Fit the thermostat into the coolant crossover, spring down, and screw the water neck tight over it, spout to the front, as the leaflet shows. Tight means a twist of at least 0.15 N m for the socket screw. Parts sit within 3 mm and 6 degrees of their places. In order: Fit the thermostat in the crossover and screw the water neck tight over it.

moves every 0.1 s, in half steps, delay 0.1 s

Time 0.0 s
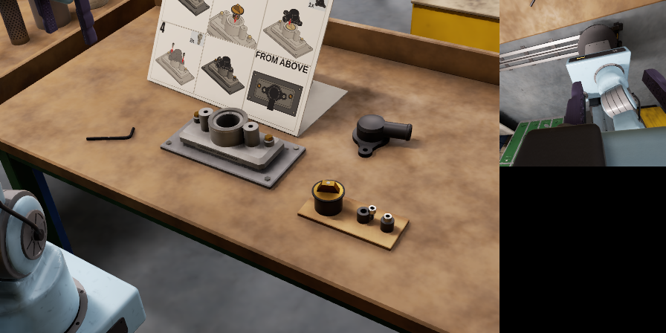C539 R418603469500600500583500444072e400540390

hold
R513504498500506500500
R533510496500514500495
R560518492500522500500
R585524490500532500495
R597530490500536500500
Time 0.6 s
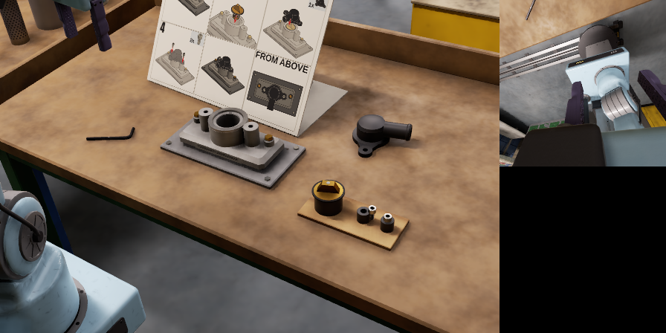C539 R427605467500600500575500434062e400540391

R599534491500536500495
R595534488500536500500
R594536484500534498495
R590540485500532498500
R587544489500532500495
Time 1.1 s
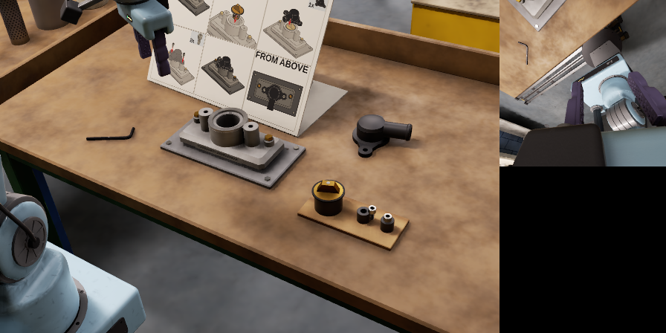C539 R453615464500600500549500413054e404539402

R589548491500532500500
R589550489500530498495
R586550486500530498500
R583548488500528500495
R583550488500528500500
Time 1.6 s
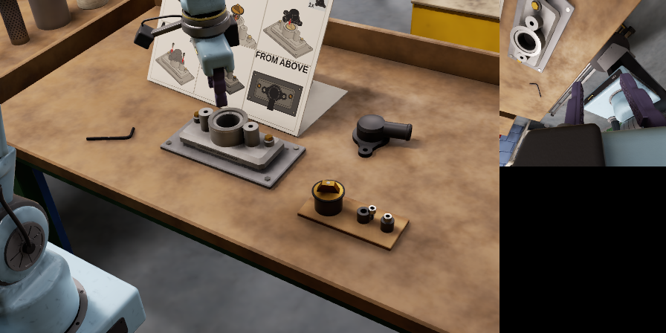C539 R478629460500600500521500402042e414541419

R581550490500526498495
R577554489500526498500
R575558489500524500494
R575562489500524500500
R573566490500522498496
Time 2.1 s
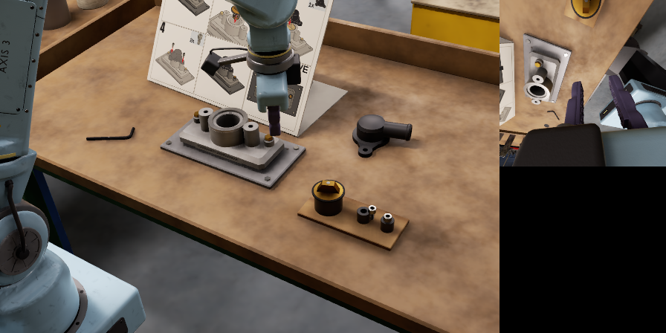C539 R497642457499600500499500400032e431549434

R566566493500520498500
R560562496500518500497
R549552496500514500500
R538540494500510498500
R521522494500506498500
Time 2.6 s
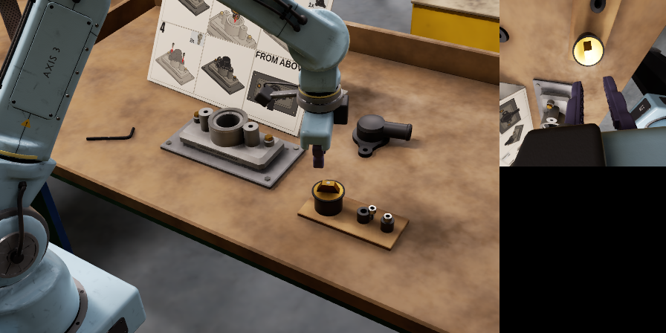C539 R516660455500600500480500402026e449561444

R507508497
hold
hold
hold
R500506500
R502512498500502500503
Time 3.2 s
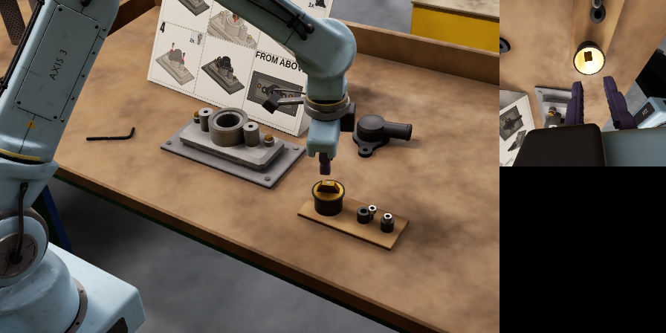C539 R517662454500600500479500402026e451563445

R503522494500504500503
R501528492500504500495
R501530494
R500530498500500500496
R502528498500500500500
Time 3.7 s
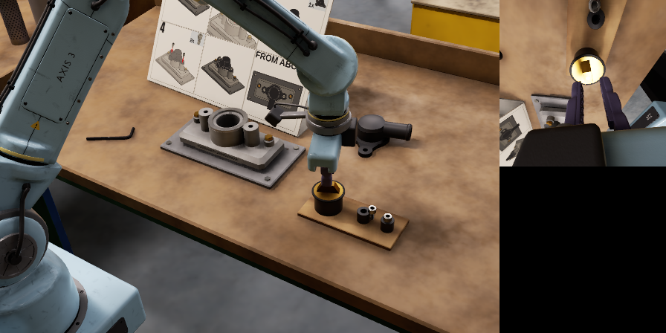C539 R518669453500600500476500403021e454566446

R502524498
R500520498
R498516500
R500508500
hold
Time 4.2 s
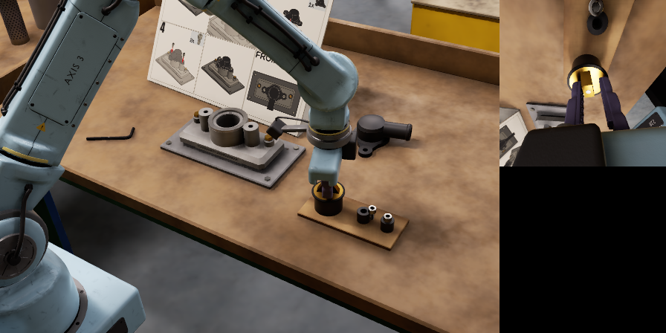C539 R518674452500600500476500403021e457569447

hold
hold
R500502500
R500504500500500500479
hold
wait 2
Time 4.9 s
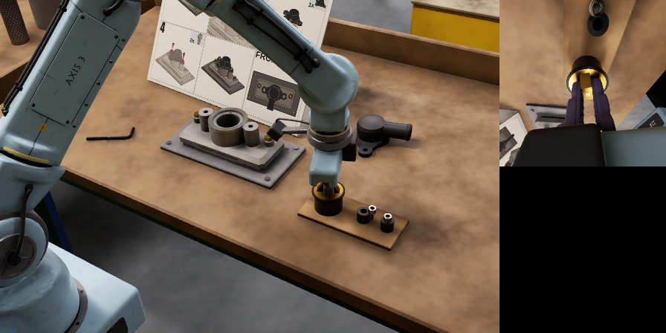C539 R518675452500600500476500403011e458569447

hold
hold
hold
hold
R500486500
R500470500
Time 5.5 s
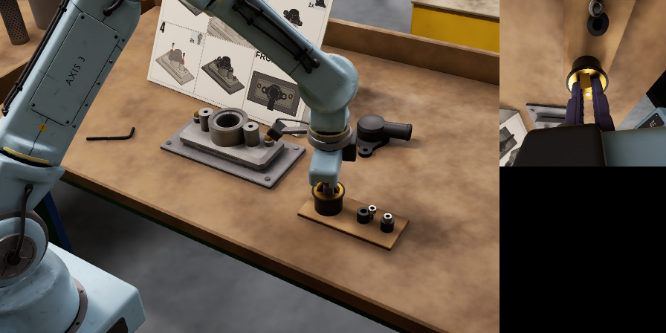C539 R518675452500600500476500403011e458569447

R502452500
R502440500
R498440502
R491450507500502500500
R480458521500504500500
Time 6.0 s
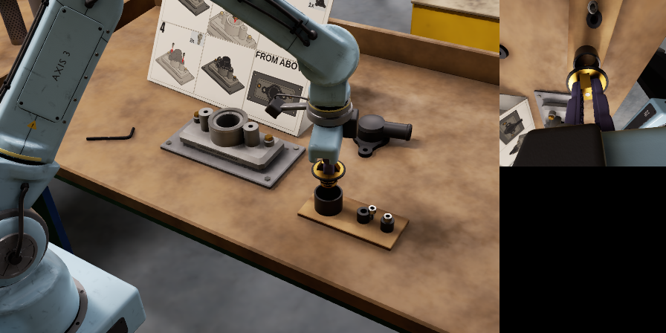C539 R518662452500600500476500403011e452563444

R470464533500506502500
R460468544500510500500e456484517
R453474551500512500500
R449478550500512500500
R451484546500512500500
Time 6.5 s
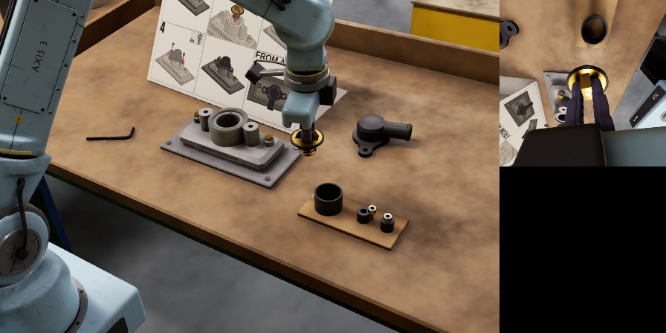C539 R509652462500600500469500405011e441558447

R453492549500510500500
R455500549500510502500
R458502545500512502500
R458502545500512500500
R457502547500510500500
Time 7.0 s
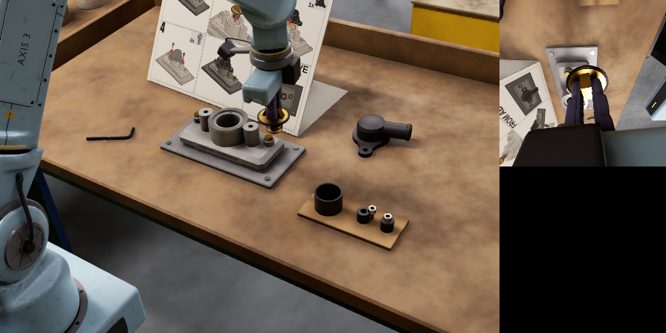C539 R496651475500600500459500409011e432557451

R457500549500510500500
R459502550500510500500
R459504548502510500500
R462506546502510500500
R465506541500510500500
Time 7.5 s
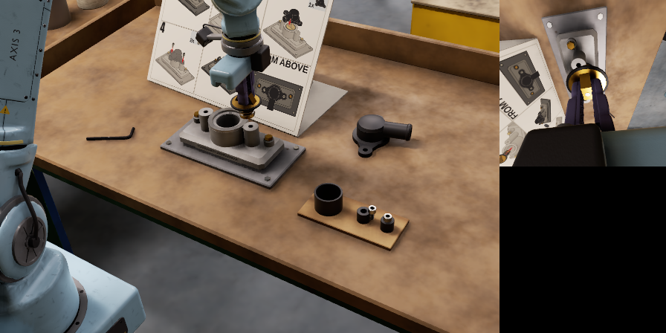C539 R485651489500600500450500413011e424557456

R470508535500508500500
R473512528
R480518521500502500500
R489520514500504500500
R497512508
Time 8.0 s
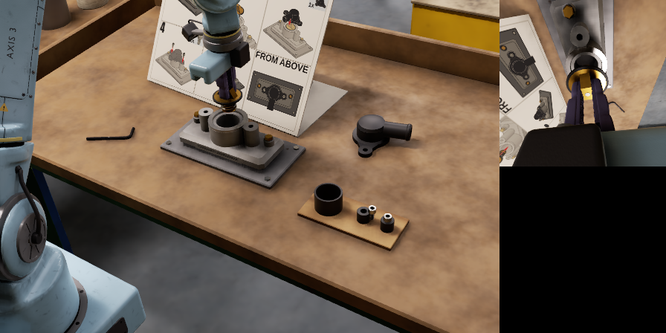C539 R477654497500600500445500417011e420559460

R498504502
hold
hold
R500504500
R500508498
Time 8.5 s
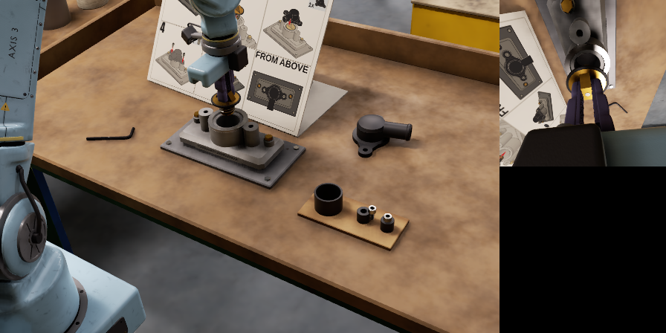C539 R476656499500600500444500417011e419560462

R500516498
R498522500
R496524501
R498522500
R500520500
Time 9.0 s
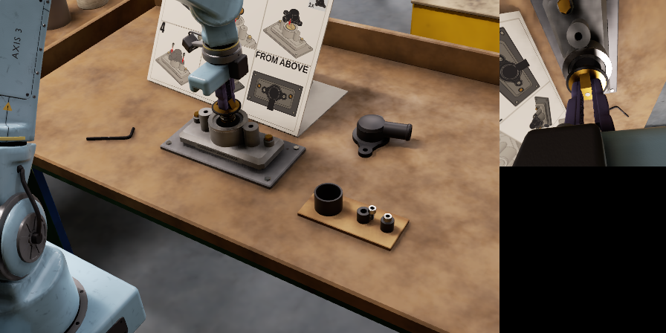C539 R476661499500600500444500417011e420562464

R500520500
R500516498
R500510498
hold
hold
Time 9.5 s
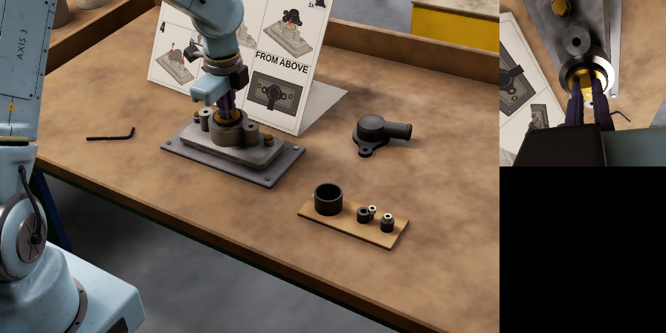C539 R476666498500600500444500417011e422563465

hold
R500504500
R500508500
R500508500
R500506502
R500504500
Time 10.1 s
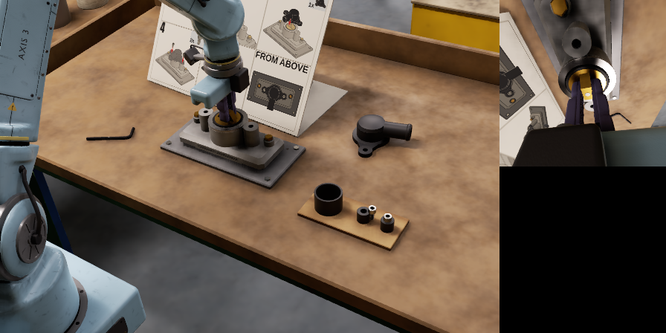C539 R476667499500600500444500417011e422564466

R500502500
R500502500
hold
hold
R500502500500500500514
R500502500500500500511
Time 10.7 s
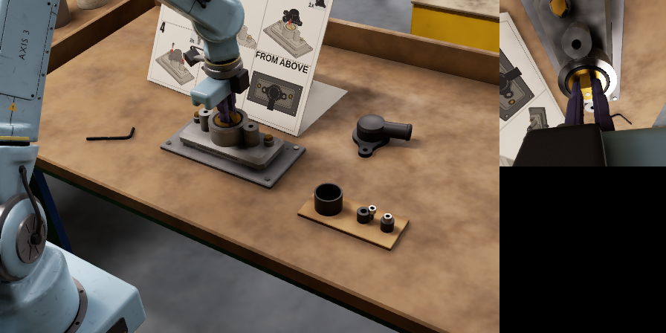C539 R476668499500600500443500418011e422564466

hold
hold
hold
R502496502
R502490502
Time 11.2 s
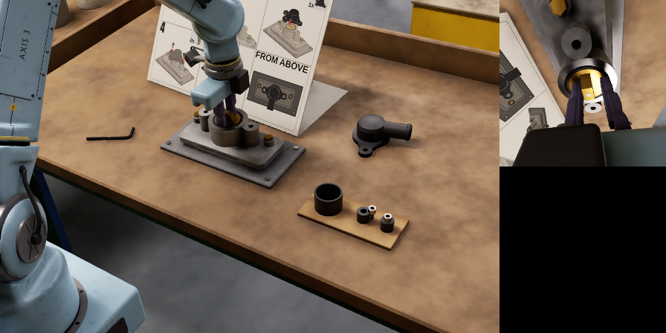C539 R476668499500600500443500418022e422564467

R502484502
R502476500
R504466501
R502470498
hold
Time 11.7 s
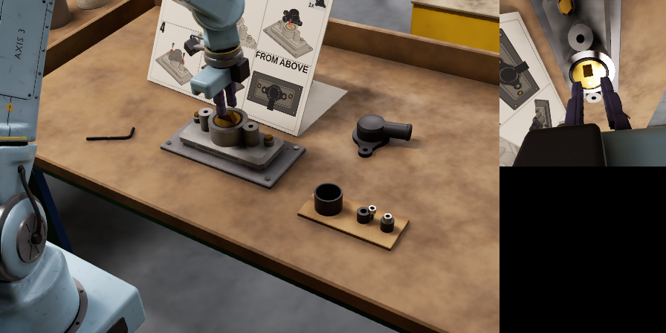C539 R477661499500600500443500418022e421562464

hold
hold
R503490496500492500540
R505480493500482500540
R510472488500472500540
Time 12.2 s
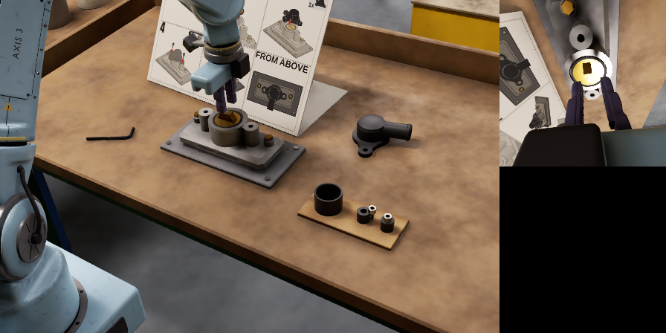C539 R477659498500600500447500415027e421561463

R515468484500466500537
R519470483500464500500
R519478483500464500500
R521488485500462500500
R523494484500462500500
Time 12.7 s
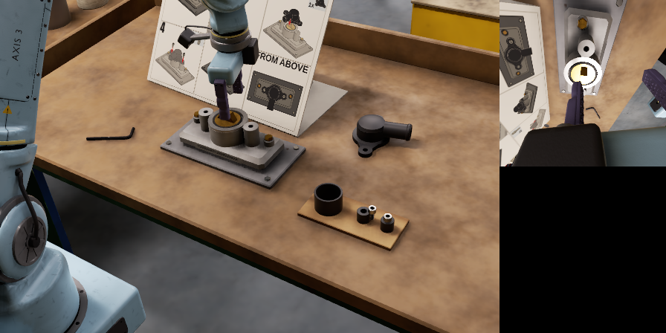C539 R481652494500600500477500403072e424557456

R527496482500464500500
R529496483500464500500
R531494483500464500500
R531494483500464500500
R533496483500464500500
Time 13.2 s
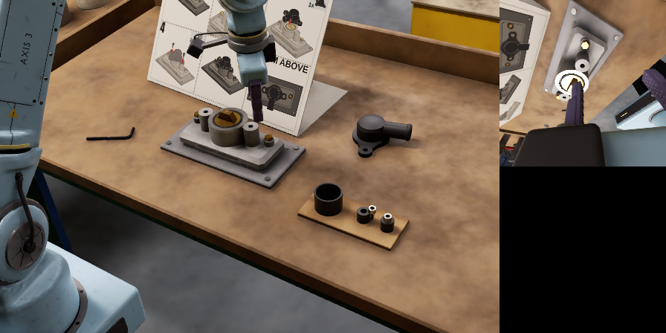C539 R489651489500600500512500401072e430557452

R535498484500462500500
R536498482500462500500
R534496480500464500500
R532496481500464500500
R529498483500464500500
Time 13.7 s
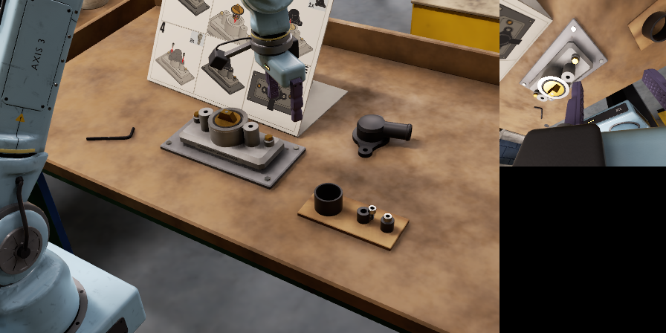C539 R499650484500600500546500411072e438558448

R527500484500464500500
R527500486500464498500
R526500488500464498500
R526500492500462500500
R528502493500462500500
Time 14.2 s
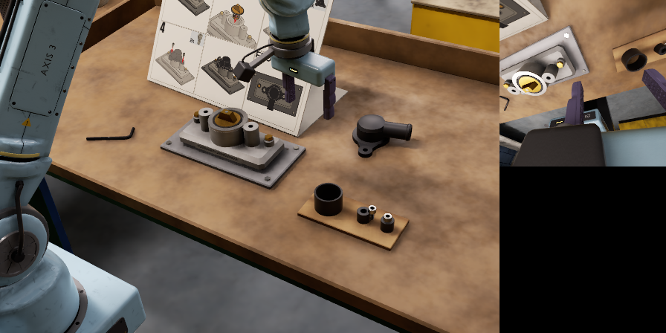C539 R506650480500600500574500433072e444559445

R529502495500464500500
R529502497500464500500
R531504497500464500500
R533508500500464500500
R532510502500464500500
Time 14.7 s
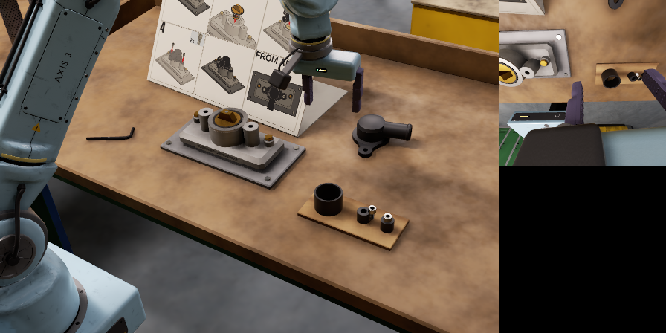C539 R514651479500600500593500463072e451562443

R530508505500464500500
R532506505500464500500
R533506508500462500500
R531510509500462500500
R531510509502464498500
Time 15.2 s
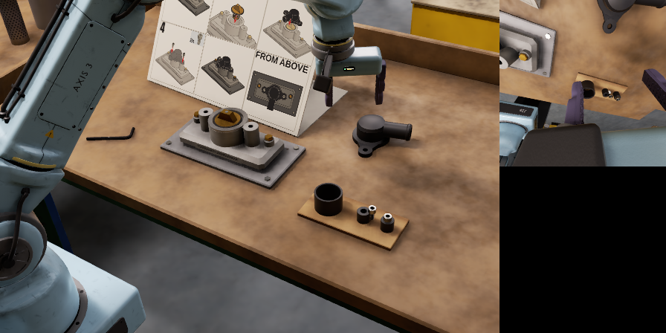C539 R523653481499600499600501499072e459567442

R531510509502464500500
R529510509500464500500
R527512511500464500500
R522512512500464500500
R521510510500464498500
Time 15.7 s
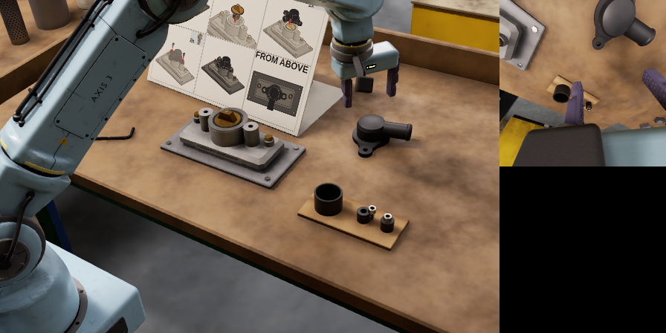C539 R531656483499600500594501533072e467574442

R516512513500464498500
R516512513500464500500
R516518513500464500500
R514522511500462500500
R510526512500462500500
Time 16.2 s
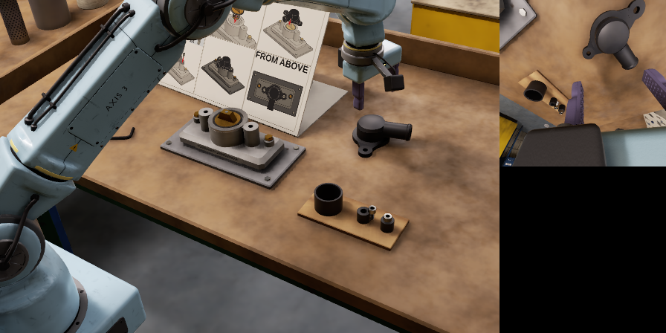C539 R536660487500600500577500564072e472580443

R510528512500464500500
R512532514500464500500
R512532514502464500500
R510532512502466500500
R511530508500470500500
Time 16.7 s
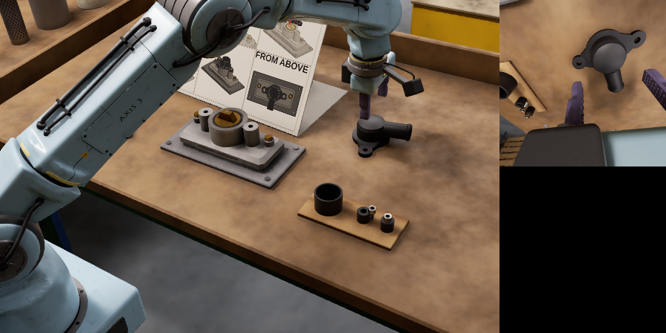C539 R539668490500600500550500587072e477588444

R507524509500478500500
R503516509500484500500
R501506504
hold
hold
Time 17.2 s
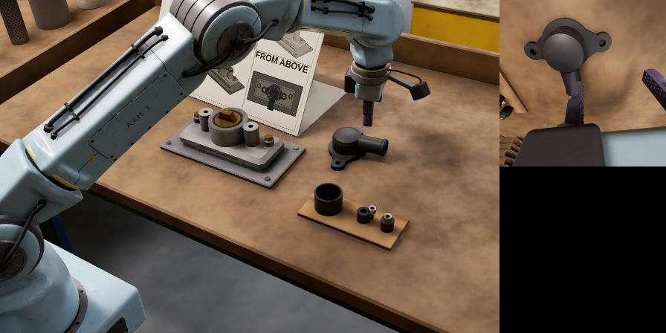C539 R540672492500600500536500593072e480592445

hold
hold
R491500492
R478502486500502500500
R467500480500506500500e479462492
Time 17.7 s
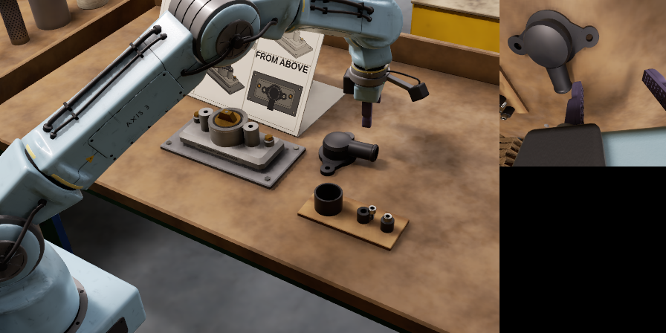C539 R539673491500600500536500593072e480592445

R461500477500508500500
R460500475500508500500
R462500473500508500500
R465500478500506500500
R469502482500504500500
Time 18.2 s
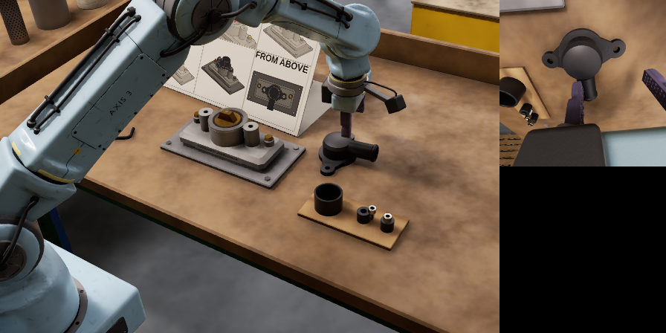C539 R528673485500600500543500590072e474581441

R474502485500504500500
R478504486500504500500
R482518489500504500500
R487534492
R496540499
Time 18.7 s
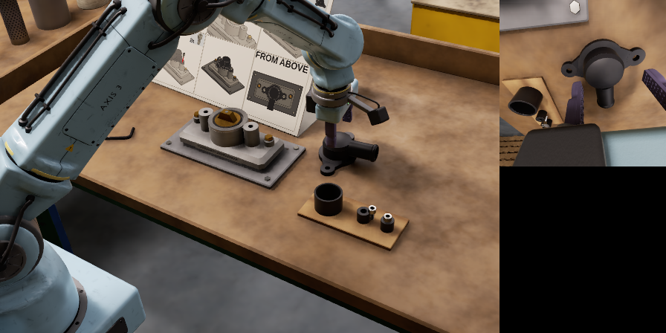C539 R522676481500600500546500589072e471576439

R504538503
R505528505
R502518502
R500510502
hold
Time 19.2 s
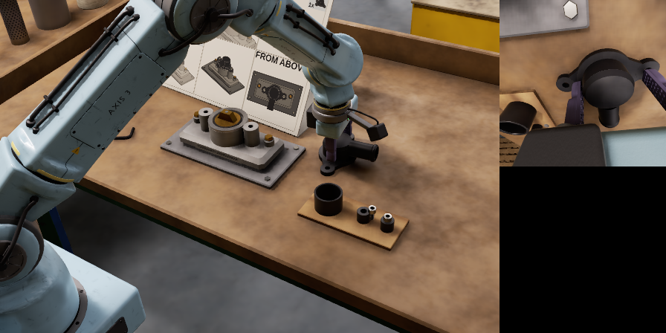C539 R522684482500600500546500589072e474580441

R500500500
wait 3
R500498498500500500460
R500498498500500500460
R500500500500500500460
R500500500500500500460
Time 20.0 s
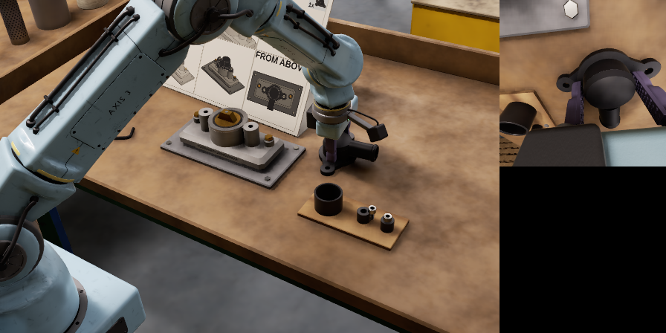C539 R522683482500600500546500589056e474581441

R500502500500500500490
R500502500500500500490
R500502500500500500490
hold
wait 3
R500486502
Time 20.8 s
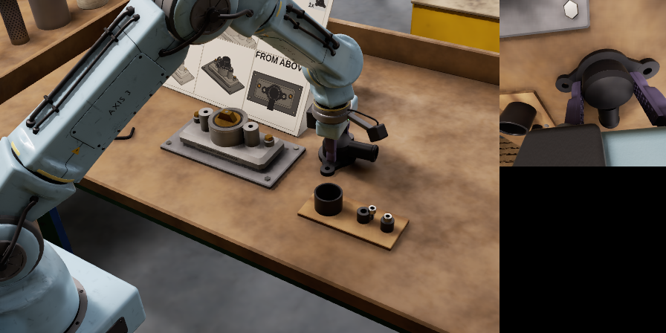C539 R522683482500600500546500589055e474581441

R502470502500502500500
R500456502500504500500
R496450499500508500500
R494448497500516500500
R491452494500522500500
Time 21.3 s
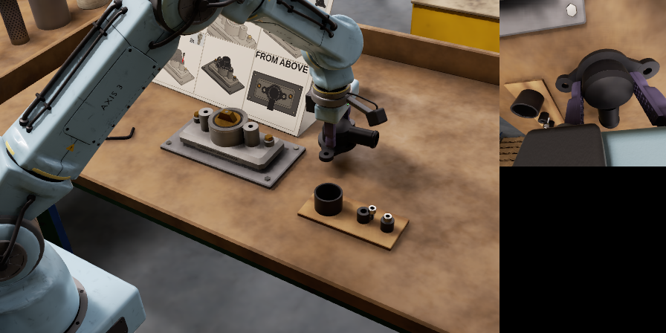C539 R522674482500600500550500586055e471576439

R484454497500528500500
R478456498500532500500
R476462500500534500500
R476468498500536500500
R475472502500534500500
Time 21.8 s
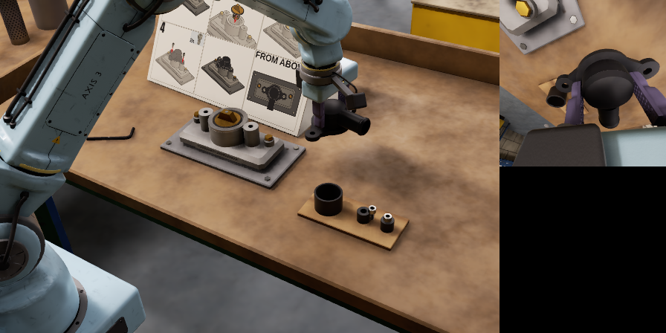C539 R517662481500600500573500568055e463568439

R477476502500532500500
R475480504500530500500
R471482505500530500500
R468480509498530500500
R464484510498530500500
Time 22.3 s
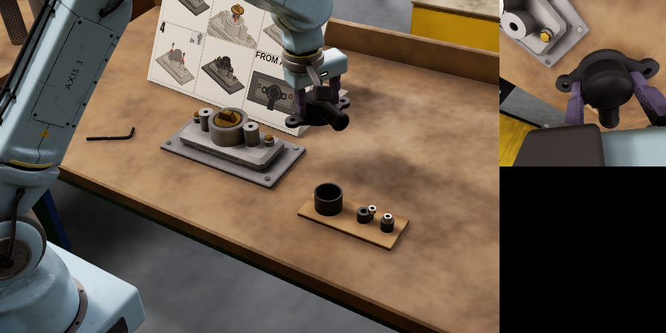C539 R509657482500600500590500543055e455563439

R463488512500530500500
R461490512500530500500
R463490512500528500500
R461490516500528500500
R460492517500530500500
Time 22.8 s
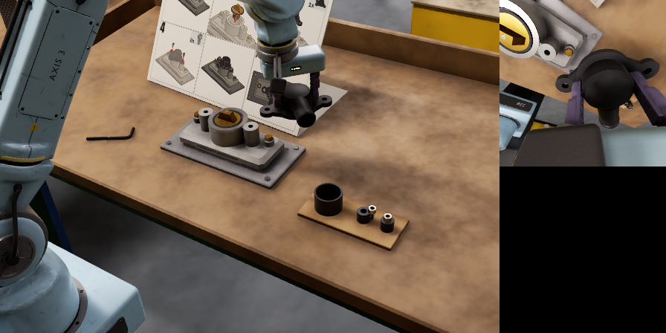C539 R499654485500600500599500516055e447559441

R456494519500530500500
R458494519500528500500
R458496519498528500500
R457498523498530500500
R453502524500530500500
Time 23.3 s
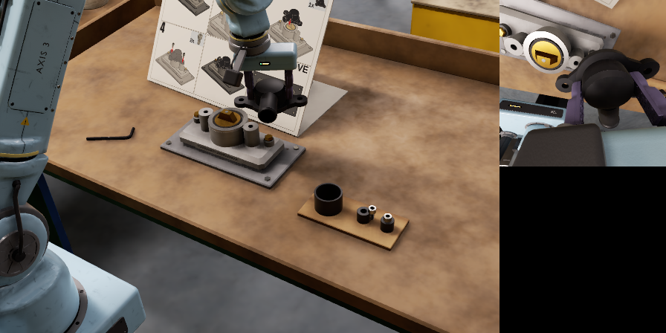C539 R487652491500600500599500487055e439556444

R453504524500530500500
R451506526500530500500
R453506526500530500500
R457508525500528500500
R464510520498526500500
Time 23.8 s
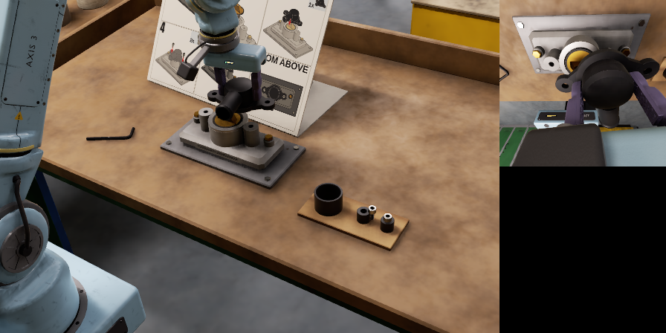C539 R475654498500600500591501459055e432555448

R471516517498524500500
R482520511500518500500
R491522507500512500500
R495514503
R498504502
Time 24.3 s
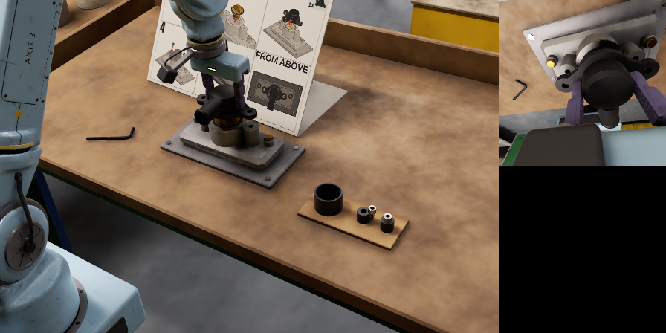C539 R469659502500600500583500444055e429556453

hold
hold
R500506498
R501512496500502500500
R502514498
R502514500
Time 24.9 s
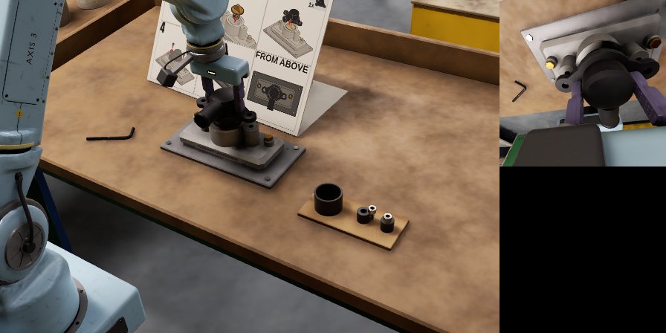C539 R469660501500600500583500444055e429557453

R502514500
R500512500
R500508500
hold
hold
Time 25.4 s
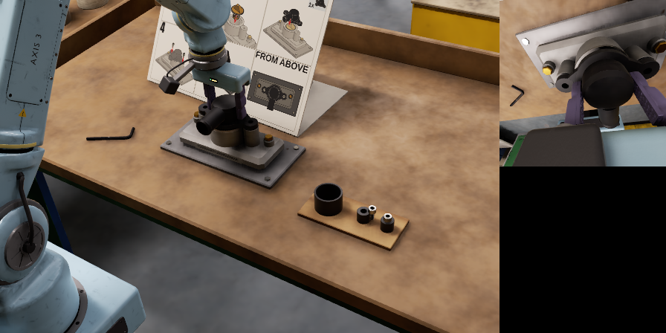C539 R469664501499600500582500443055e430559455

hold
hold
hold
R500500500
R500504500
hold
R500502500500500500500
hold
hold
R500500500
R500498500
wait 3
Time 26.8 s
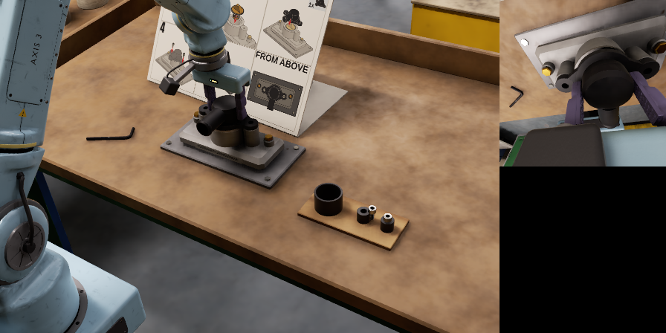C539 R469665501500600500582500443055e430559455

R498498500
hold
R498498502
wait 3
R500500500
R502500500
R502500500
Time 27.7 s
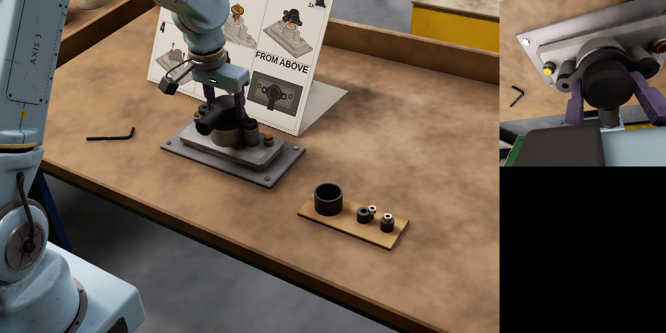C539 R469665502500600500582500443055e430559455

R500500498
hold
hold
hold
R500502500500500500514
R500502500500500500511
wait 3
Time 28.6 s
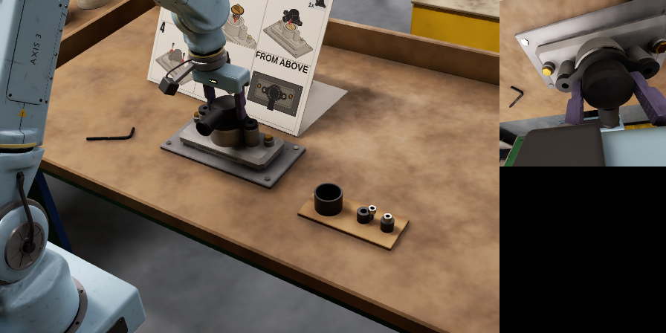C539 R469665501500600500582500443055e430559455

hold
hold
hold
R500498502
R498496502
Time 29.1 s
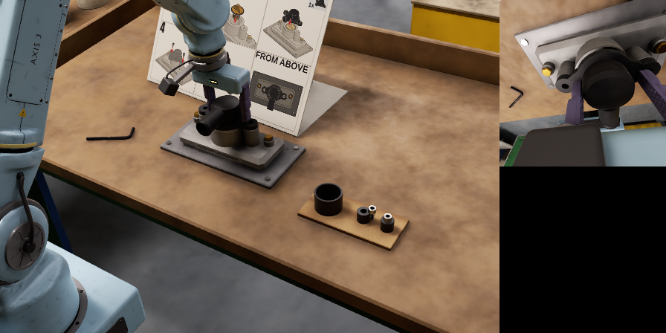C539 R469665501500600500582500443066e430559456

R496490501
R496482501
R496468501
R498452500
R498456500
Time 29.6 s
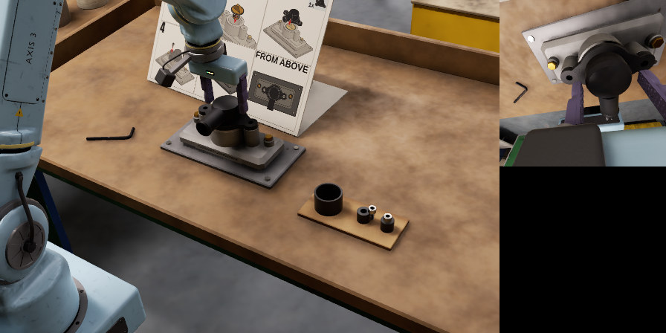C539 R468659502500600500582500443066e428557454

R500478500
hold
hold
hold
R510494490500492500460
R524486478500484500460
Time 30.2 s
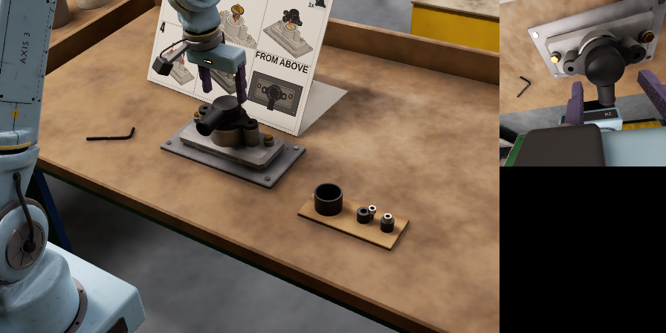C539 R468655502500600500582500443066e427555451

R538478468500478500460
R547478462500472500471
R550486456500468500500
R551494452500466500500
R551500452500466500500
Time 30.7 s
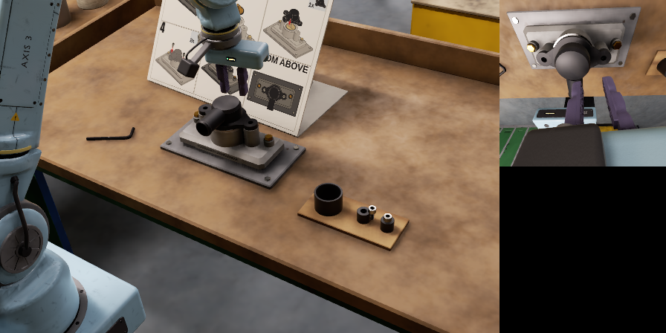C539 R478650493500600500593500463024e432553444

R551502450500466500500
R551504452500468500500
R551506452500468500500
R551508452500466500500
R553510452500466500500e529508485
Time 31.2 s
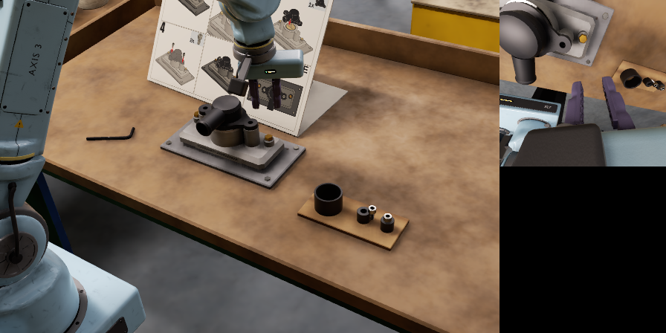C539 R491651481500600500600500491024e440553438

R553510452500468500500
R551508452500468500500
R551508452500468500500
R549510454500468500500
R550512456500466500500
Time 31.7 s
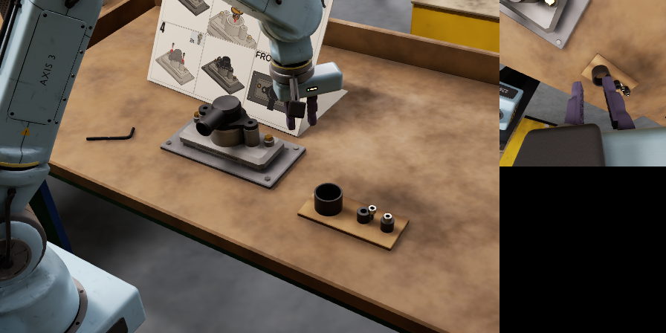C539 R506653466500600500597500526024e448556432

R551514454500466500500
R549518450500466500500
R548522447500466500500
R552526446500464498500
R552532448500464500500
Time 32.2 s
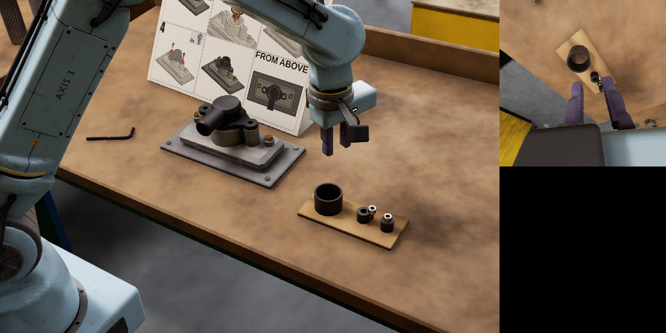C539 R520658452500600500583501556024e459560425

R547536451500466500500
R537538460500470500500
R527540472500474500500
R517542485502480500500
R509540493500486498500
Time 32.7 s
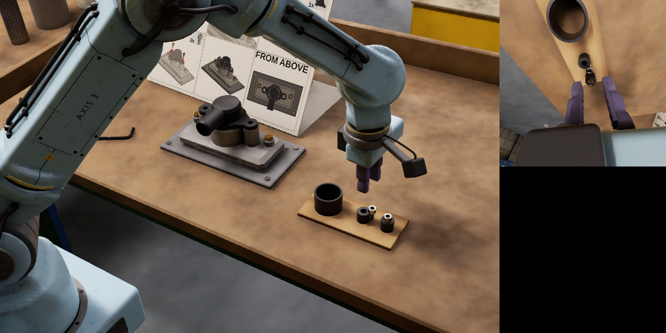C539 R531668440499600499562501578024e470568418

R505536497500492498500
R502520500
hold
R500500500500500500500
hold
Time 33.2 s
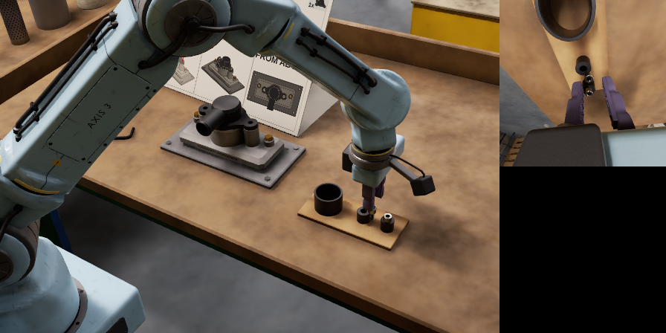C539 R533675439500600500556500583024e474571417

hold
R500504500
R500510500
R500516500
R500516502
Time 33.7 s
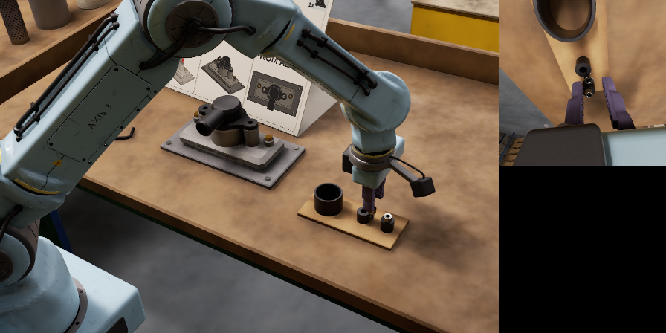C539 R533676439500600500556500583024e475572417

R502514502
R502510502
R500504500
hold
hold
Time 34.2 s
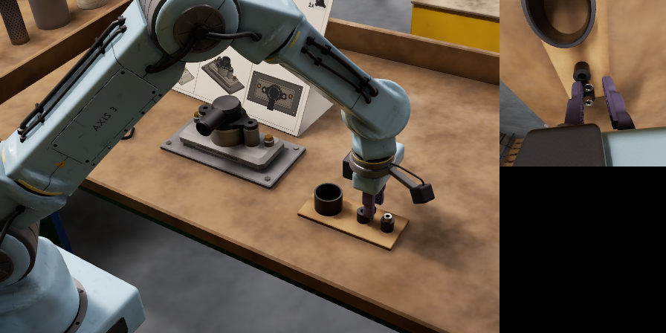C539 R533679440500600500556500583024e476574418

hold
hold
R502502498500500500476
hold
hold
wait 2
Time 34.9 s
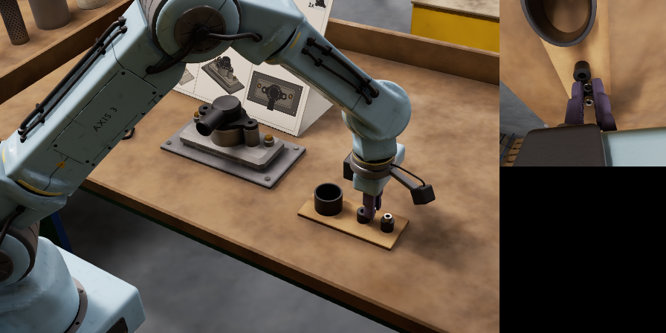C539 R533680440500600500556500583012e476574418

hold
hold
hold
R500482500
R502464500
R500450502
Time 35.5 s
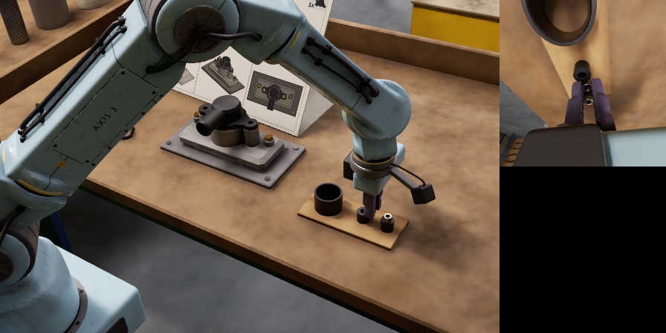C539 R533678440500600500556500583011e476573418

R495448505
R484448520
R471454536
R461462548
R454466553
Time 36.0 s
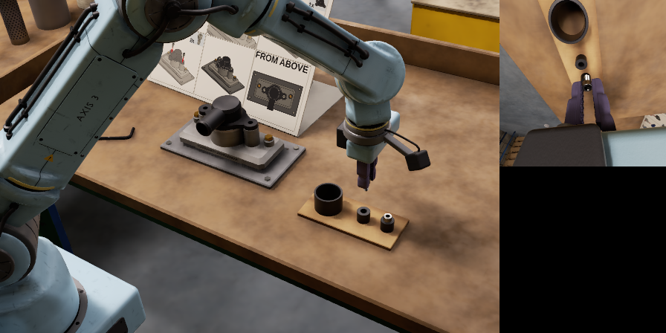C539 R530665444500600500556500583011e468566418

R448474556
R446480556
R449484550
R449484546
R449488548
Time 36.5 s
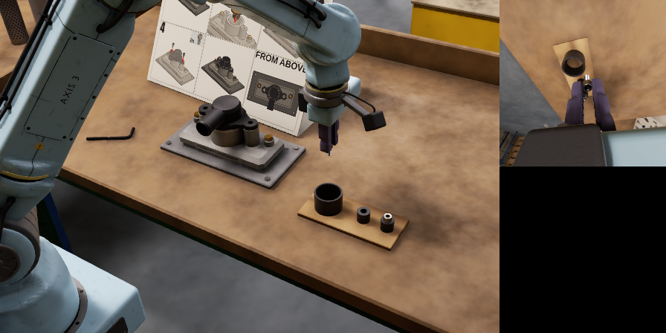C539 R516658459500600500556500583011e459560424

R449492550
R449496550
R447498548
R447496550e471492527
R447494550
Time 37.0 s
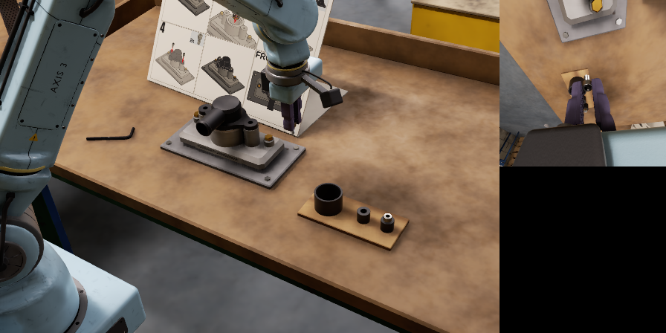C539 R502656472500600500556500583011e451557430

R449494548
R454496545
R460504542
R468512533
R478520523
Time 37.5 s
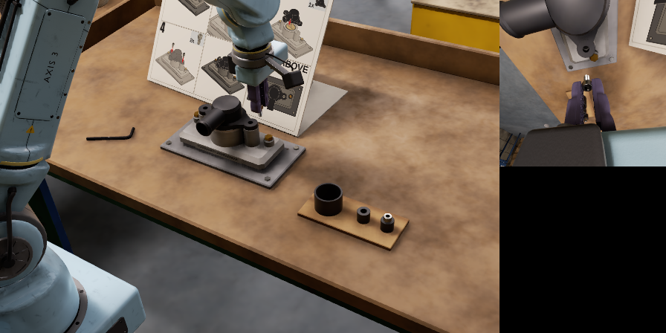C539 R490655484500600500556500583011e445555436

R483522515
R491514507
R498504502
hold
hold
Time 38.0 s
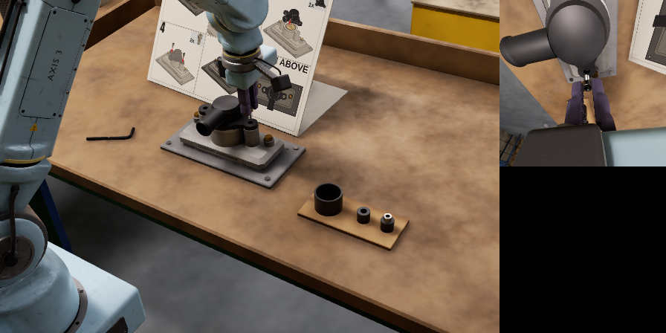C539 R485659489500600500556500583011e445557439

R500504502
R497510504
R497512504
R500508502
R500504500
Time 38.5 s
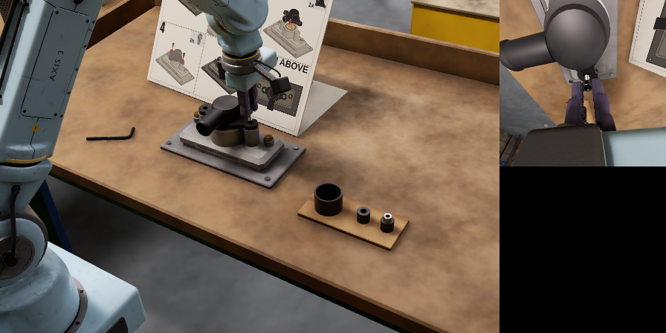C539 R485661489500600500556500583011e445557440

R500502500
hold
hold
R500502500
R500504500
R500506500
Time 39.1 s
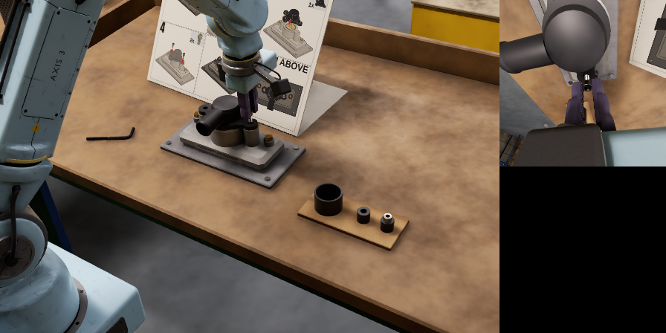C539 R485661489500600500556500583011e446558441

R502508500
R502508500
R500508500
R500508498
R500510498
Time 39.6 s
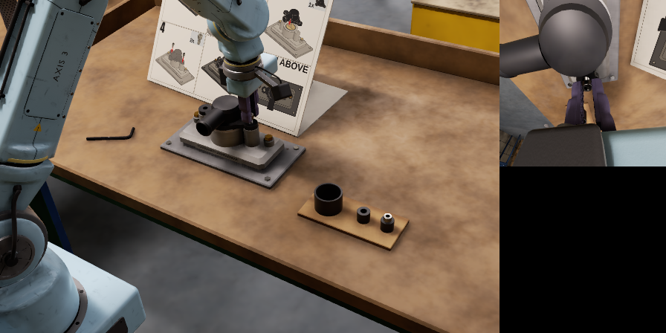C539 R485664489500600500556500583011e447559441

hold
hold
R502504500500514500500
R500506502500530500500
R500506502500548500500
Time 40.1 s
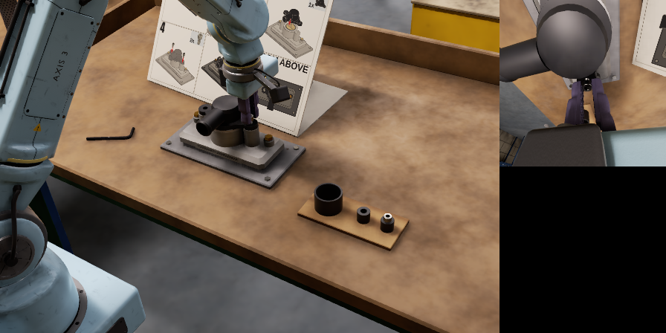C539 R485664489500600500562500578011e447559442

R498506502500560500500
R499506504500566500500
R499506504500568500500
R499506504498568500500
R499506506498568500500
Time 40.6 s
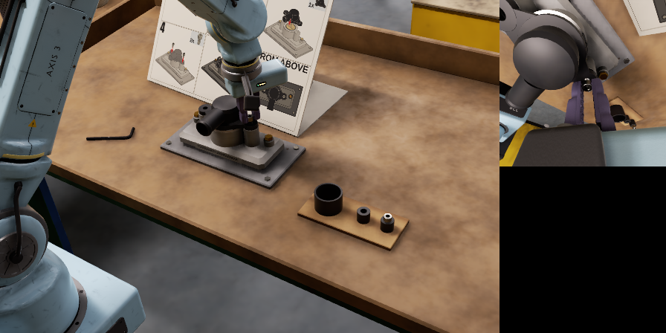C539 R484664490500600500595500532011e443558445

R501506506500568500500
R501506506500566500500
R501506506500568500500
R503506507500568500500
R503506505500568500500
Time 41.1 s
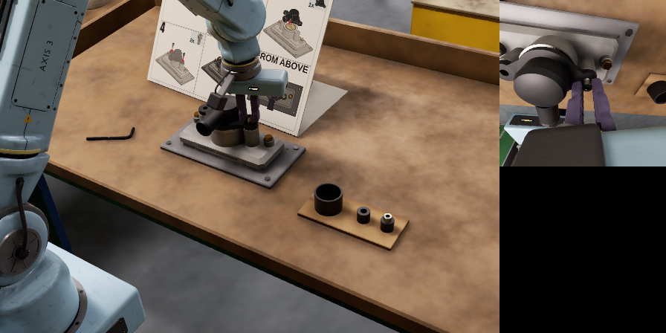C539 R484664491500600500595500469011e439559450

R503506505500568500500
R503506505500568500500
R506506503500568500500
R506506503500566500500e482510523
R506506501500566500500
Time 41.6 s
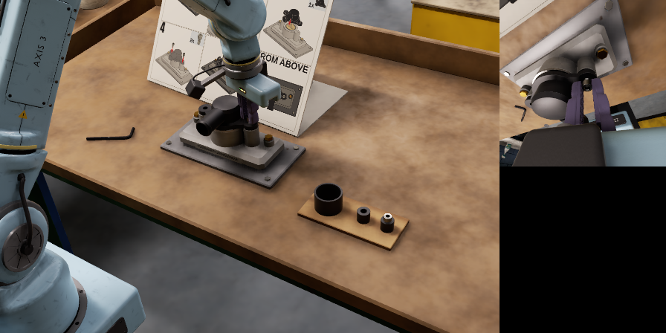C539 R485664492500600500558500418011e435560455

R506506501500568500500
R508506499500568500500
R508506499500568500500
R506506499500566500500
R506506499500566500500
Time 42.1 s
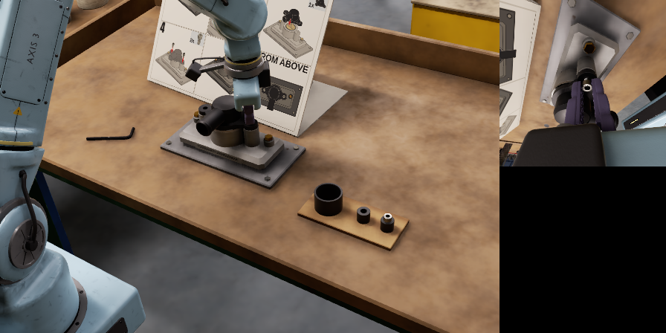C539 R486664492500600500498500400011e430562460

R507506497500568500500
R507506497500568500500
R507506497500568500500
R507506497500568500500
R507504497500566500500
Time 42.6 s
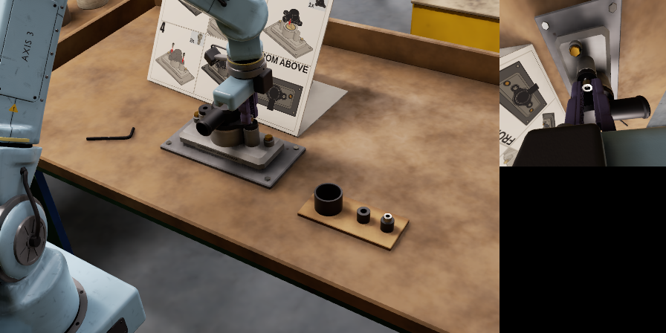C539 R486664492500600500439500421011e426565466

R505504495500566500500e479518529
R503504494498568498500
R503506494498568500500
R503506494500568500500
R503506494500568500500
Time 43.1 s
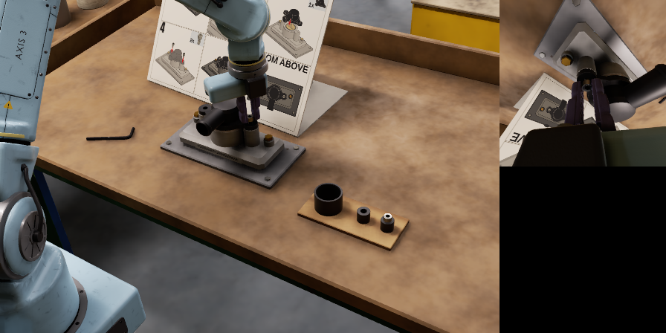C539 R487664491500600500404500472011e421570473

R501506494498568500500
R501508494498568500500
R501508494500566500500
R501508494500568500500
R499508496498568500500
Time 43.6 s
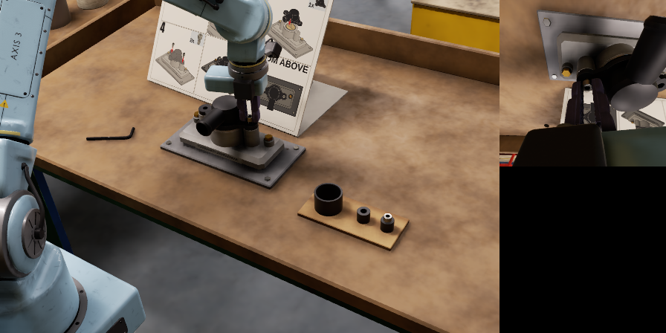C539 R487664490500600501406499534011e416575479

R499508496498568500500
R496508497500566500500
R496506497498566500500
R496506497498568500500
R496506497500568500500
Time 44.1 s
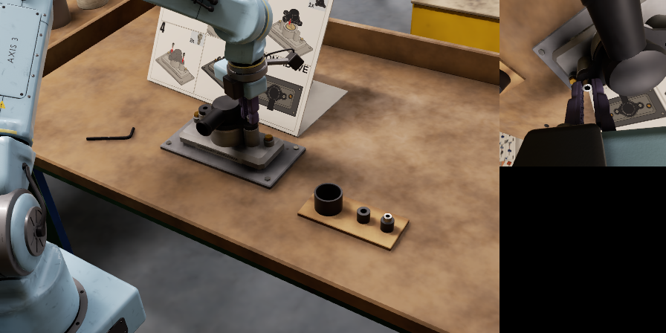C539 R487664489500600500445500583011e411582486

R496506499500568500500
R494506499498568500500
R494506499498568500500
R494506499500566500500
R496506499500566500500
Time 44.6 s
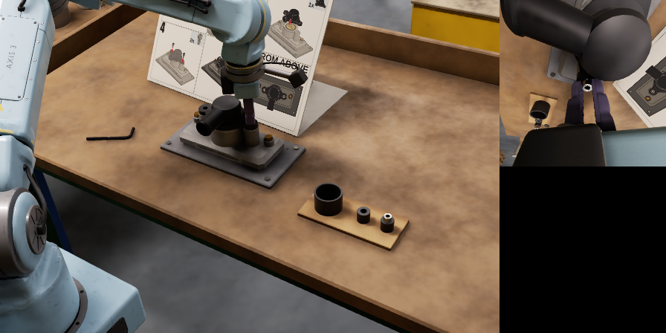C539 R486664489500600500505500600011e407592492

R496506501498562500500e487564530
R496506501498556500500e486582536
R498506502500544500500e493576531
R500506502500532500500e496560522
R500506502500516500500
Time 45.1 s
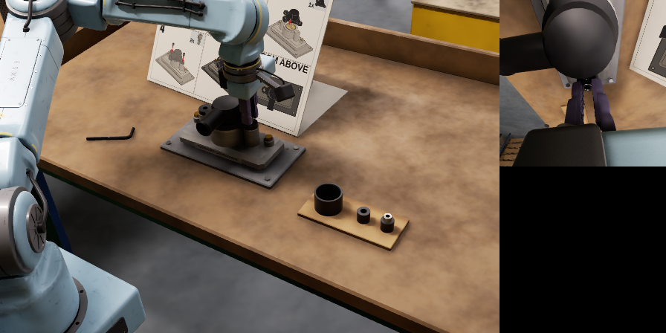C539 R485664489500600500552500585011e404607499

hold
hold
R500506500500500500514
R500506500500500500512
hold
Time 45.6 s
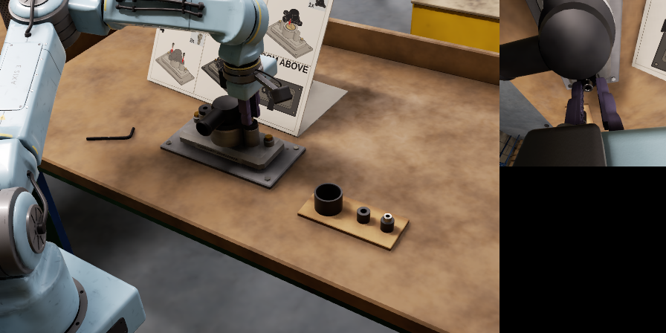C539 R485665489500600500556500583024e404611500

hold
R500500502e500508502
R498494500
R496484497e497508504
R497476493e499512504
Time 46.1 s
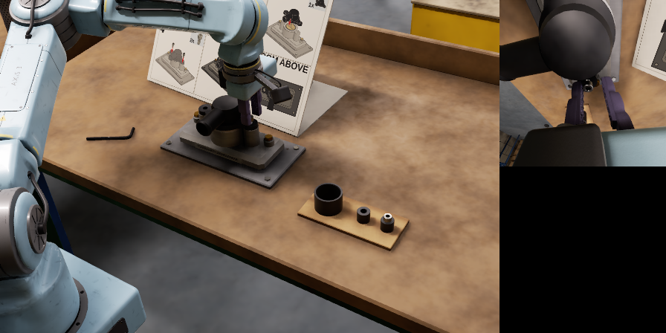C539 R485665489500600500556500583024e404612500

R501468494e504508503
R505456495e508498499
R505462497
R502482500
hold
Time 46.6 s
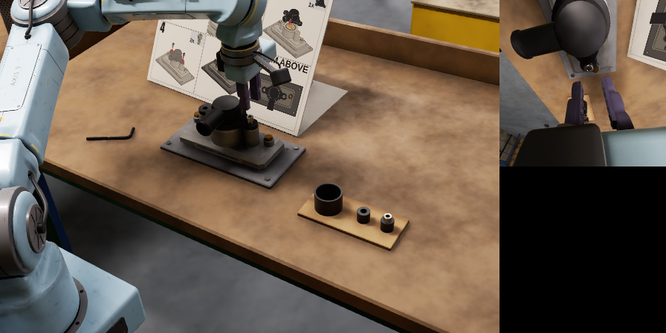C539 R485655488500600500556500583024e405612501

hold
hold
R502498498500486500500
R503494494500468500500
R508490489500452500500
R511486484500438500500
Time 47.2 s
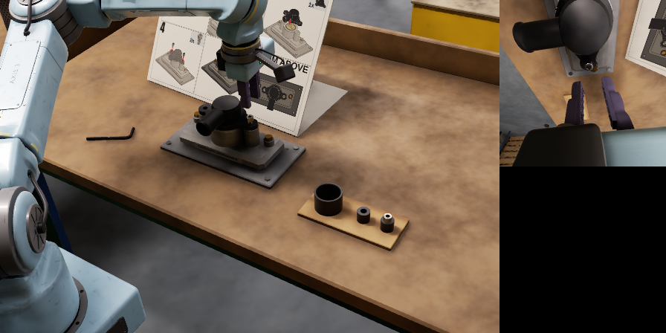C539 R486654487500600500546500589024e405609499

R513486482500430500500
R514488480500430500500
R514492480500430500500e514454476
R514492480500430500500
R514494480500430500500
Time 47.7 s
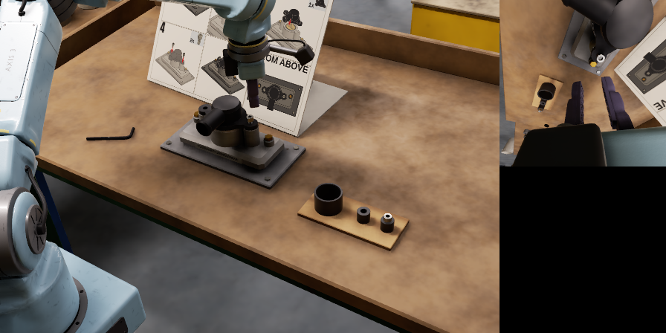C539 R489651482500600500484500599024e408595493

R516496480500432500500
R518498479500432500500
R518500481500432500500
R521500481500432500500
R523502482500430500500
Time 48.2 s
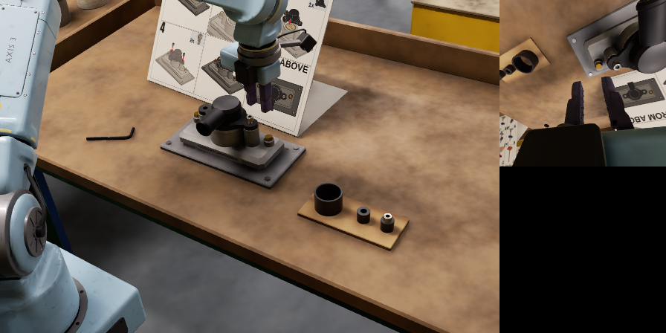C539 R493650477500600500426500568024e414582484

R524502478500430500500
R525500474500432500500
R525498474500430500500
R527498474500430500500
R527498474500432500500
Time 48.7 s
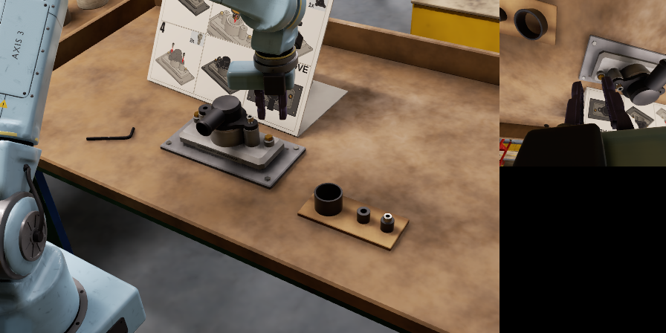C539 R499651471500600500401500514024e423571474

R529500475500432500500e534480465
R529502475500432500500
R528504478500430500500
R527502474500430500500
R525500472500432500500
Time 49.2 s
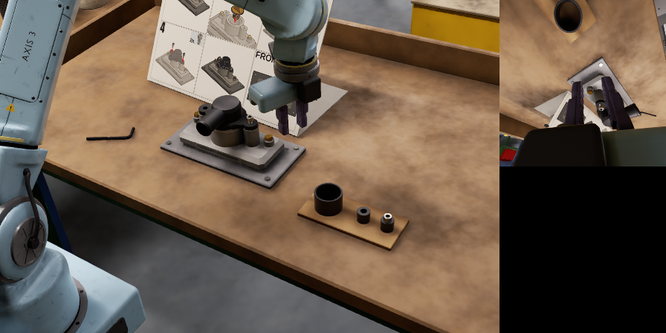C539 R508651463500600500417500444024e434566463

R525502474500430500500
R526506476500430498500
R526506476500432500500
R527504474500432500500
R526504476500430500500
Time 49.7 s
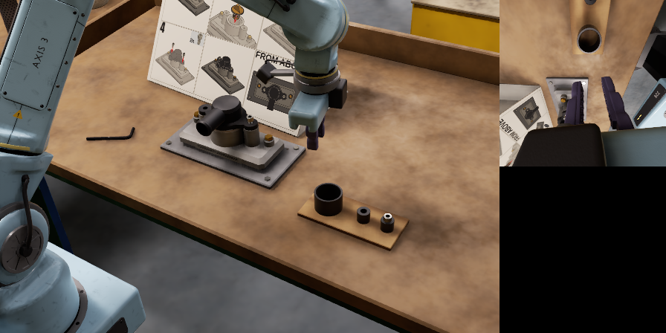C539 R515652456500600500469500405024e443563452

R522506479500430500500
R522508479500430500500e524500476
R524506478500430498500
R524506478500430498500
R522506477500430500500
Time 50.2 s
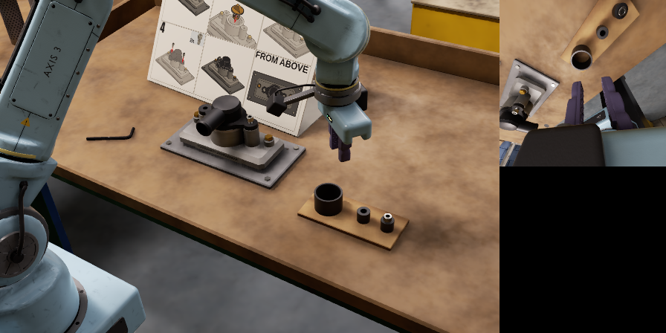C539 R521654450500600500536500407024e451562444

R520508477500430500500
R519510475500430500500
R519510475500430500500
R520512477500428500500
R520514479500430500500
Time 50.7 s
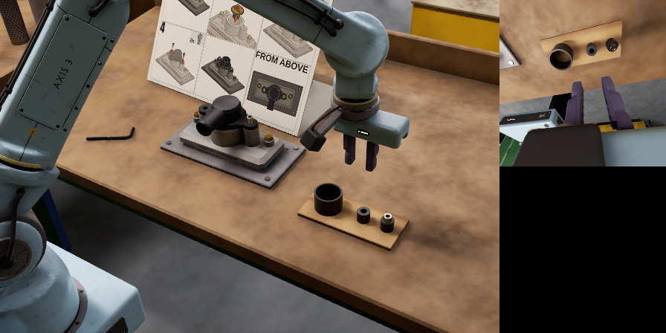C539 R527656443500600500586500449024e458563435

R520514481500430500500
R520516481500430500500
R520518481500432500500
R519518483502434498500
R519518485502434498500e522512479
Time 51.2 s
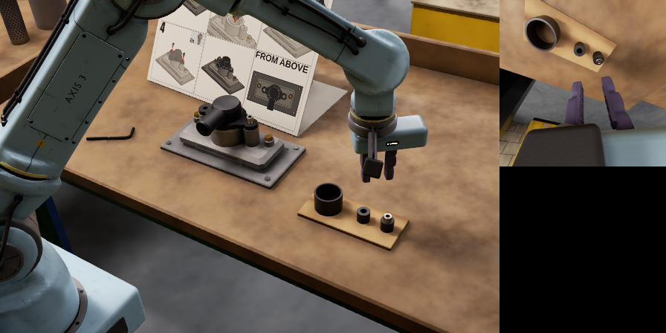C539 R532660438499600499600501508024e465565426

R517522487500434500500
R514528490500436500500
R512542490500442500500
R512552490500450500500
R509548493500460500500
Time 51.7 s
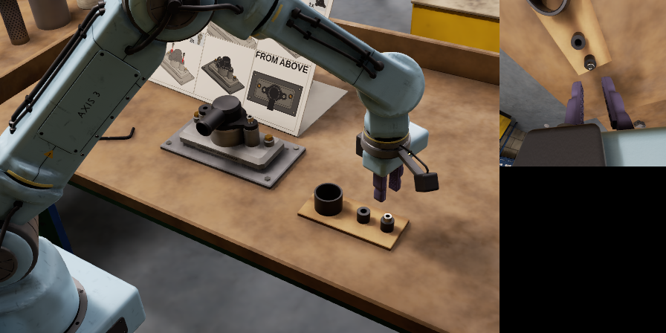C539 R537668434500600500573500568024e471570421

R507536497500472500500
R502520500500486500500
hold
hold
hold
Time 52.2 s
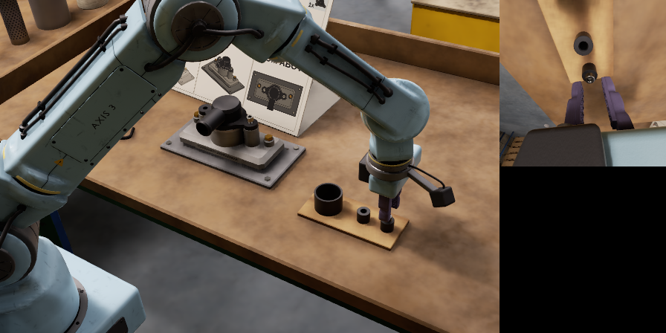C539 R538676434500600500556500583024e476574419

R502506500
R502512500
R502514502
R500514502
R500510502
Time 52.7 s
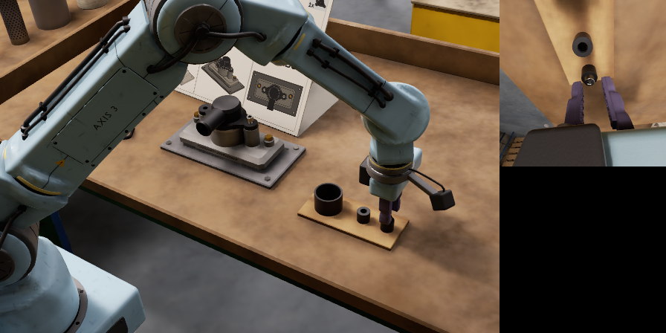C539 R538678434500600500556500583024e477575419

R502506502
hold
hold
R500500500500500500476
hold
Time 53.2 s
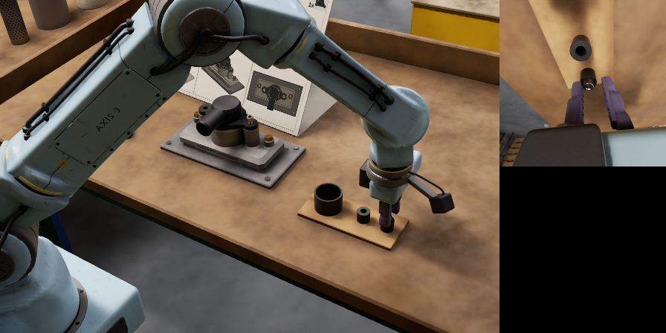C539 R538679434500600500556500583024e478576419

hold
hold
hold
hold
hold
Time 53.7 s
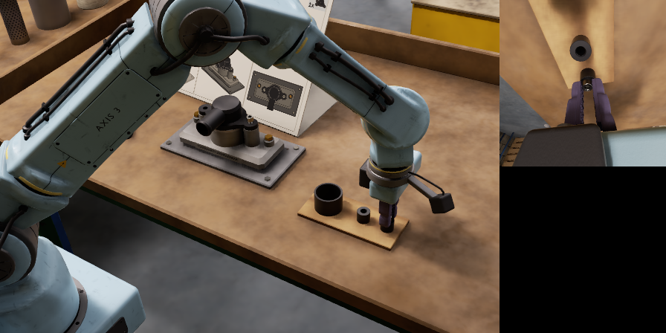C539 R538679434500600500556500583012e478576419

hold
R500494500
R500488502
R500482502
R500480502
R502474500
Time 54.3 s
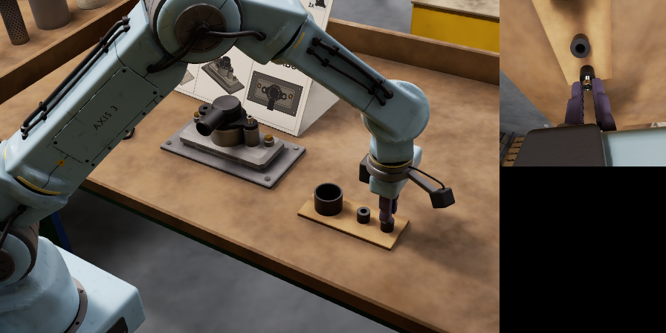C539 R538677435500600500556500583012e477575419

R500470500
R491470507
R481468517
R469460529
R461452538
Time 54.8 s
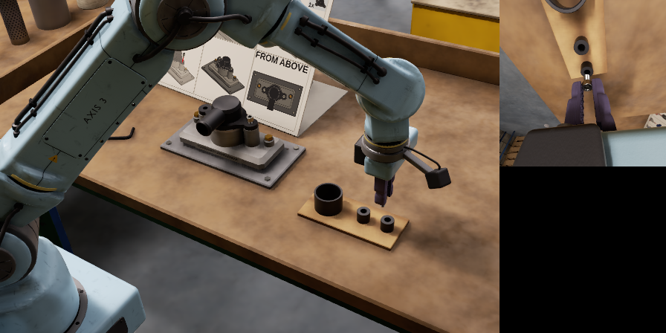C539 R536668437500600500556500583012e473571419

R454454541
R452458544
R450466544
R447472546
R449476548
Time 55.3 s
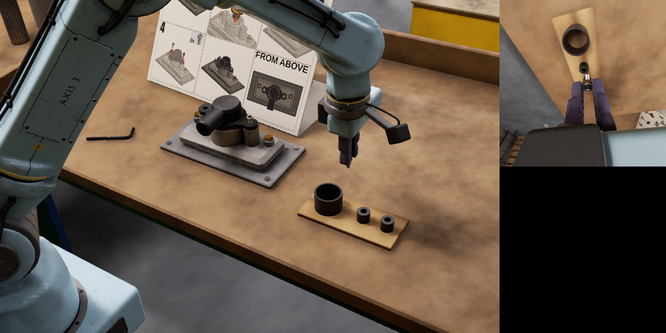C539 R523657449500600500556500583012e461561423

R451476550
R448478552
R448480552
R442484551
R439488550
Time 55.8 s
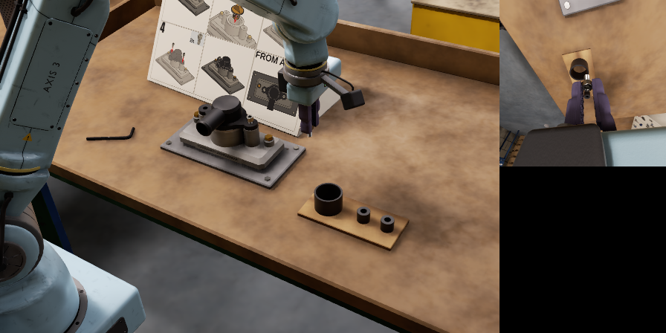C539 R509651463500600500556500583012e451556428

R438488552
R440488555
R441492557
R441496557
R444502555
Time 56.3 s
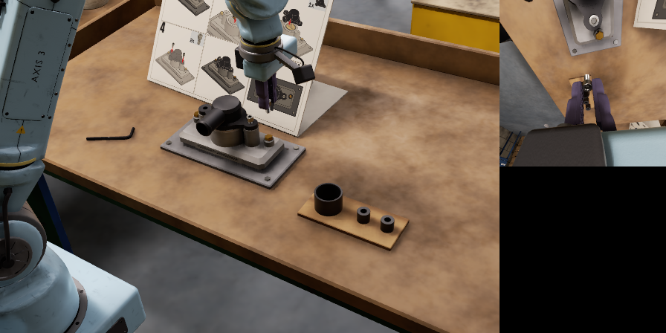C539 R492648478500600500556500583012e442552432

R442504555e473500528
R439502556
R437500560
R440502555
R445506549
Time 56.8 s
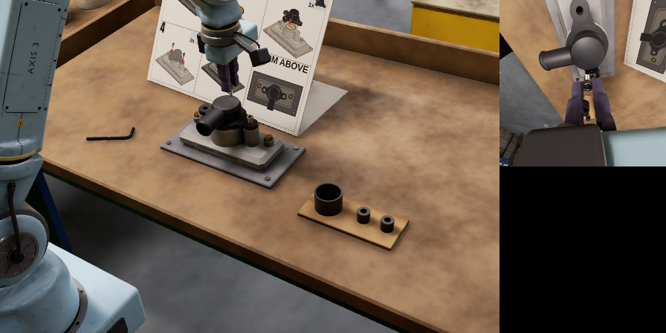C539 R477648492500600500556500583012e435552439

R450508544
R457514539
R469532525
R482548513
R491546505
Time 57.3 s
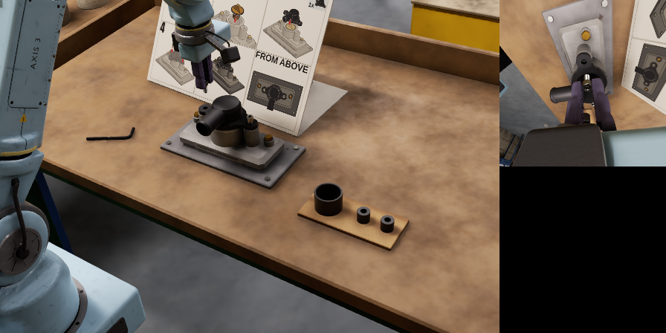C539 R465653504500600500556501583012e432554446

R498534502
R500516500
R500506500
R500500500
hold
hold
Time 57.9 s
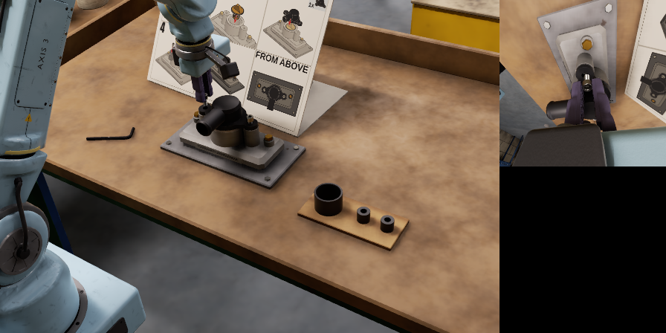C539 R464660504500600500556500583012e434557449

R498500498
R499502496
R499504496
R498506498
hold
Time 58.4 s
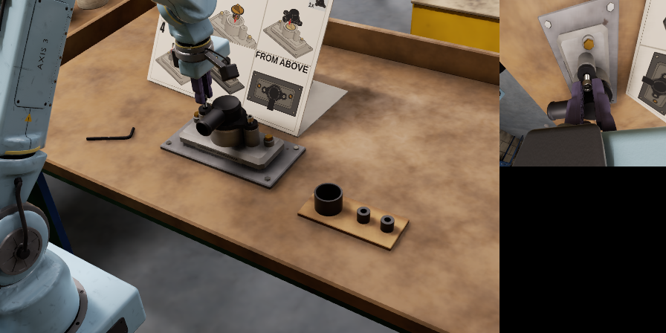C539 R464661504500600500556500583012e434557449

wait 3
R502500500
R502504500
R502506500
R500508498
R500508498
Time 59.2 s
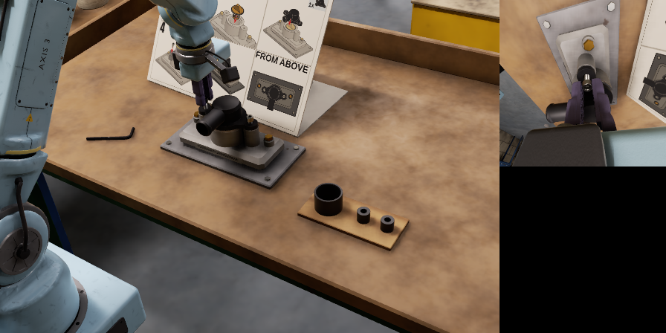C539 R464662504500600500556500583012e435557450

R500508500
R500508500
R500506500
hold
hold
R500502500500514500500
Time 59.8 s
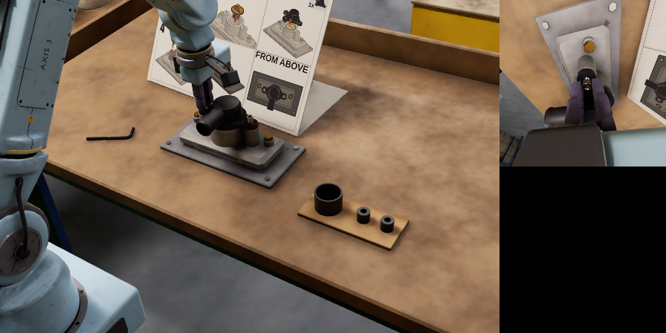C539 R464664504500600500556500583012e435558451

R498502500500530500500
R498502502500546500500
R495502503500560500500
R497502504500564500500
R497502504500566500500
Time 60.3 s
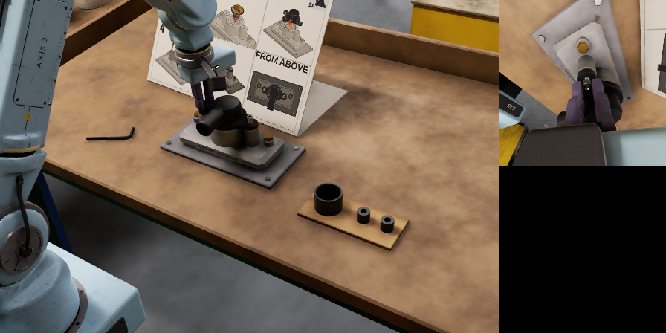C539 R463664504500600500580500560012e432558452

R497502504500566500500
R499504504500564500500
R499502504500566500500
R499502504500568500500
R499502504500566500500
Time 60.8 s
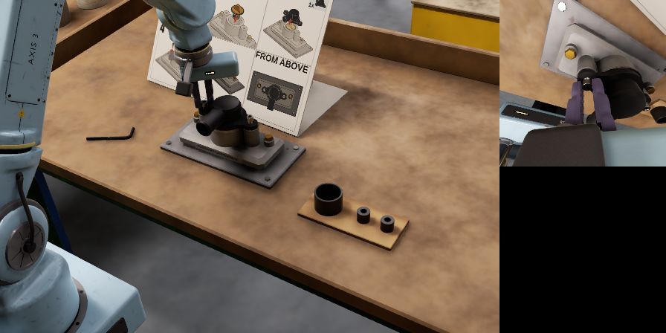C539 R463664504500600500600500508012e428558455

R501502504500564500500e476506520
R502504502500566500500
R502504502500566500500
R504504503500566500500
R504504501500566500500
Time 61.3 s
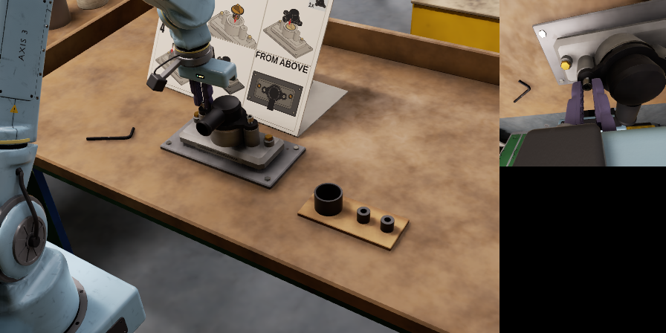C539 R463664505500600500586500448012e422559460

R504502501500566500500
R506502501498566500500
R506502501500566500500
R506504501500566500500
R506504499500566500500
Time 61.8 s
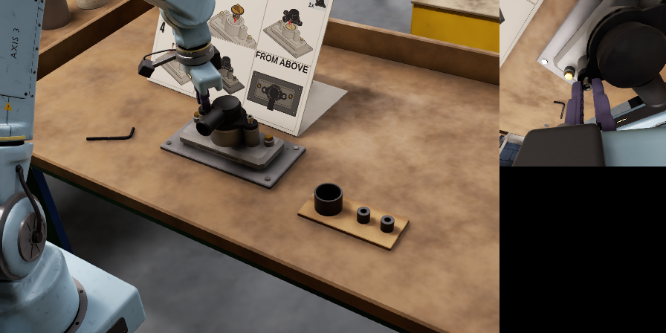C539 R463664506500600500533500406012e417561464

R507504497500566500500
R507504497500566500500
R507504497500566500500
R507504495500566500500
R507502495500566500500
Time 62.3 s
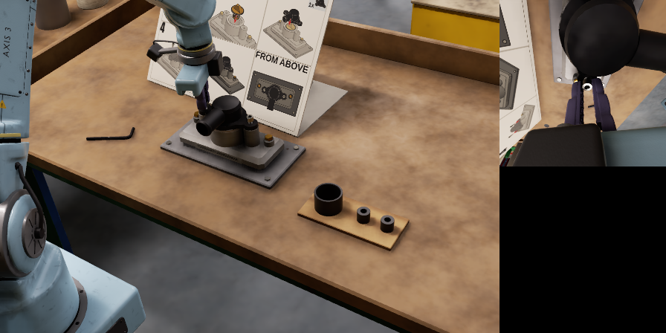C539 R464664507500600501471501404012e412564468

R507502493500566500500e476518522
R507502493500566500500
R507502493498566500500
R507502493498564500500
R505504493500560500500
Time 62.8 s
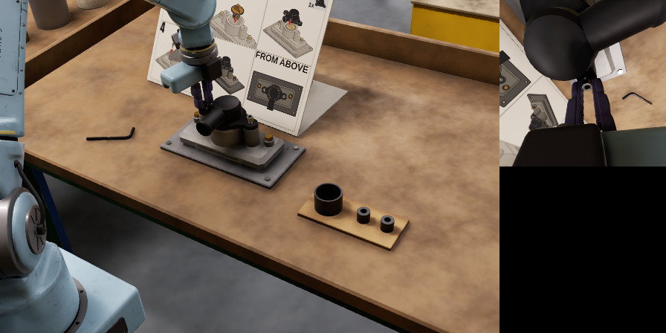C539 R465664506500600500421500439012e405568473

R506504491500554500500
R503504492498542500500
R503504492498530500500
R503504494498516500500
hold
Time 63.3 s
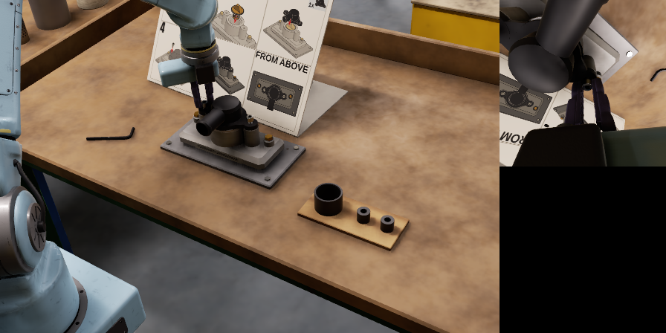C539 R466664506500600501402500479012e401571477

hold
R503504494498500500514
R503504494498500500508
hold
R500500500500498500500
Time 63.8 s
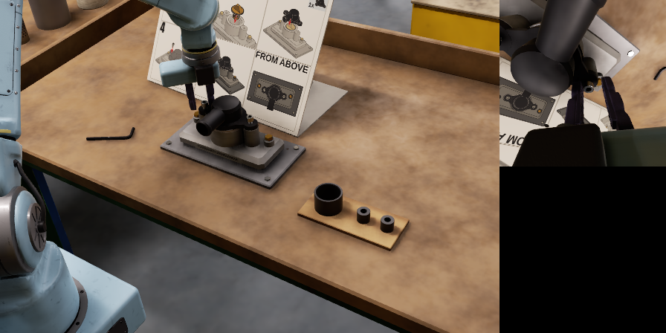C539 R466665505500600500402500482024e401572478

R500500500500496500500
R502498500500482500500
R504498503500464500500
R503494505500442500500
R501488506500424500500
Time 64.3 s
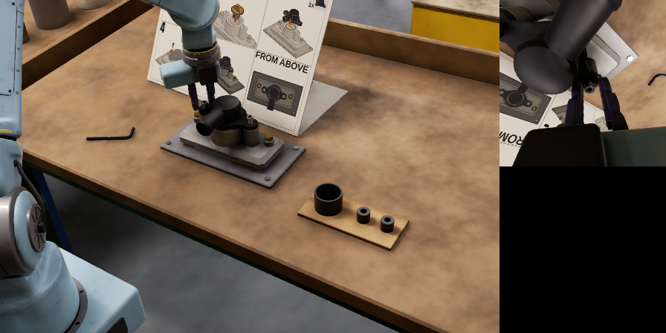C539 R466664505500600500405500468020e403571476

R497486506500418500500
R493486507500416500500
R491490507500416500500
R489496506500416500500
R489500504500418500500
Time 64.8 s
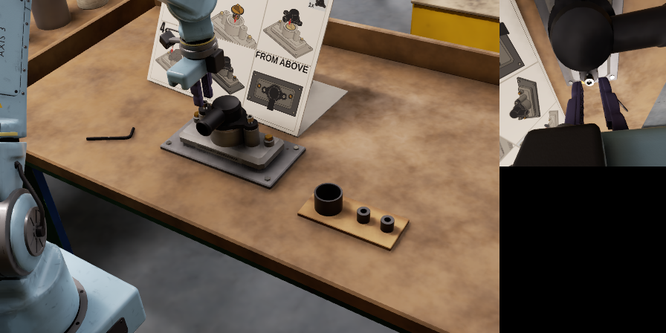C539 R465661507500600500455500411020e410564469

R489500502500416500500
R490500500500416500500
R492500499500418500500
R492500497500416500500
R494500497500418500500e517492485
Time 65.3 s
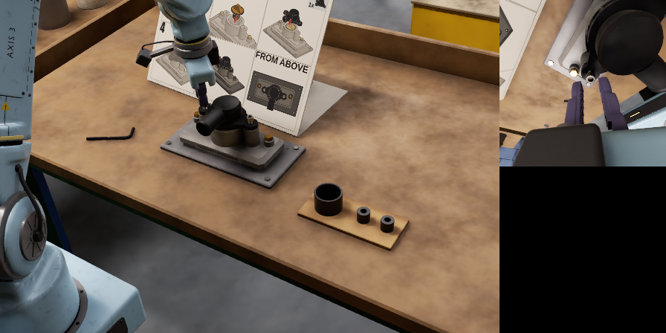C539 R463661507500600500532500405020e416560463

R495500495500418500500
R495500495500418500500
R497498493500416500500
R499498496500416500500
R499500494500416500500
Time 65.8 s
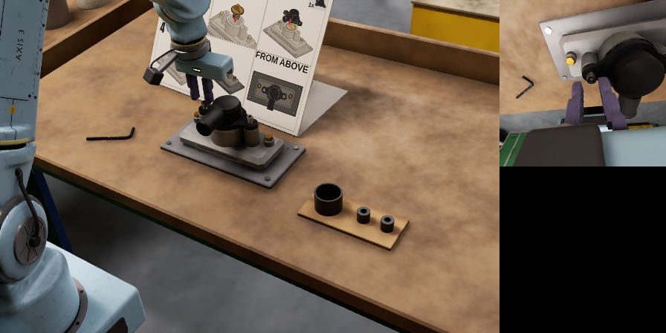C539 R461661506500600500590500457020e422558458

R499502492500416500500
R501500492500418500500
R503500494500418500500
R506500491500416500500
R508502489500416500500
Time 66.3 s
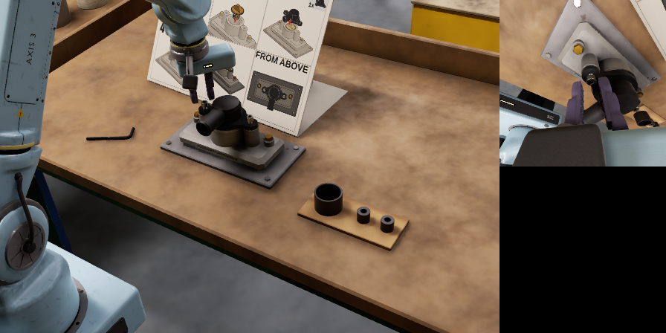C539 R461661504500600500594500535020e428557453

R510504492502416500500
R507508495500418500500
R507510495500418500500e519504493
R507510495500416500500
R506508499500424500500
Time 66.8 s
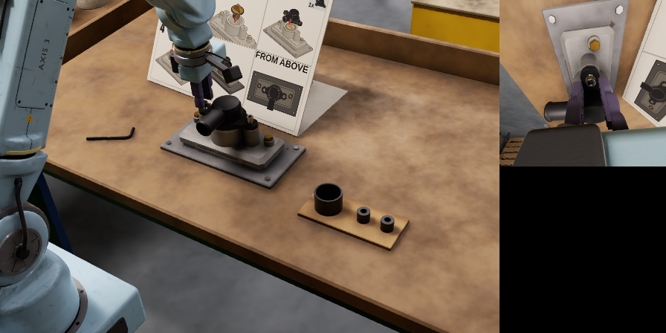C539 R463662503500600500547500588020e435557449

R506506503500434500500
R503502507500446500500
R501500504500462500500
R500500502500482500500
hold
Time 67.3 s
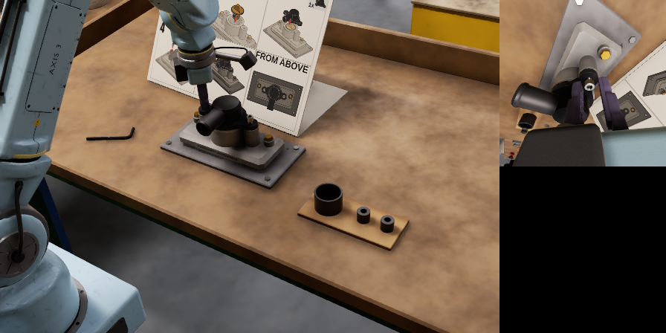C539 R465664503500600500484500599020e440558447

R500500500500500500500
hold
hold
hold
R502500502500500500480
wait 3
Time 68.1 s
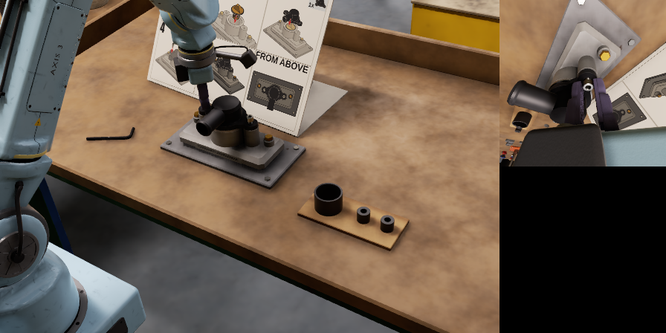C539 R465664504500600500481500598012e440559448

hold
hold
R500500498500502500500
R500500498500516500500
R498500498500532500500
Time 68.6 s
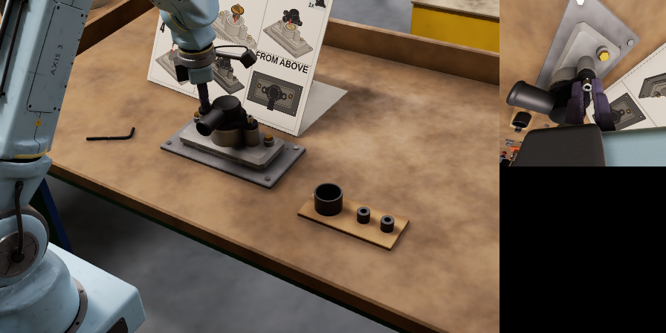C539 R465664504500600500482500598011e440559448

R498500498500552500500
R498500498500568500500
R498500500500574500500
R498500500500574500500
R498500500500576500500
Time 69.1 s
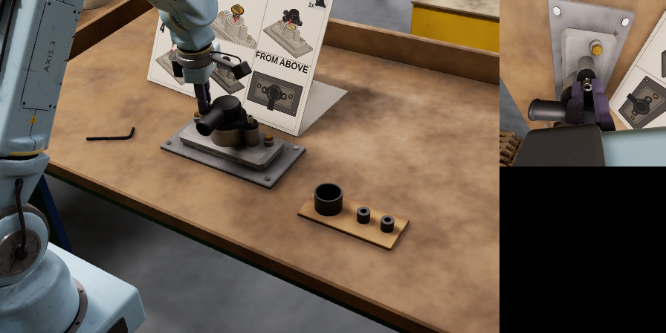C539 R464664504500600500531500595011e437558450

R498500502500576500500
R498500502500574500500
R500500502500574500500
R499498504500574500500
R499498504500574500500
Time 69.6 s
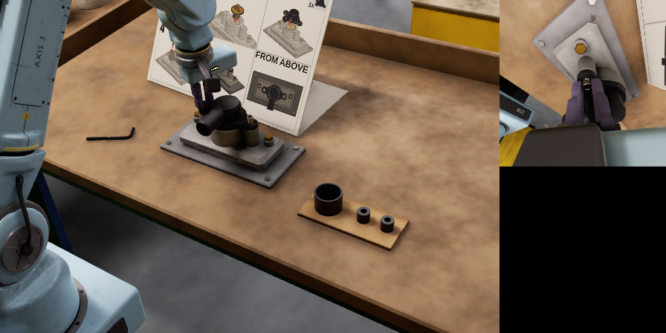C539 R463664504500600500586500551011e431558453

R501498504500574500500e473502518
R501498504500572500500
R503498505498572500500
R503498505498572500500
R505498505500574500500
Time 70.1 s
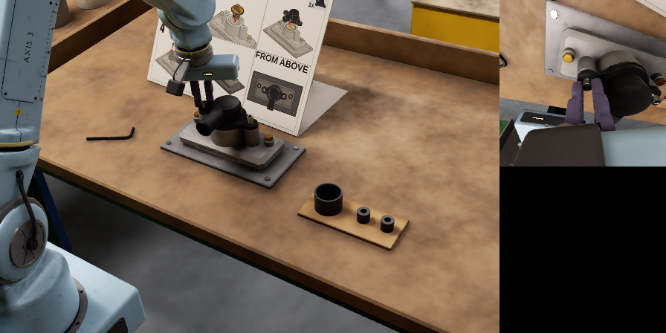C539 R463664505499600500599501483011e425559458

R505496505500574498500
R505496505500574498500
R505498505500574500500
R506498503500572500500
R506498503500572498500
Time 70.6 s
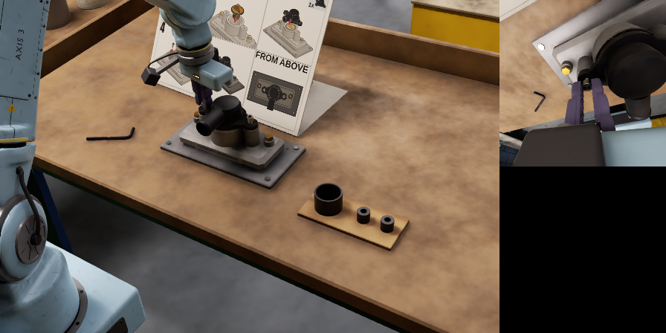C539 R463664506499600500569500428011e420560462

R506500501500574498500
R506500501500572500500
R506500501500572500500
R508500501500574500500e472516523
R506500501500574500500
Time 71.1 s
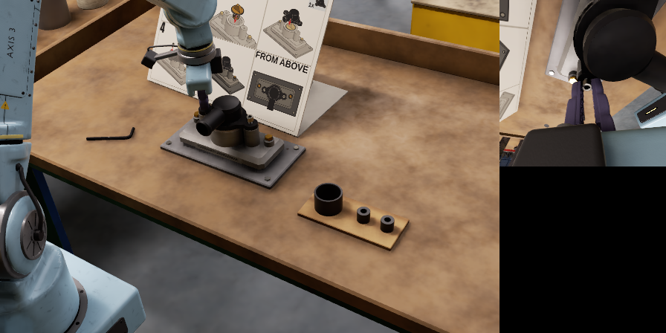C539 R464664506500600500499500400011e414563466

R506498501498572498500
R506498499498574500500
R506498499500574500500
R506498499500572498500
R507498497500572498500
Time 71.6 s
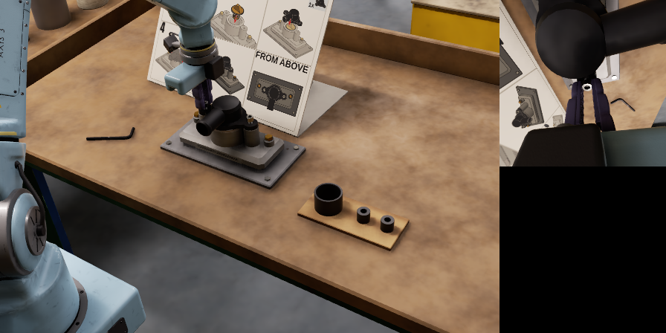C539 R465664506499600500434500424011e407567473

R507498497500568500500
R505498497500560500500
R504498499500546498500
R504498499500532498500
R504498501500518500500
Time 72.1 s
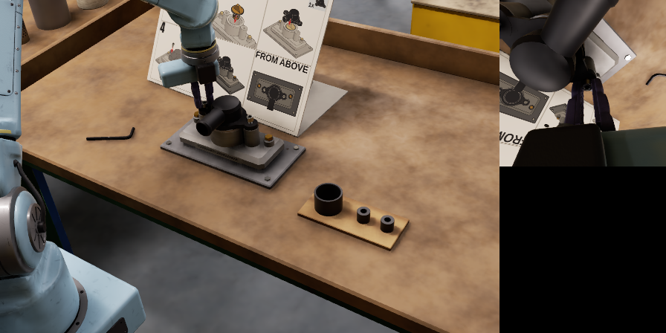C539 R465664506500600500403500474011e401572477

hold
R504498501
hold
R504498501500498498514
R504498501500498498508
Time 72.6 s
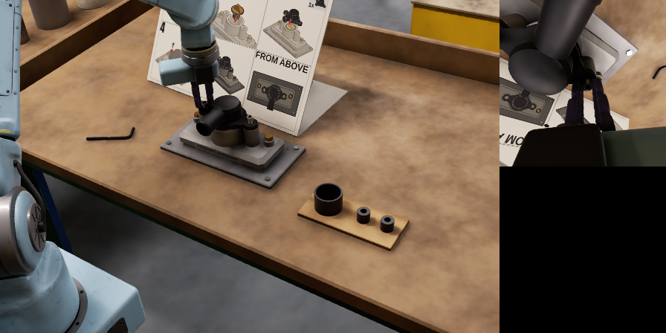C539 R466664505499600500402499482011e401573478

hold
hold
R500500500500496500500
R502500502500482500500
R504498503500464500500
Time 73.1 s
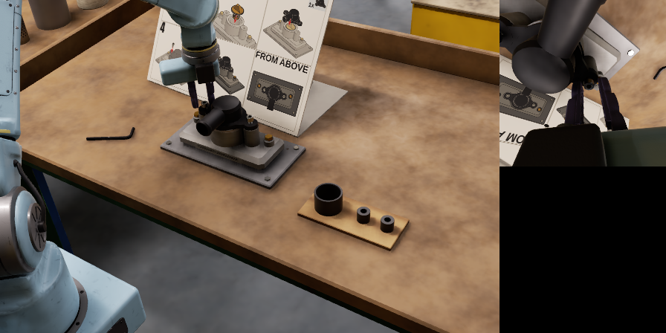C539 R466664506500600500402500480019e401572478

R501494504500442500500
R499490506500424500500
R495490507500416502500
R493492507500416502500
R491494505500418500500
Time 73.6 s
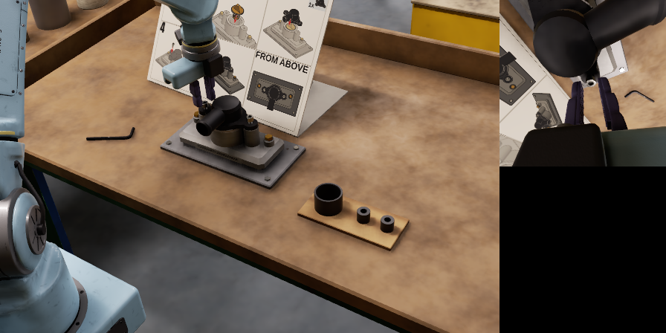C539 R466662507500600500429500430019e407567472

R491496505500416500500
R491498505500416500500e517486483
R491498505500418500500
R489500502500418500500
R492500499500416500500
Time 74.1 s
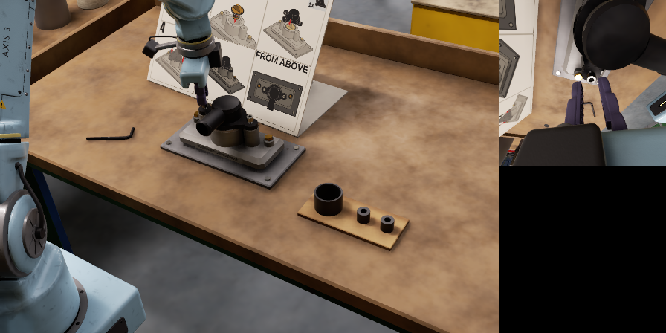C539 R463661508500600500501500400019e412562466

R492500497500416500500
R492500497500416500500
R495500495500418500500
R497500493500418500500
R497500493500418500500
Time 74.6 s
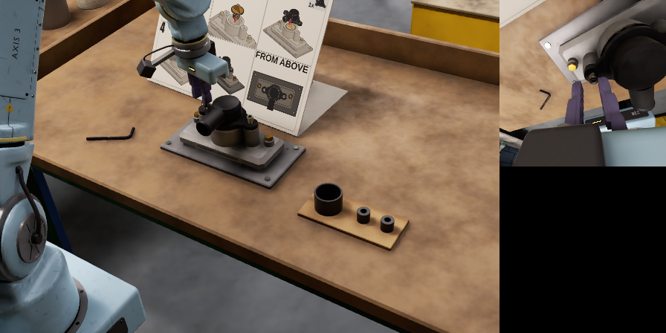C539 R462661508500600500567500426019e419559461

R497498493500418500500
R497498493500416500500
R499500492500416500500
R501502492500418500500
R503500492500418500500e519496485
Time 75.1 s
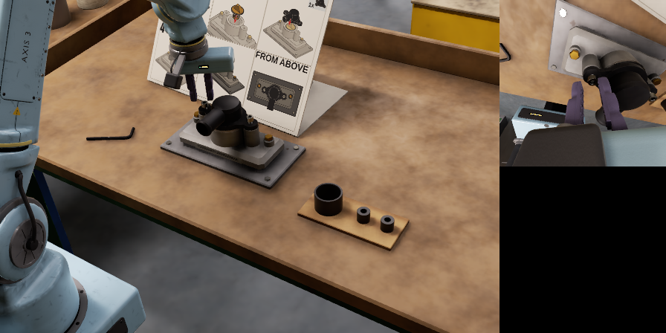C539 R461661506500600500600500504019e425557455

R506500491500418500500
R508502489502416500500
R510504492502416500500
R507506495500416500500
R507510497500416500500
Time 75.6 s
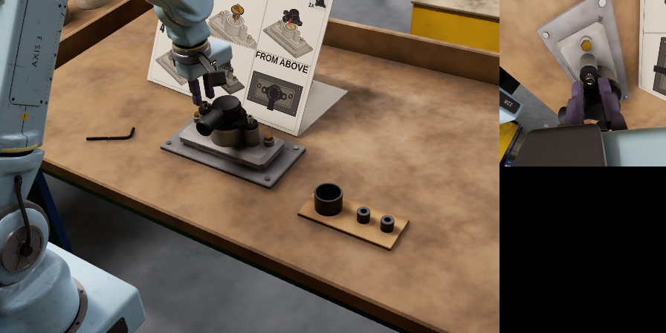C539 R463662503500600500567500574019e432556450

R507510497500418500500
R506508499500424500500
R504506503500432500500
R503502505500448500500
R503500505500464500500
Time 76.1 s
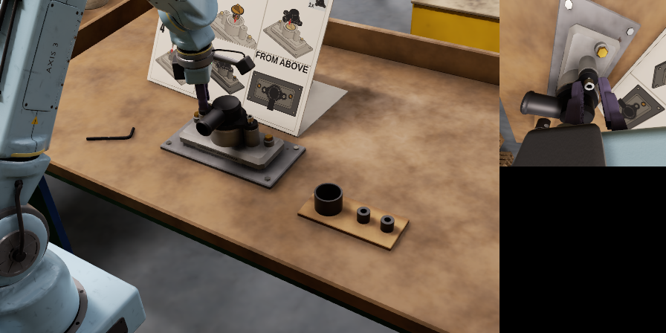C539 R464664503500600500504500600019e439558448

R502500502500480500500
Re495500503
hold
hold
hold
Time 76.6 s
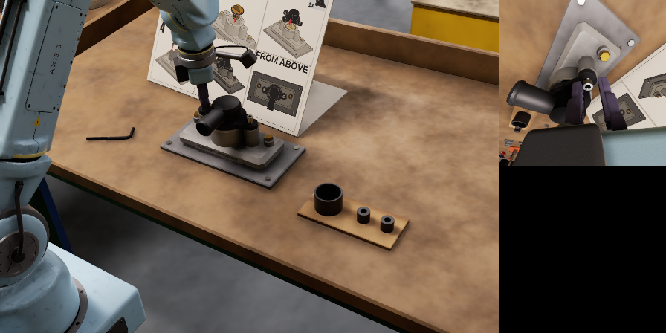C539 R465664503500600500481500598019e440558448

R500500500500500500481
hold
hold
hold
hold
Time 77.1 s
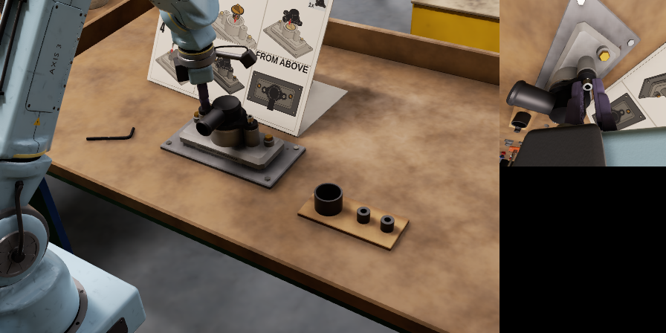C539 R465664504500600500481500598012e440558448

R500500500
R500500500500504500500
R500500500500516500500
R500500500500532500500
R498502500500552500500
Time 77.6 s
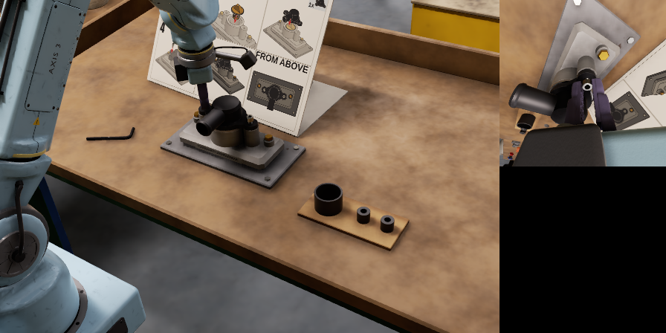C539 R464664504500600500486500599012e440558448

R496502501500568500500
R496502501500574500500
R498500502500572500500
R498502502500572500500
R500502502500574500500
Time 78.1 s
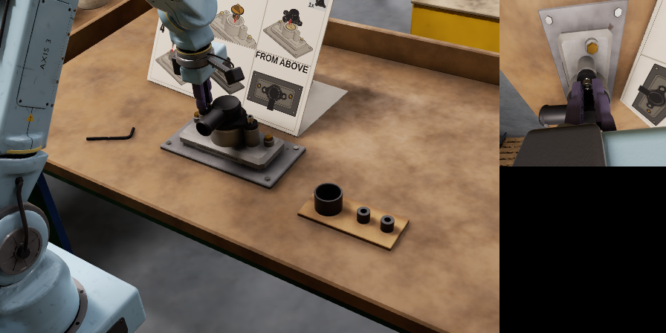C539 R463664504500600500551500586012e435558451

R499502504500574500500
R499502504500572500500
R499502504500572500500
R501502504500574500500
R501502504500574500500
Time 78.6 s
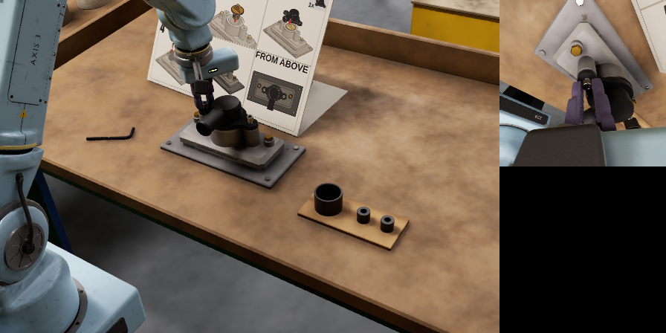C539 R463664504500600500595500532012e429558454

R501502504500574500500e474504520
R501502504500572500500
R501502504500574500500
R504502503500574500500
R504502503500574500500
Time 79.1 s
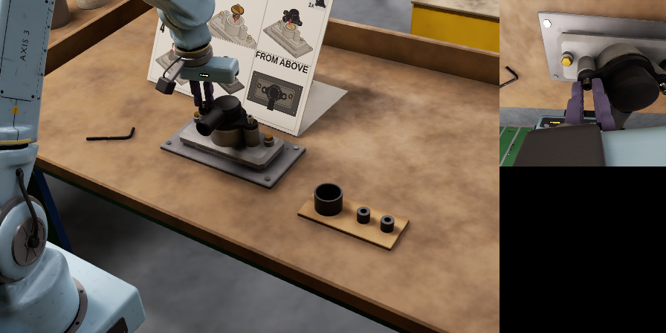C539 R463664505500600500593500463012e423559459

R504502503500574500500
R504504503498572500500
R504504503498572500500
R506504501500574500500
R506502501500574500500
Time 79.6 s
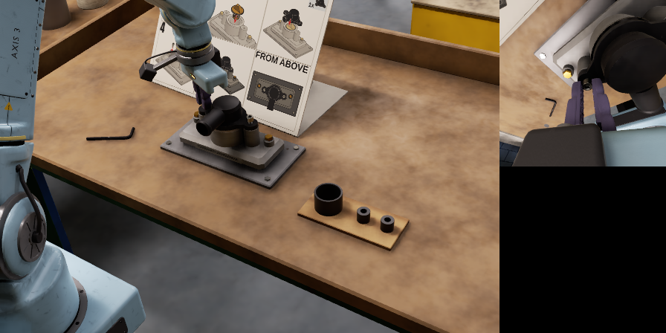C539 R463664506500600500547500412012e418561463

R506502501500574500500
R506502501500574500500e474516524
R508502501500572500500
R508502501500572500500
R508502499500574500500
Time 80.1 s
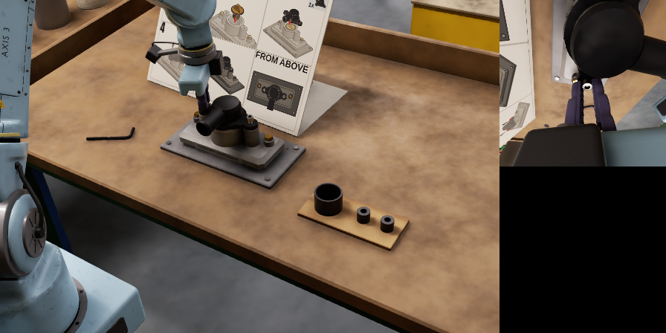C539 R464664507500600500485500401012e411564469

R506502499500574500500
R506502499500572500500
R506502499500574500500
R506500499500574500500
R504500499500566500500
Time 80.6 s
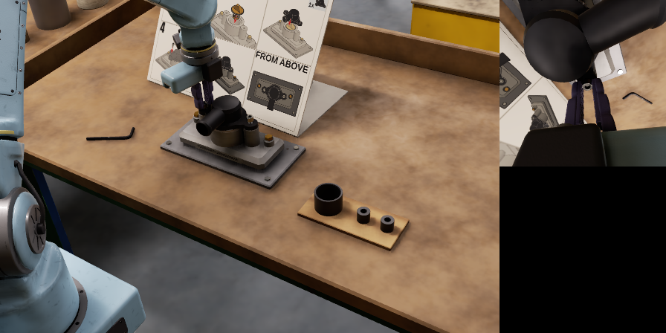C539 R465664506500600500424500435012e405568474

R504500499500558498500
R502502498500546498500
R502502498500534500500
R502502498500518500500
hold
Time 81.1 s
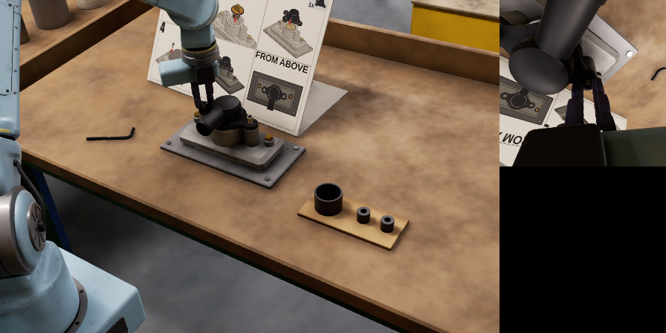C539 R466664505500600500402500481012e400573478

hold
R502502500500498500514
R502502500500498500508
hold
hold
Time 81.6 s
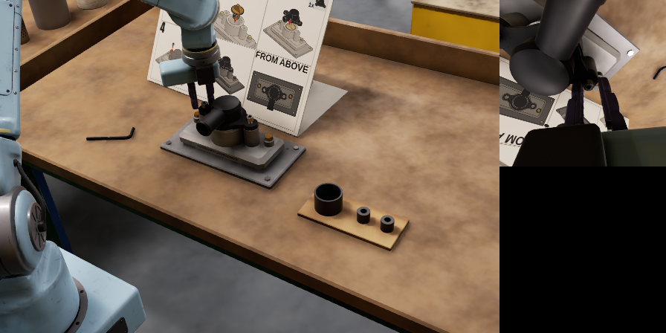C539 R466665505500600500402500481020e400573479

R500500500500498500500
R502500500500482500500e502500500
R504498503500464500500
R503494505500442500500
R501490506500424500500
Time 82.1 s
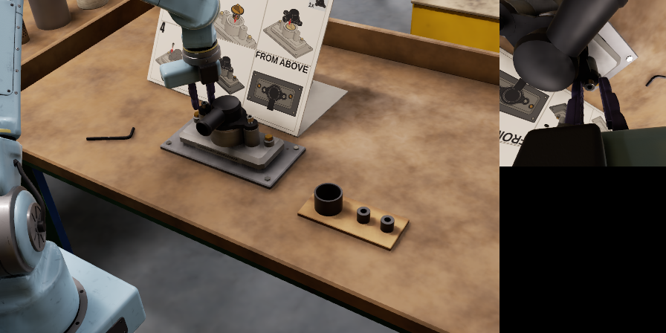C539 R466664506500600500405500468020e401572478

R497490506500418500500
R493490505500416500500
R491492507500416500500
R488496508500418500500
R489500506500418500500
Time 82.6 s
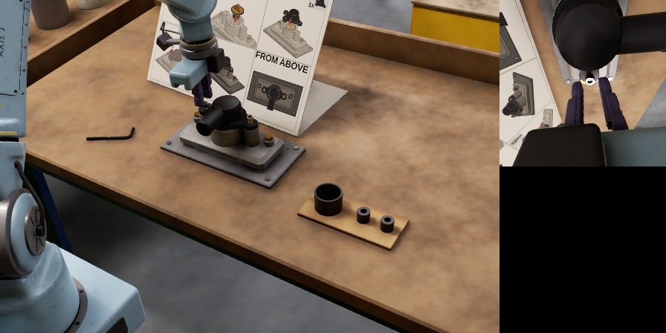C539 R465662508500600500462500408020e408565471

R491500503500416500500
R492500501500418500500
R492500499500418500500
R492500497500416500500
R495500495500418500500
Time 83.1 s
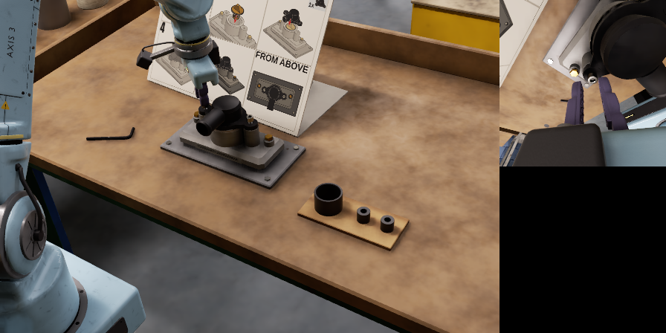C539 R462662508500600500539500408020e415561465

R495500495500416500500
R495498495500416500500e515492482
R495500493500418500500
R497500493500418500500
R501500494500416500500
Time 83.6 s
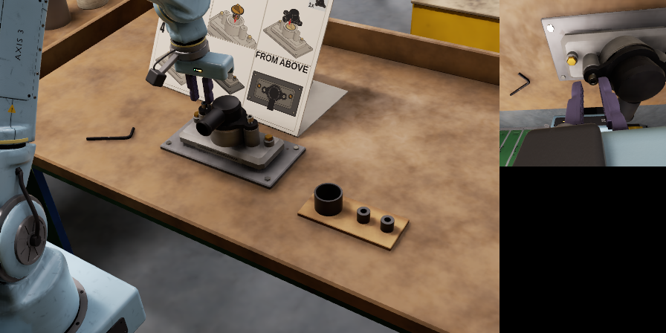C539 R461662507500600500593500464020e420559459

R501500494502416500500
R501500494500418500500
R503498492500416500500
R505500493500416500500
R508500491500418500500
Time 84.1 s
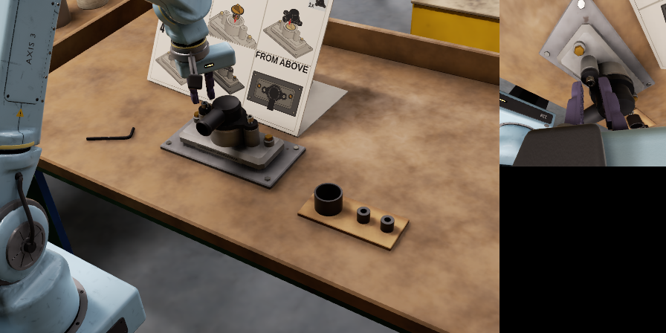C539 R462662505500600500590500543020e427557454

R507504493500418500500
R507508495502416500500
R507510495502416500500
R507510495500418500500
R506508501500424500500e521506498
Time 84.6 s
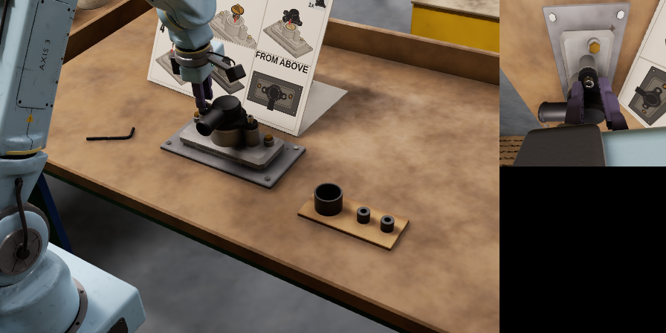C539 R464663503500600500532500595020e435557450

R507506505500432500500
R503502505500446500500
R504500503500462500500
R502500502500482500500
hold
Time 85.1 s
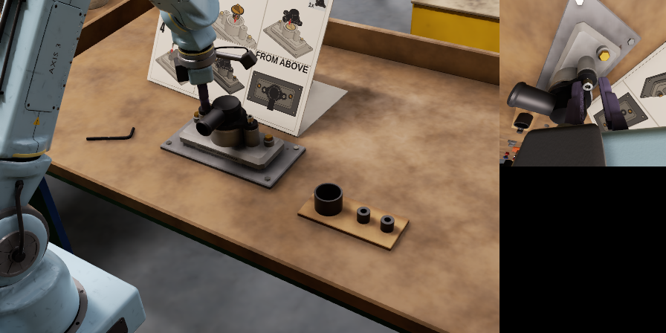C539 R465664504500600500482500598020e440559448

hold
hold
R500502502500500500480
hold
hold
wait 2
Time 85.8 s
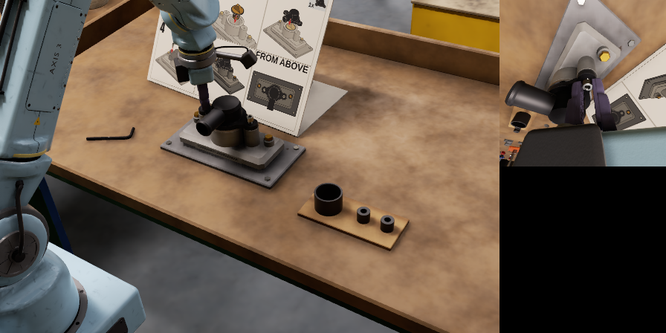C539 R465664504500600500481500598012e440559448

hold
R500500500500504500500
R500500500500516500500
R498500502500532500500
R496500501500552500500
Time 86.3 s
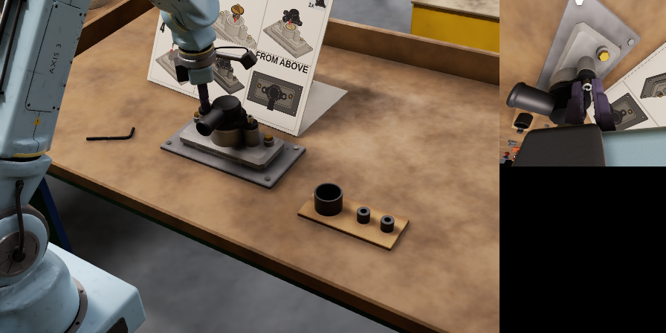C539 R465664504500600500486500599011e439559449

R496502501500568500500
R495500503500574500500
R495500503500572500500
R495500503500572500500
R495502503500574500500
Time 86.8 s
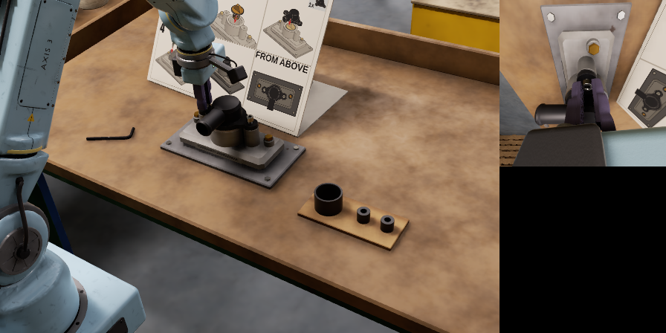C539 R464664504500600499545501589011e435558451

R495502503500574500500
R495502503500574500500
R497502504500574500500
R497502506500574500500e472504520
R499502506500572500500
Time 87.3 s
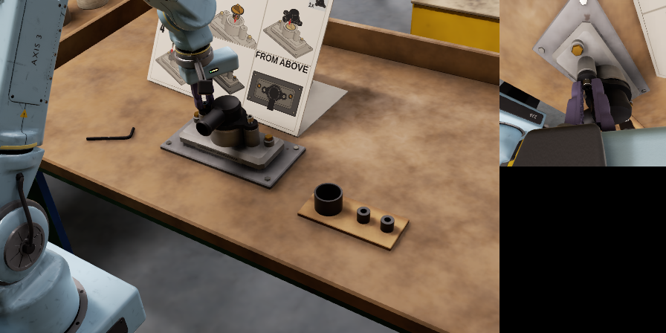C539 R463664504500600500592500538011e429558455

R501502506500574500500
R501502506500574500500
R501502504500572498500
R503502505500574500500
R503502507500574500500
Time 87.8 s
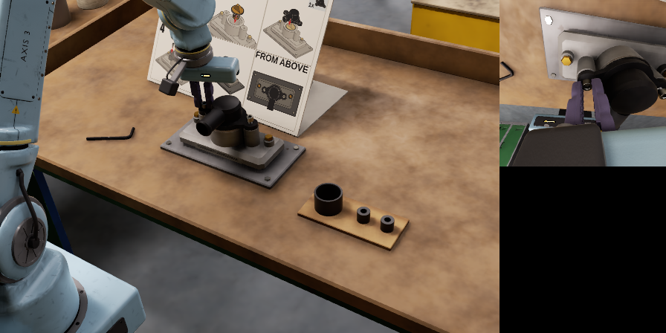C539 R463665505500600500595500470011e423559459

R503502507500572500500
R503502505500572500500
R503502505500574500500
R503500505500574500500
R506500503500572500500e472514523
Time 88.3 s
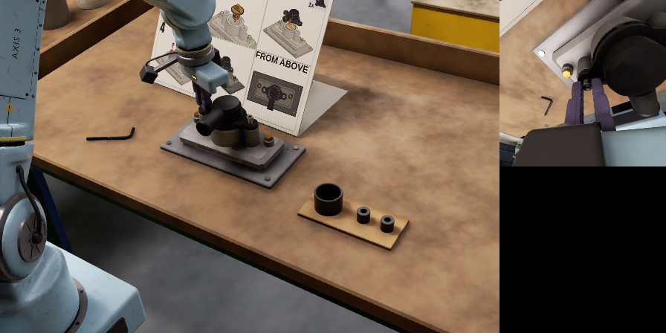C539 R463665506500600500552500415011e417561464

R506502503500574500500
R506500501500574500500
R504500501500574500500
R504500501500574500500
R504502499500574500500
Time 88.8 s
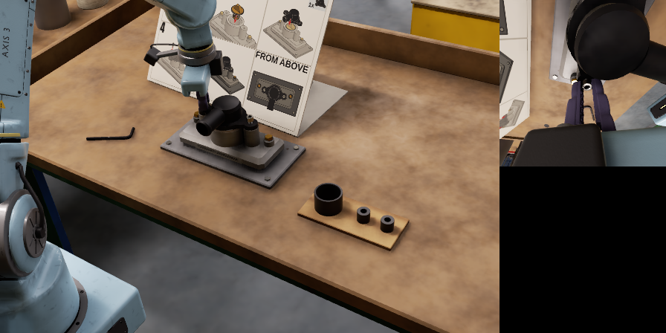C539 R464665506500600500485500401011e410565469

R504502499500572500500
R505502497500572500500
R505502497500572500500
R505502497500574500500
R505502497500568500500
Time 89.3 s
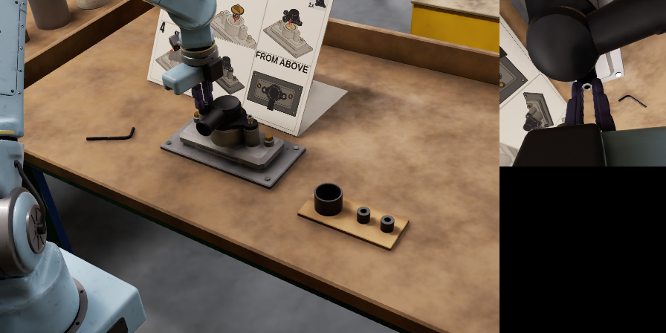C539 R465665506500600500429500429011e404569475

R505500495498560500500
R503502496500546500500
R503502496500532500500
R503502496500516500500
hold
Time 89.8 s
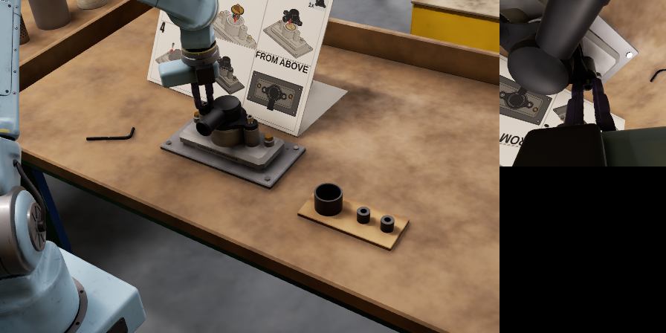C539 R466665505500600500402500479011e400574479

hold
R502502498498500500514
R502502498498500500508
hold
hold
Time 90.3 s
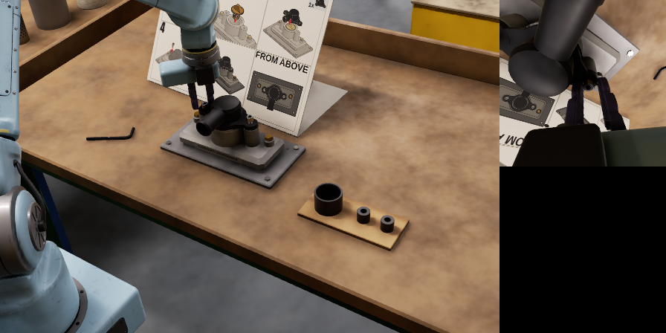C539 R466665505500600500402500482019e399574480

R500498500500490500500
R504498503500472500500
R503496507500452500500
R501492508500432500500e520480481
R497490506500420500500
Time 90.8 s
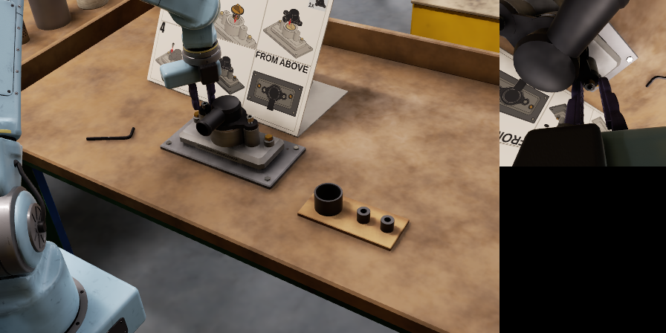C539 R466664506500600500407500462020e402572478

R495490505500416500500
R493490505500416500500
R491494505500416500500
R489498506500418500500
R489500506500416500500
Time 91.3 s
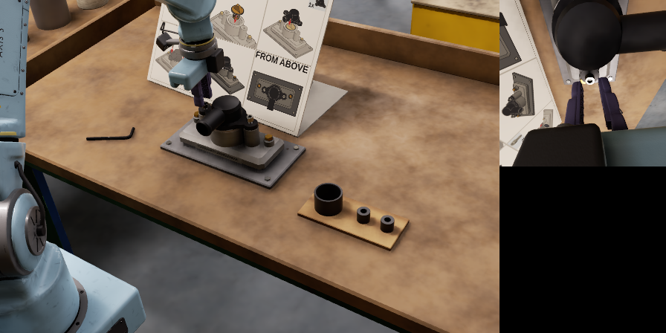C539 R465662507500600500462500408020e408565470

R491500503500416500500
R494500499500418500500
R494500499500418500500e519488483
R492500497500418500500
R492500497500416500500
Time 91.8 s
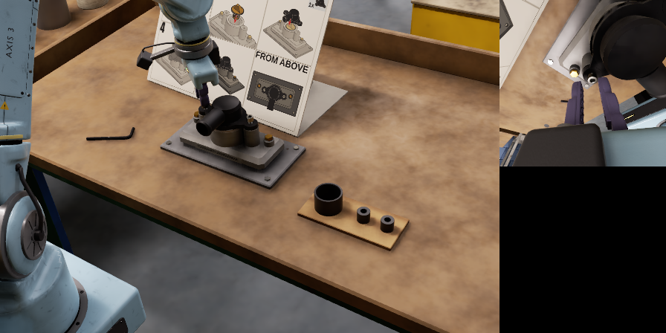C539 R463662508500600500539500408020e414561465

R495500493500416500500
R497498493500416500500
R497498493500418500500
R499500494500418500500
R499500494500416500500
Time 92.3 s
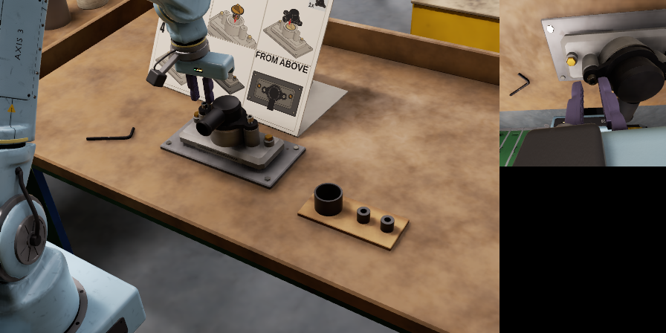C539 R461662507500600500593500464020e421558459

R499500492500416500500
R501500492500416500500
R506500491500418500500e519498485
R508500489500416500500
R508502489500416500500
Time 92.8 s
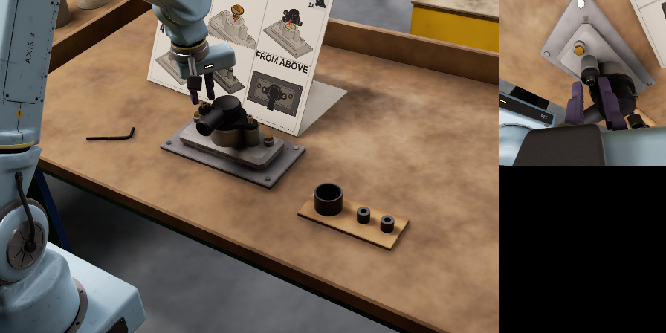C539 R461662505500600500594500535020e427557454

R507504493500418500500
R507508495500416500500
R507512497500416500500
R508510499500420500500
R506506503500426502500
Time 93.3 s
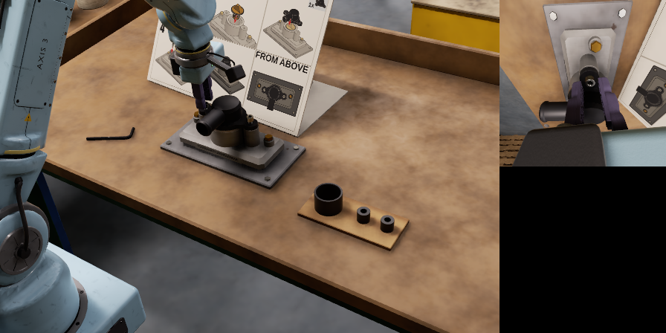C539 R464664503500600500533500594020e435557450

R503504505500440502500
R503502507500456500500
R501500504500472500500
R500500502
R500500502502498500500
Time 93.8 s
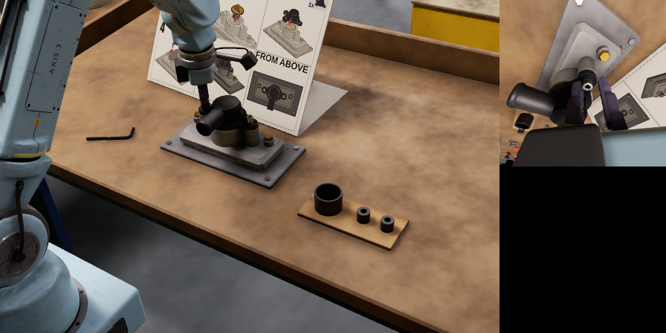C539 R465665503500600499482501598020e440559448

hold
hold
hold
R498500502500500500480
hold
hold
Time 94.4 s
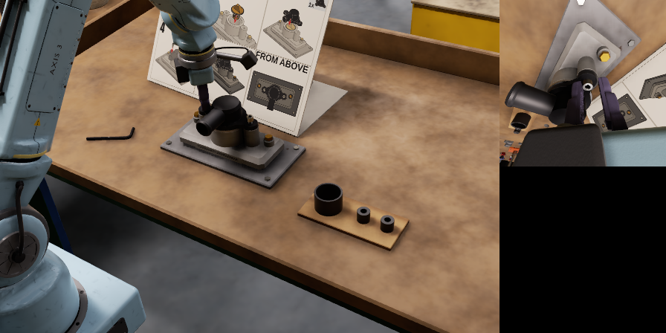C539 R465665504500600500481500598017e440559448

hold
hold
hold
R498500502500504500500
R498500502500518500500
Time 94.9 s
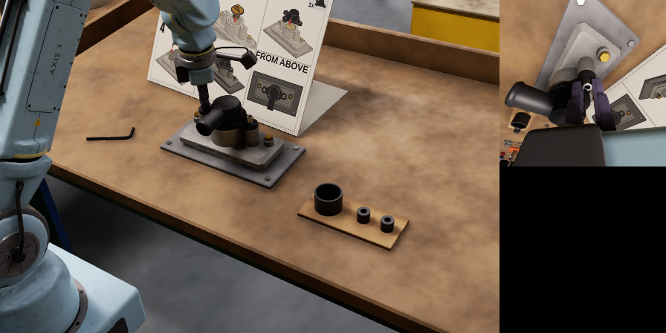C539 R465665504500600500481500598012e440559448

R498502502500534500500
R496502501500552500500
R496502501500568500500
R495502503500574500500e473498518
R495504503500576500500
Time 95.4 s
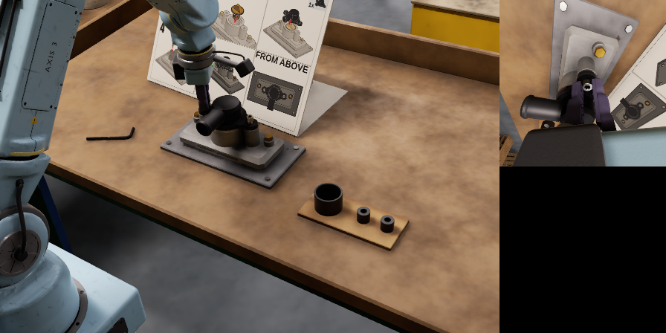C539 R464665504500600500518500598012e437558450

R495504503500576500500
R497504504500576500500
R497502504500576500500
R497502506500574500500
R497502506500576500500
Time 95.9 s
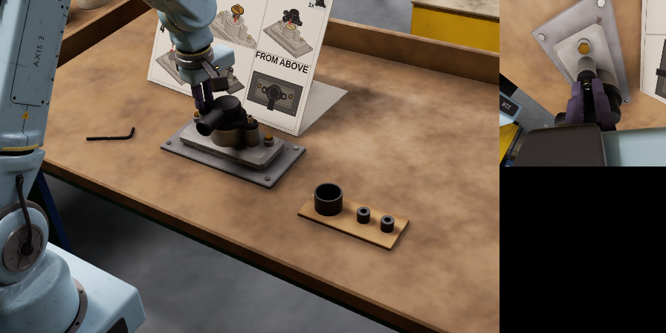C539 R463665504500600500577500563012e431558454

R497502504500574500500
R497502504500574500500
R499502504500576500500
R499502504500576500500
R501502504500574500500e474508522
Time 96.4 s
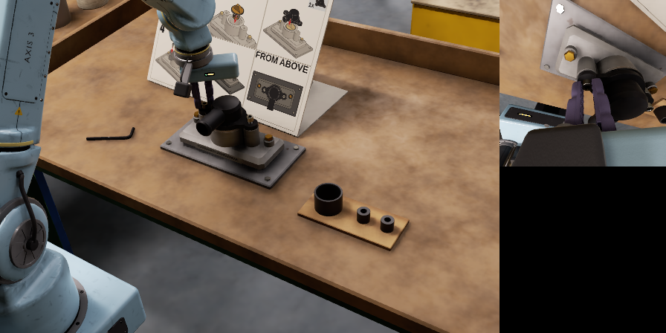C539 R463665505500600500600500498012e425559458

R501502504500576500500
R501502504498576500500
R503502505498574500500
R503502505500574500500
R503504505500576500500
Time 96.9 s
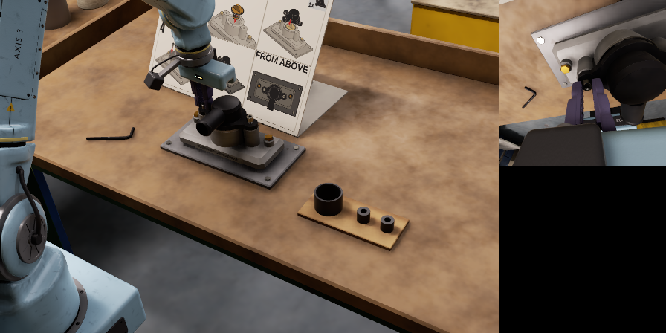C539 R463665506500600500575500434012e419561463

R504504503500574500500
R504502503500574500500
R504502503500574500500
R504502503500574500500
R504502501500576500500e472518523
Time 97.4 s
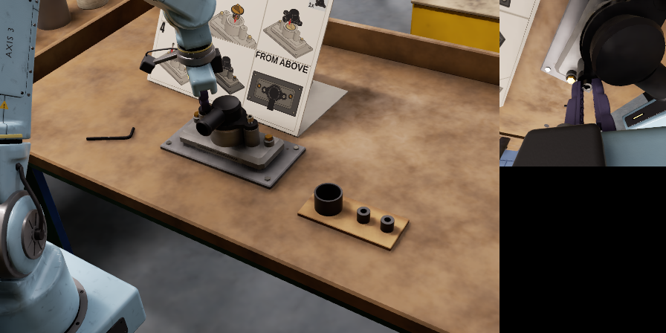C539 R464665506500600500514500401012e413563468

R504502501500576500500
R504502501500574500500
R504502499500574500500
R504502499500574500500
R505502497500574500500
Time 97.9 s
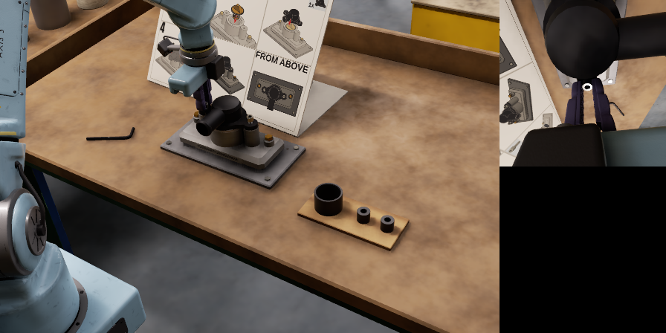C539 R465665506500600500446500416012e406568473

R504502499500572500500
R503502496500568500500
R503502496500562500500
R502502498500548500500
R500502498500534498500e483518515
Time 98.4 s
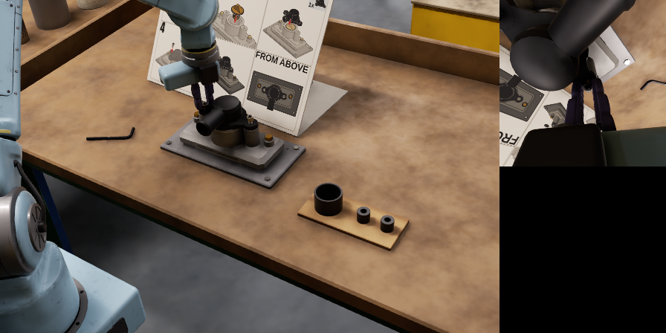C539 R465665506500600500406500466012e400573479

R500502498500518498500
hold
hold
R500502500500500500514
R500502500500498500508
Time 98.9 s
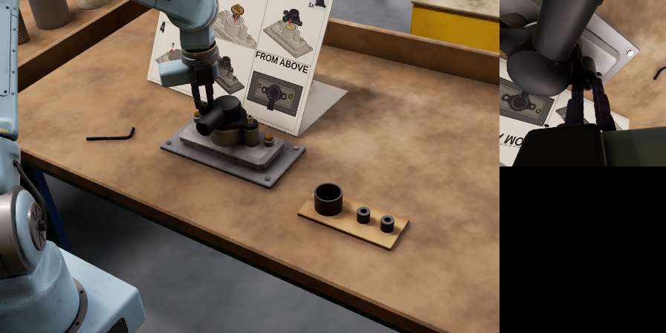C539 R466665505500600500402500482012e398575480

hold
hold
R500500500500498500500
R502500500500482500500
R504498503500464500500
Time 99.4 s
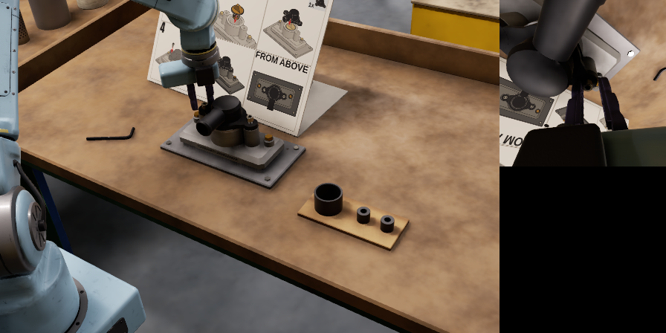C539 R466665505500600500402500481020e398575480

R503494507500442500500
R499490508500424500500
R497488506500418500500
R495488503500416500500
R491492505498416500500
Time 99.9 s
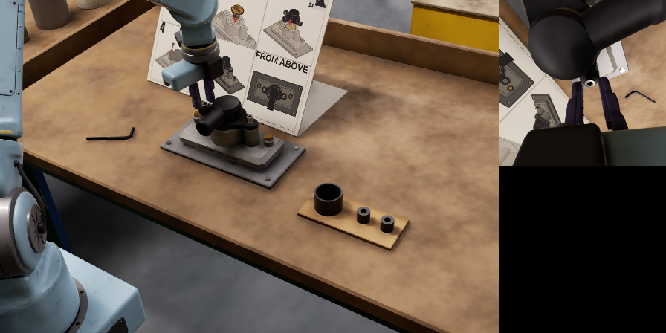C539 R466663507500600501428500430020e404569475

R489498506498418500500
R489500504500418500500
R492500501500418500500
R492500499500416500500e519486483
R494500501500416500500
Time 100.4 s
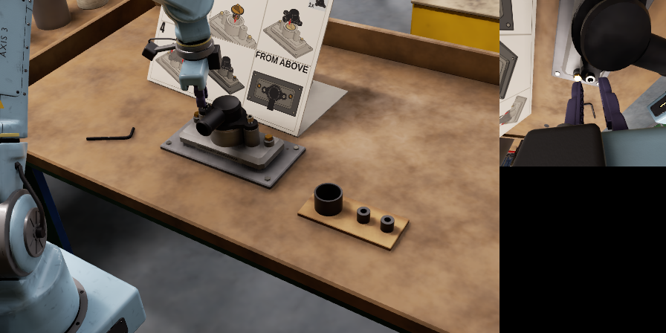C539 R463662508500600500500500400020e411563468

R492500499500416500500
R494500497500416500500
R494500497500418500500
R496500497500418500500
R497500495500416500500
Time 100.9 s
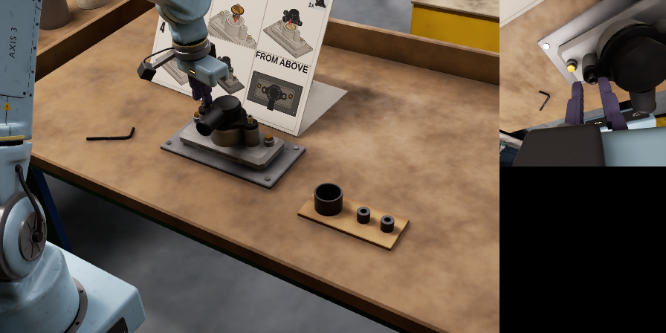C539 R462662507500600500567500426020e417560462

R497500493500416500500
R497500491500418500500
R499500492500418500500
R501500492500416500500
R504500490500416500500
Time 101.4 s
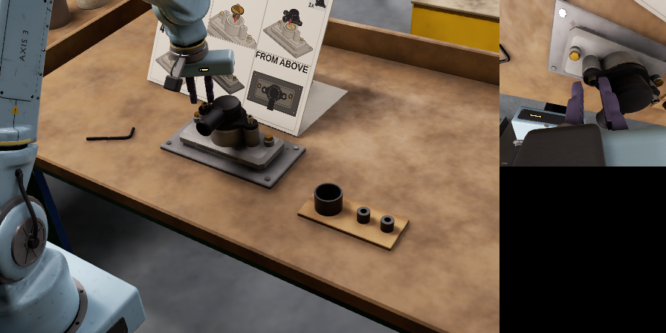C539 R461662506500600500600500504020e424558457

R506500491500418500500e519498483
R508500491500418500500
R507502493500416500500
R509506493500416500500
R509510495500416500500
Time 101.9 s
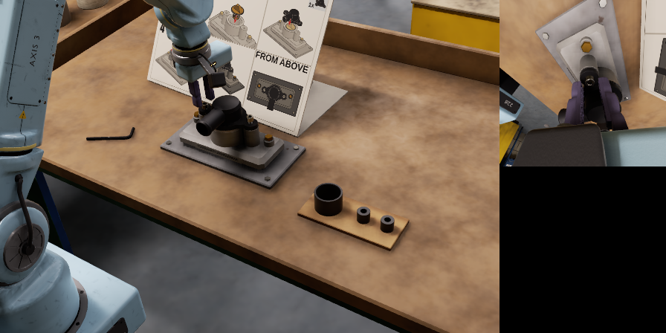C539 R462663503500600500567500574020e430557452

R508512499500418502500
R508510501500424502500
R506506503500432500500
R502500502502448500500
R502498502502464500500
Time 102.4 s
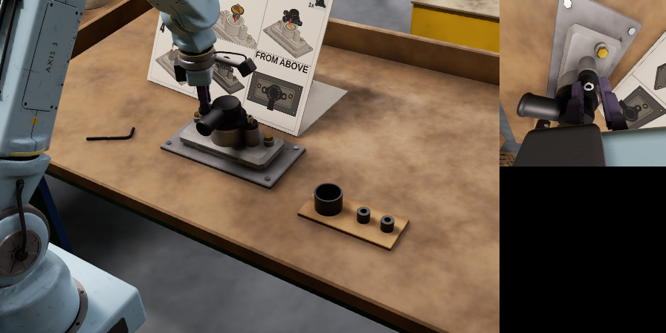C539 R465665503500600499499501600020e438559449

R502500502500480500500
hold
hold
hold
R498498502500500500480
hold
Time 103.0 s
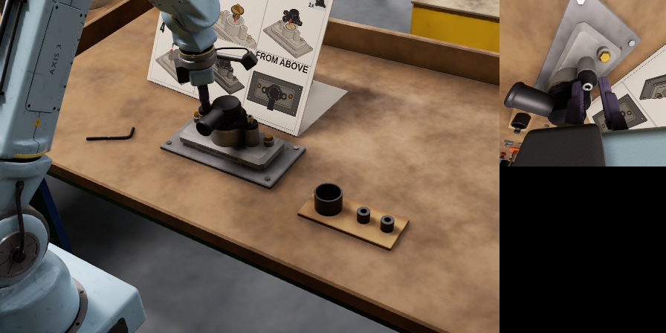C539 R465665504500600500481500598020e440559449

hold
hold
hold
hold
R500500502500504500500
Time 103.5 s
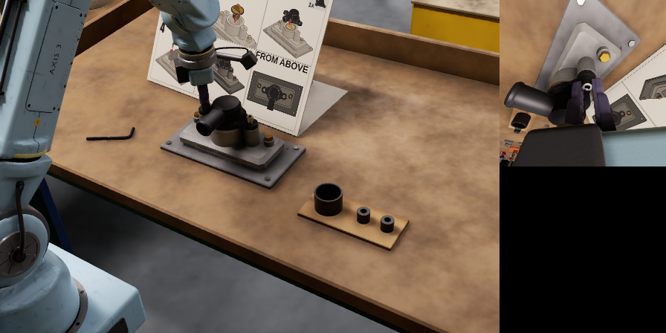C539 R465665504500600500481500598012e440559449

R498500502500516500500
R498500502500532500500
R496500501500552500500e480496513
R496500501500568500500
R495500503500574500500
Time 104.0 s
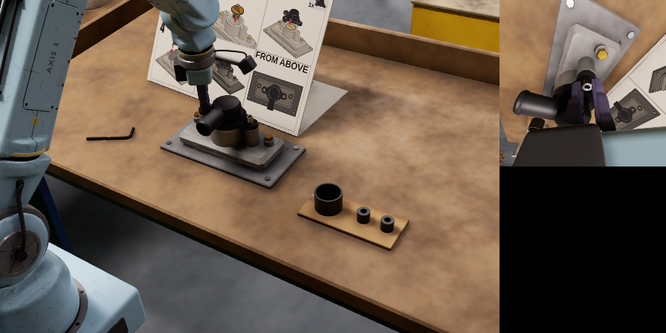C539 R464665504500600500498500600011e437559450

R495500503500574500500
R495502505500574500500
R495502505500574500500
R495502505500574500500
R497502506500576500500
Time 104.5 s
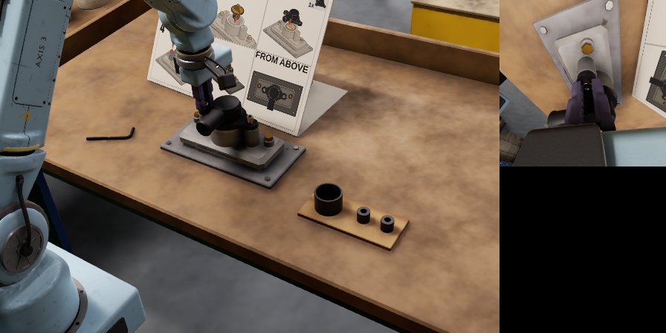C539 R463665504500600500568500573011e432558454

R497502508500574500500
R497502508500574500500
R499502508500574500500e472506520
R499502508500574500500
R499502508500576500500
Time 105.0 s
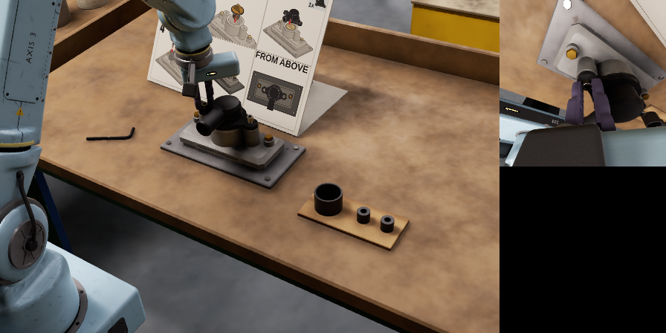C539 R463665505500600500599500512011e425559458

R501502508500574500500
R501502508500574500500
R501502506500574500500
R501502506500574500500
R501502506500574500500
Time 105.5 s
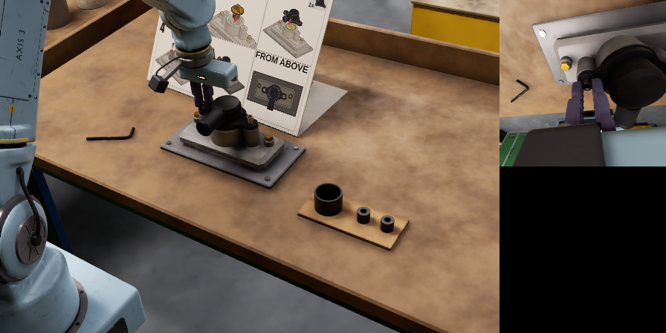C539 R463665506500600500587500451011e420560462

R501502506500574500500
R501502504500576500500e472512523
R503502505500576500500
R504502503500574500500
R504502503500574500500
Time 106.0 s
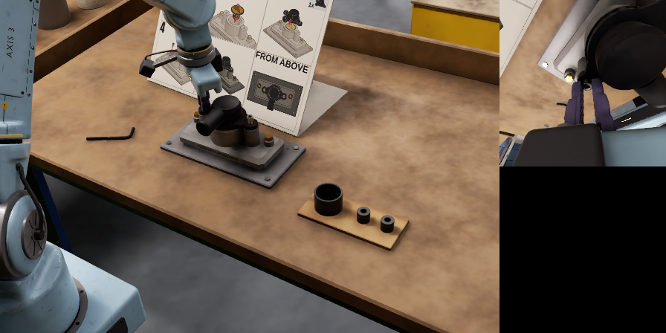C539 R464665506500600500534500406011e413563467

R504502501500576500500
R502502500500576500500
R502502500500574500500
R502500500500574500500
R502500498500574500500e469524525
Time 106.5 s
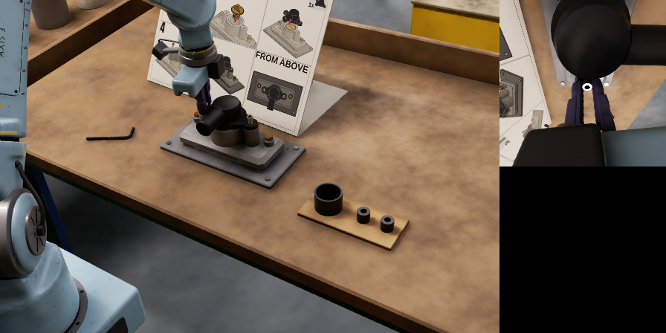C539 R465665506500600500459500409011e407567473

R502500498500574500500
R500500498500574500500
R501500496500568500500
R501500496500560500500
R501500496500546500500
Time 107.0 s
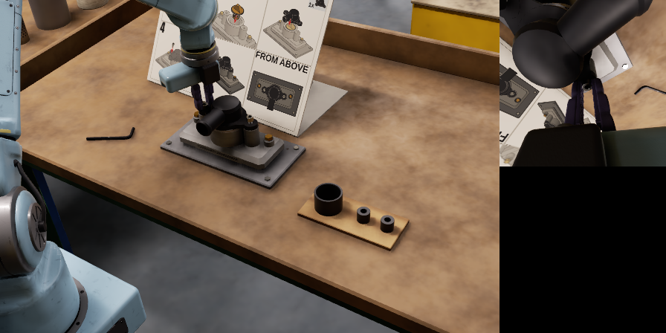C539 R465665506500600500413500451011e400573479

R500502498500532500500
R500502498500518500500
hold
hold
R500502500500500500515
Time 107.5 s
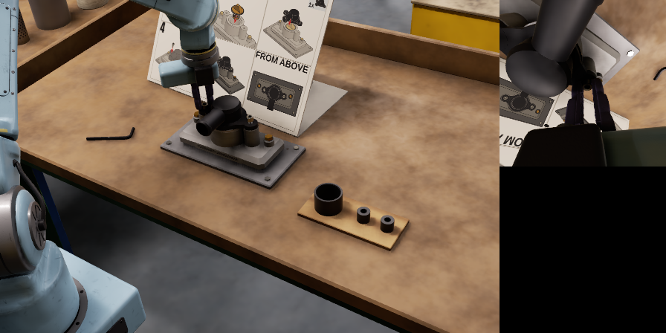C539 R466665505500600500402500482011e398576481

R500502498500500500508
hold
R498500500
R498500500500496500500
R500498502500482500500
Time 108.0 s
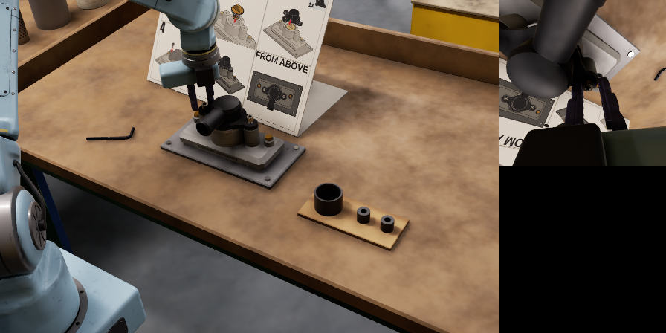C539 R466665505500600500402500482019e398576481

R501498504500464500500
R501494508500442500500
R501490508500424500500
R499488506500418500500
R497488504500418500500
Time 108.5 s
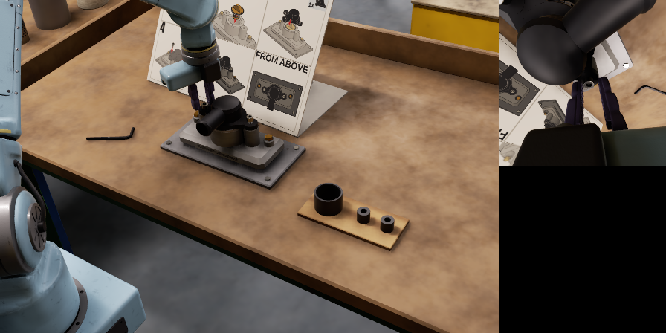C539 R466664507500600500418500443020e402571477

R495492503500418500500
R493496503500418500500
R489500504500418500500
R487500504500418500500e515486482
R489500502500420500500
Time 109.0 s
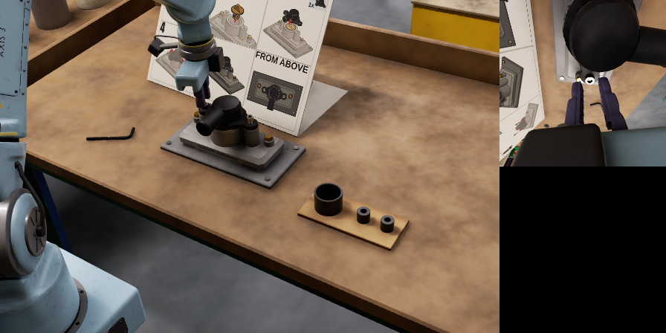C539 R464663508500600500483500401020e409565470

R490500500500418500500
R494498499500418500500
R494498499500418500500
R494500497500418500500
R495500493500418500500
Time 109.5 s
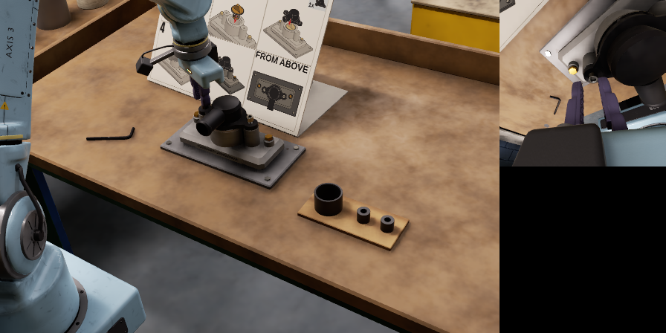C539 R462662508500600500551501414020e415561464

R495500493500418498500
R497500495500418500500
R497500493500418500500
R499500492500418500500
R501498492500418500500
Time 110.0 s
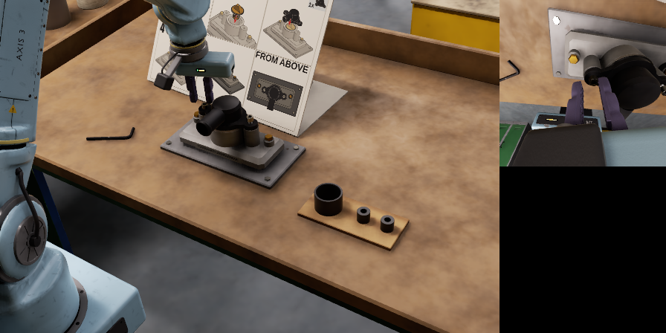C539 R461662506500600500599500484020e422558458

R505500493500418500500e519496485
R508506491500418500500
R508510491500420500500
R509512493500426500500
R509512497500434500500
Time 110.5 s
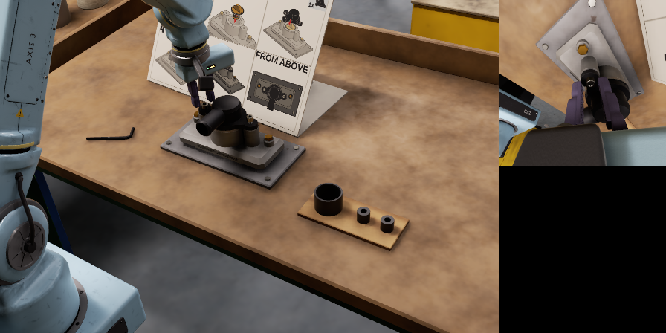C539 R462663504500600500585500552020e428557454

R504508501500448500500
R502504500500462500500
R500500500502480500500
hold
hold
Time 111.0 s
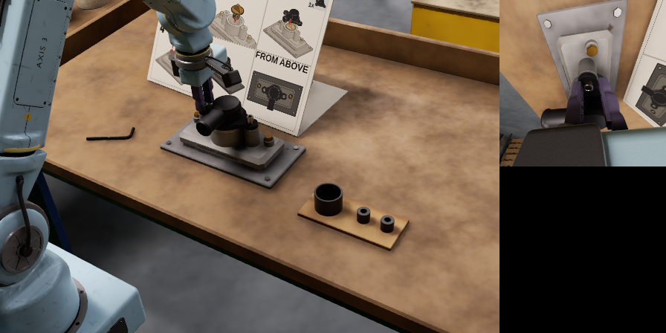C539 R463665504500600500549500587020e433558452

hold
R502500500500502500480
hold
hold
hold
hold
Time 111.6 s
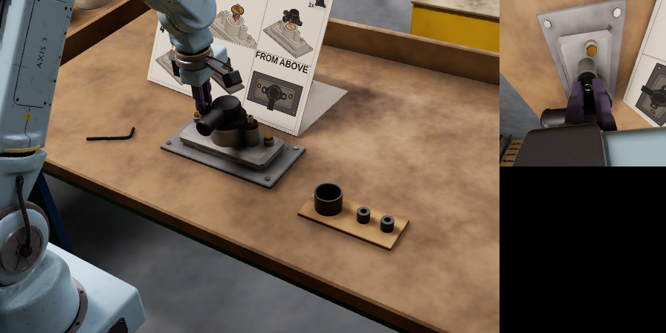C539 R463665504500600500549500587012e433558452

hold
hold
R500502500500510500500
R500502500500522500500
R498500500500536500500
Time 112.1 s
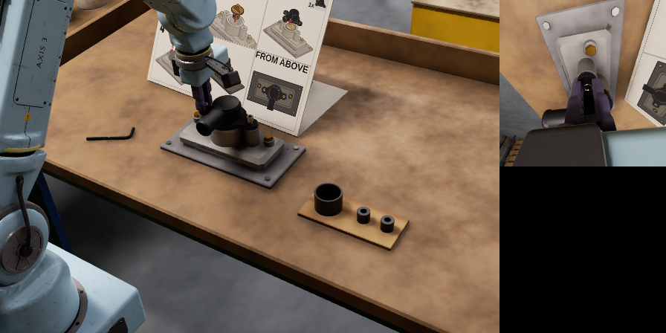C539 R463665504500600500554500584012e433558453

R498500500500548500500
R498500500500552500500
R498500502498552500500
R498500502498552500500
R498500500500552500500
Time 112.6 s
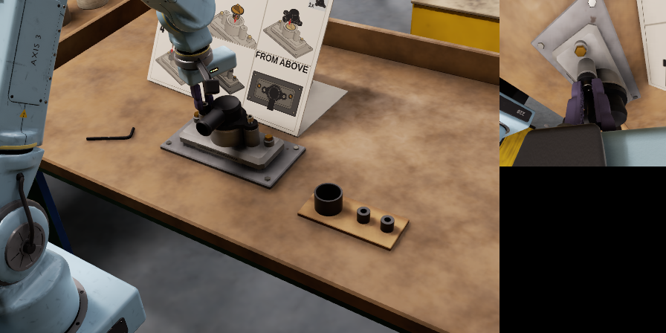C539 R463665505500600500585500552012e429558455

R498502500500550500500
R498502500500550500500e481504515
R498502502500552500500
R498502502500552502500
R498504502498552502500
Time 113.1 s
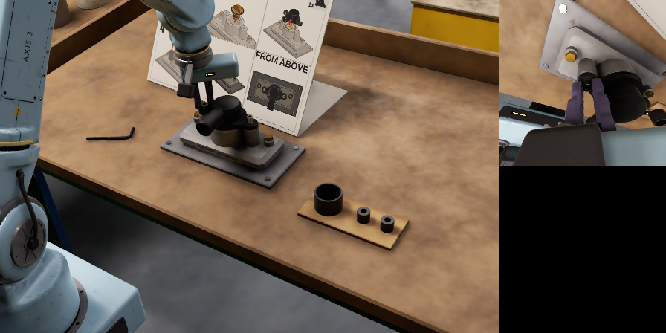C539 R463665505500600501600500506012e425559458

R498504502498552500500
R500502502500552500500
R500502500500552502500
R500502502500552502500
R500502502500552502500
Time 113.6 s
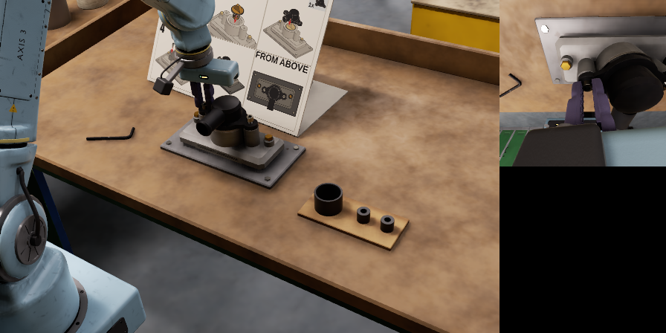C539 R463665506500600500591500458012e421560461

R500502502500552500500
R500502502500550500500
R500502502500550502500e481510517
R500502502500552502500
R500502502500552500500
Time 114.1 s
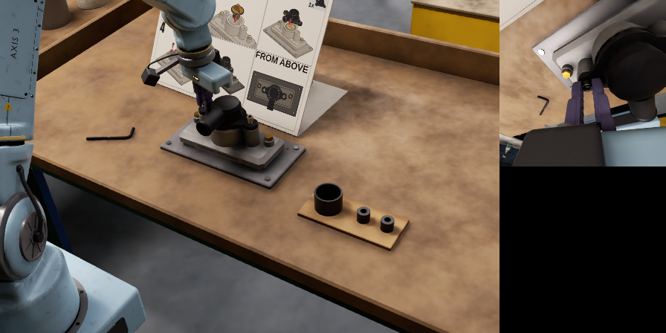C539 R464665506500600500560500420012e416562465

R500502500500552500500
R500502500500552500500
R500500502500550500500
R500502502500546502500
R500502500500542502500
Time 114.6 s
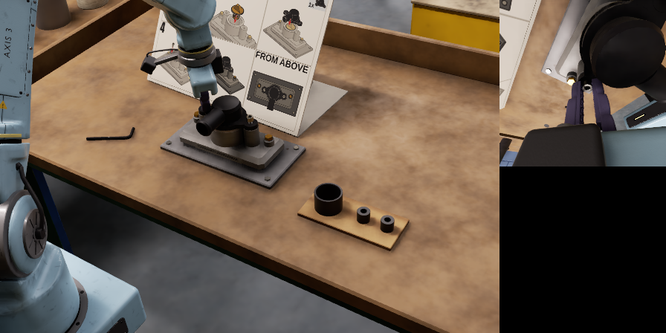C539 R464665507500600500515500401012e412564468

R500500502500532500500
R500500502500522500500
R498500502500512500500
hold
hold
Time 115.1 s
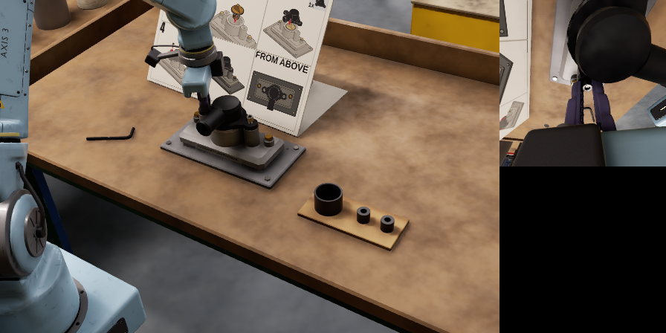C539 R465665506500600500492500400012e410565470

R500500502500508500500
R500502502500520500500
R500502502500530500500
R500502502500538500500
R500502502500544500500
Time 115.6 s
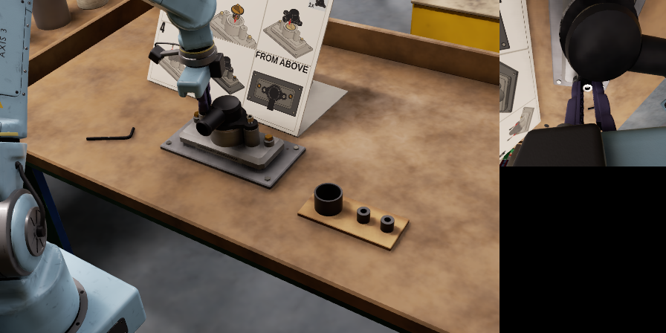C539 R465665506500600500474500403012e408566472

R498502502502544500500
R498502502502544500500
R498502502500544502500e481516517
R498502502500544502500
R498502502500544500500
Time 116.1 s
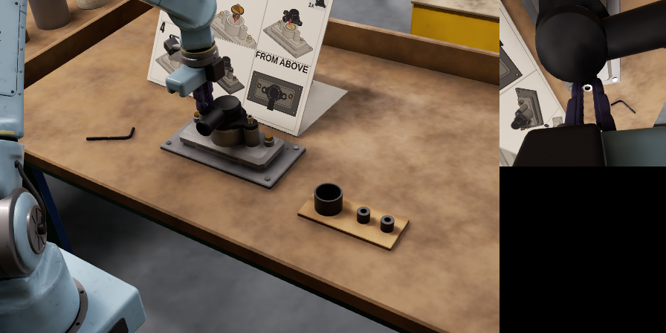C539 R465665506500600500437500422012e404570475

R498502502502544500500
R498502502502544500500
R498502502502544500500
R498500502500544500500
R498500502500542500500
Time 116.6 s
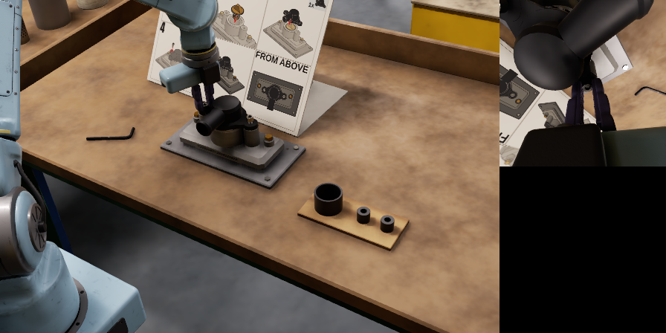C539 R466665506500600500413500451012e400573479

R500500502502536500500
R500500502502530500500
R499500504502520500500
R499500504502510500500
hold
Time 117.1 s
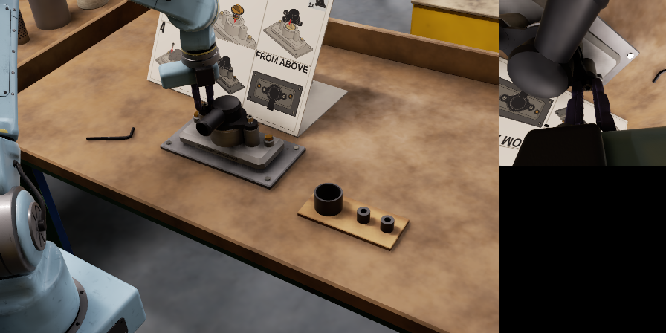C539 R466665505500600500402500480012e397576481

hold
R499500504500508500500
R499500504500516500500
R499500504502522500500
R499500504502526500500
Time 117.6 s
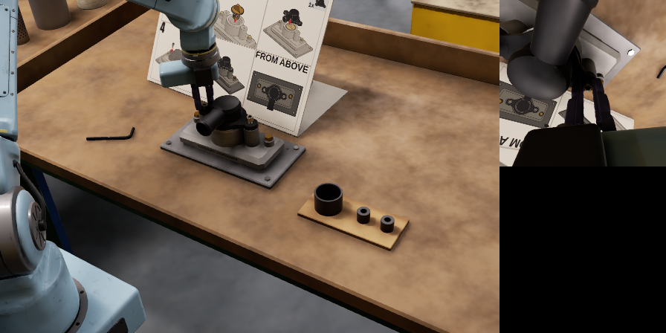C539 R466665505500600499401500489012e397577482

R500500502502528500500
R500500502502528500500
R500500502500524500500
R500500502500520500500
hold
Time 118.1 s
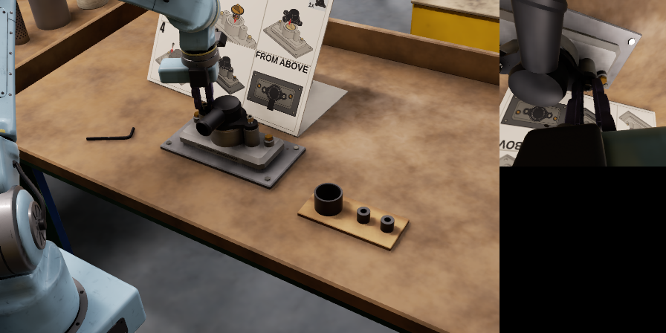C539 R466665505500600499401500512012e395580484

R500500502502504500500
hold
hold
R499500504500500500514
R499500504500500500508
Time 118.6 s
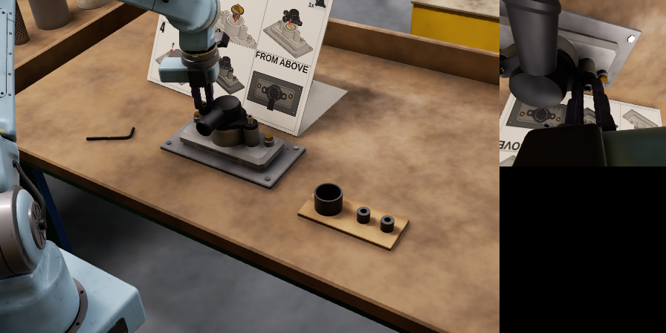C539 R466665505500600500401500516012e394580484

R500500502
hold
hold
hold
R500500500500488500500e502498500
R502500500500472500500
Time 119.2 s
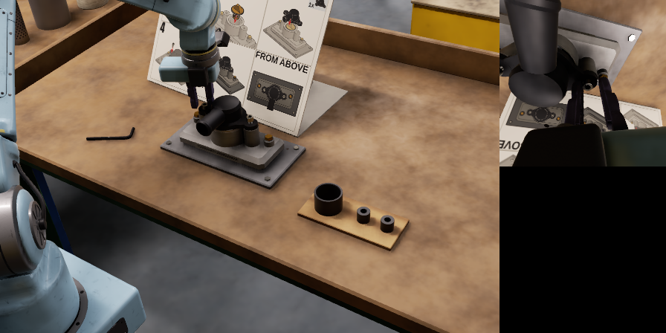C539 R466665505500600500401500515020e394580484

R502500502500456500500
R503498505500444500500
R501498504500440500500
R499500504500440500500
R499500504500440500500
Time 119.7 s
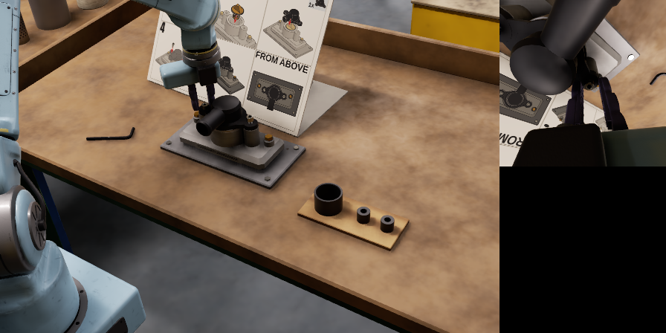C539 R466665506500600500405500468020e398576481

R499500506500438500500
R497500506500438500500
R497500506500440500500
R497500504500440500500
R496500501500440500500e515488486
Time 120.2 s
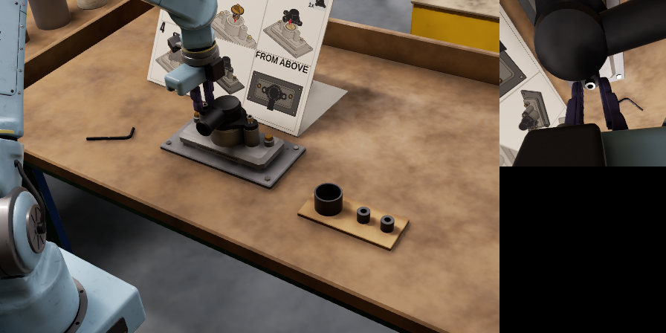C539 R466665507500600500439500421020e404570476

R494500499500444500500
R494502497500450500500
R497502495500462500500
R497500495500474500500
R498500498498486500500
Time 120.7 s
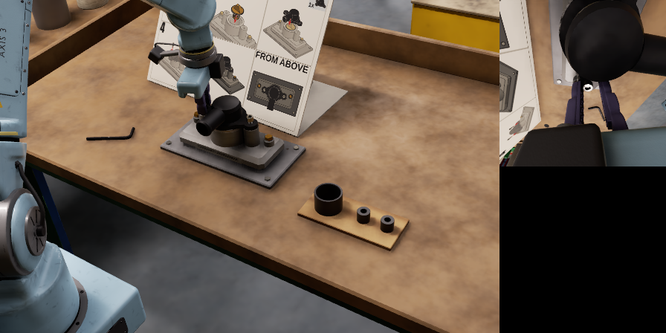C539 R464666507500600501480501402020e408566472

hold
hold
R498498498
R501496496500502500480
hold
R501498496
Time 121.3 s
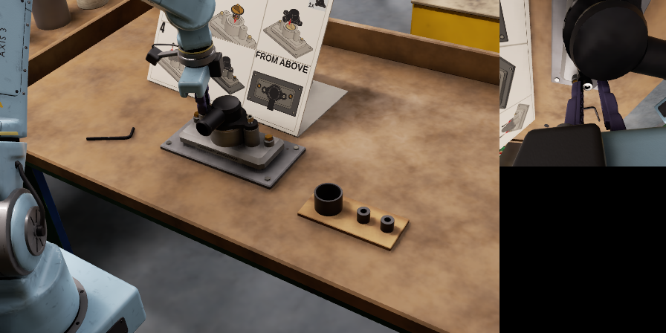C539 R464665507500600500485500401013e408566471

hold
hold
hold
R501498496500504502500
R501498496500510502500
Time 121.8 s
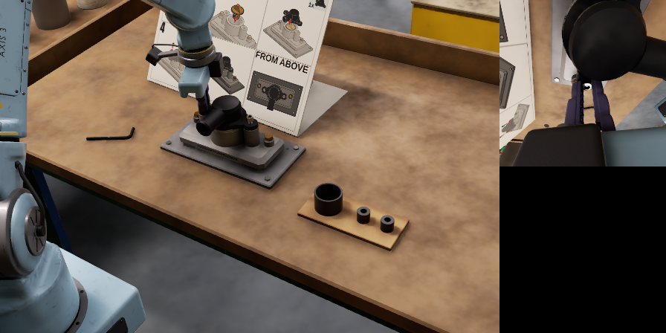C539 R464665506500600500485500401011e408566471

R503498496500520500500
R503498496498532500500
R503500496498540500500
R505500497500544500500
R505500497500544500500
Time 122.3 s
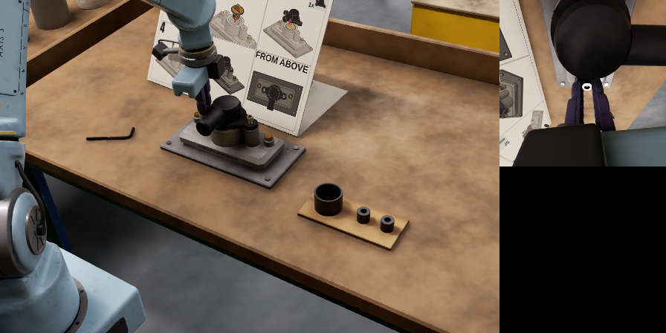C539 R465665506500600500462500408011e407567473

R505500497500546500500
R505500497500546500500
R503500494498544500500
R501500494498544500500
R501500496500546500500
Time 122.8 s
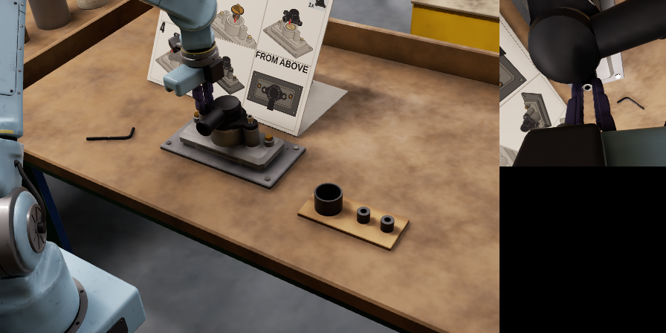C539 R465665506500600500429500430012e404570476

R501500496500546500500
R501500496500544500500
R501500496500544500500e481520517
R500500498500542500500
R498502498500536500500
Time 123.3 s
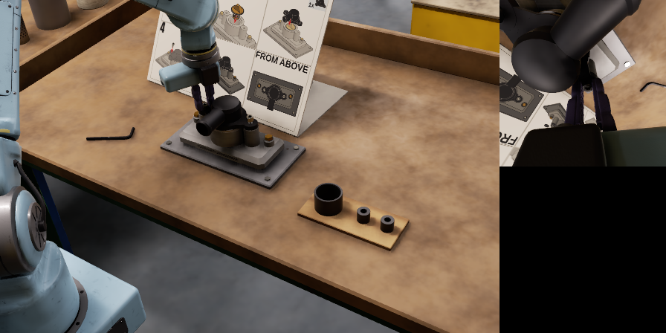C539 R466665505500600500407500463012e400574479

R498502500500528500500
R498502500500520500500
R498502500500512500500
hold
hold
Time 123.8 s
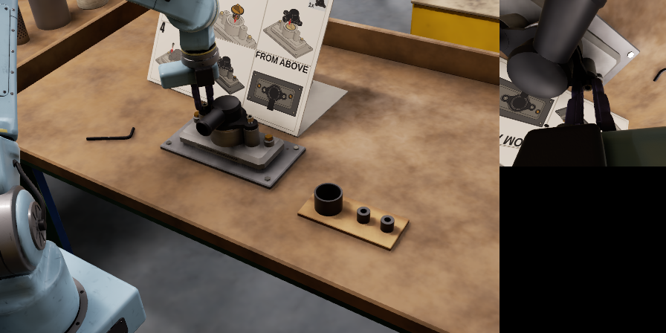C539 R466665505501600500402501481012e397576481

R500502500500500502514
R500502500500500502508
R498500500500500500500
R498500500
hold
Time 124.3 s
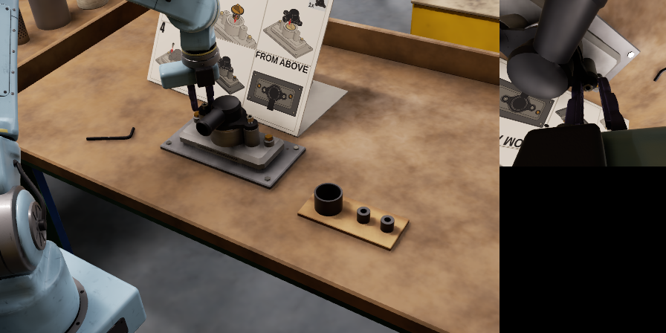C539 R466665505500600500402500481020e397577482

hold
R500498500
R502494500500498500500
R502486502500482500500
R501478504500462500500
R499470504500438500500
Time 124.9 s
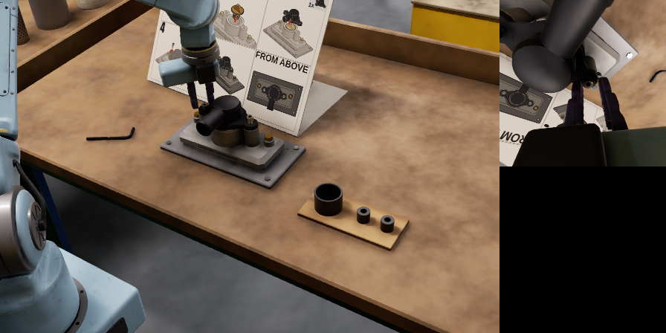C539 R466663505500600500404500472020e398575481

R497466504500420500500
R495470503500414500500
R495476503498412500500
R500482502498410500500
R502488498500412500500
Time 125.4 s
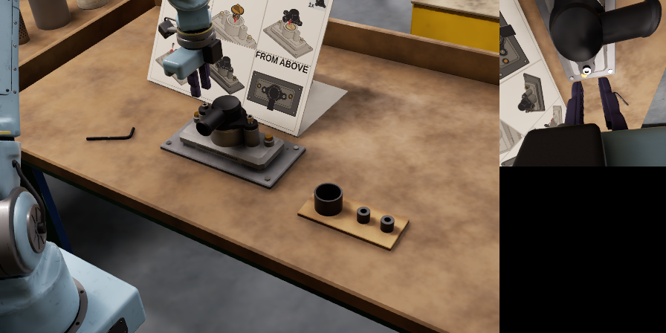C539 R465656506500600500444500417020e404565470

R508492491500412500500
R513494486500412500500e531482475
R517496485500412500500
R519498483500414500500
R522498479500412500500
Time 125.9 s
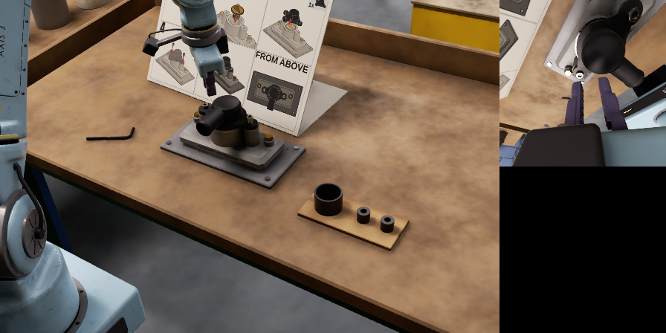C539 R468654504500600500525500403020e413559462

R524498478500412500500
R524498478500412500500
R522500477500412500500
R522500477500412500500
R524500476500412500500
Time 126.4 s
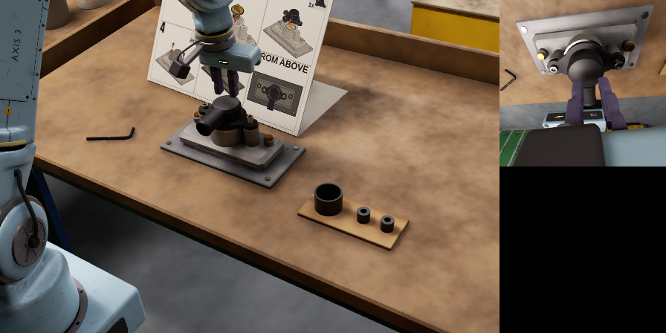C539 R474654498500600500589500454020e423556454

R527502472500414500500
R529504473500412500500e528498478
R526506476500412500500
R523508482500412500500
R519508483500412500500
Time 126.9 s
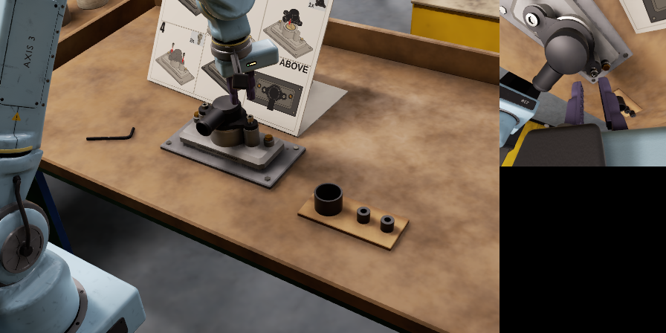C539 R481655491500600500593500536020e432555448

R515510486500412500500
R509516493502412500500
R507522497502414500500
R506524499500420500500
R506522499500428500500
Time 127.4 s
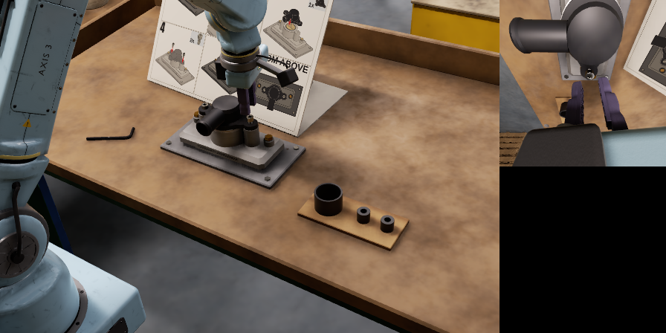C539 R485658488500600500536500593020e440556443

R506518499500444500500
R502514500500462500500
R499512504500480500500
R501512504
hold
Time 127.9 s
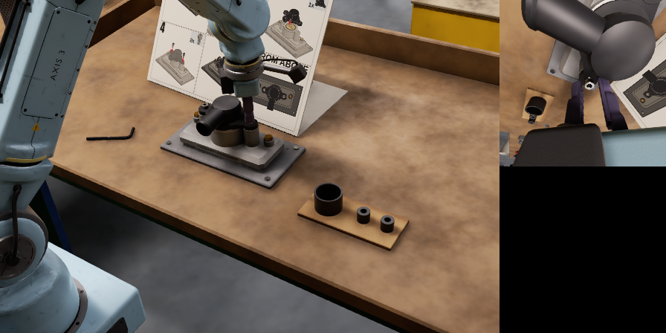C539 R486663488500600500490500599020e446558442

hold
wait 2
R498500502
R497502504500500500480
hold
hold
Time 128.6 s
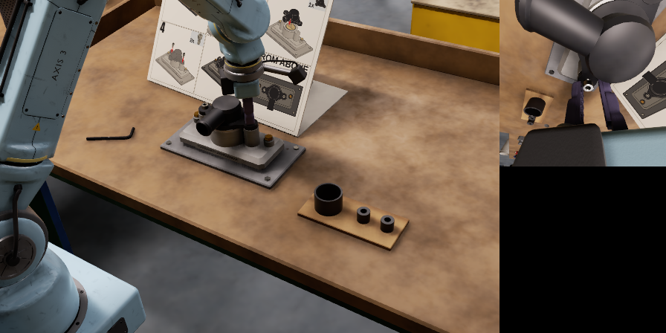C539 R486664489500600500490500600020e446559442

hold
hold
hold
R500500500500502500500
R500502500500516500500
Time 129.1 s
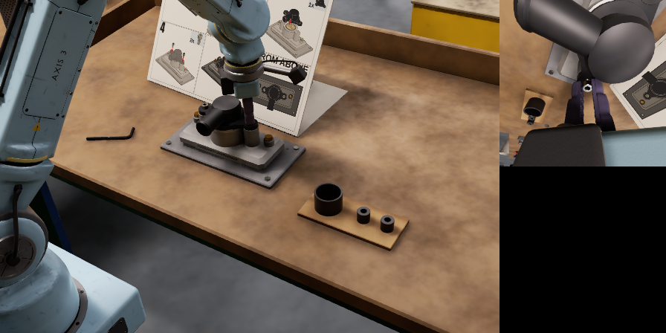C539 R486664489500600500490500600011e446559443

R498502500500534500500
R498502500500552500500e483498515
R496502499500568500500
R496502499500576500500
R498502500500576500500
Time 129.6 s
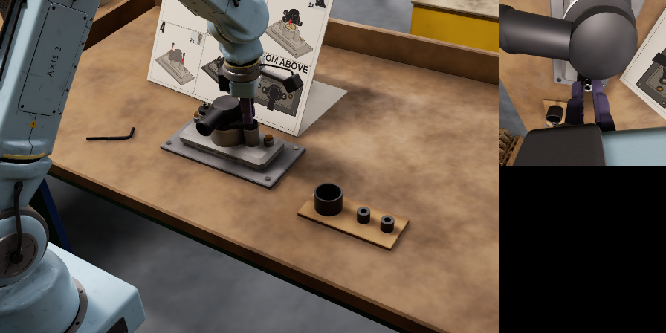C539 R485664489500600500528500596011e443559445

R498502500500576500500
R500502502500576500500
R500502502500576500500
R498502500500576500500
R498502500498576500500e476504524
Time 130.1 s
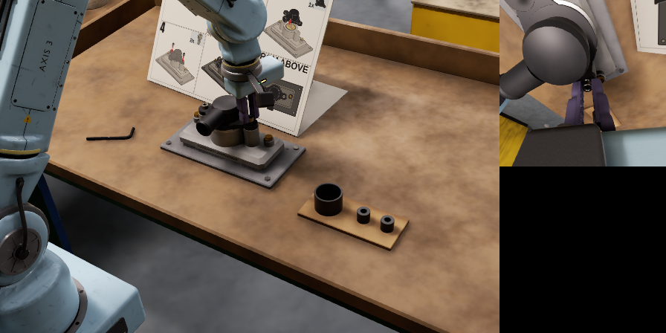C539 R484664490500600500584500554011e438559450

R498502500498576500500
R500502500498576500500
R500502500498576500500
R498502500500576500500
R498502500500576502500
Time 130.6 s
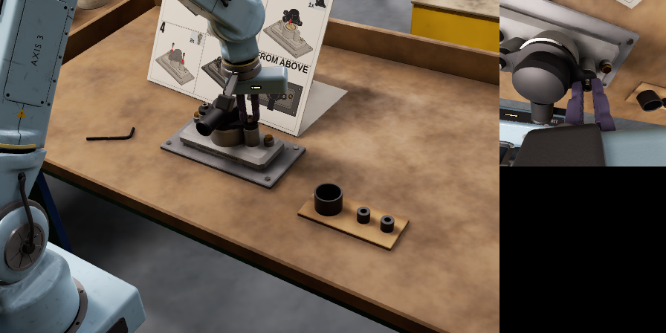C539 R484664491500600500599500484011e433560456

R498502500498576502500e477512528
R498500500498574502500
R498500500500574502500
R498500500500576502500
R498500500500576502500
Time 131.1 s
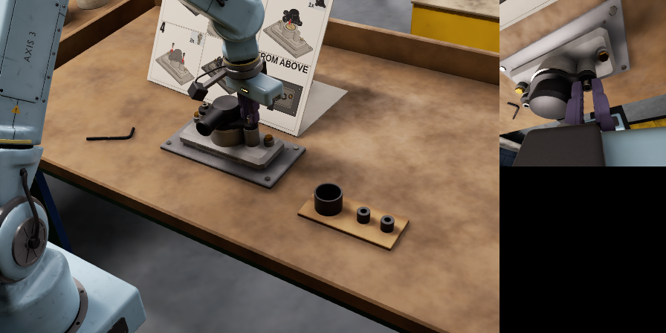C539 R485664492501600501564500423011e427563462

R500500500500576502500
R500500498500576502500e478520531
R500500498500576502500
R500500498500576502500
R500500498500576502500
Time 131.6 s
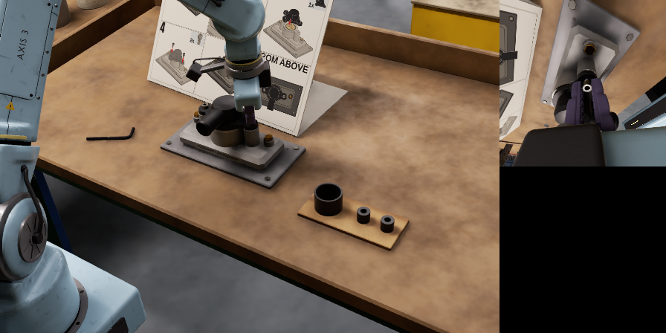C539 R486664492501600500504500400011e422567470

R500500498500574502500
R500500498500574502500
R500500498500576502500
R498500498500574500500e478528531
R498500498500568500500
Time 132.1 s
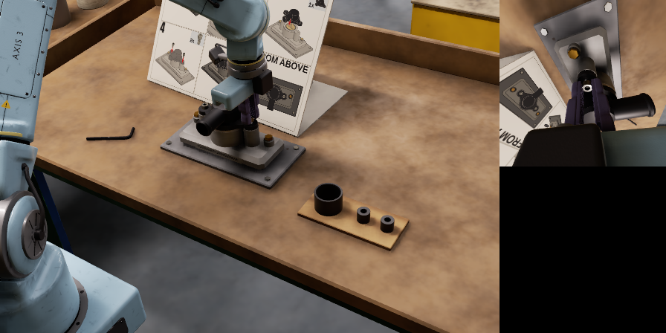C539 R487664491500600500431500428011e417573477

R498502498500562502500
R500502500502548502500
R500502500500532500500
R500502500500516500500
hold
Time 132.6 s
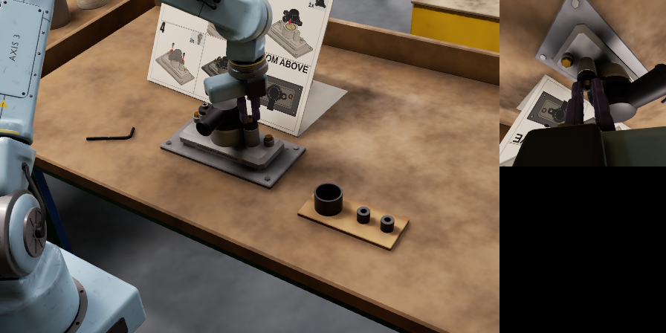C539 R487664491500600500404500470011e413579483

hold
R500502502500500500514
R500502502500500500508
hold
hold
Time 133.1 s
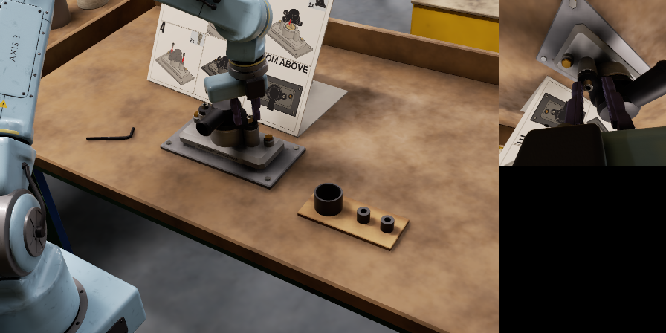C539 R487664491500600500404500473021e413579483

R498500500500496500500
R502500502500482500500
R503498505500462502500
R503494505500440502500
R499490504500422500500e515470472
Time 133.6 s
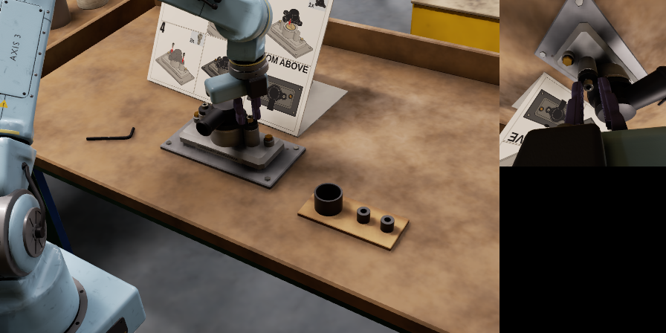C539 R487665491500600500407500464019e415578481

R495488505500414500500
R495488505500412500500
R498492502500416500500
R496496499500416500500
R494498497500414500500
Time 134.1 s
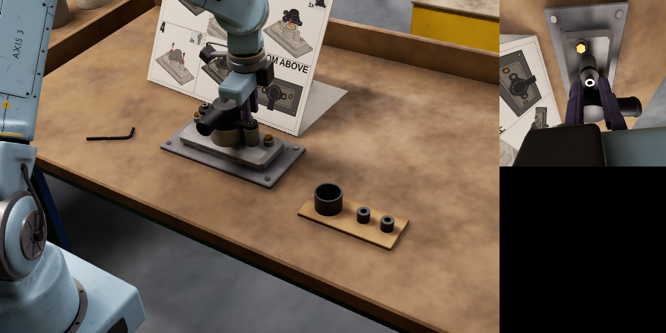C539 R487662492500600500465500406019e420569472

R495500495500414500500e519480471
R494500497500414500500
R494500499500412500500
R495500495500414500500
R495500495500416500500
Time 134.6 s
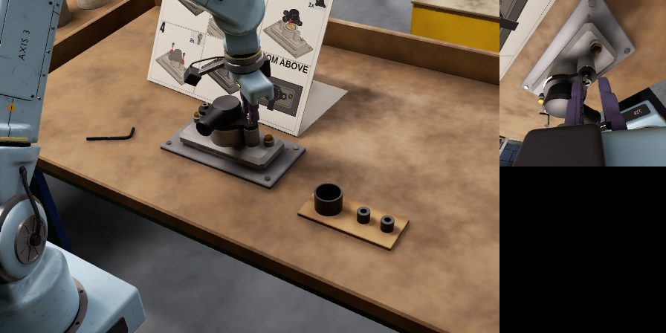C539 R485662492500600500546500411019e425563464

R495500495500414500500
R495500495500414500500
R495500493500414500500e516490476
R497500493500414500500
R499500494500414500500
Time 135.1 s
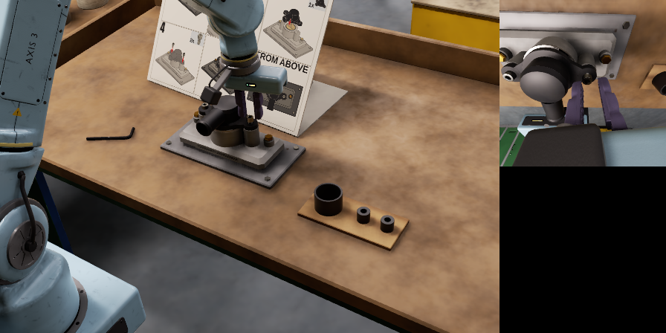C539 R484662490500600500596500473019e431559456

R501500492500412500500
R499500494500414500500
R498500498500416500500
R500502498500414500500
R503504496502414500500e519500483
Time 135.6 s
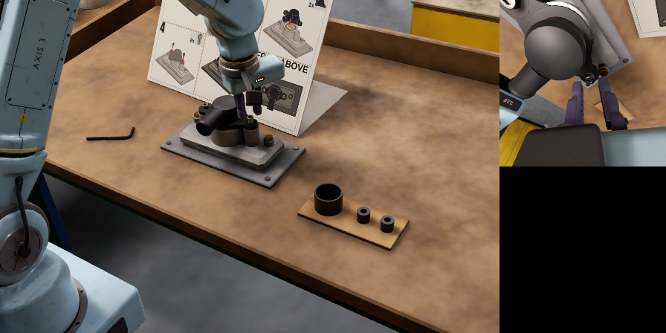C539 R484662489500600499585500553019e436557449

R505508497502416500500
R507510497500414500500
R508510499500422500500
R508508503500430500500
R505504505500444500500
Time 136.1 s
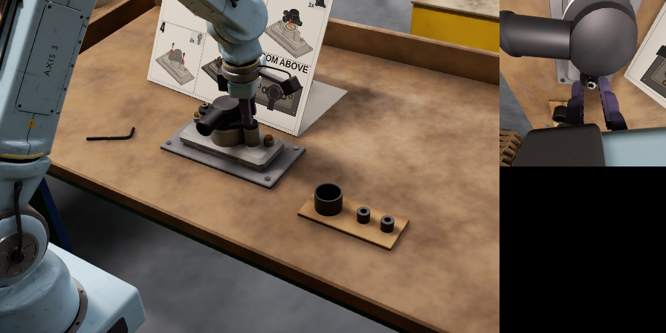C539 R485664488500600500521500598019e443558444

R503500505500462500500
R502500502500480500500
hold
R500500500
hold
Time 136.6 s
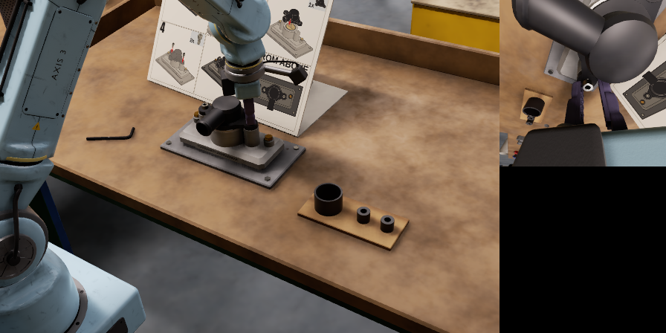C539 R486664489500600500489500599019e446559443

hold
hold
R498500502500500500481
hold
hold
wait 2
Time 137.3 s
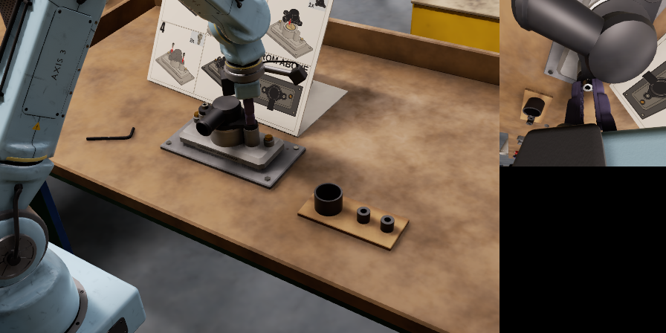C539 R486664489501600500490500599012e446559443

hold
R498500500500504502500
R498500500500516502500
R496500499500532500500
R496500501500552500500
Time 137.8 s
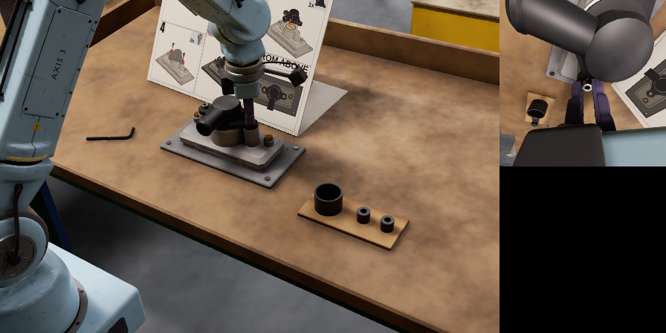C539 R486664489500600500498500600011e445559443

R494500501500568500500
R493500503500576500500
R495500503500576500500e476500522
R495500503500576500500
R495500503500576500500
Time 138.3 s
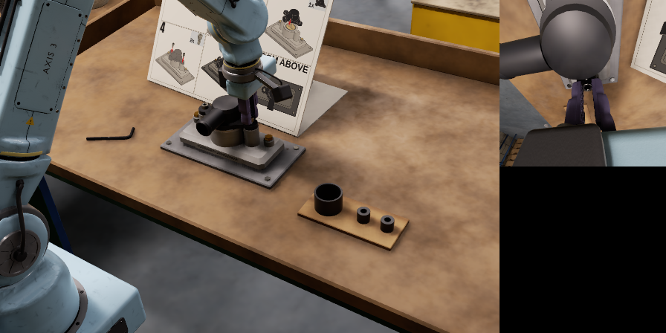C539 R485664489500600500560500580011e441559448

R495500503500576500500
R495500505500576500500
R497500506500576500500
R497500506500578500500
R497500506500578500500e476506524
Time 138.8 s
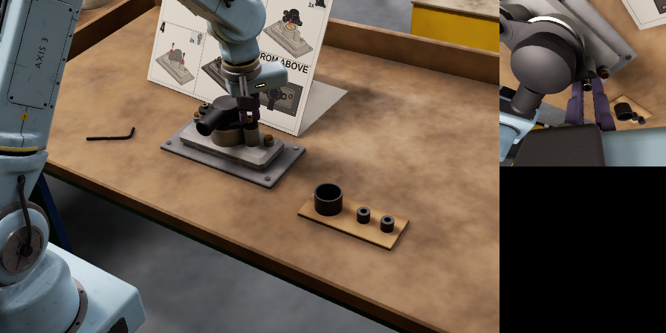C539 R484664490500600500598500520011e436559453

R497500504500576500500
R497502504500576500500
R497502504500576500500
R499502504500576500500
R499502504500576500500
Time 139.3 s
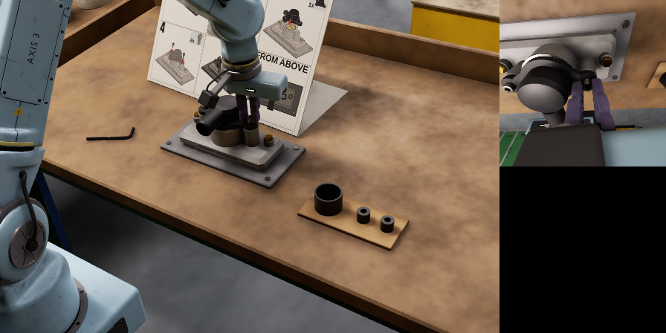C539 R484664491500600500587500451011e430561459

R500502502500576500500e477514528
R502502502500578500500
R502500502500578502500
R502500502500576502500
R502500500500576500500
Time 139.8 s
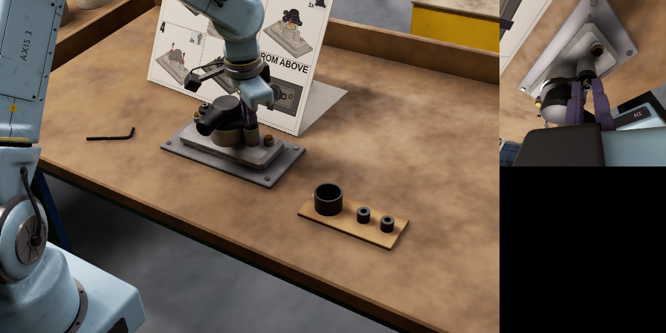C539 R485665492500600500533500405011e425565466

R502500500500576500500
R502500498500576500500e476522530
R502500498500576500500
R500500498500578500500
R500500498500578500500
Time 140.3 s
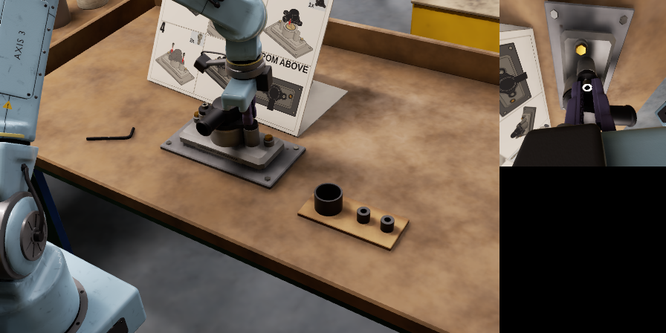C539 R486665492500600500462500407011e419570473

R500500498500576500500
R501500496502574500500
R501500496502570500500
R501500496500562502500e485528528
R500500498500548502500
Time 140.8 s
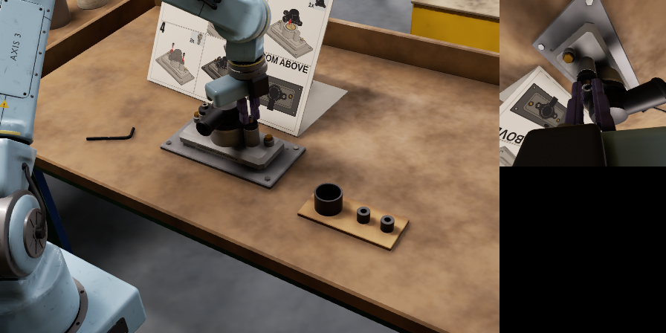C539 R487665491500600500412500453011e415576480

R498500498500534500500
R498500500500520500500
R498500500
hold
hold
R498500500500500500515
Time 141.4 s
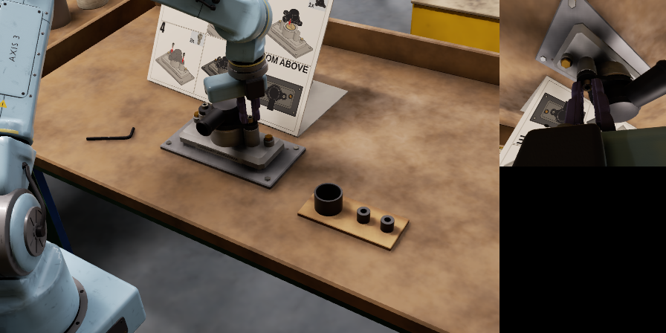C539 R487665491500600500404500473011e413580484

R498500500500500500508
hold
R498500500
hold
hold
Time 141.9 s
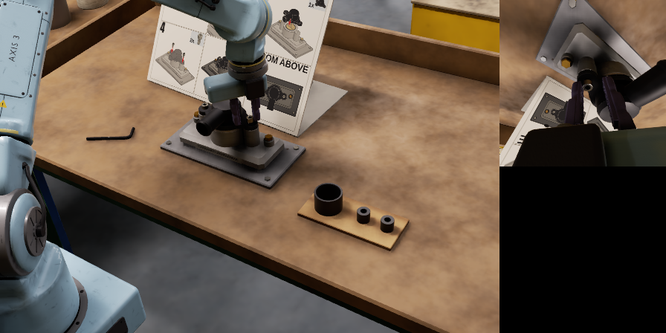C539 R487665491501600500404501474019e413580484

hold
hold
R500500500500488502500
R502500502500470502500
R501498504500450500500
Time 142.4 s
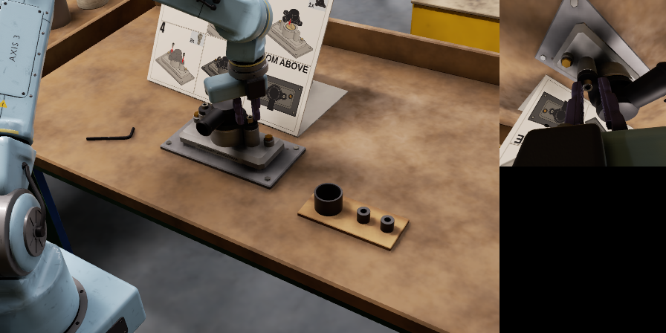C539 R487665491500600500404500470020e413580483

R501492506500430500500
R497490506500416500500
R497488506500412500500
R495490503500414500500e516472468
R496494499500414500500
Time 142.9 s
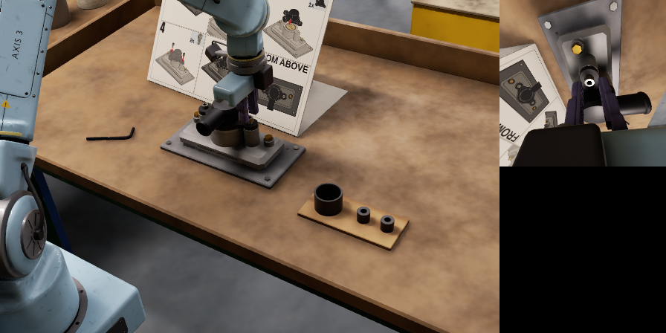C539 R487663492500600500443500418020e418572476

R496498499500414500500
R498498498500416500500
R496500497500414500500
R494500497500414500500
R494500497500414500500
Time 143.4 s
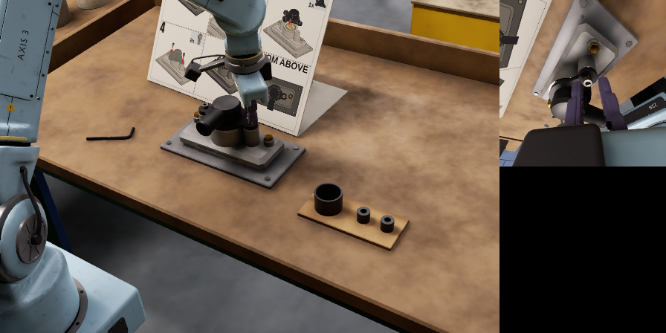C539 R486662492500600500530500405020e424565467

R494500497500414500500
R495498495500414500500e514486476
R497498493500414500500
R497500495500414500500
R497500491500416500500
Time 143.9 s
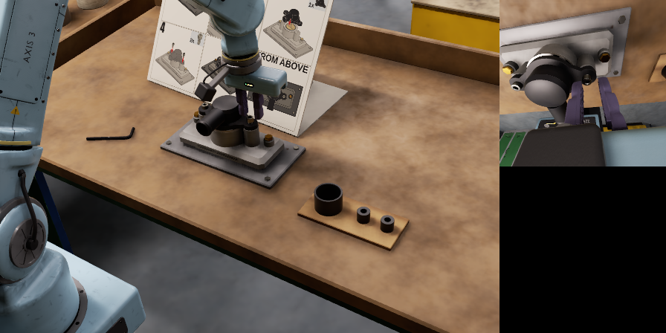C539 R484662491500600500591500458020e429561459

R497498491500414500500
R499498494502414500500
R501500496502414500500
R499500496500414500500
R499502496500414500500
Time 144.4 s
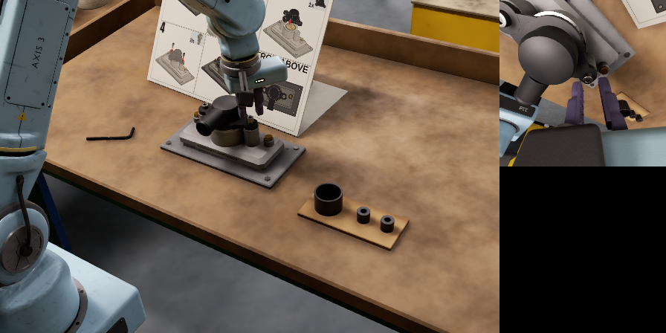C539 R484662489500600500592500538020e435558451

R501506496500414500500e517498485
R505508495500414500500
R505510497500414500500
R507510497500418500500
R506508501500424500500
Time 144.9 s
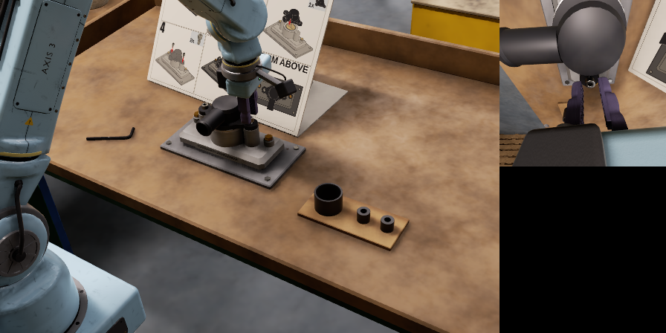C539 R485663488500600499542500591020e441558446

R505506505502438500500
R503504505502454500500
R502500502500472500500
hold
R500500502500498500500
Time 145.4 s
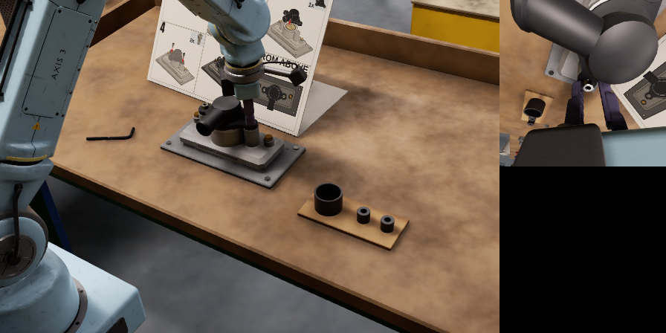C539 R486665489500600500490500600020e446559443

hold
hold
hold
R500500500500500500480
hold
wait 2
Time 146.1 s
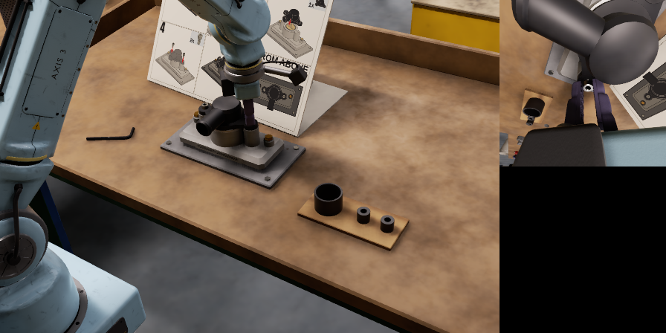C539 R486665489500600500490500599013e446559443

hold
R500500500
R500500500500504500500
R500500500500516500500
R498502500500532500500
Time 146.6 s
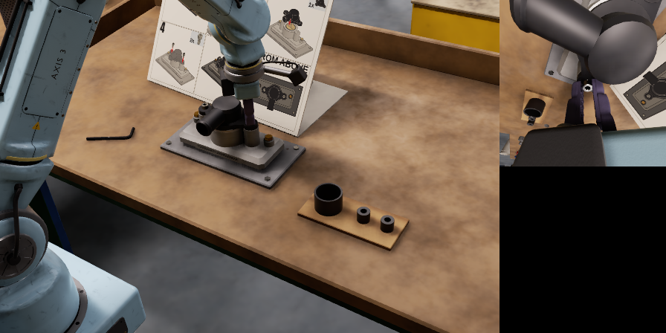C539 R486665489500600500492500600012e446559443

R498502500500554500500
R496502501500570500500e479500519
R496502501500574500500
R496502501500574500500
R496502501500576500500
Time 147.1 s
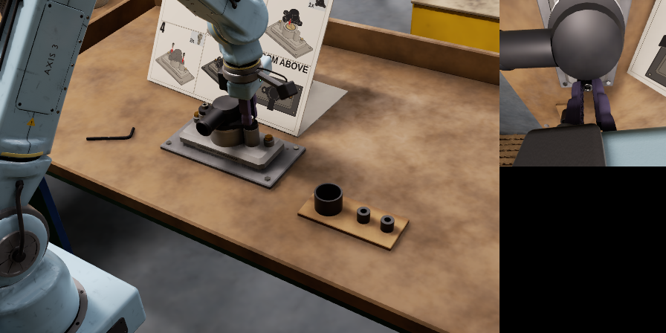C539 R485665489500600500548500588012e442559447

R496502501500576500500
R496502501500574500500
R496500501500574500500e476504524
R496502501500576500500
R496502501500576500500
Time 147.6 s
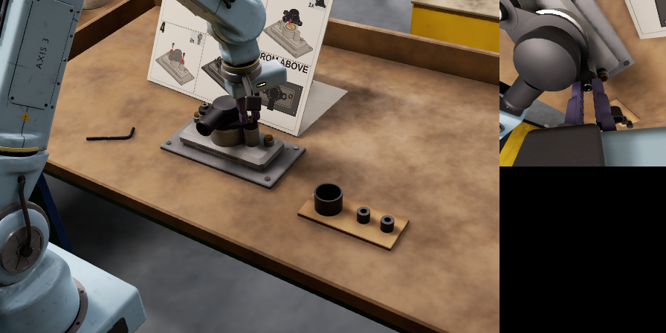C539 R484665490500600500591500541012e436559452

R497502504500576500500
R497502504500576502500
R497502504500576502500
R498502502498576500500
R500502502500574502500
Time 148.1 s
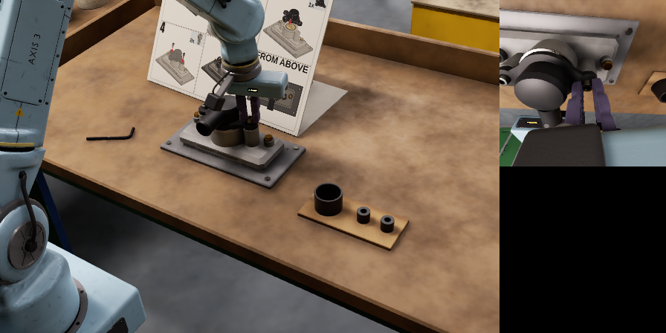C539 R484665491500600500593500464012e431561458

R500500502500576502500e479514529
R500502502500576502500
R500502502500574502500
R500502500500576502500
R502502500500576502500
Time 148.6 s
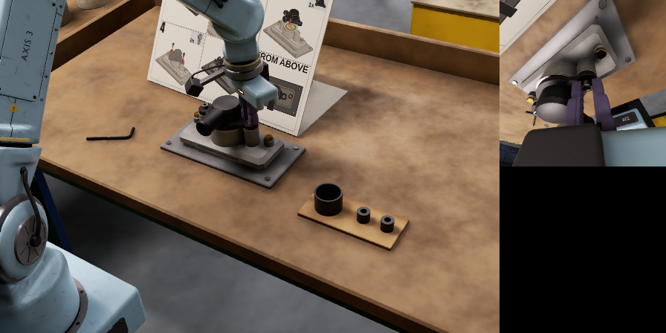C539 R485665492500600501546500411012e426564465

R502500500500576502500
R502500500500576502500
R502500500500574502500e476524532
R502500500500574500500
R500500500498576500500
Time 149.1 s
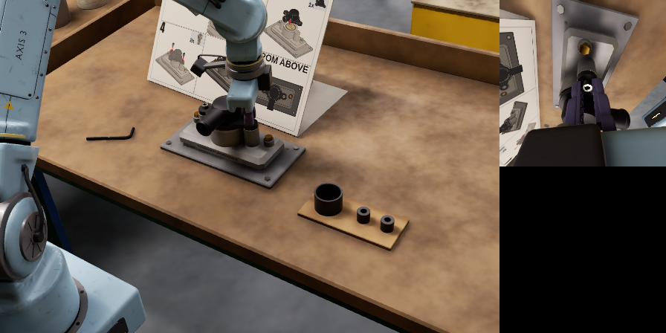C539 R486665492500600501475501403012e420569472

R500502500500576502500
R498502500500574502500
R498502500500574500500
R498502500500568500500
R498502500500562500500
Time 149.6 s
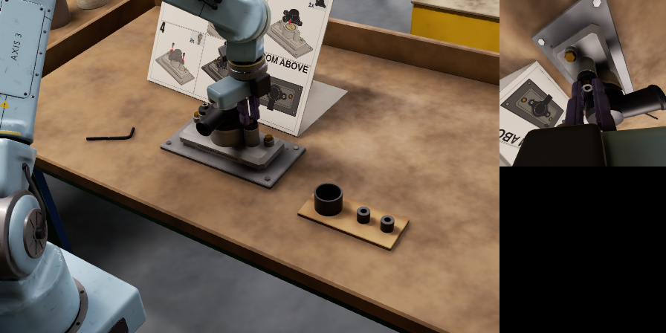C539 R487665491501600500418500443012e415576480

R498500500500548500500
R496500499502532502500
R496500501502516502500
hold
R496500501500500500500
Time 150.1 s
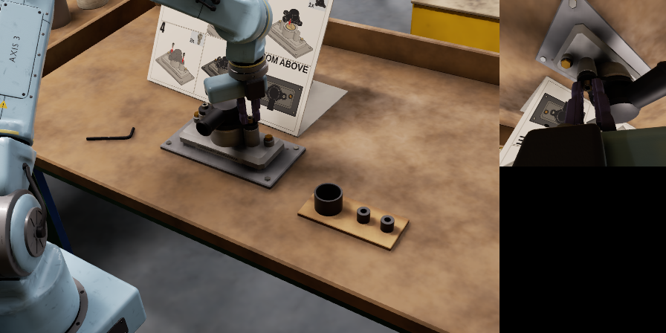C539 R487665491500600500404500473012e413580484

hold
hold
R496500501500498502514
R496500501500498502507
hold
R496500501
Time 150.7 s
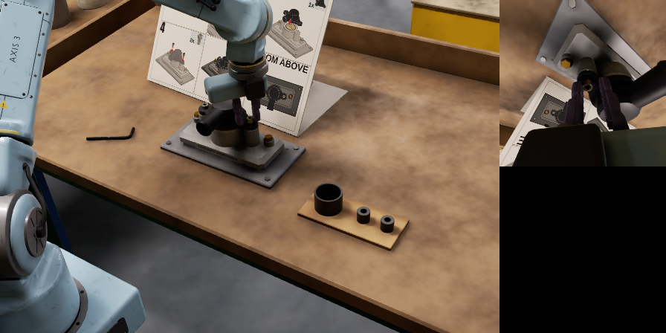C539 R487665491500600500404500473019e413580484

R496500501500496500500
R498500502500480500500e502496498
R501498504500460502500
R501494506500438502500
R499492506500420500500
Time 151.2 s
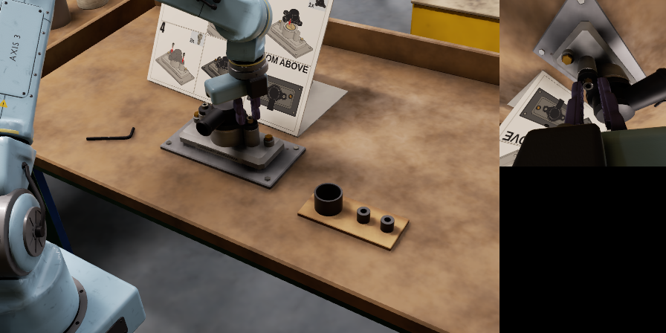C539 R487665492500600500411500454019e414579483

R495490505500412500500
R493490503500414500500
R496494501500414500500
R498496500500412500500e519476471
R498500500500414500500
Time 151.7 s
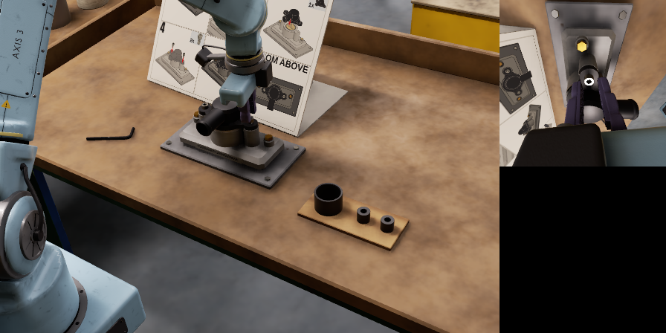C539 R486662493500600500473500404019e419569473

R496500497500414500500
R497500495500414500500
R495500495500414500500
R492500497500414500500
R495500495500414500500
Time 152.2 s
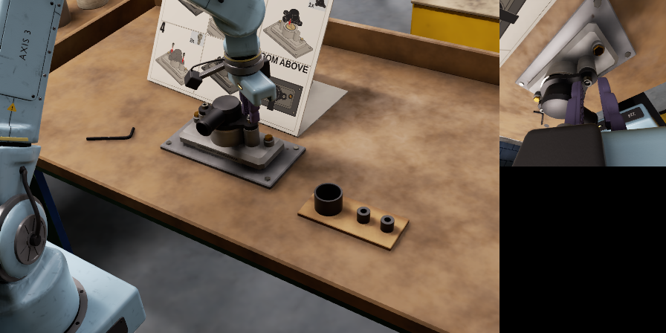C539 R485663492500600500545500411019e425564465

R497500493500416500500
R497500493500414498500e515488474
R497498493500414500500
R497498493500414500500
R499498494500414500500
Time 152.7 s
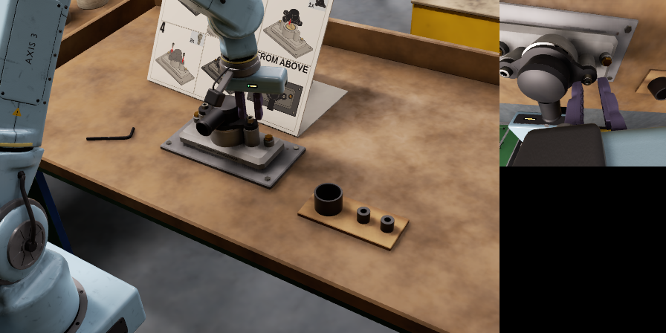C539 R484662490500600500598500481019e430560457

R497500493500414500500
R499500496500414500500
R499500496500414500500
R501502496500414500500e517496483
R503506496500414500500
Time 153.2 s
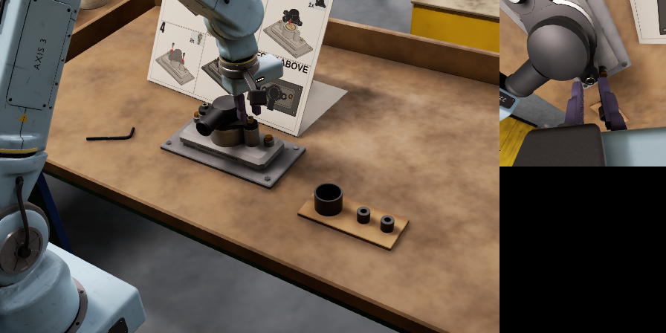C539 R484662489500600499585500553019e436558450

R505508497502414500500
R507508497502414502500
R508508499500420500500
R508508503500430500500
R503504505500446500500
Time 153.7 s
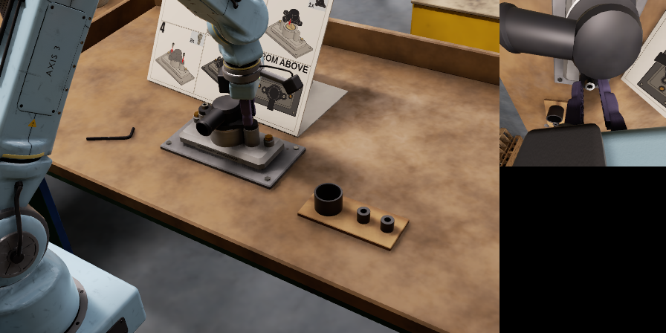C539 R485665488500600500514500599019e443558445

R503500505500462500500
R502498502500482500500
R502498502500494500500
hold
R500500502
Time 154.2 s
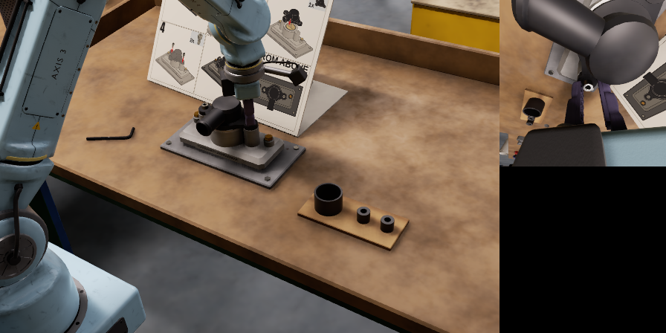C539 R486665489500600499489501599019e446559443

hold
hold
R500500502502502500481
hold
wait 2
R500500502500500500500
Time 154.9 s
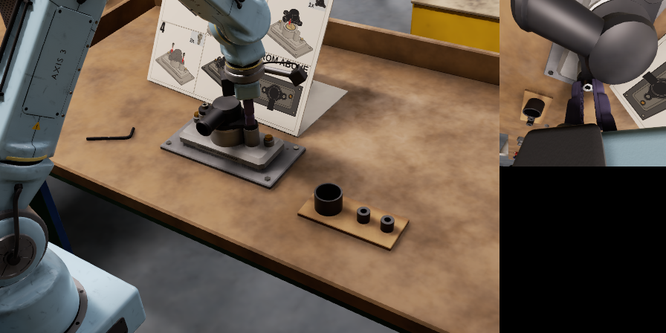C539 R486665489500600500490500599012e446559443

hold
R500500502500502500500
R500502502500516500500
R498502502500534500500
R496502501500554500500e480500519
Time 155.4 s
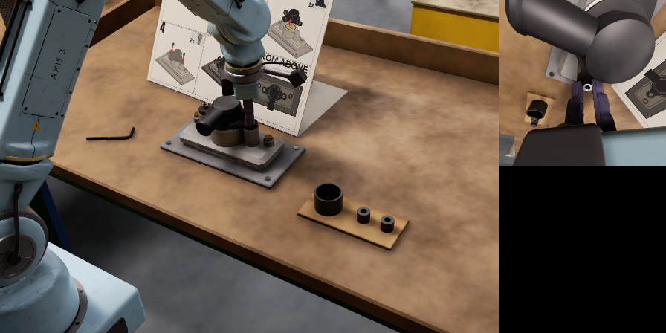C539 R486665489500600500498500600012e445559444

R496502501500570500500
R496502501500576500500
R495502503500576500500
R495502503500576500500
R495502503500576500500
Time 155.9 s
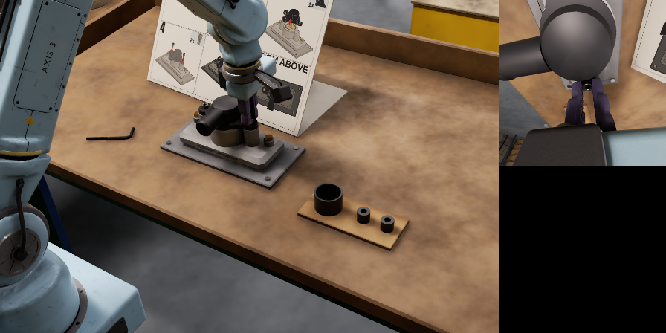C539 R485665489500600500554500584012e440559448

R495502503500576500500
R495504503500576500500
R497504506500576500500
R497504506500576502500e477510528
R497504506500576502500
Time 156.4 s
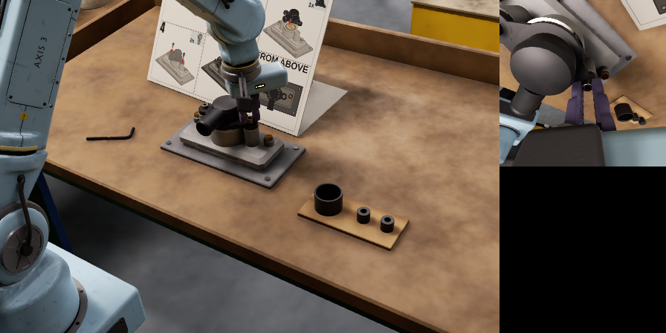C539 R484665490500600500598500520012e435559453

R497504506500576500500
R497504504500576500500
R499504504500576502500
R499504504500576502500
R499504504500576502500
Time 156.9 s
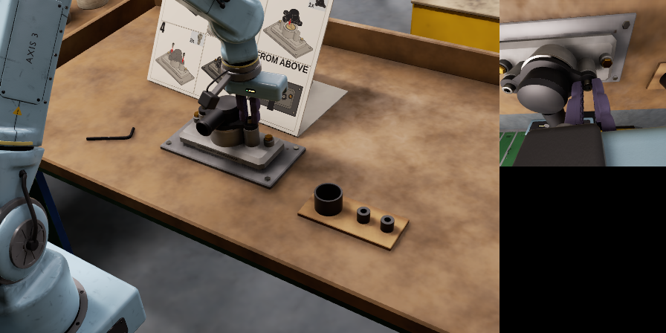C539 R484665491500600500587500451012e429562460

R499504504500576502500
R500504502500578502500e478518531
R500504502500576502500
R500504502500576502500
R500504500500576502500
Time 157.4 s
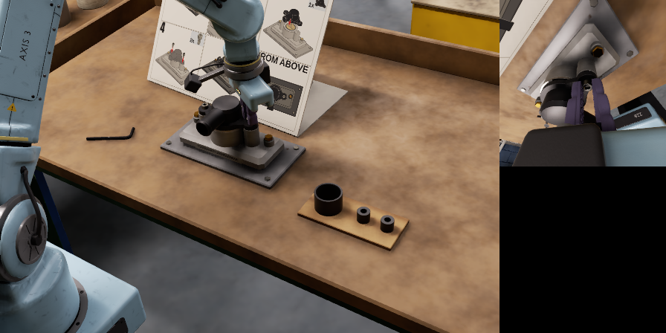C539 R485665492500600500533500405012e424565467

R500504500500576502500
R502504500500576502500
R502504500500576500500e478526533
R502504500500578500500
R502504500500576500500
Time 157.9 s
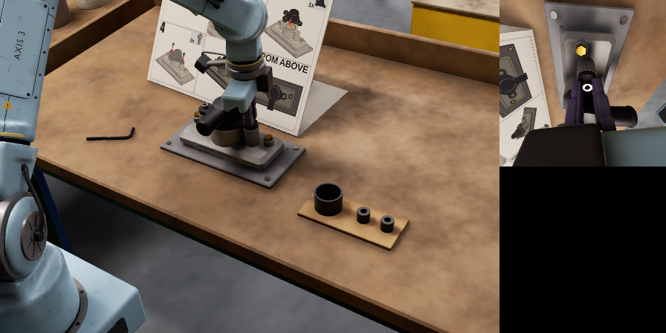C539 R486665492501600500462500408012e419571474

R502504500500576502500
R500504500502576500500
R500504498502570500500e481530529
R500504498500562500500
R500504500500548500500
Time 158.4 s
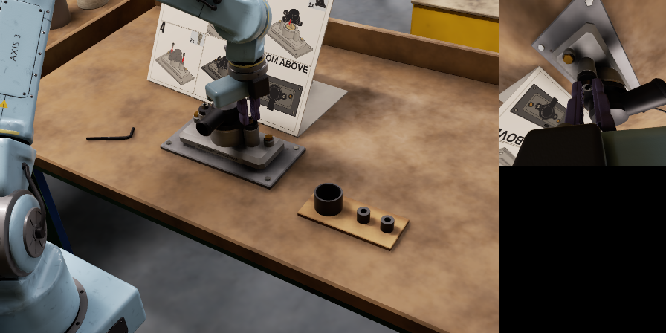C539 R487665491500600500412500453012e414578482

R498504500500534500500
R498504500500518500500
hold
hold
R498504502500500500515
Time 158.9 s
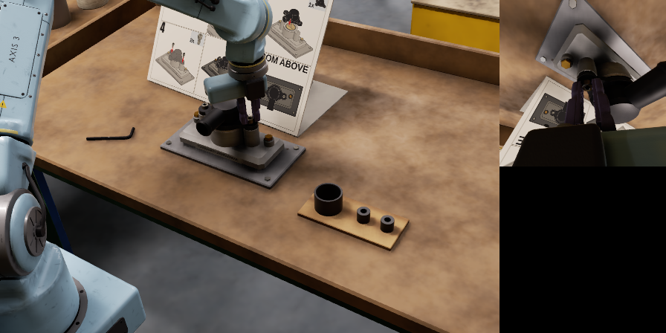C539 R487665491501600500404500473012e412581485

R498504502500500500508
hold
hold
R500500500502490502500
R502500502500472502500
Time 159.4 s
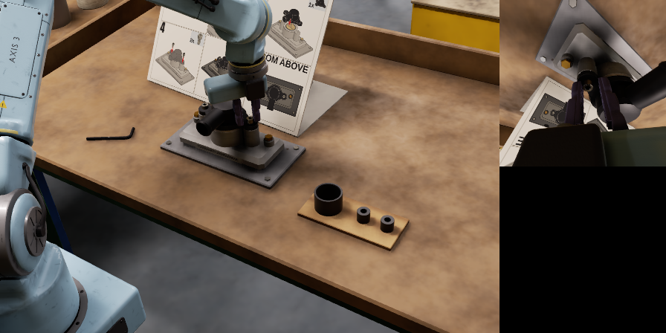C539 R487665491501600500404501473020e412582485

R501496504500450500500
R501492508500430500500
R499488506500418500500
R497490506500414500500
R495492503500414500500e518470469
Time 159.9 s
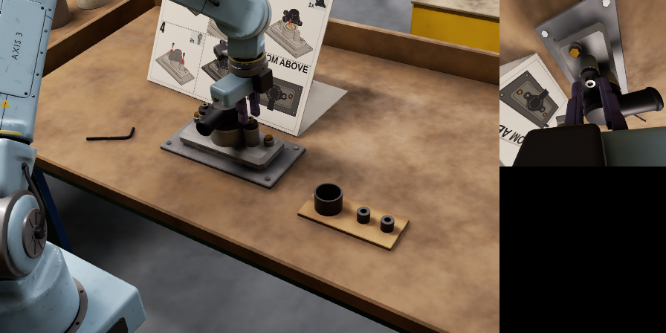C539 R487664493500600500436500423020e416575479

R496494501500414500500
R496498499500414500500
R497498495500414500500
R495500495500414500500
R492500497500414500500
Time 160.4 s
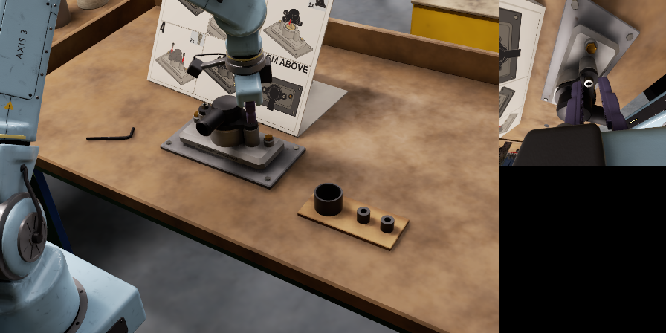C539 R486663492500600500514500401020e422567469

R494500497500414500500e515484474
R495500495500414500500
R493500495500412500500
R495498493500414500500
R497500493500414500500
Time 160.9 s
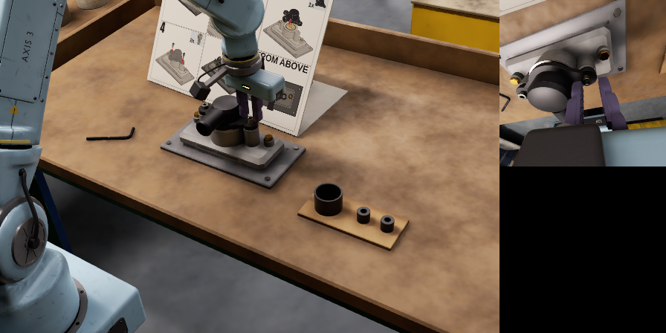C539 R484663491500600500583500444020e427562461

R499500494500414500500
R499500494500414500500
R499500494500416500500
R499500496500414500500e516492478
R499500496500414500500
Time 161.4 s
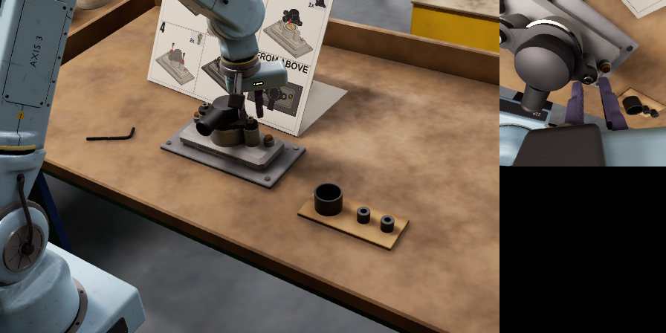C539 R484663490500600500599500514020e433559453

R498500498502414500500
R501502496502414500500
R503506494500414500500
R505510495500414500500
R506510499500418500500
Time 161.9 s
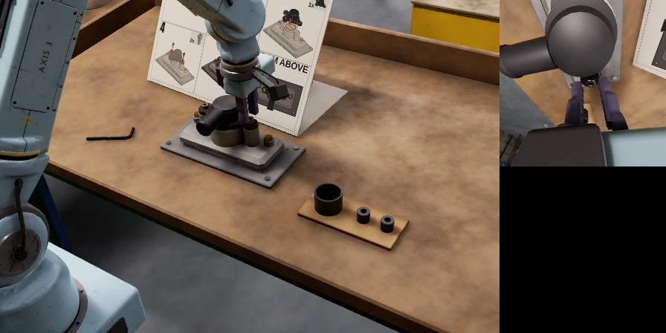C539 R484663488500600500550500587020e439558447

R508508503500424500500e519506493
R507504505500438500500
R503502505500454500500
R502500502500472500500
R500500502500488500500
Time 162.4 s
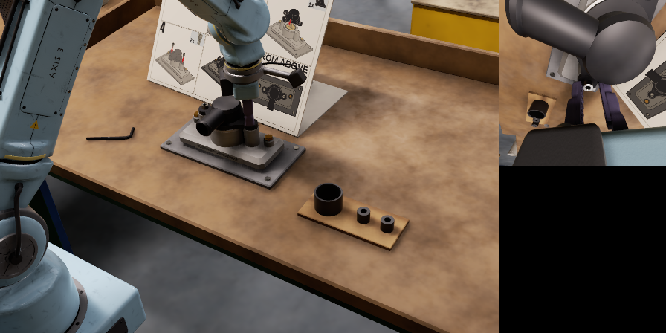C539 R485665489500600500493501600020e444559445

hold
R499500504502500500500
hold
hold
R500502502
R502504502500502500480
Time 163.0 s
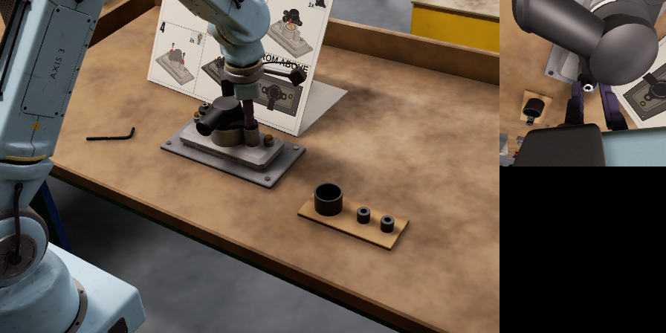C539 R486665489500600500489500599020e445559444

hold
R499502504
hold
hold
hold
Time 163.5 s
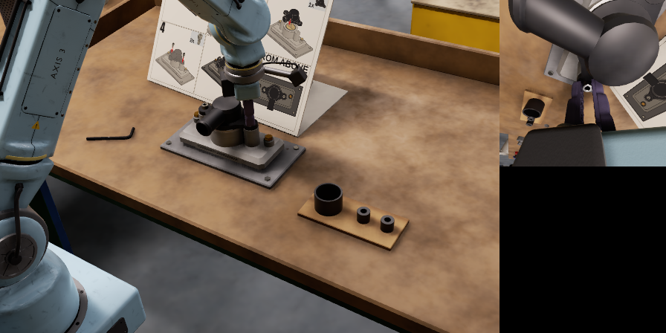C539 R486665489500600500490501599011e445559444

R500502502500504500500
R500502502500516500500
R500502502500534500500
R498502502500554500500
R497502504500570500500
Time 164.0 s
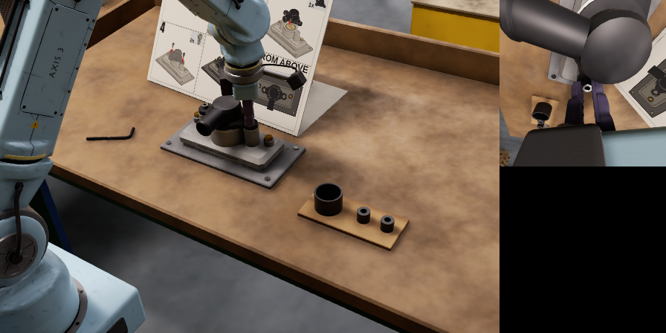C539 R485665489500600500507500600011e444559445

R495502503500576500500
R495504503500578500500
R495502503500576500500
R497502504500578500500e474502524
R497502504500578500500
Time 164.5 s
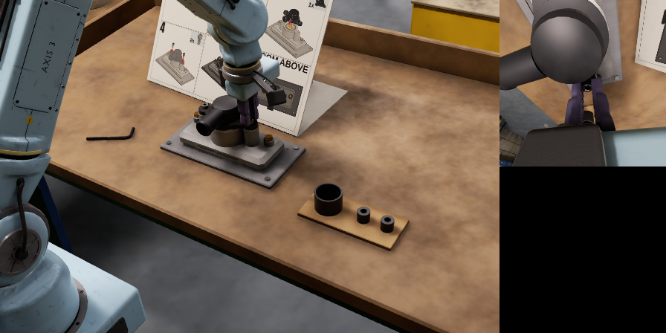C539 R485665490499600500570500571011e440559449

R497502504500578500500
R497502506500576500500
R497502506498576500500
R497502506498576500500
R499502504500576500500
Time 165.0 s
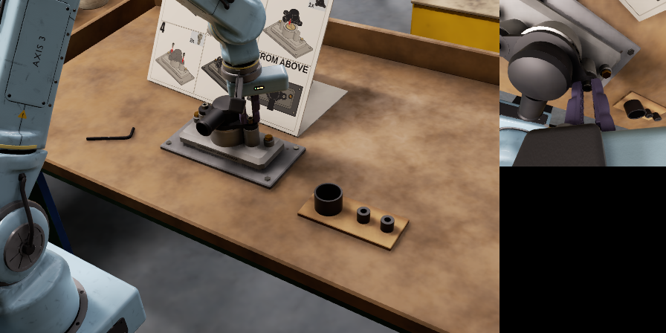C539 R484665491500600500600500506011e434560455

R499502504500576500500
R497502504500576500500e475510528
R497502504500576500500
R499502504500576500500
R499502504500576500500
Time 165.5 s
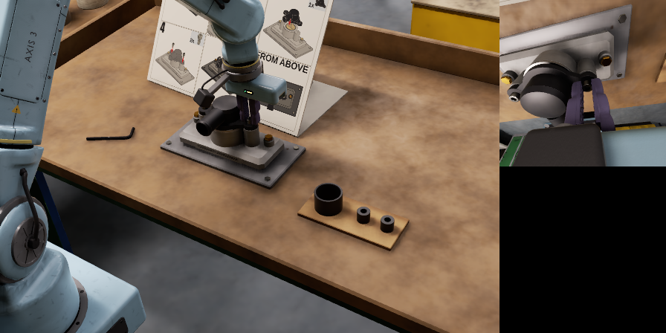C539 R485665491500600500579500439011e428563462

R499500504500576502500
R499500504500576502500
R500500502500576500500
R500500502500576500500e476520530
R500500502500576502500
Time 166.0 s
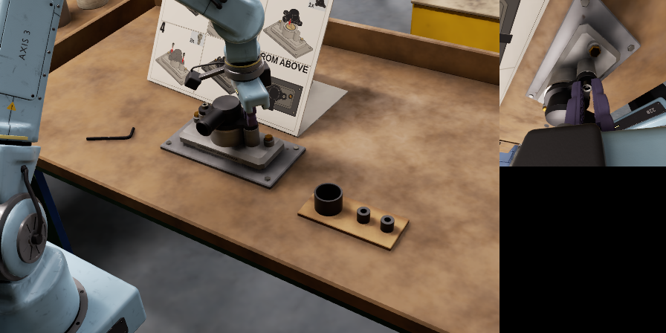C539 R486665492501600500519500402011e423566468

R500500502500576502500
R500500502500578500500
R500500500500576500500
R500500500502576500500e479528529
R500500500502576502500
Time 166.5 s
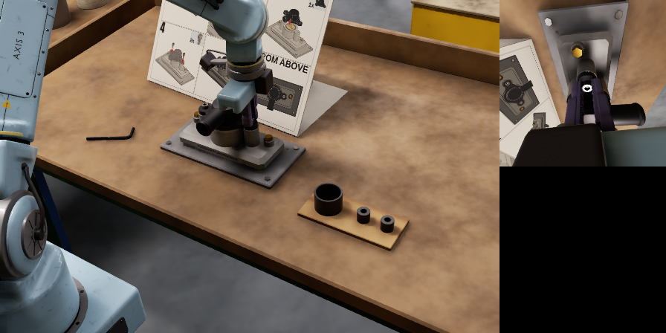C539 R487665492501600500449500414011e418572476

R500500500502576502500
R500500500500570500500
R500500500500562500500
R500500500502548500500
R500502502502534500500
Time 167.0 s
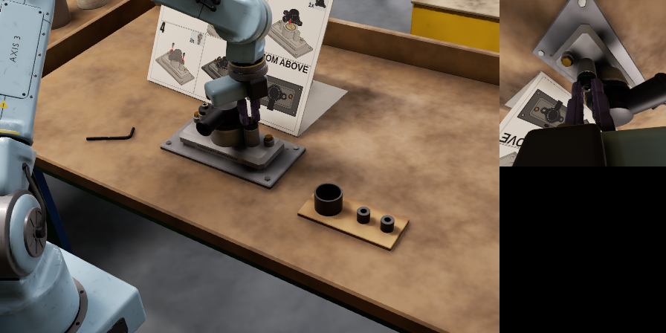C539 R487665491500600499408500462011e413580483

R500502502502520500500
hold
hold
R499502504500498500514
R499502504500498500508
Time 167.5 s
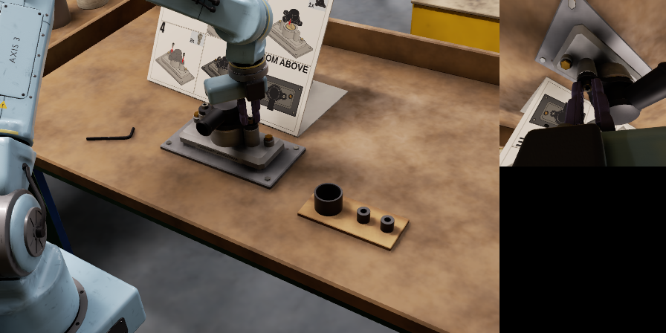C539 R487665491500600500404500473011e412582485

hold
hold
R500500500500498500500
R502498502500482500500
R501498504500462500500e510488490
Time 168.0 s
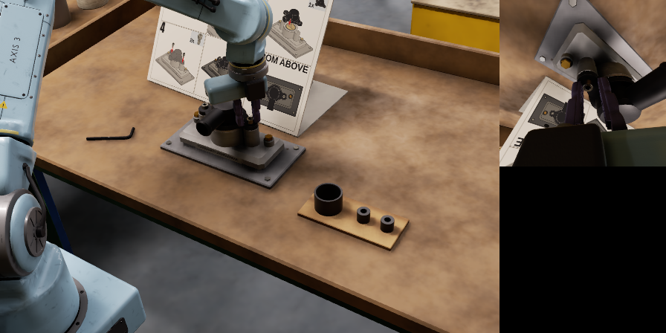C539 R487666491500600500404500470019e412582485

R501494504500440500500
R499490506500422500500
R497488506500414500500
R493490505500414500500e516466468
R495494503500416500500
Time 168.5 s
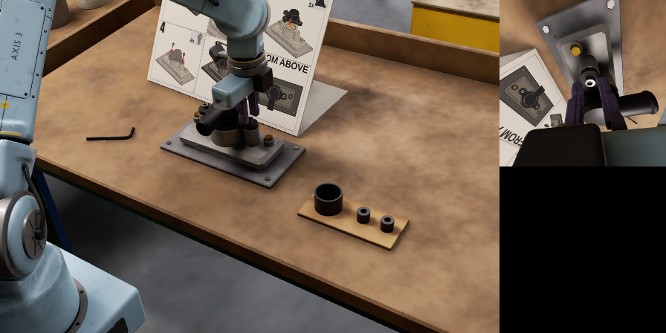C539 R487664493500600500443500418019e416574478

R496498499500414500500
R498500498500412500500
R498500498500414500500
R497500495500414500500
R495498495500414500500e517482472
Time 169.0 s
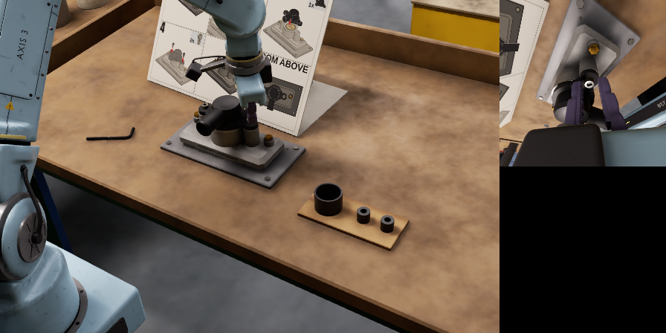C539 R486663493500600500522500402019e422567469

R494498497500414500500
R492500497500414500500
R495500493500414500500
R495500493500414500500
R497500493500416500500
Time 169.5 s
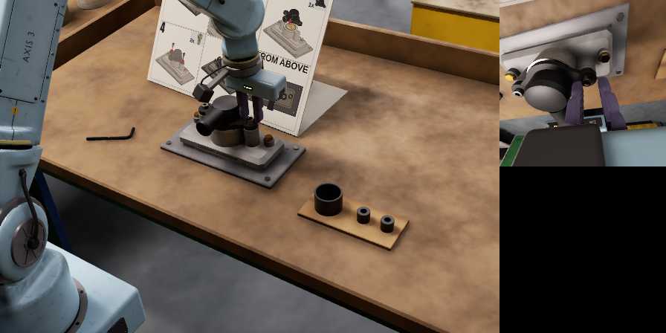C539 R484663491500600500587500451019e428562461

R499500494500414500500
R499498494500414500500
R499498494500414500500e516492478
R499498494500414500500
R498500498500414500500
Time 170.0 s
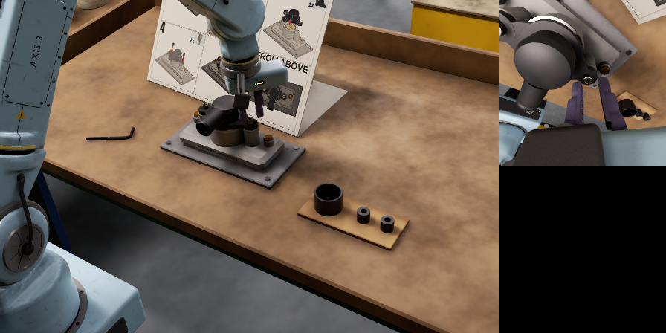C539 R484663489500600500595500530019e434559453

R501502496500414500500
R503504496500414500500
R505508497502414500500
R505512497502416500500
R506512499500422500500
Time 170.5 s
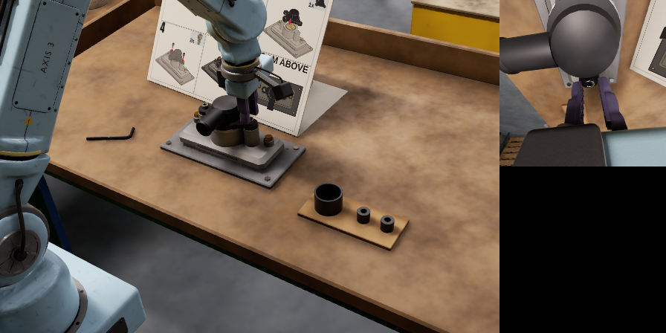C539 R485664489500600500542500591019e440558447

R505508505500430500500e517506495
R505504505500446500500
R501500504500462500500
R501500504500480500500
hold
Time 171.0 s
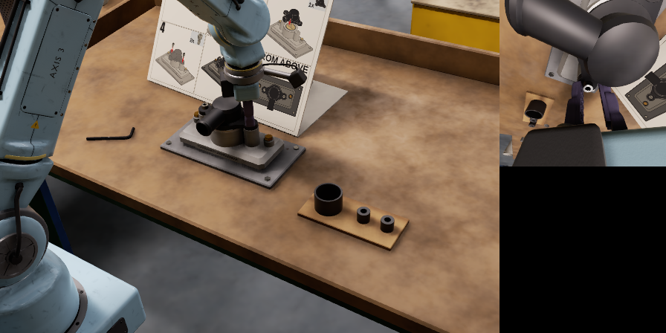C539 R486665489500600500491500600019e444559445

hold
R501500504502500500500
hold
hold
R501500504500502500481
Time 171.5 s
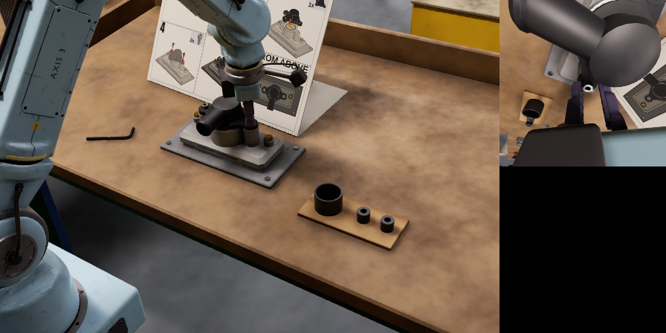C539 R486665489500600500489500599019e445559445

hold
hold
hold
hold
hold
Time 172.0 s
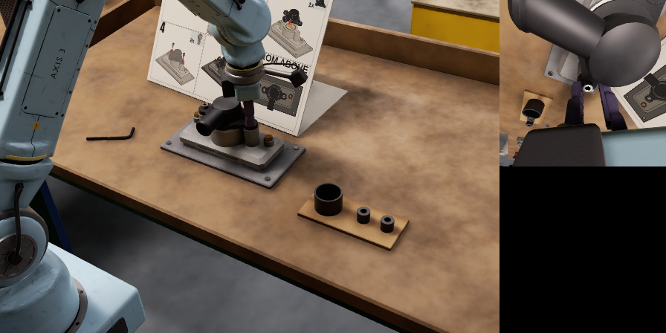C539 R486665489500600499490501599017e445559445

hold
hold
hold
hold
hold
R499500504502514498500
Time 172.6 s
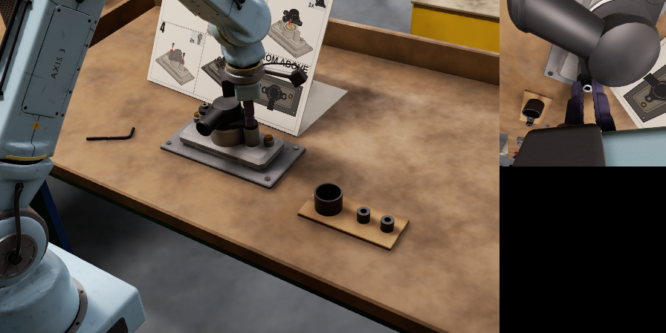C539 R486665489500600499490501599011e445559445

R499500504502528498500
R497500504500542500500
R497500504500554500500
R497500504500558500500
R497500506500558500500
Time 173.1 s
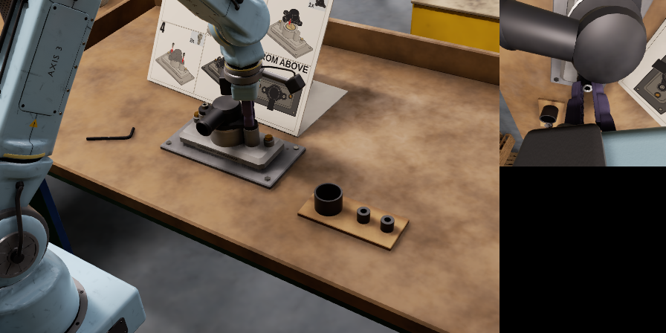C539 R485665489500600500518500598011e443559447

R497498506500560500500
R497498506500560500500
R497498504500560500500
R497498504500560500500
R497498504500560500500
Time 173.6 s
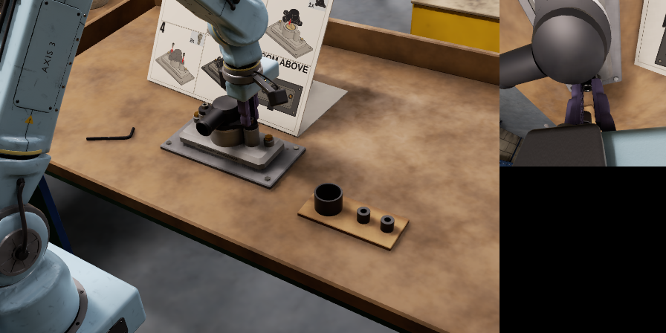C539 R485665489500600500567500575011e439559450

R497498504500560500500e478502521
R497500504500558500500
R497500504500558500500
R497500506500558500500
R497498506500558500500
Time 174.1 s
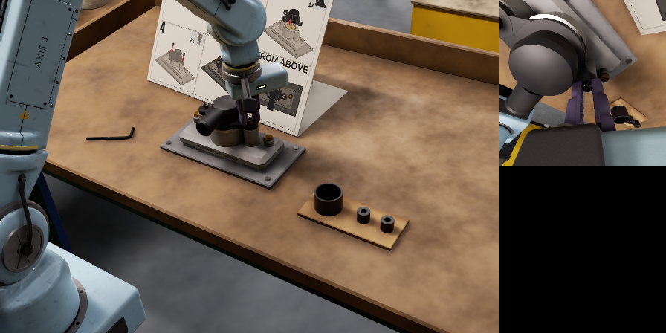C539 R484666490500600500596500529011e435560455

R499498506500558500500
R499498506500558500500
R499498506500558500500
R499500506500558500500
R499500506500558500500
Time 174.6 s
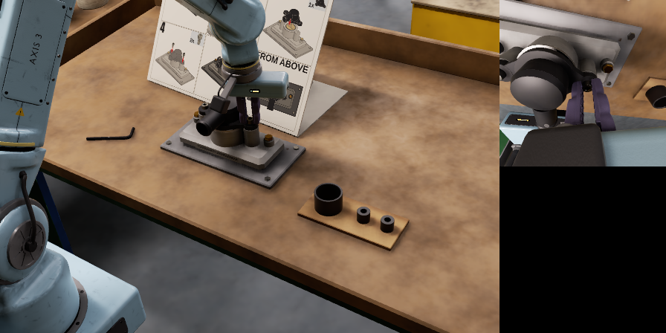C539 R484666491500600500598500479011e431562459

R499500506500558500500e477510525
R499500504500558500500
R499500504500558500500
R499500504500558500500
R499500504500558500500
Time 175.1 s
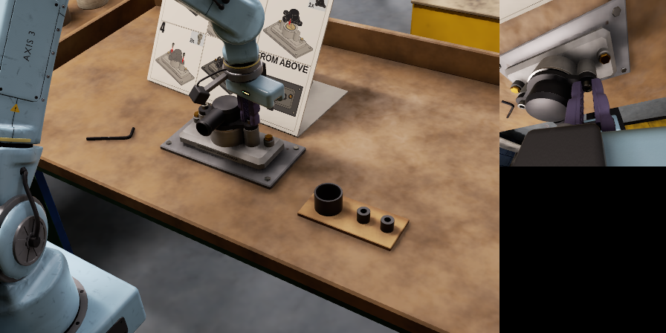C539 R485666492500600500569500428011e427564464

R499500504500558500500
R499500504500560502500
R499500504500558502500
R502500502500558500500
R502502502500560500500e481520525
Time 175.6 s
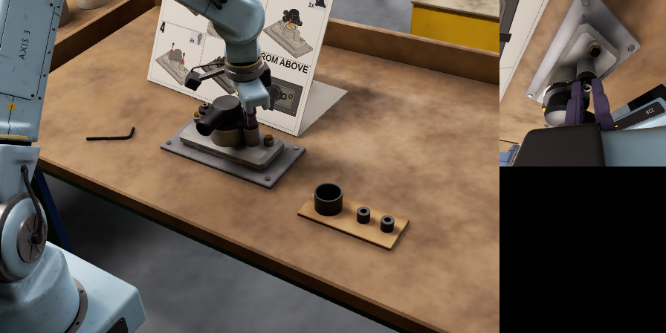C539 R485666492500600500522500402011e423567470

R502502502502560500500
R502502502502560500500
R502500502500560500500
R502500500500560500500
R502500500500558500500
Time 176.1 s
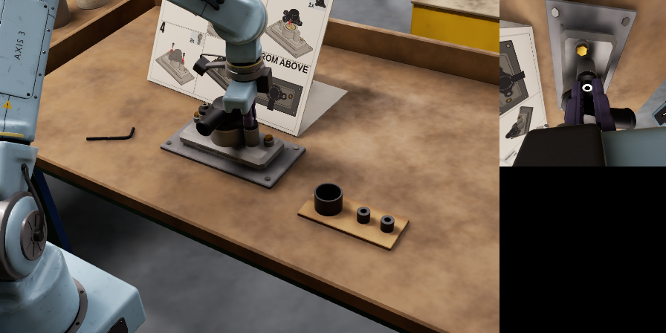C539 R486666492500600500468500405012e418572475

R504500501500558500500
R504500499502560500500e485526526
R504500499502560500500
R504500499500558500500
R502500500500554500500
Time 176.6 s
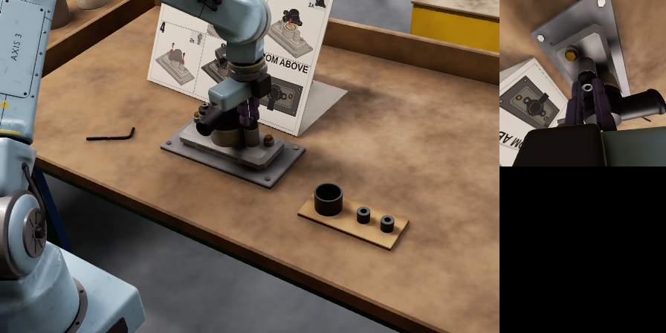C539 R487666492500600500423500436012e415578482

R502500500500546500500
R504500501500536500500
R504500501500526500500
R504500503502514498500
hold
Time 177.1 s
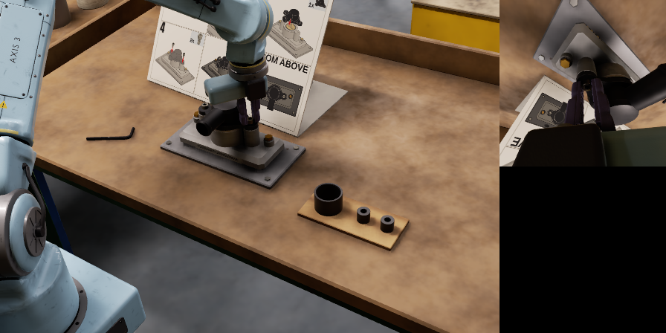C539 R487665491499600499405499469011e412583486

hold
R504498503500500500500
R504494503
R504490503
R504488503
R502484502
R502482502
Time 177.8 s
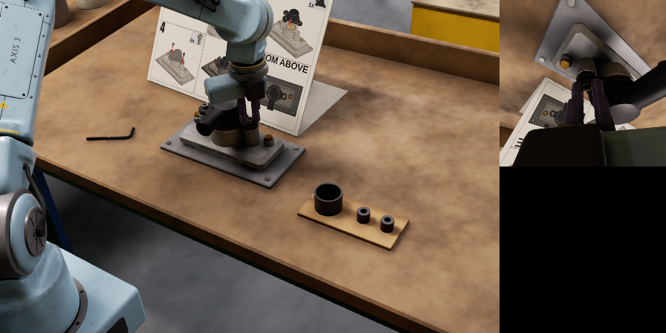C539 R487665491499600500404499473011e412583486

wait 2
R502486502
R502492502
R502496502
R504500503
hold
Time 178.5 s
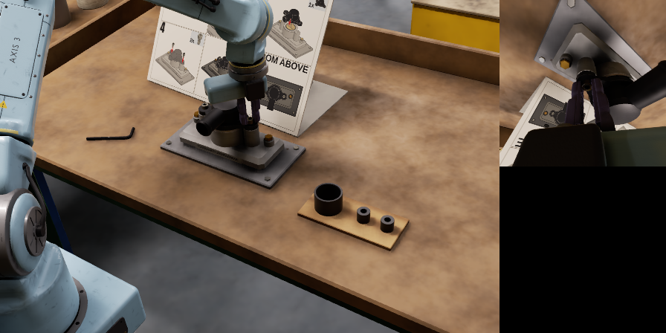C539 R487665491500600500404500473011e412583486

R504500503500498498514
R504500503500498498508
hold
hold
hold
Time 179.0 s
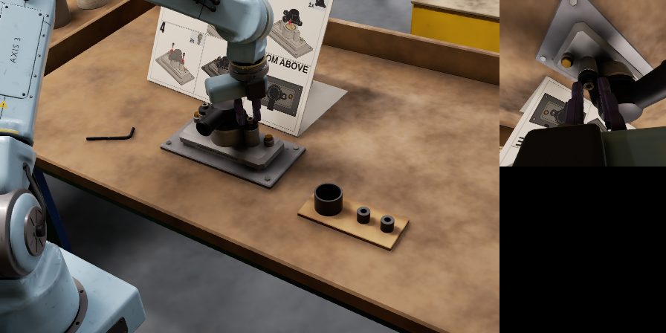C539 R487665491500600500404500473019e412583486

R502496500
R506492501
R504482501
R500470502
R496456501500492500500
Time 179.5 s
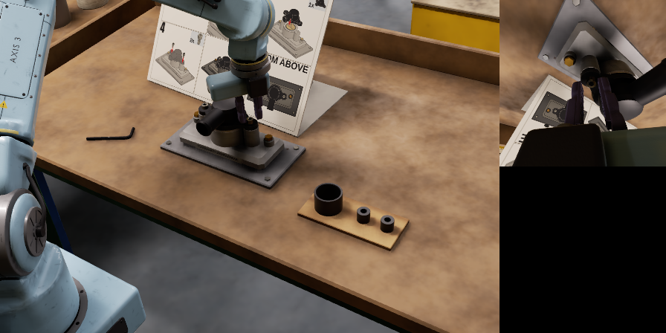C539 R488664492501600500404500473019e413582485

R498452502500486500500
R498468500500490500500
hold
R500500500
hold
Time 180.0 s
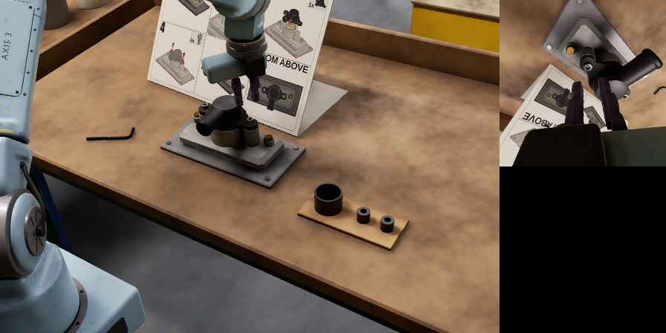C539 R488655492501600500406501466019e411576481

R500496498500498502540
R495480491500492502540
R491462482500484500540e488470476
R483448471500474500538
R478442462500466500500
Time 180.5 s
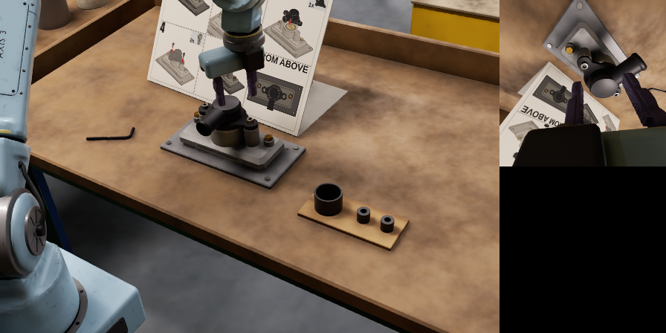C539 R486649489500600500409500458055e410573478

R477446457500462500500
R475456457500462500500
R475464457500462500500
R475466455500462500500
R477468455500462500500
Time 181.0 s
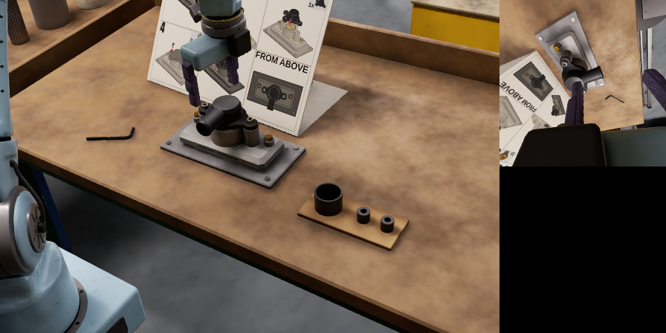C539 R479636477500600501430501429072e405558461

R479472458498462500500
R477474457498462500500
R477476457500464500500
R478484462500466502500e495474436
R481490466500470502500
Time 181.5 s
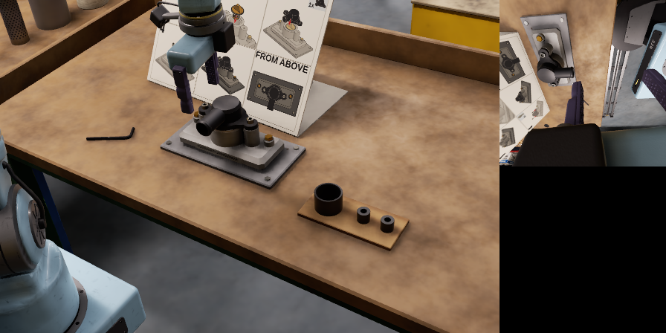C539 R474630467500600501457501410072e403547441

R482496475500476500500
R486496477500484500500
R492498488498492500500
hold
hold
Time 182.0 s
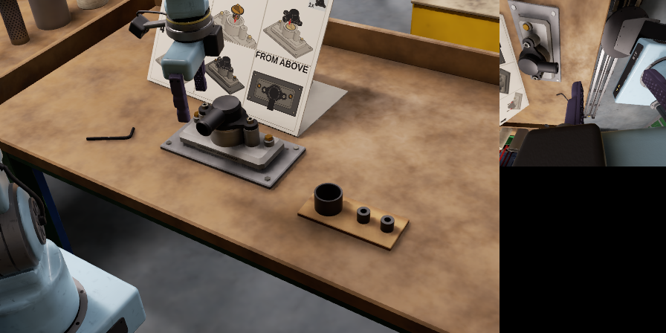C539 R469628460500600500475500403072e402543429

hold
hold
hold
hold
hold
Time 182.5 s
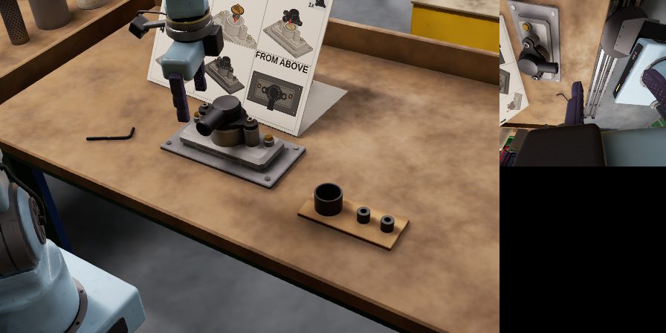C539 R469628460500600500475500403072e402543429

hold
hold
hold
hold
hold
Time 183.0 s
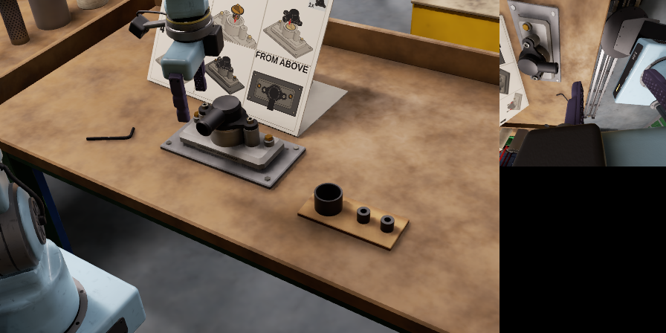C539 R469628460500600500475500403072e402543429

done
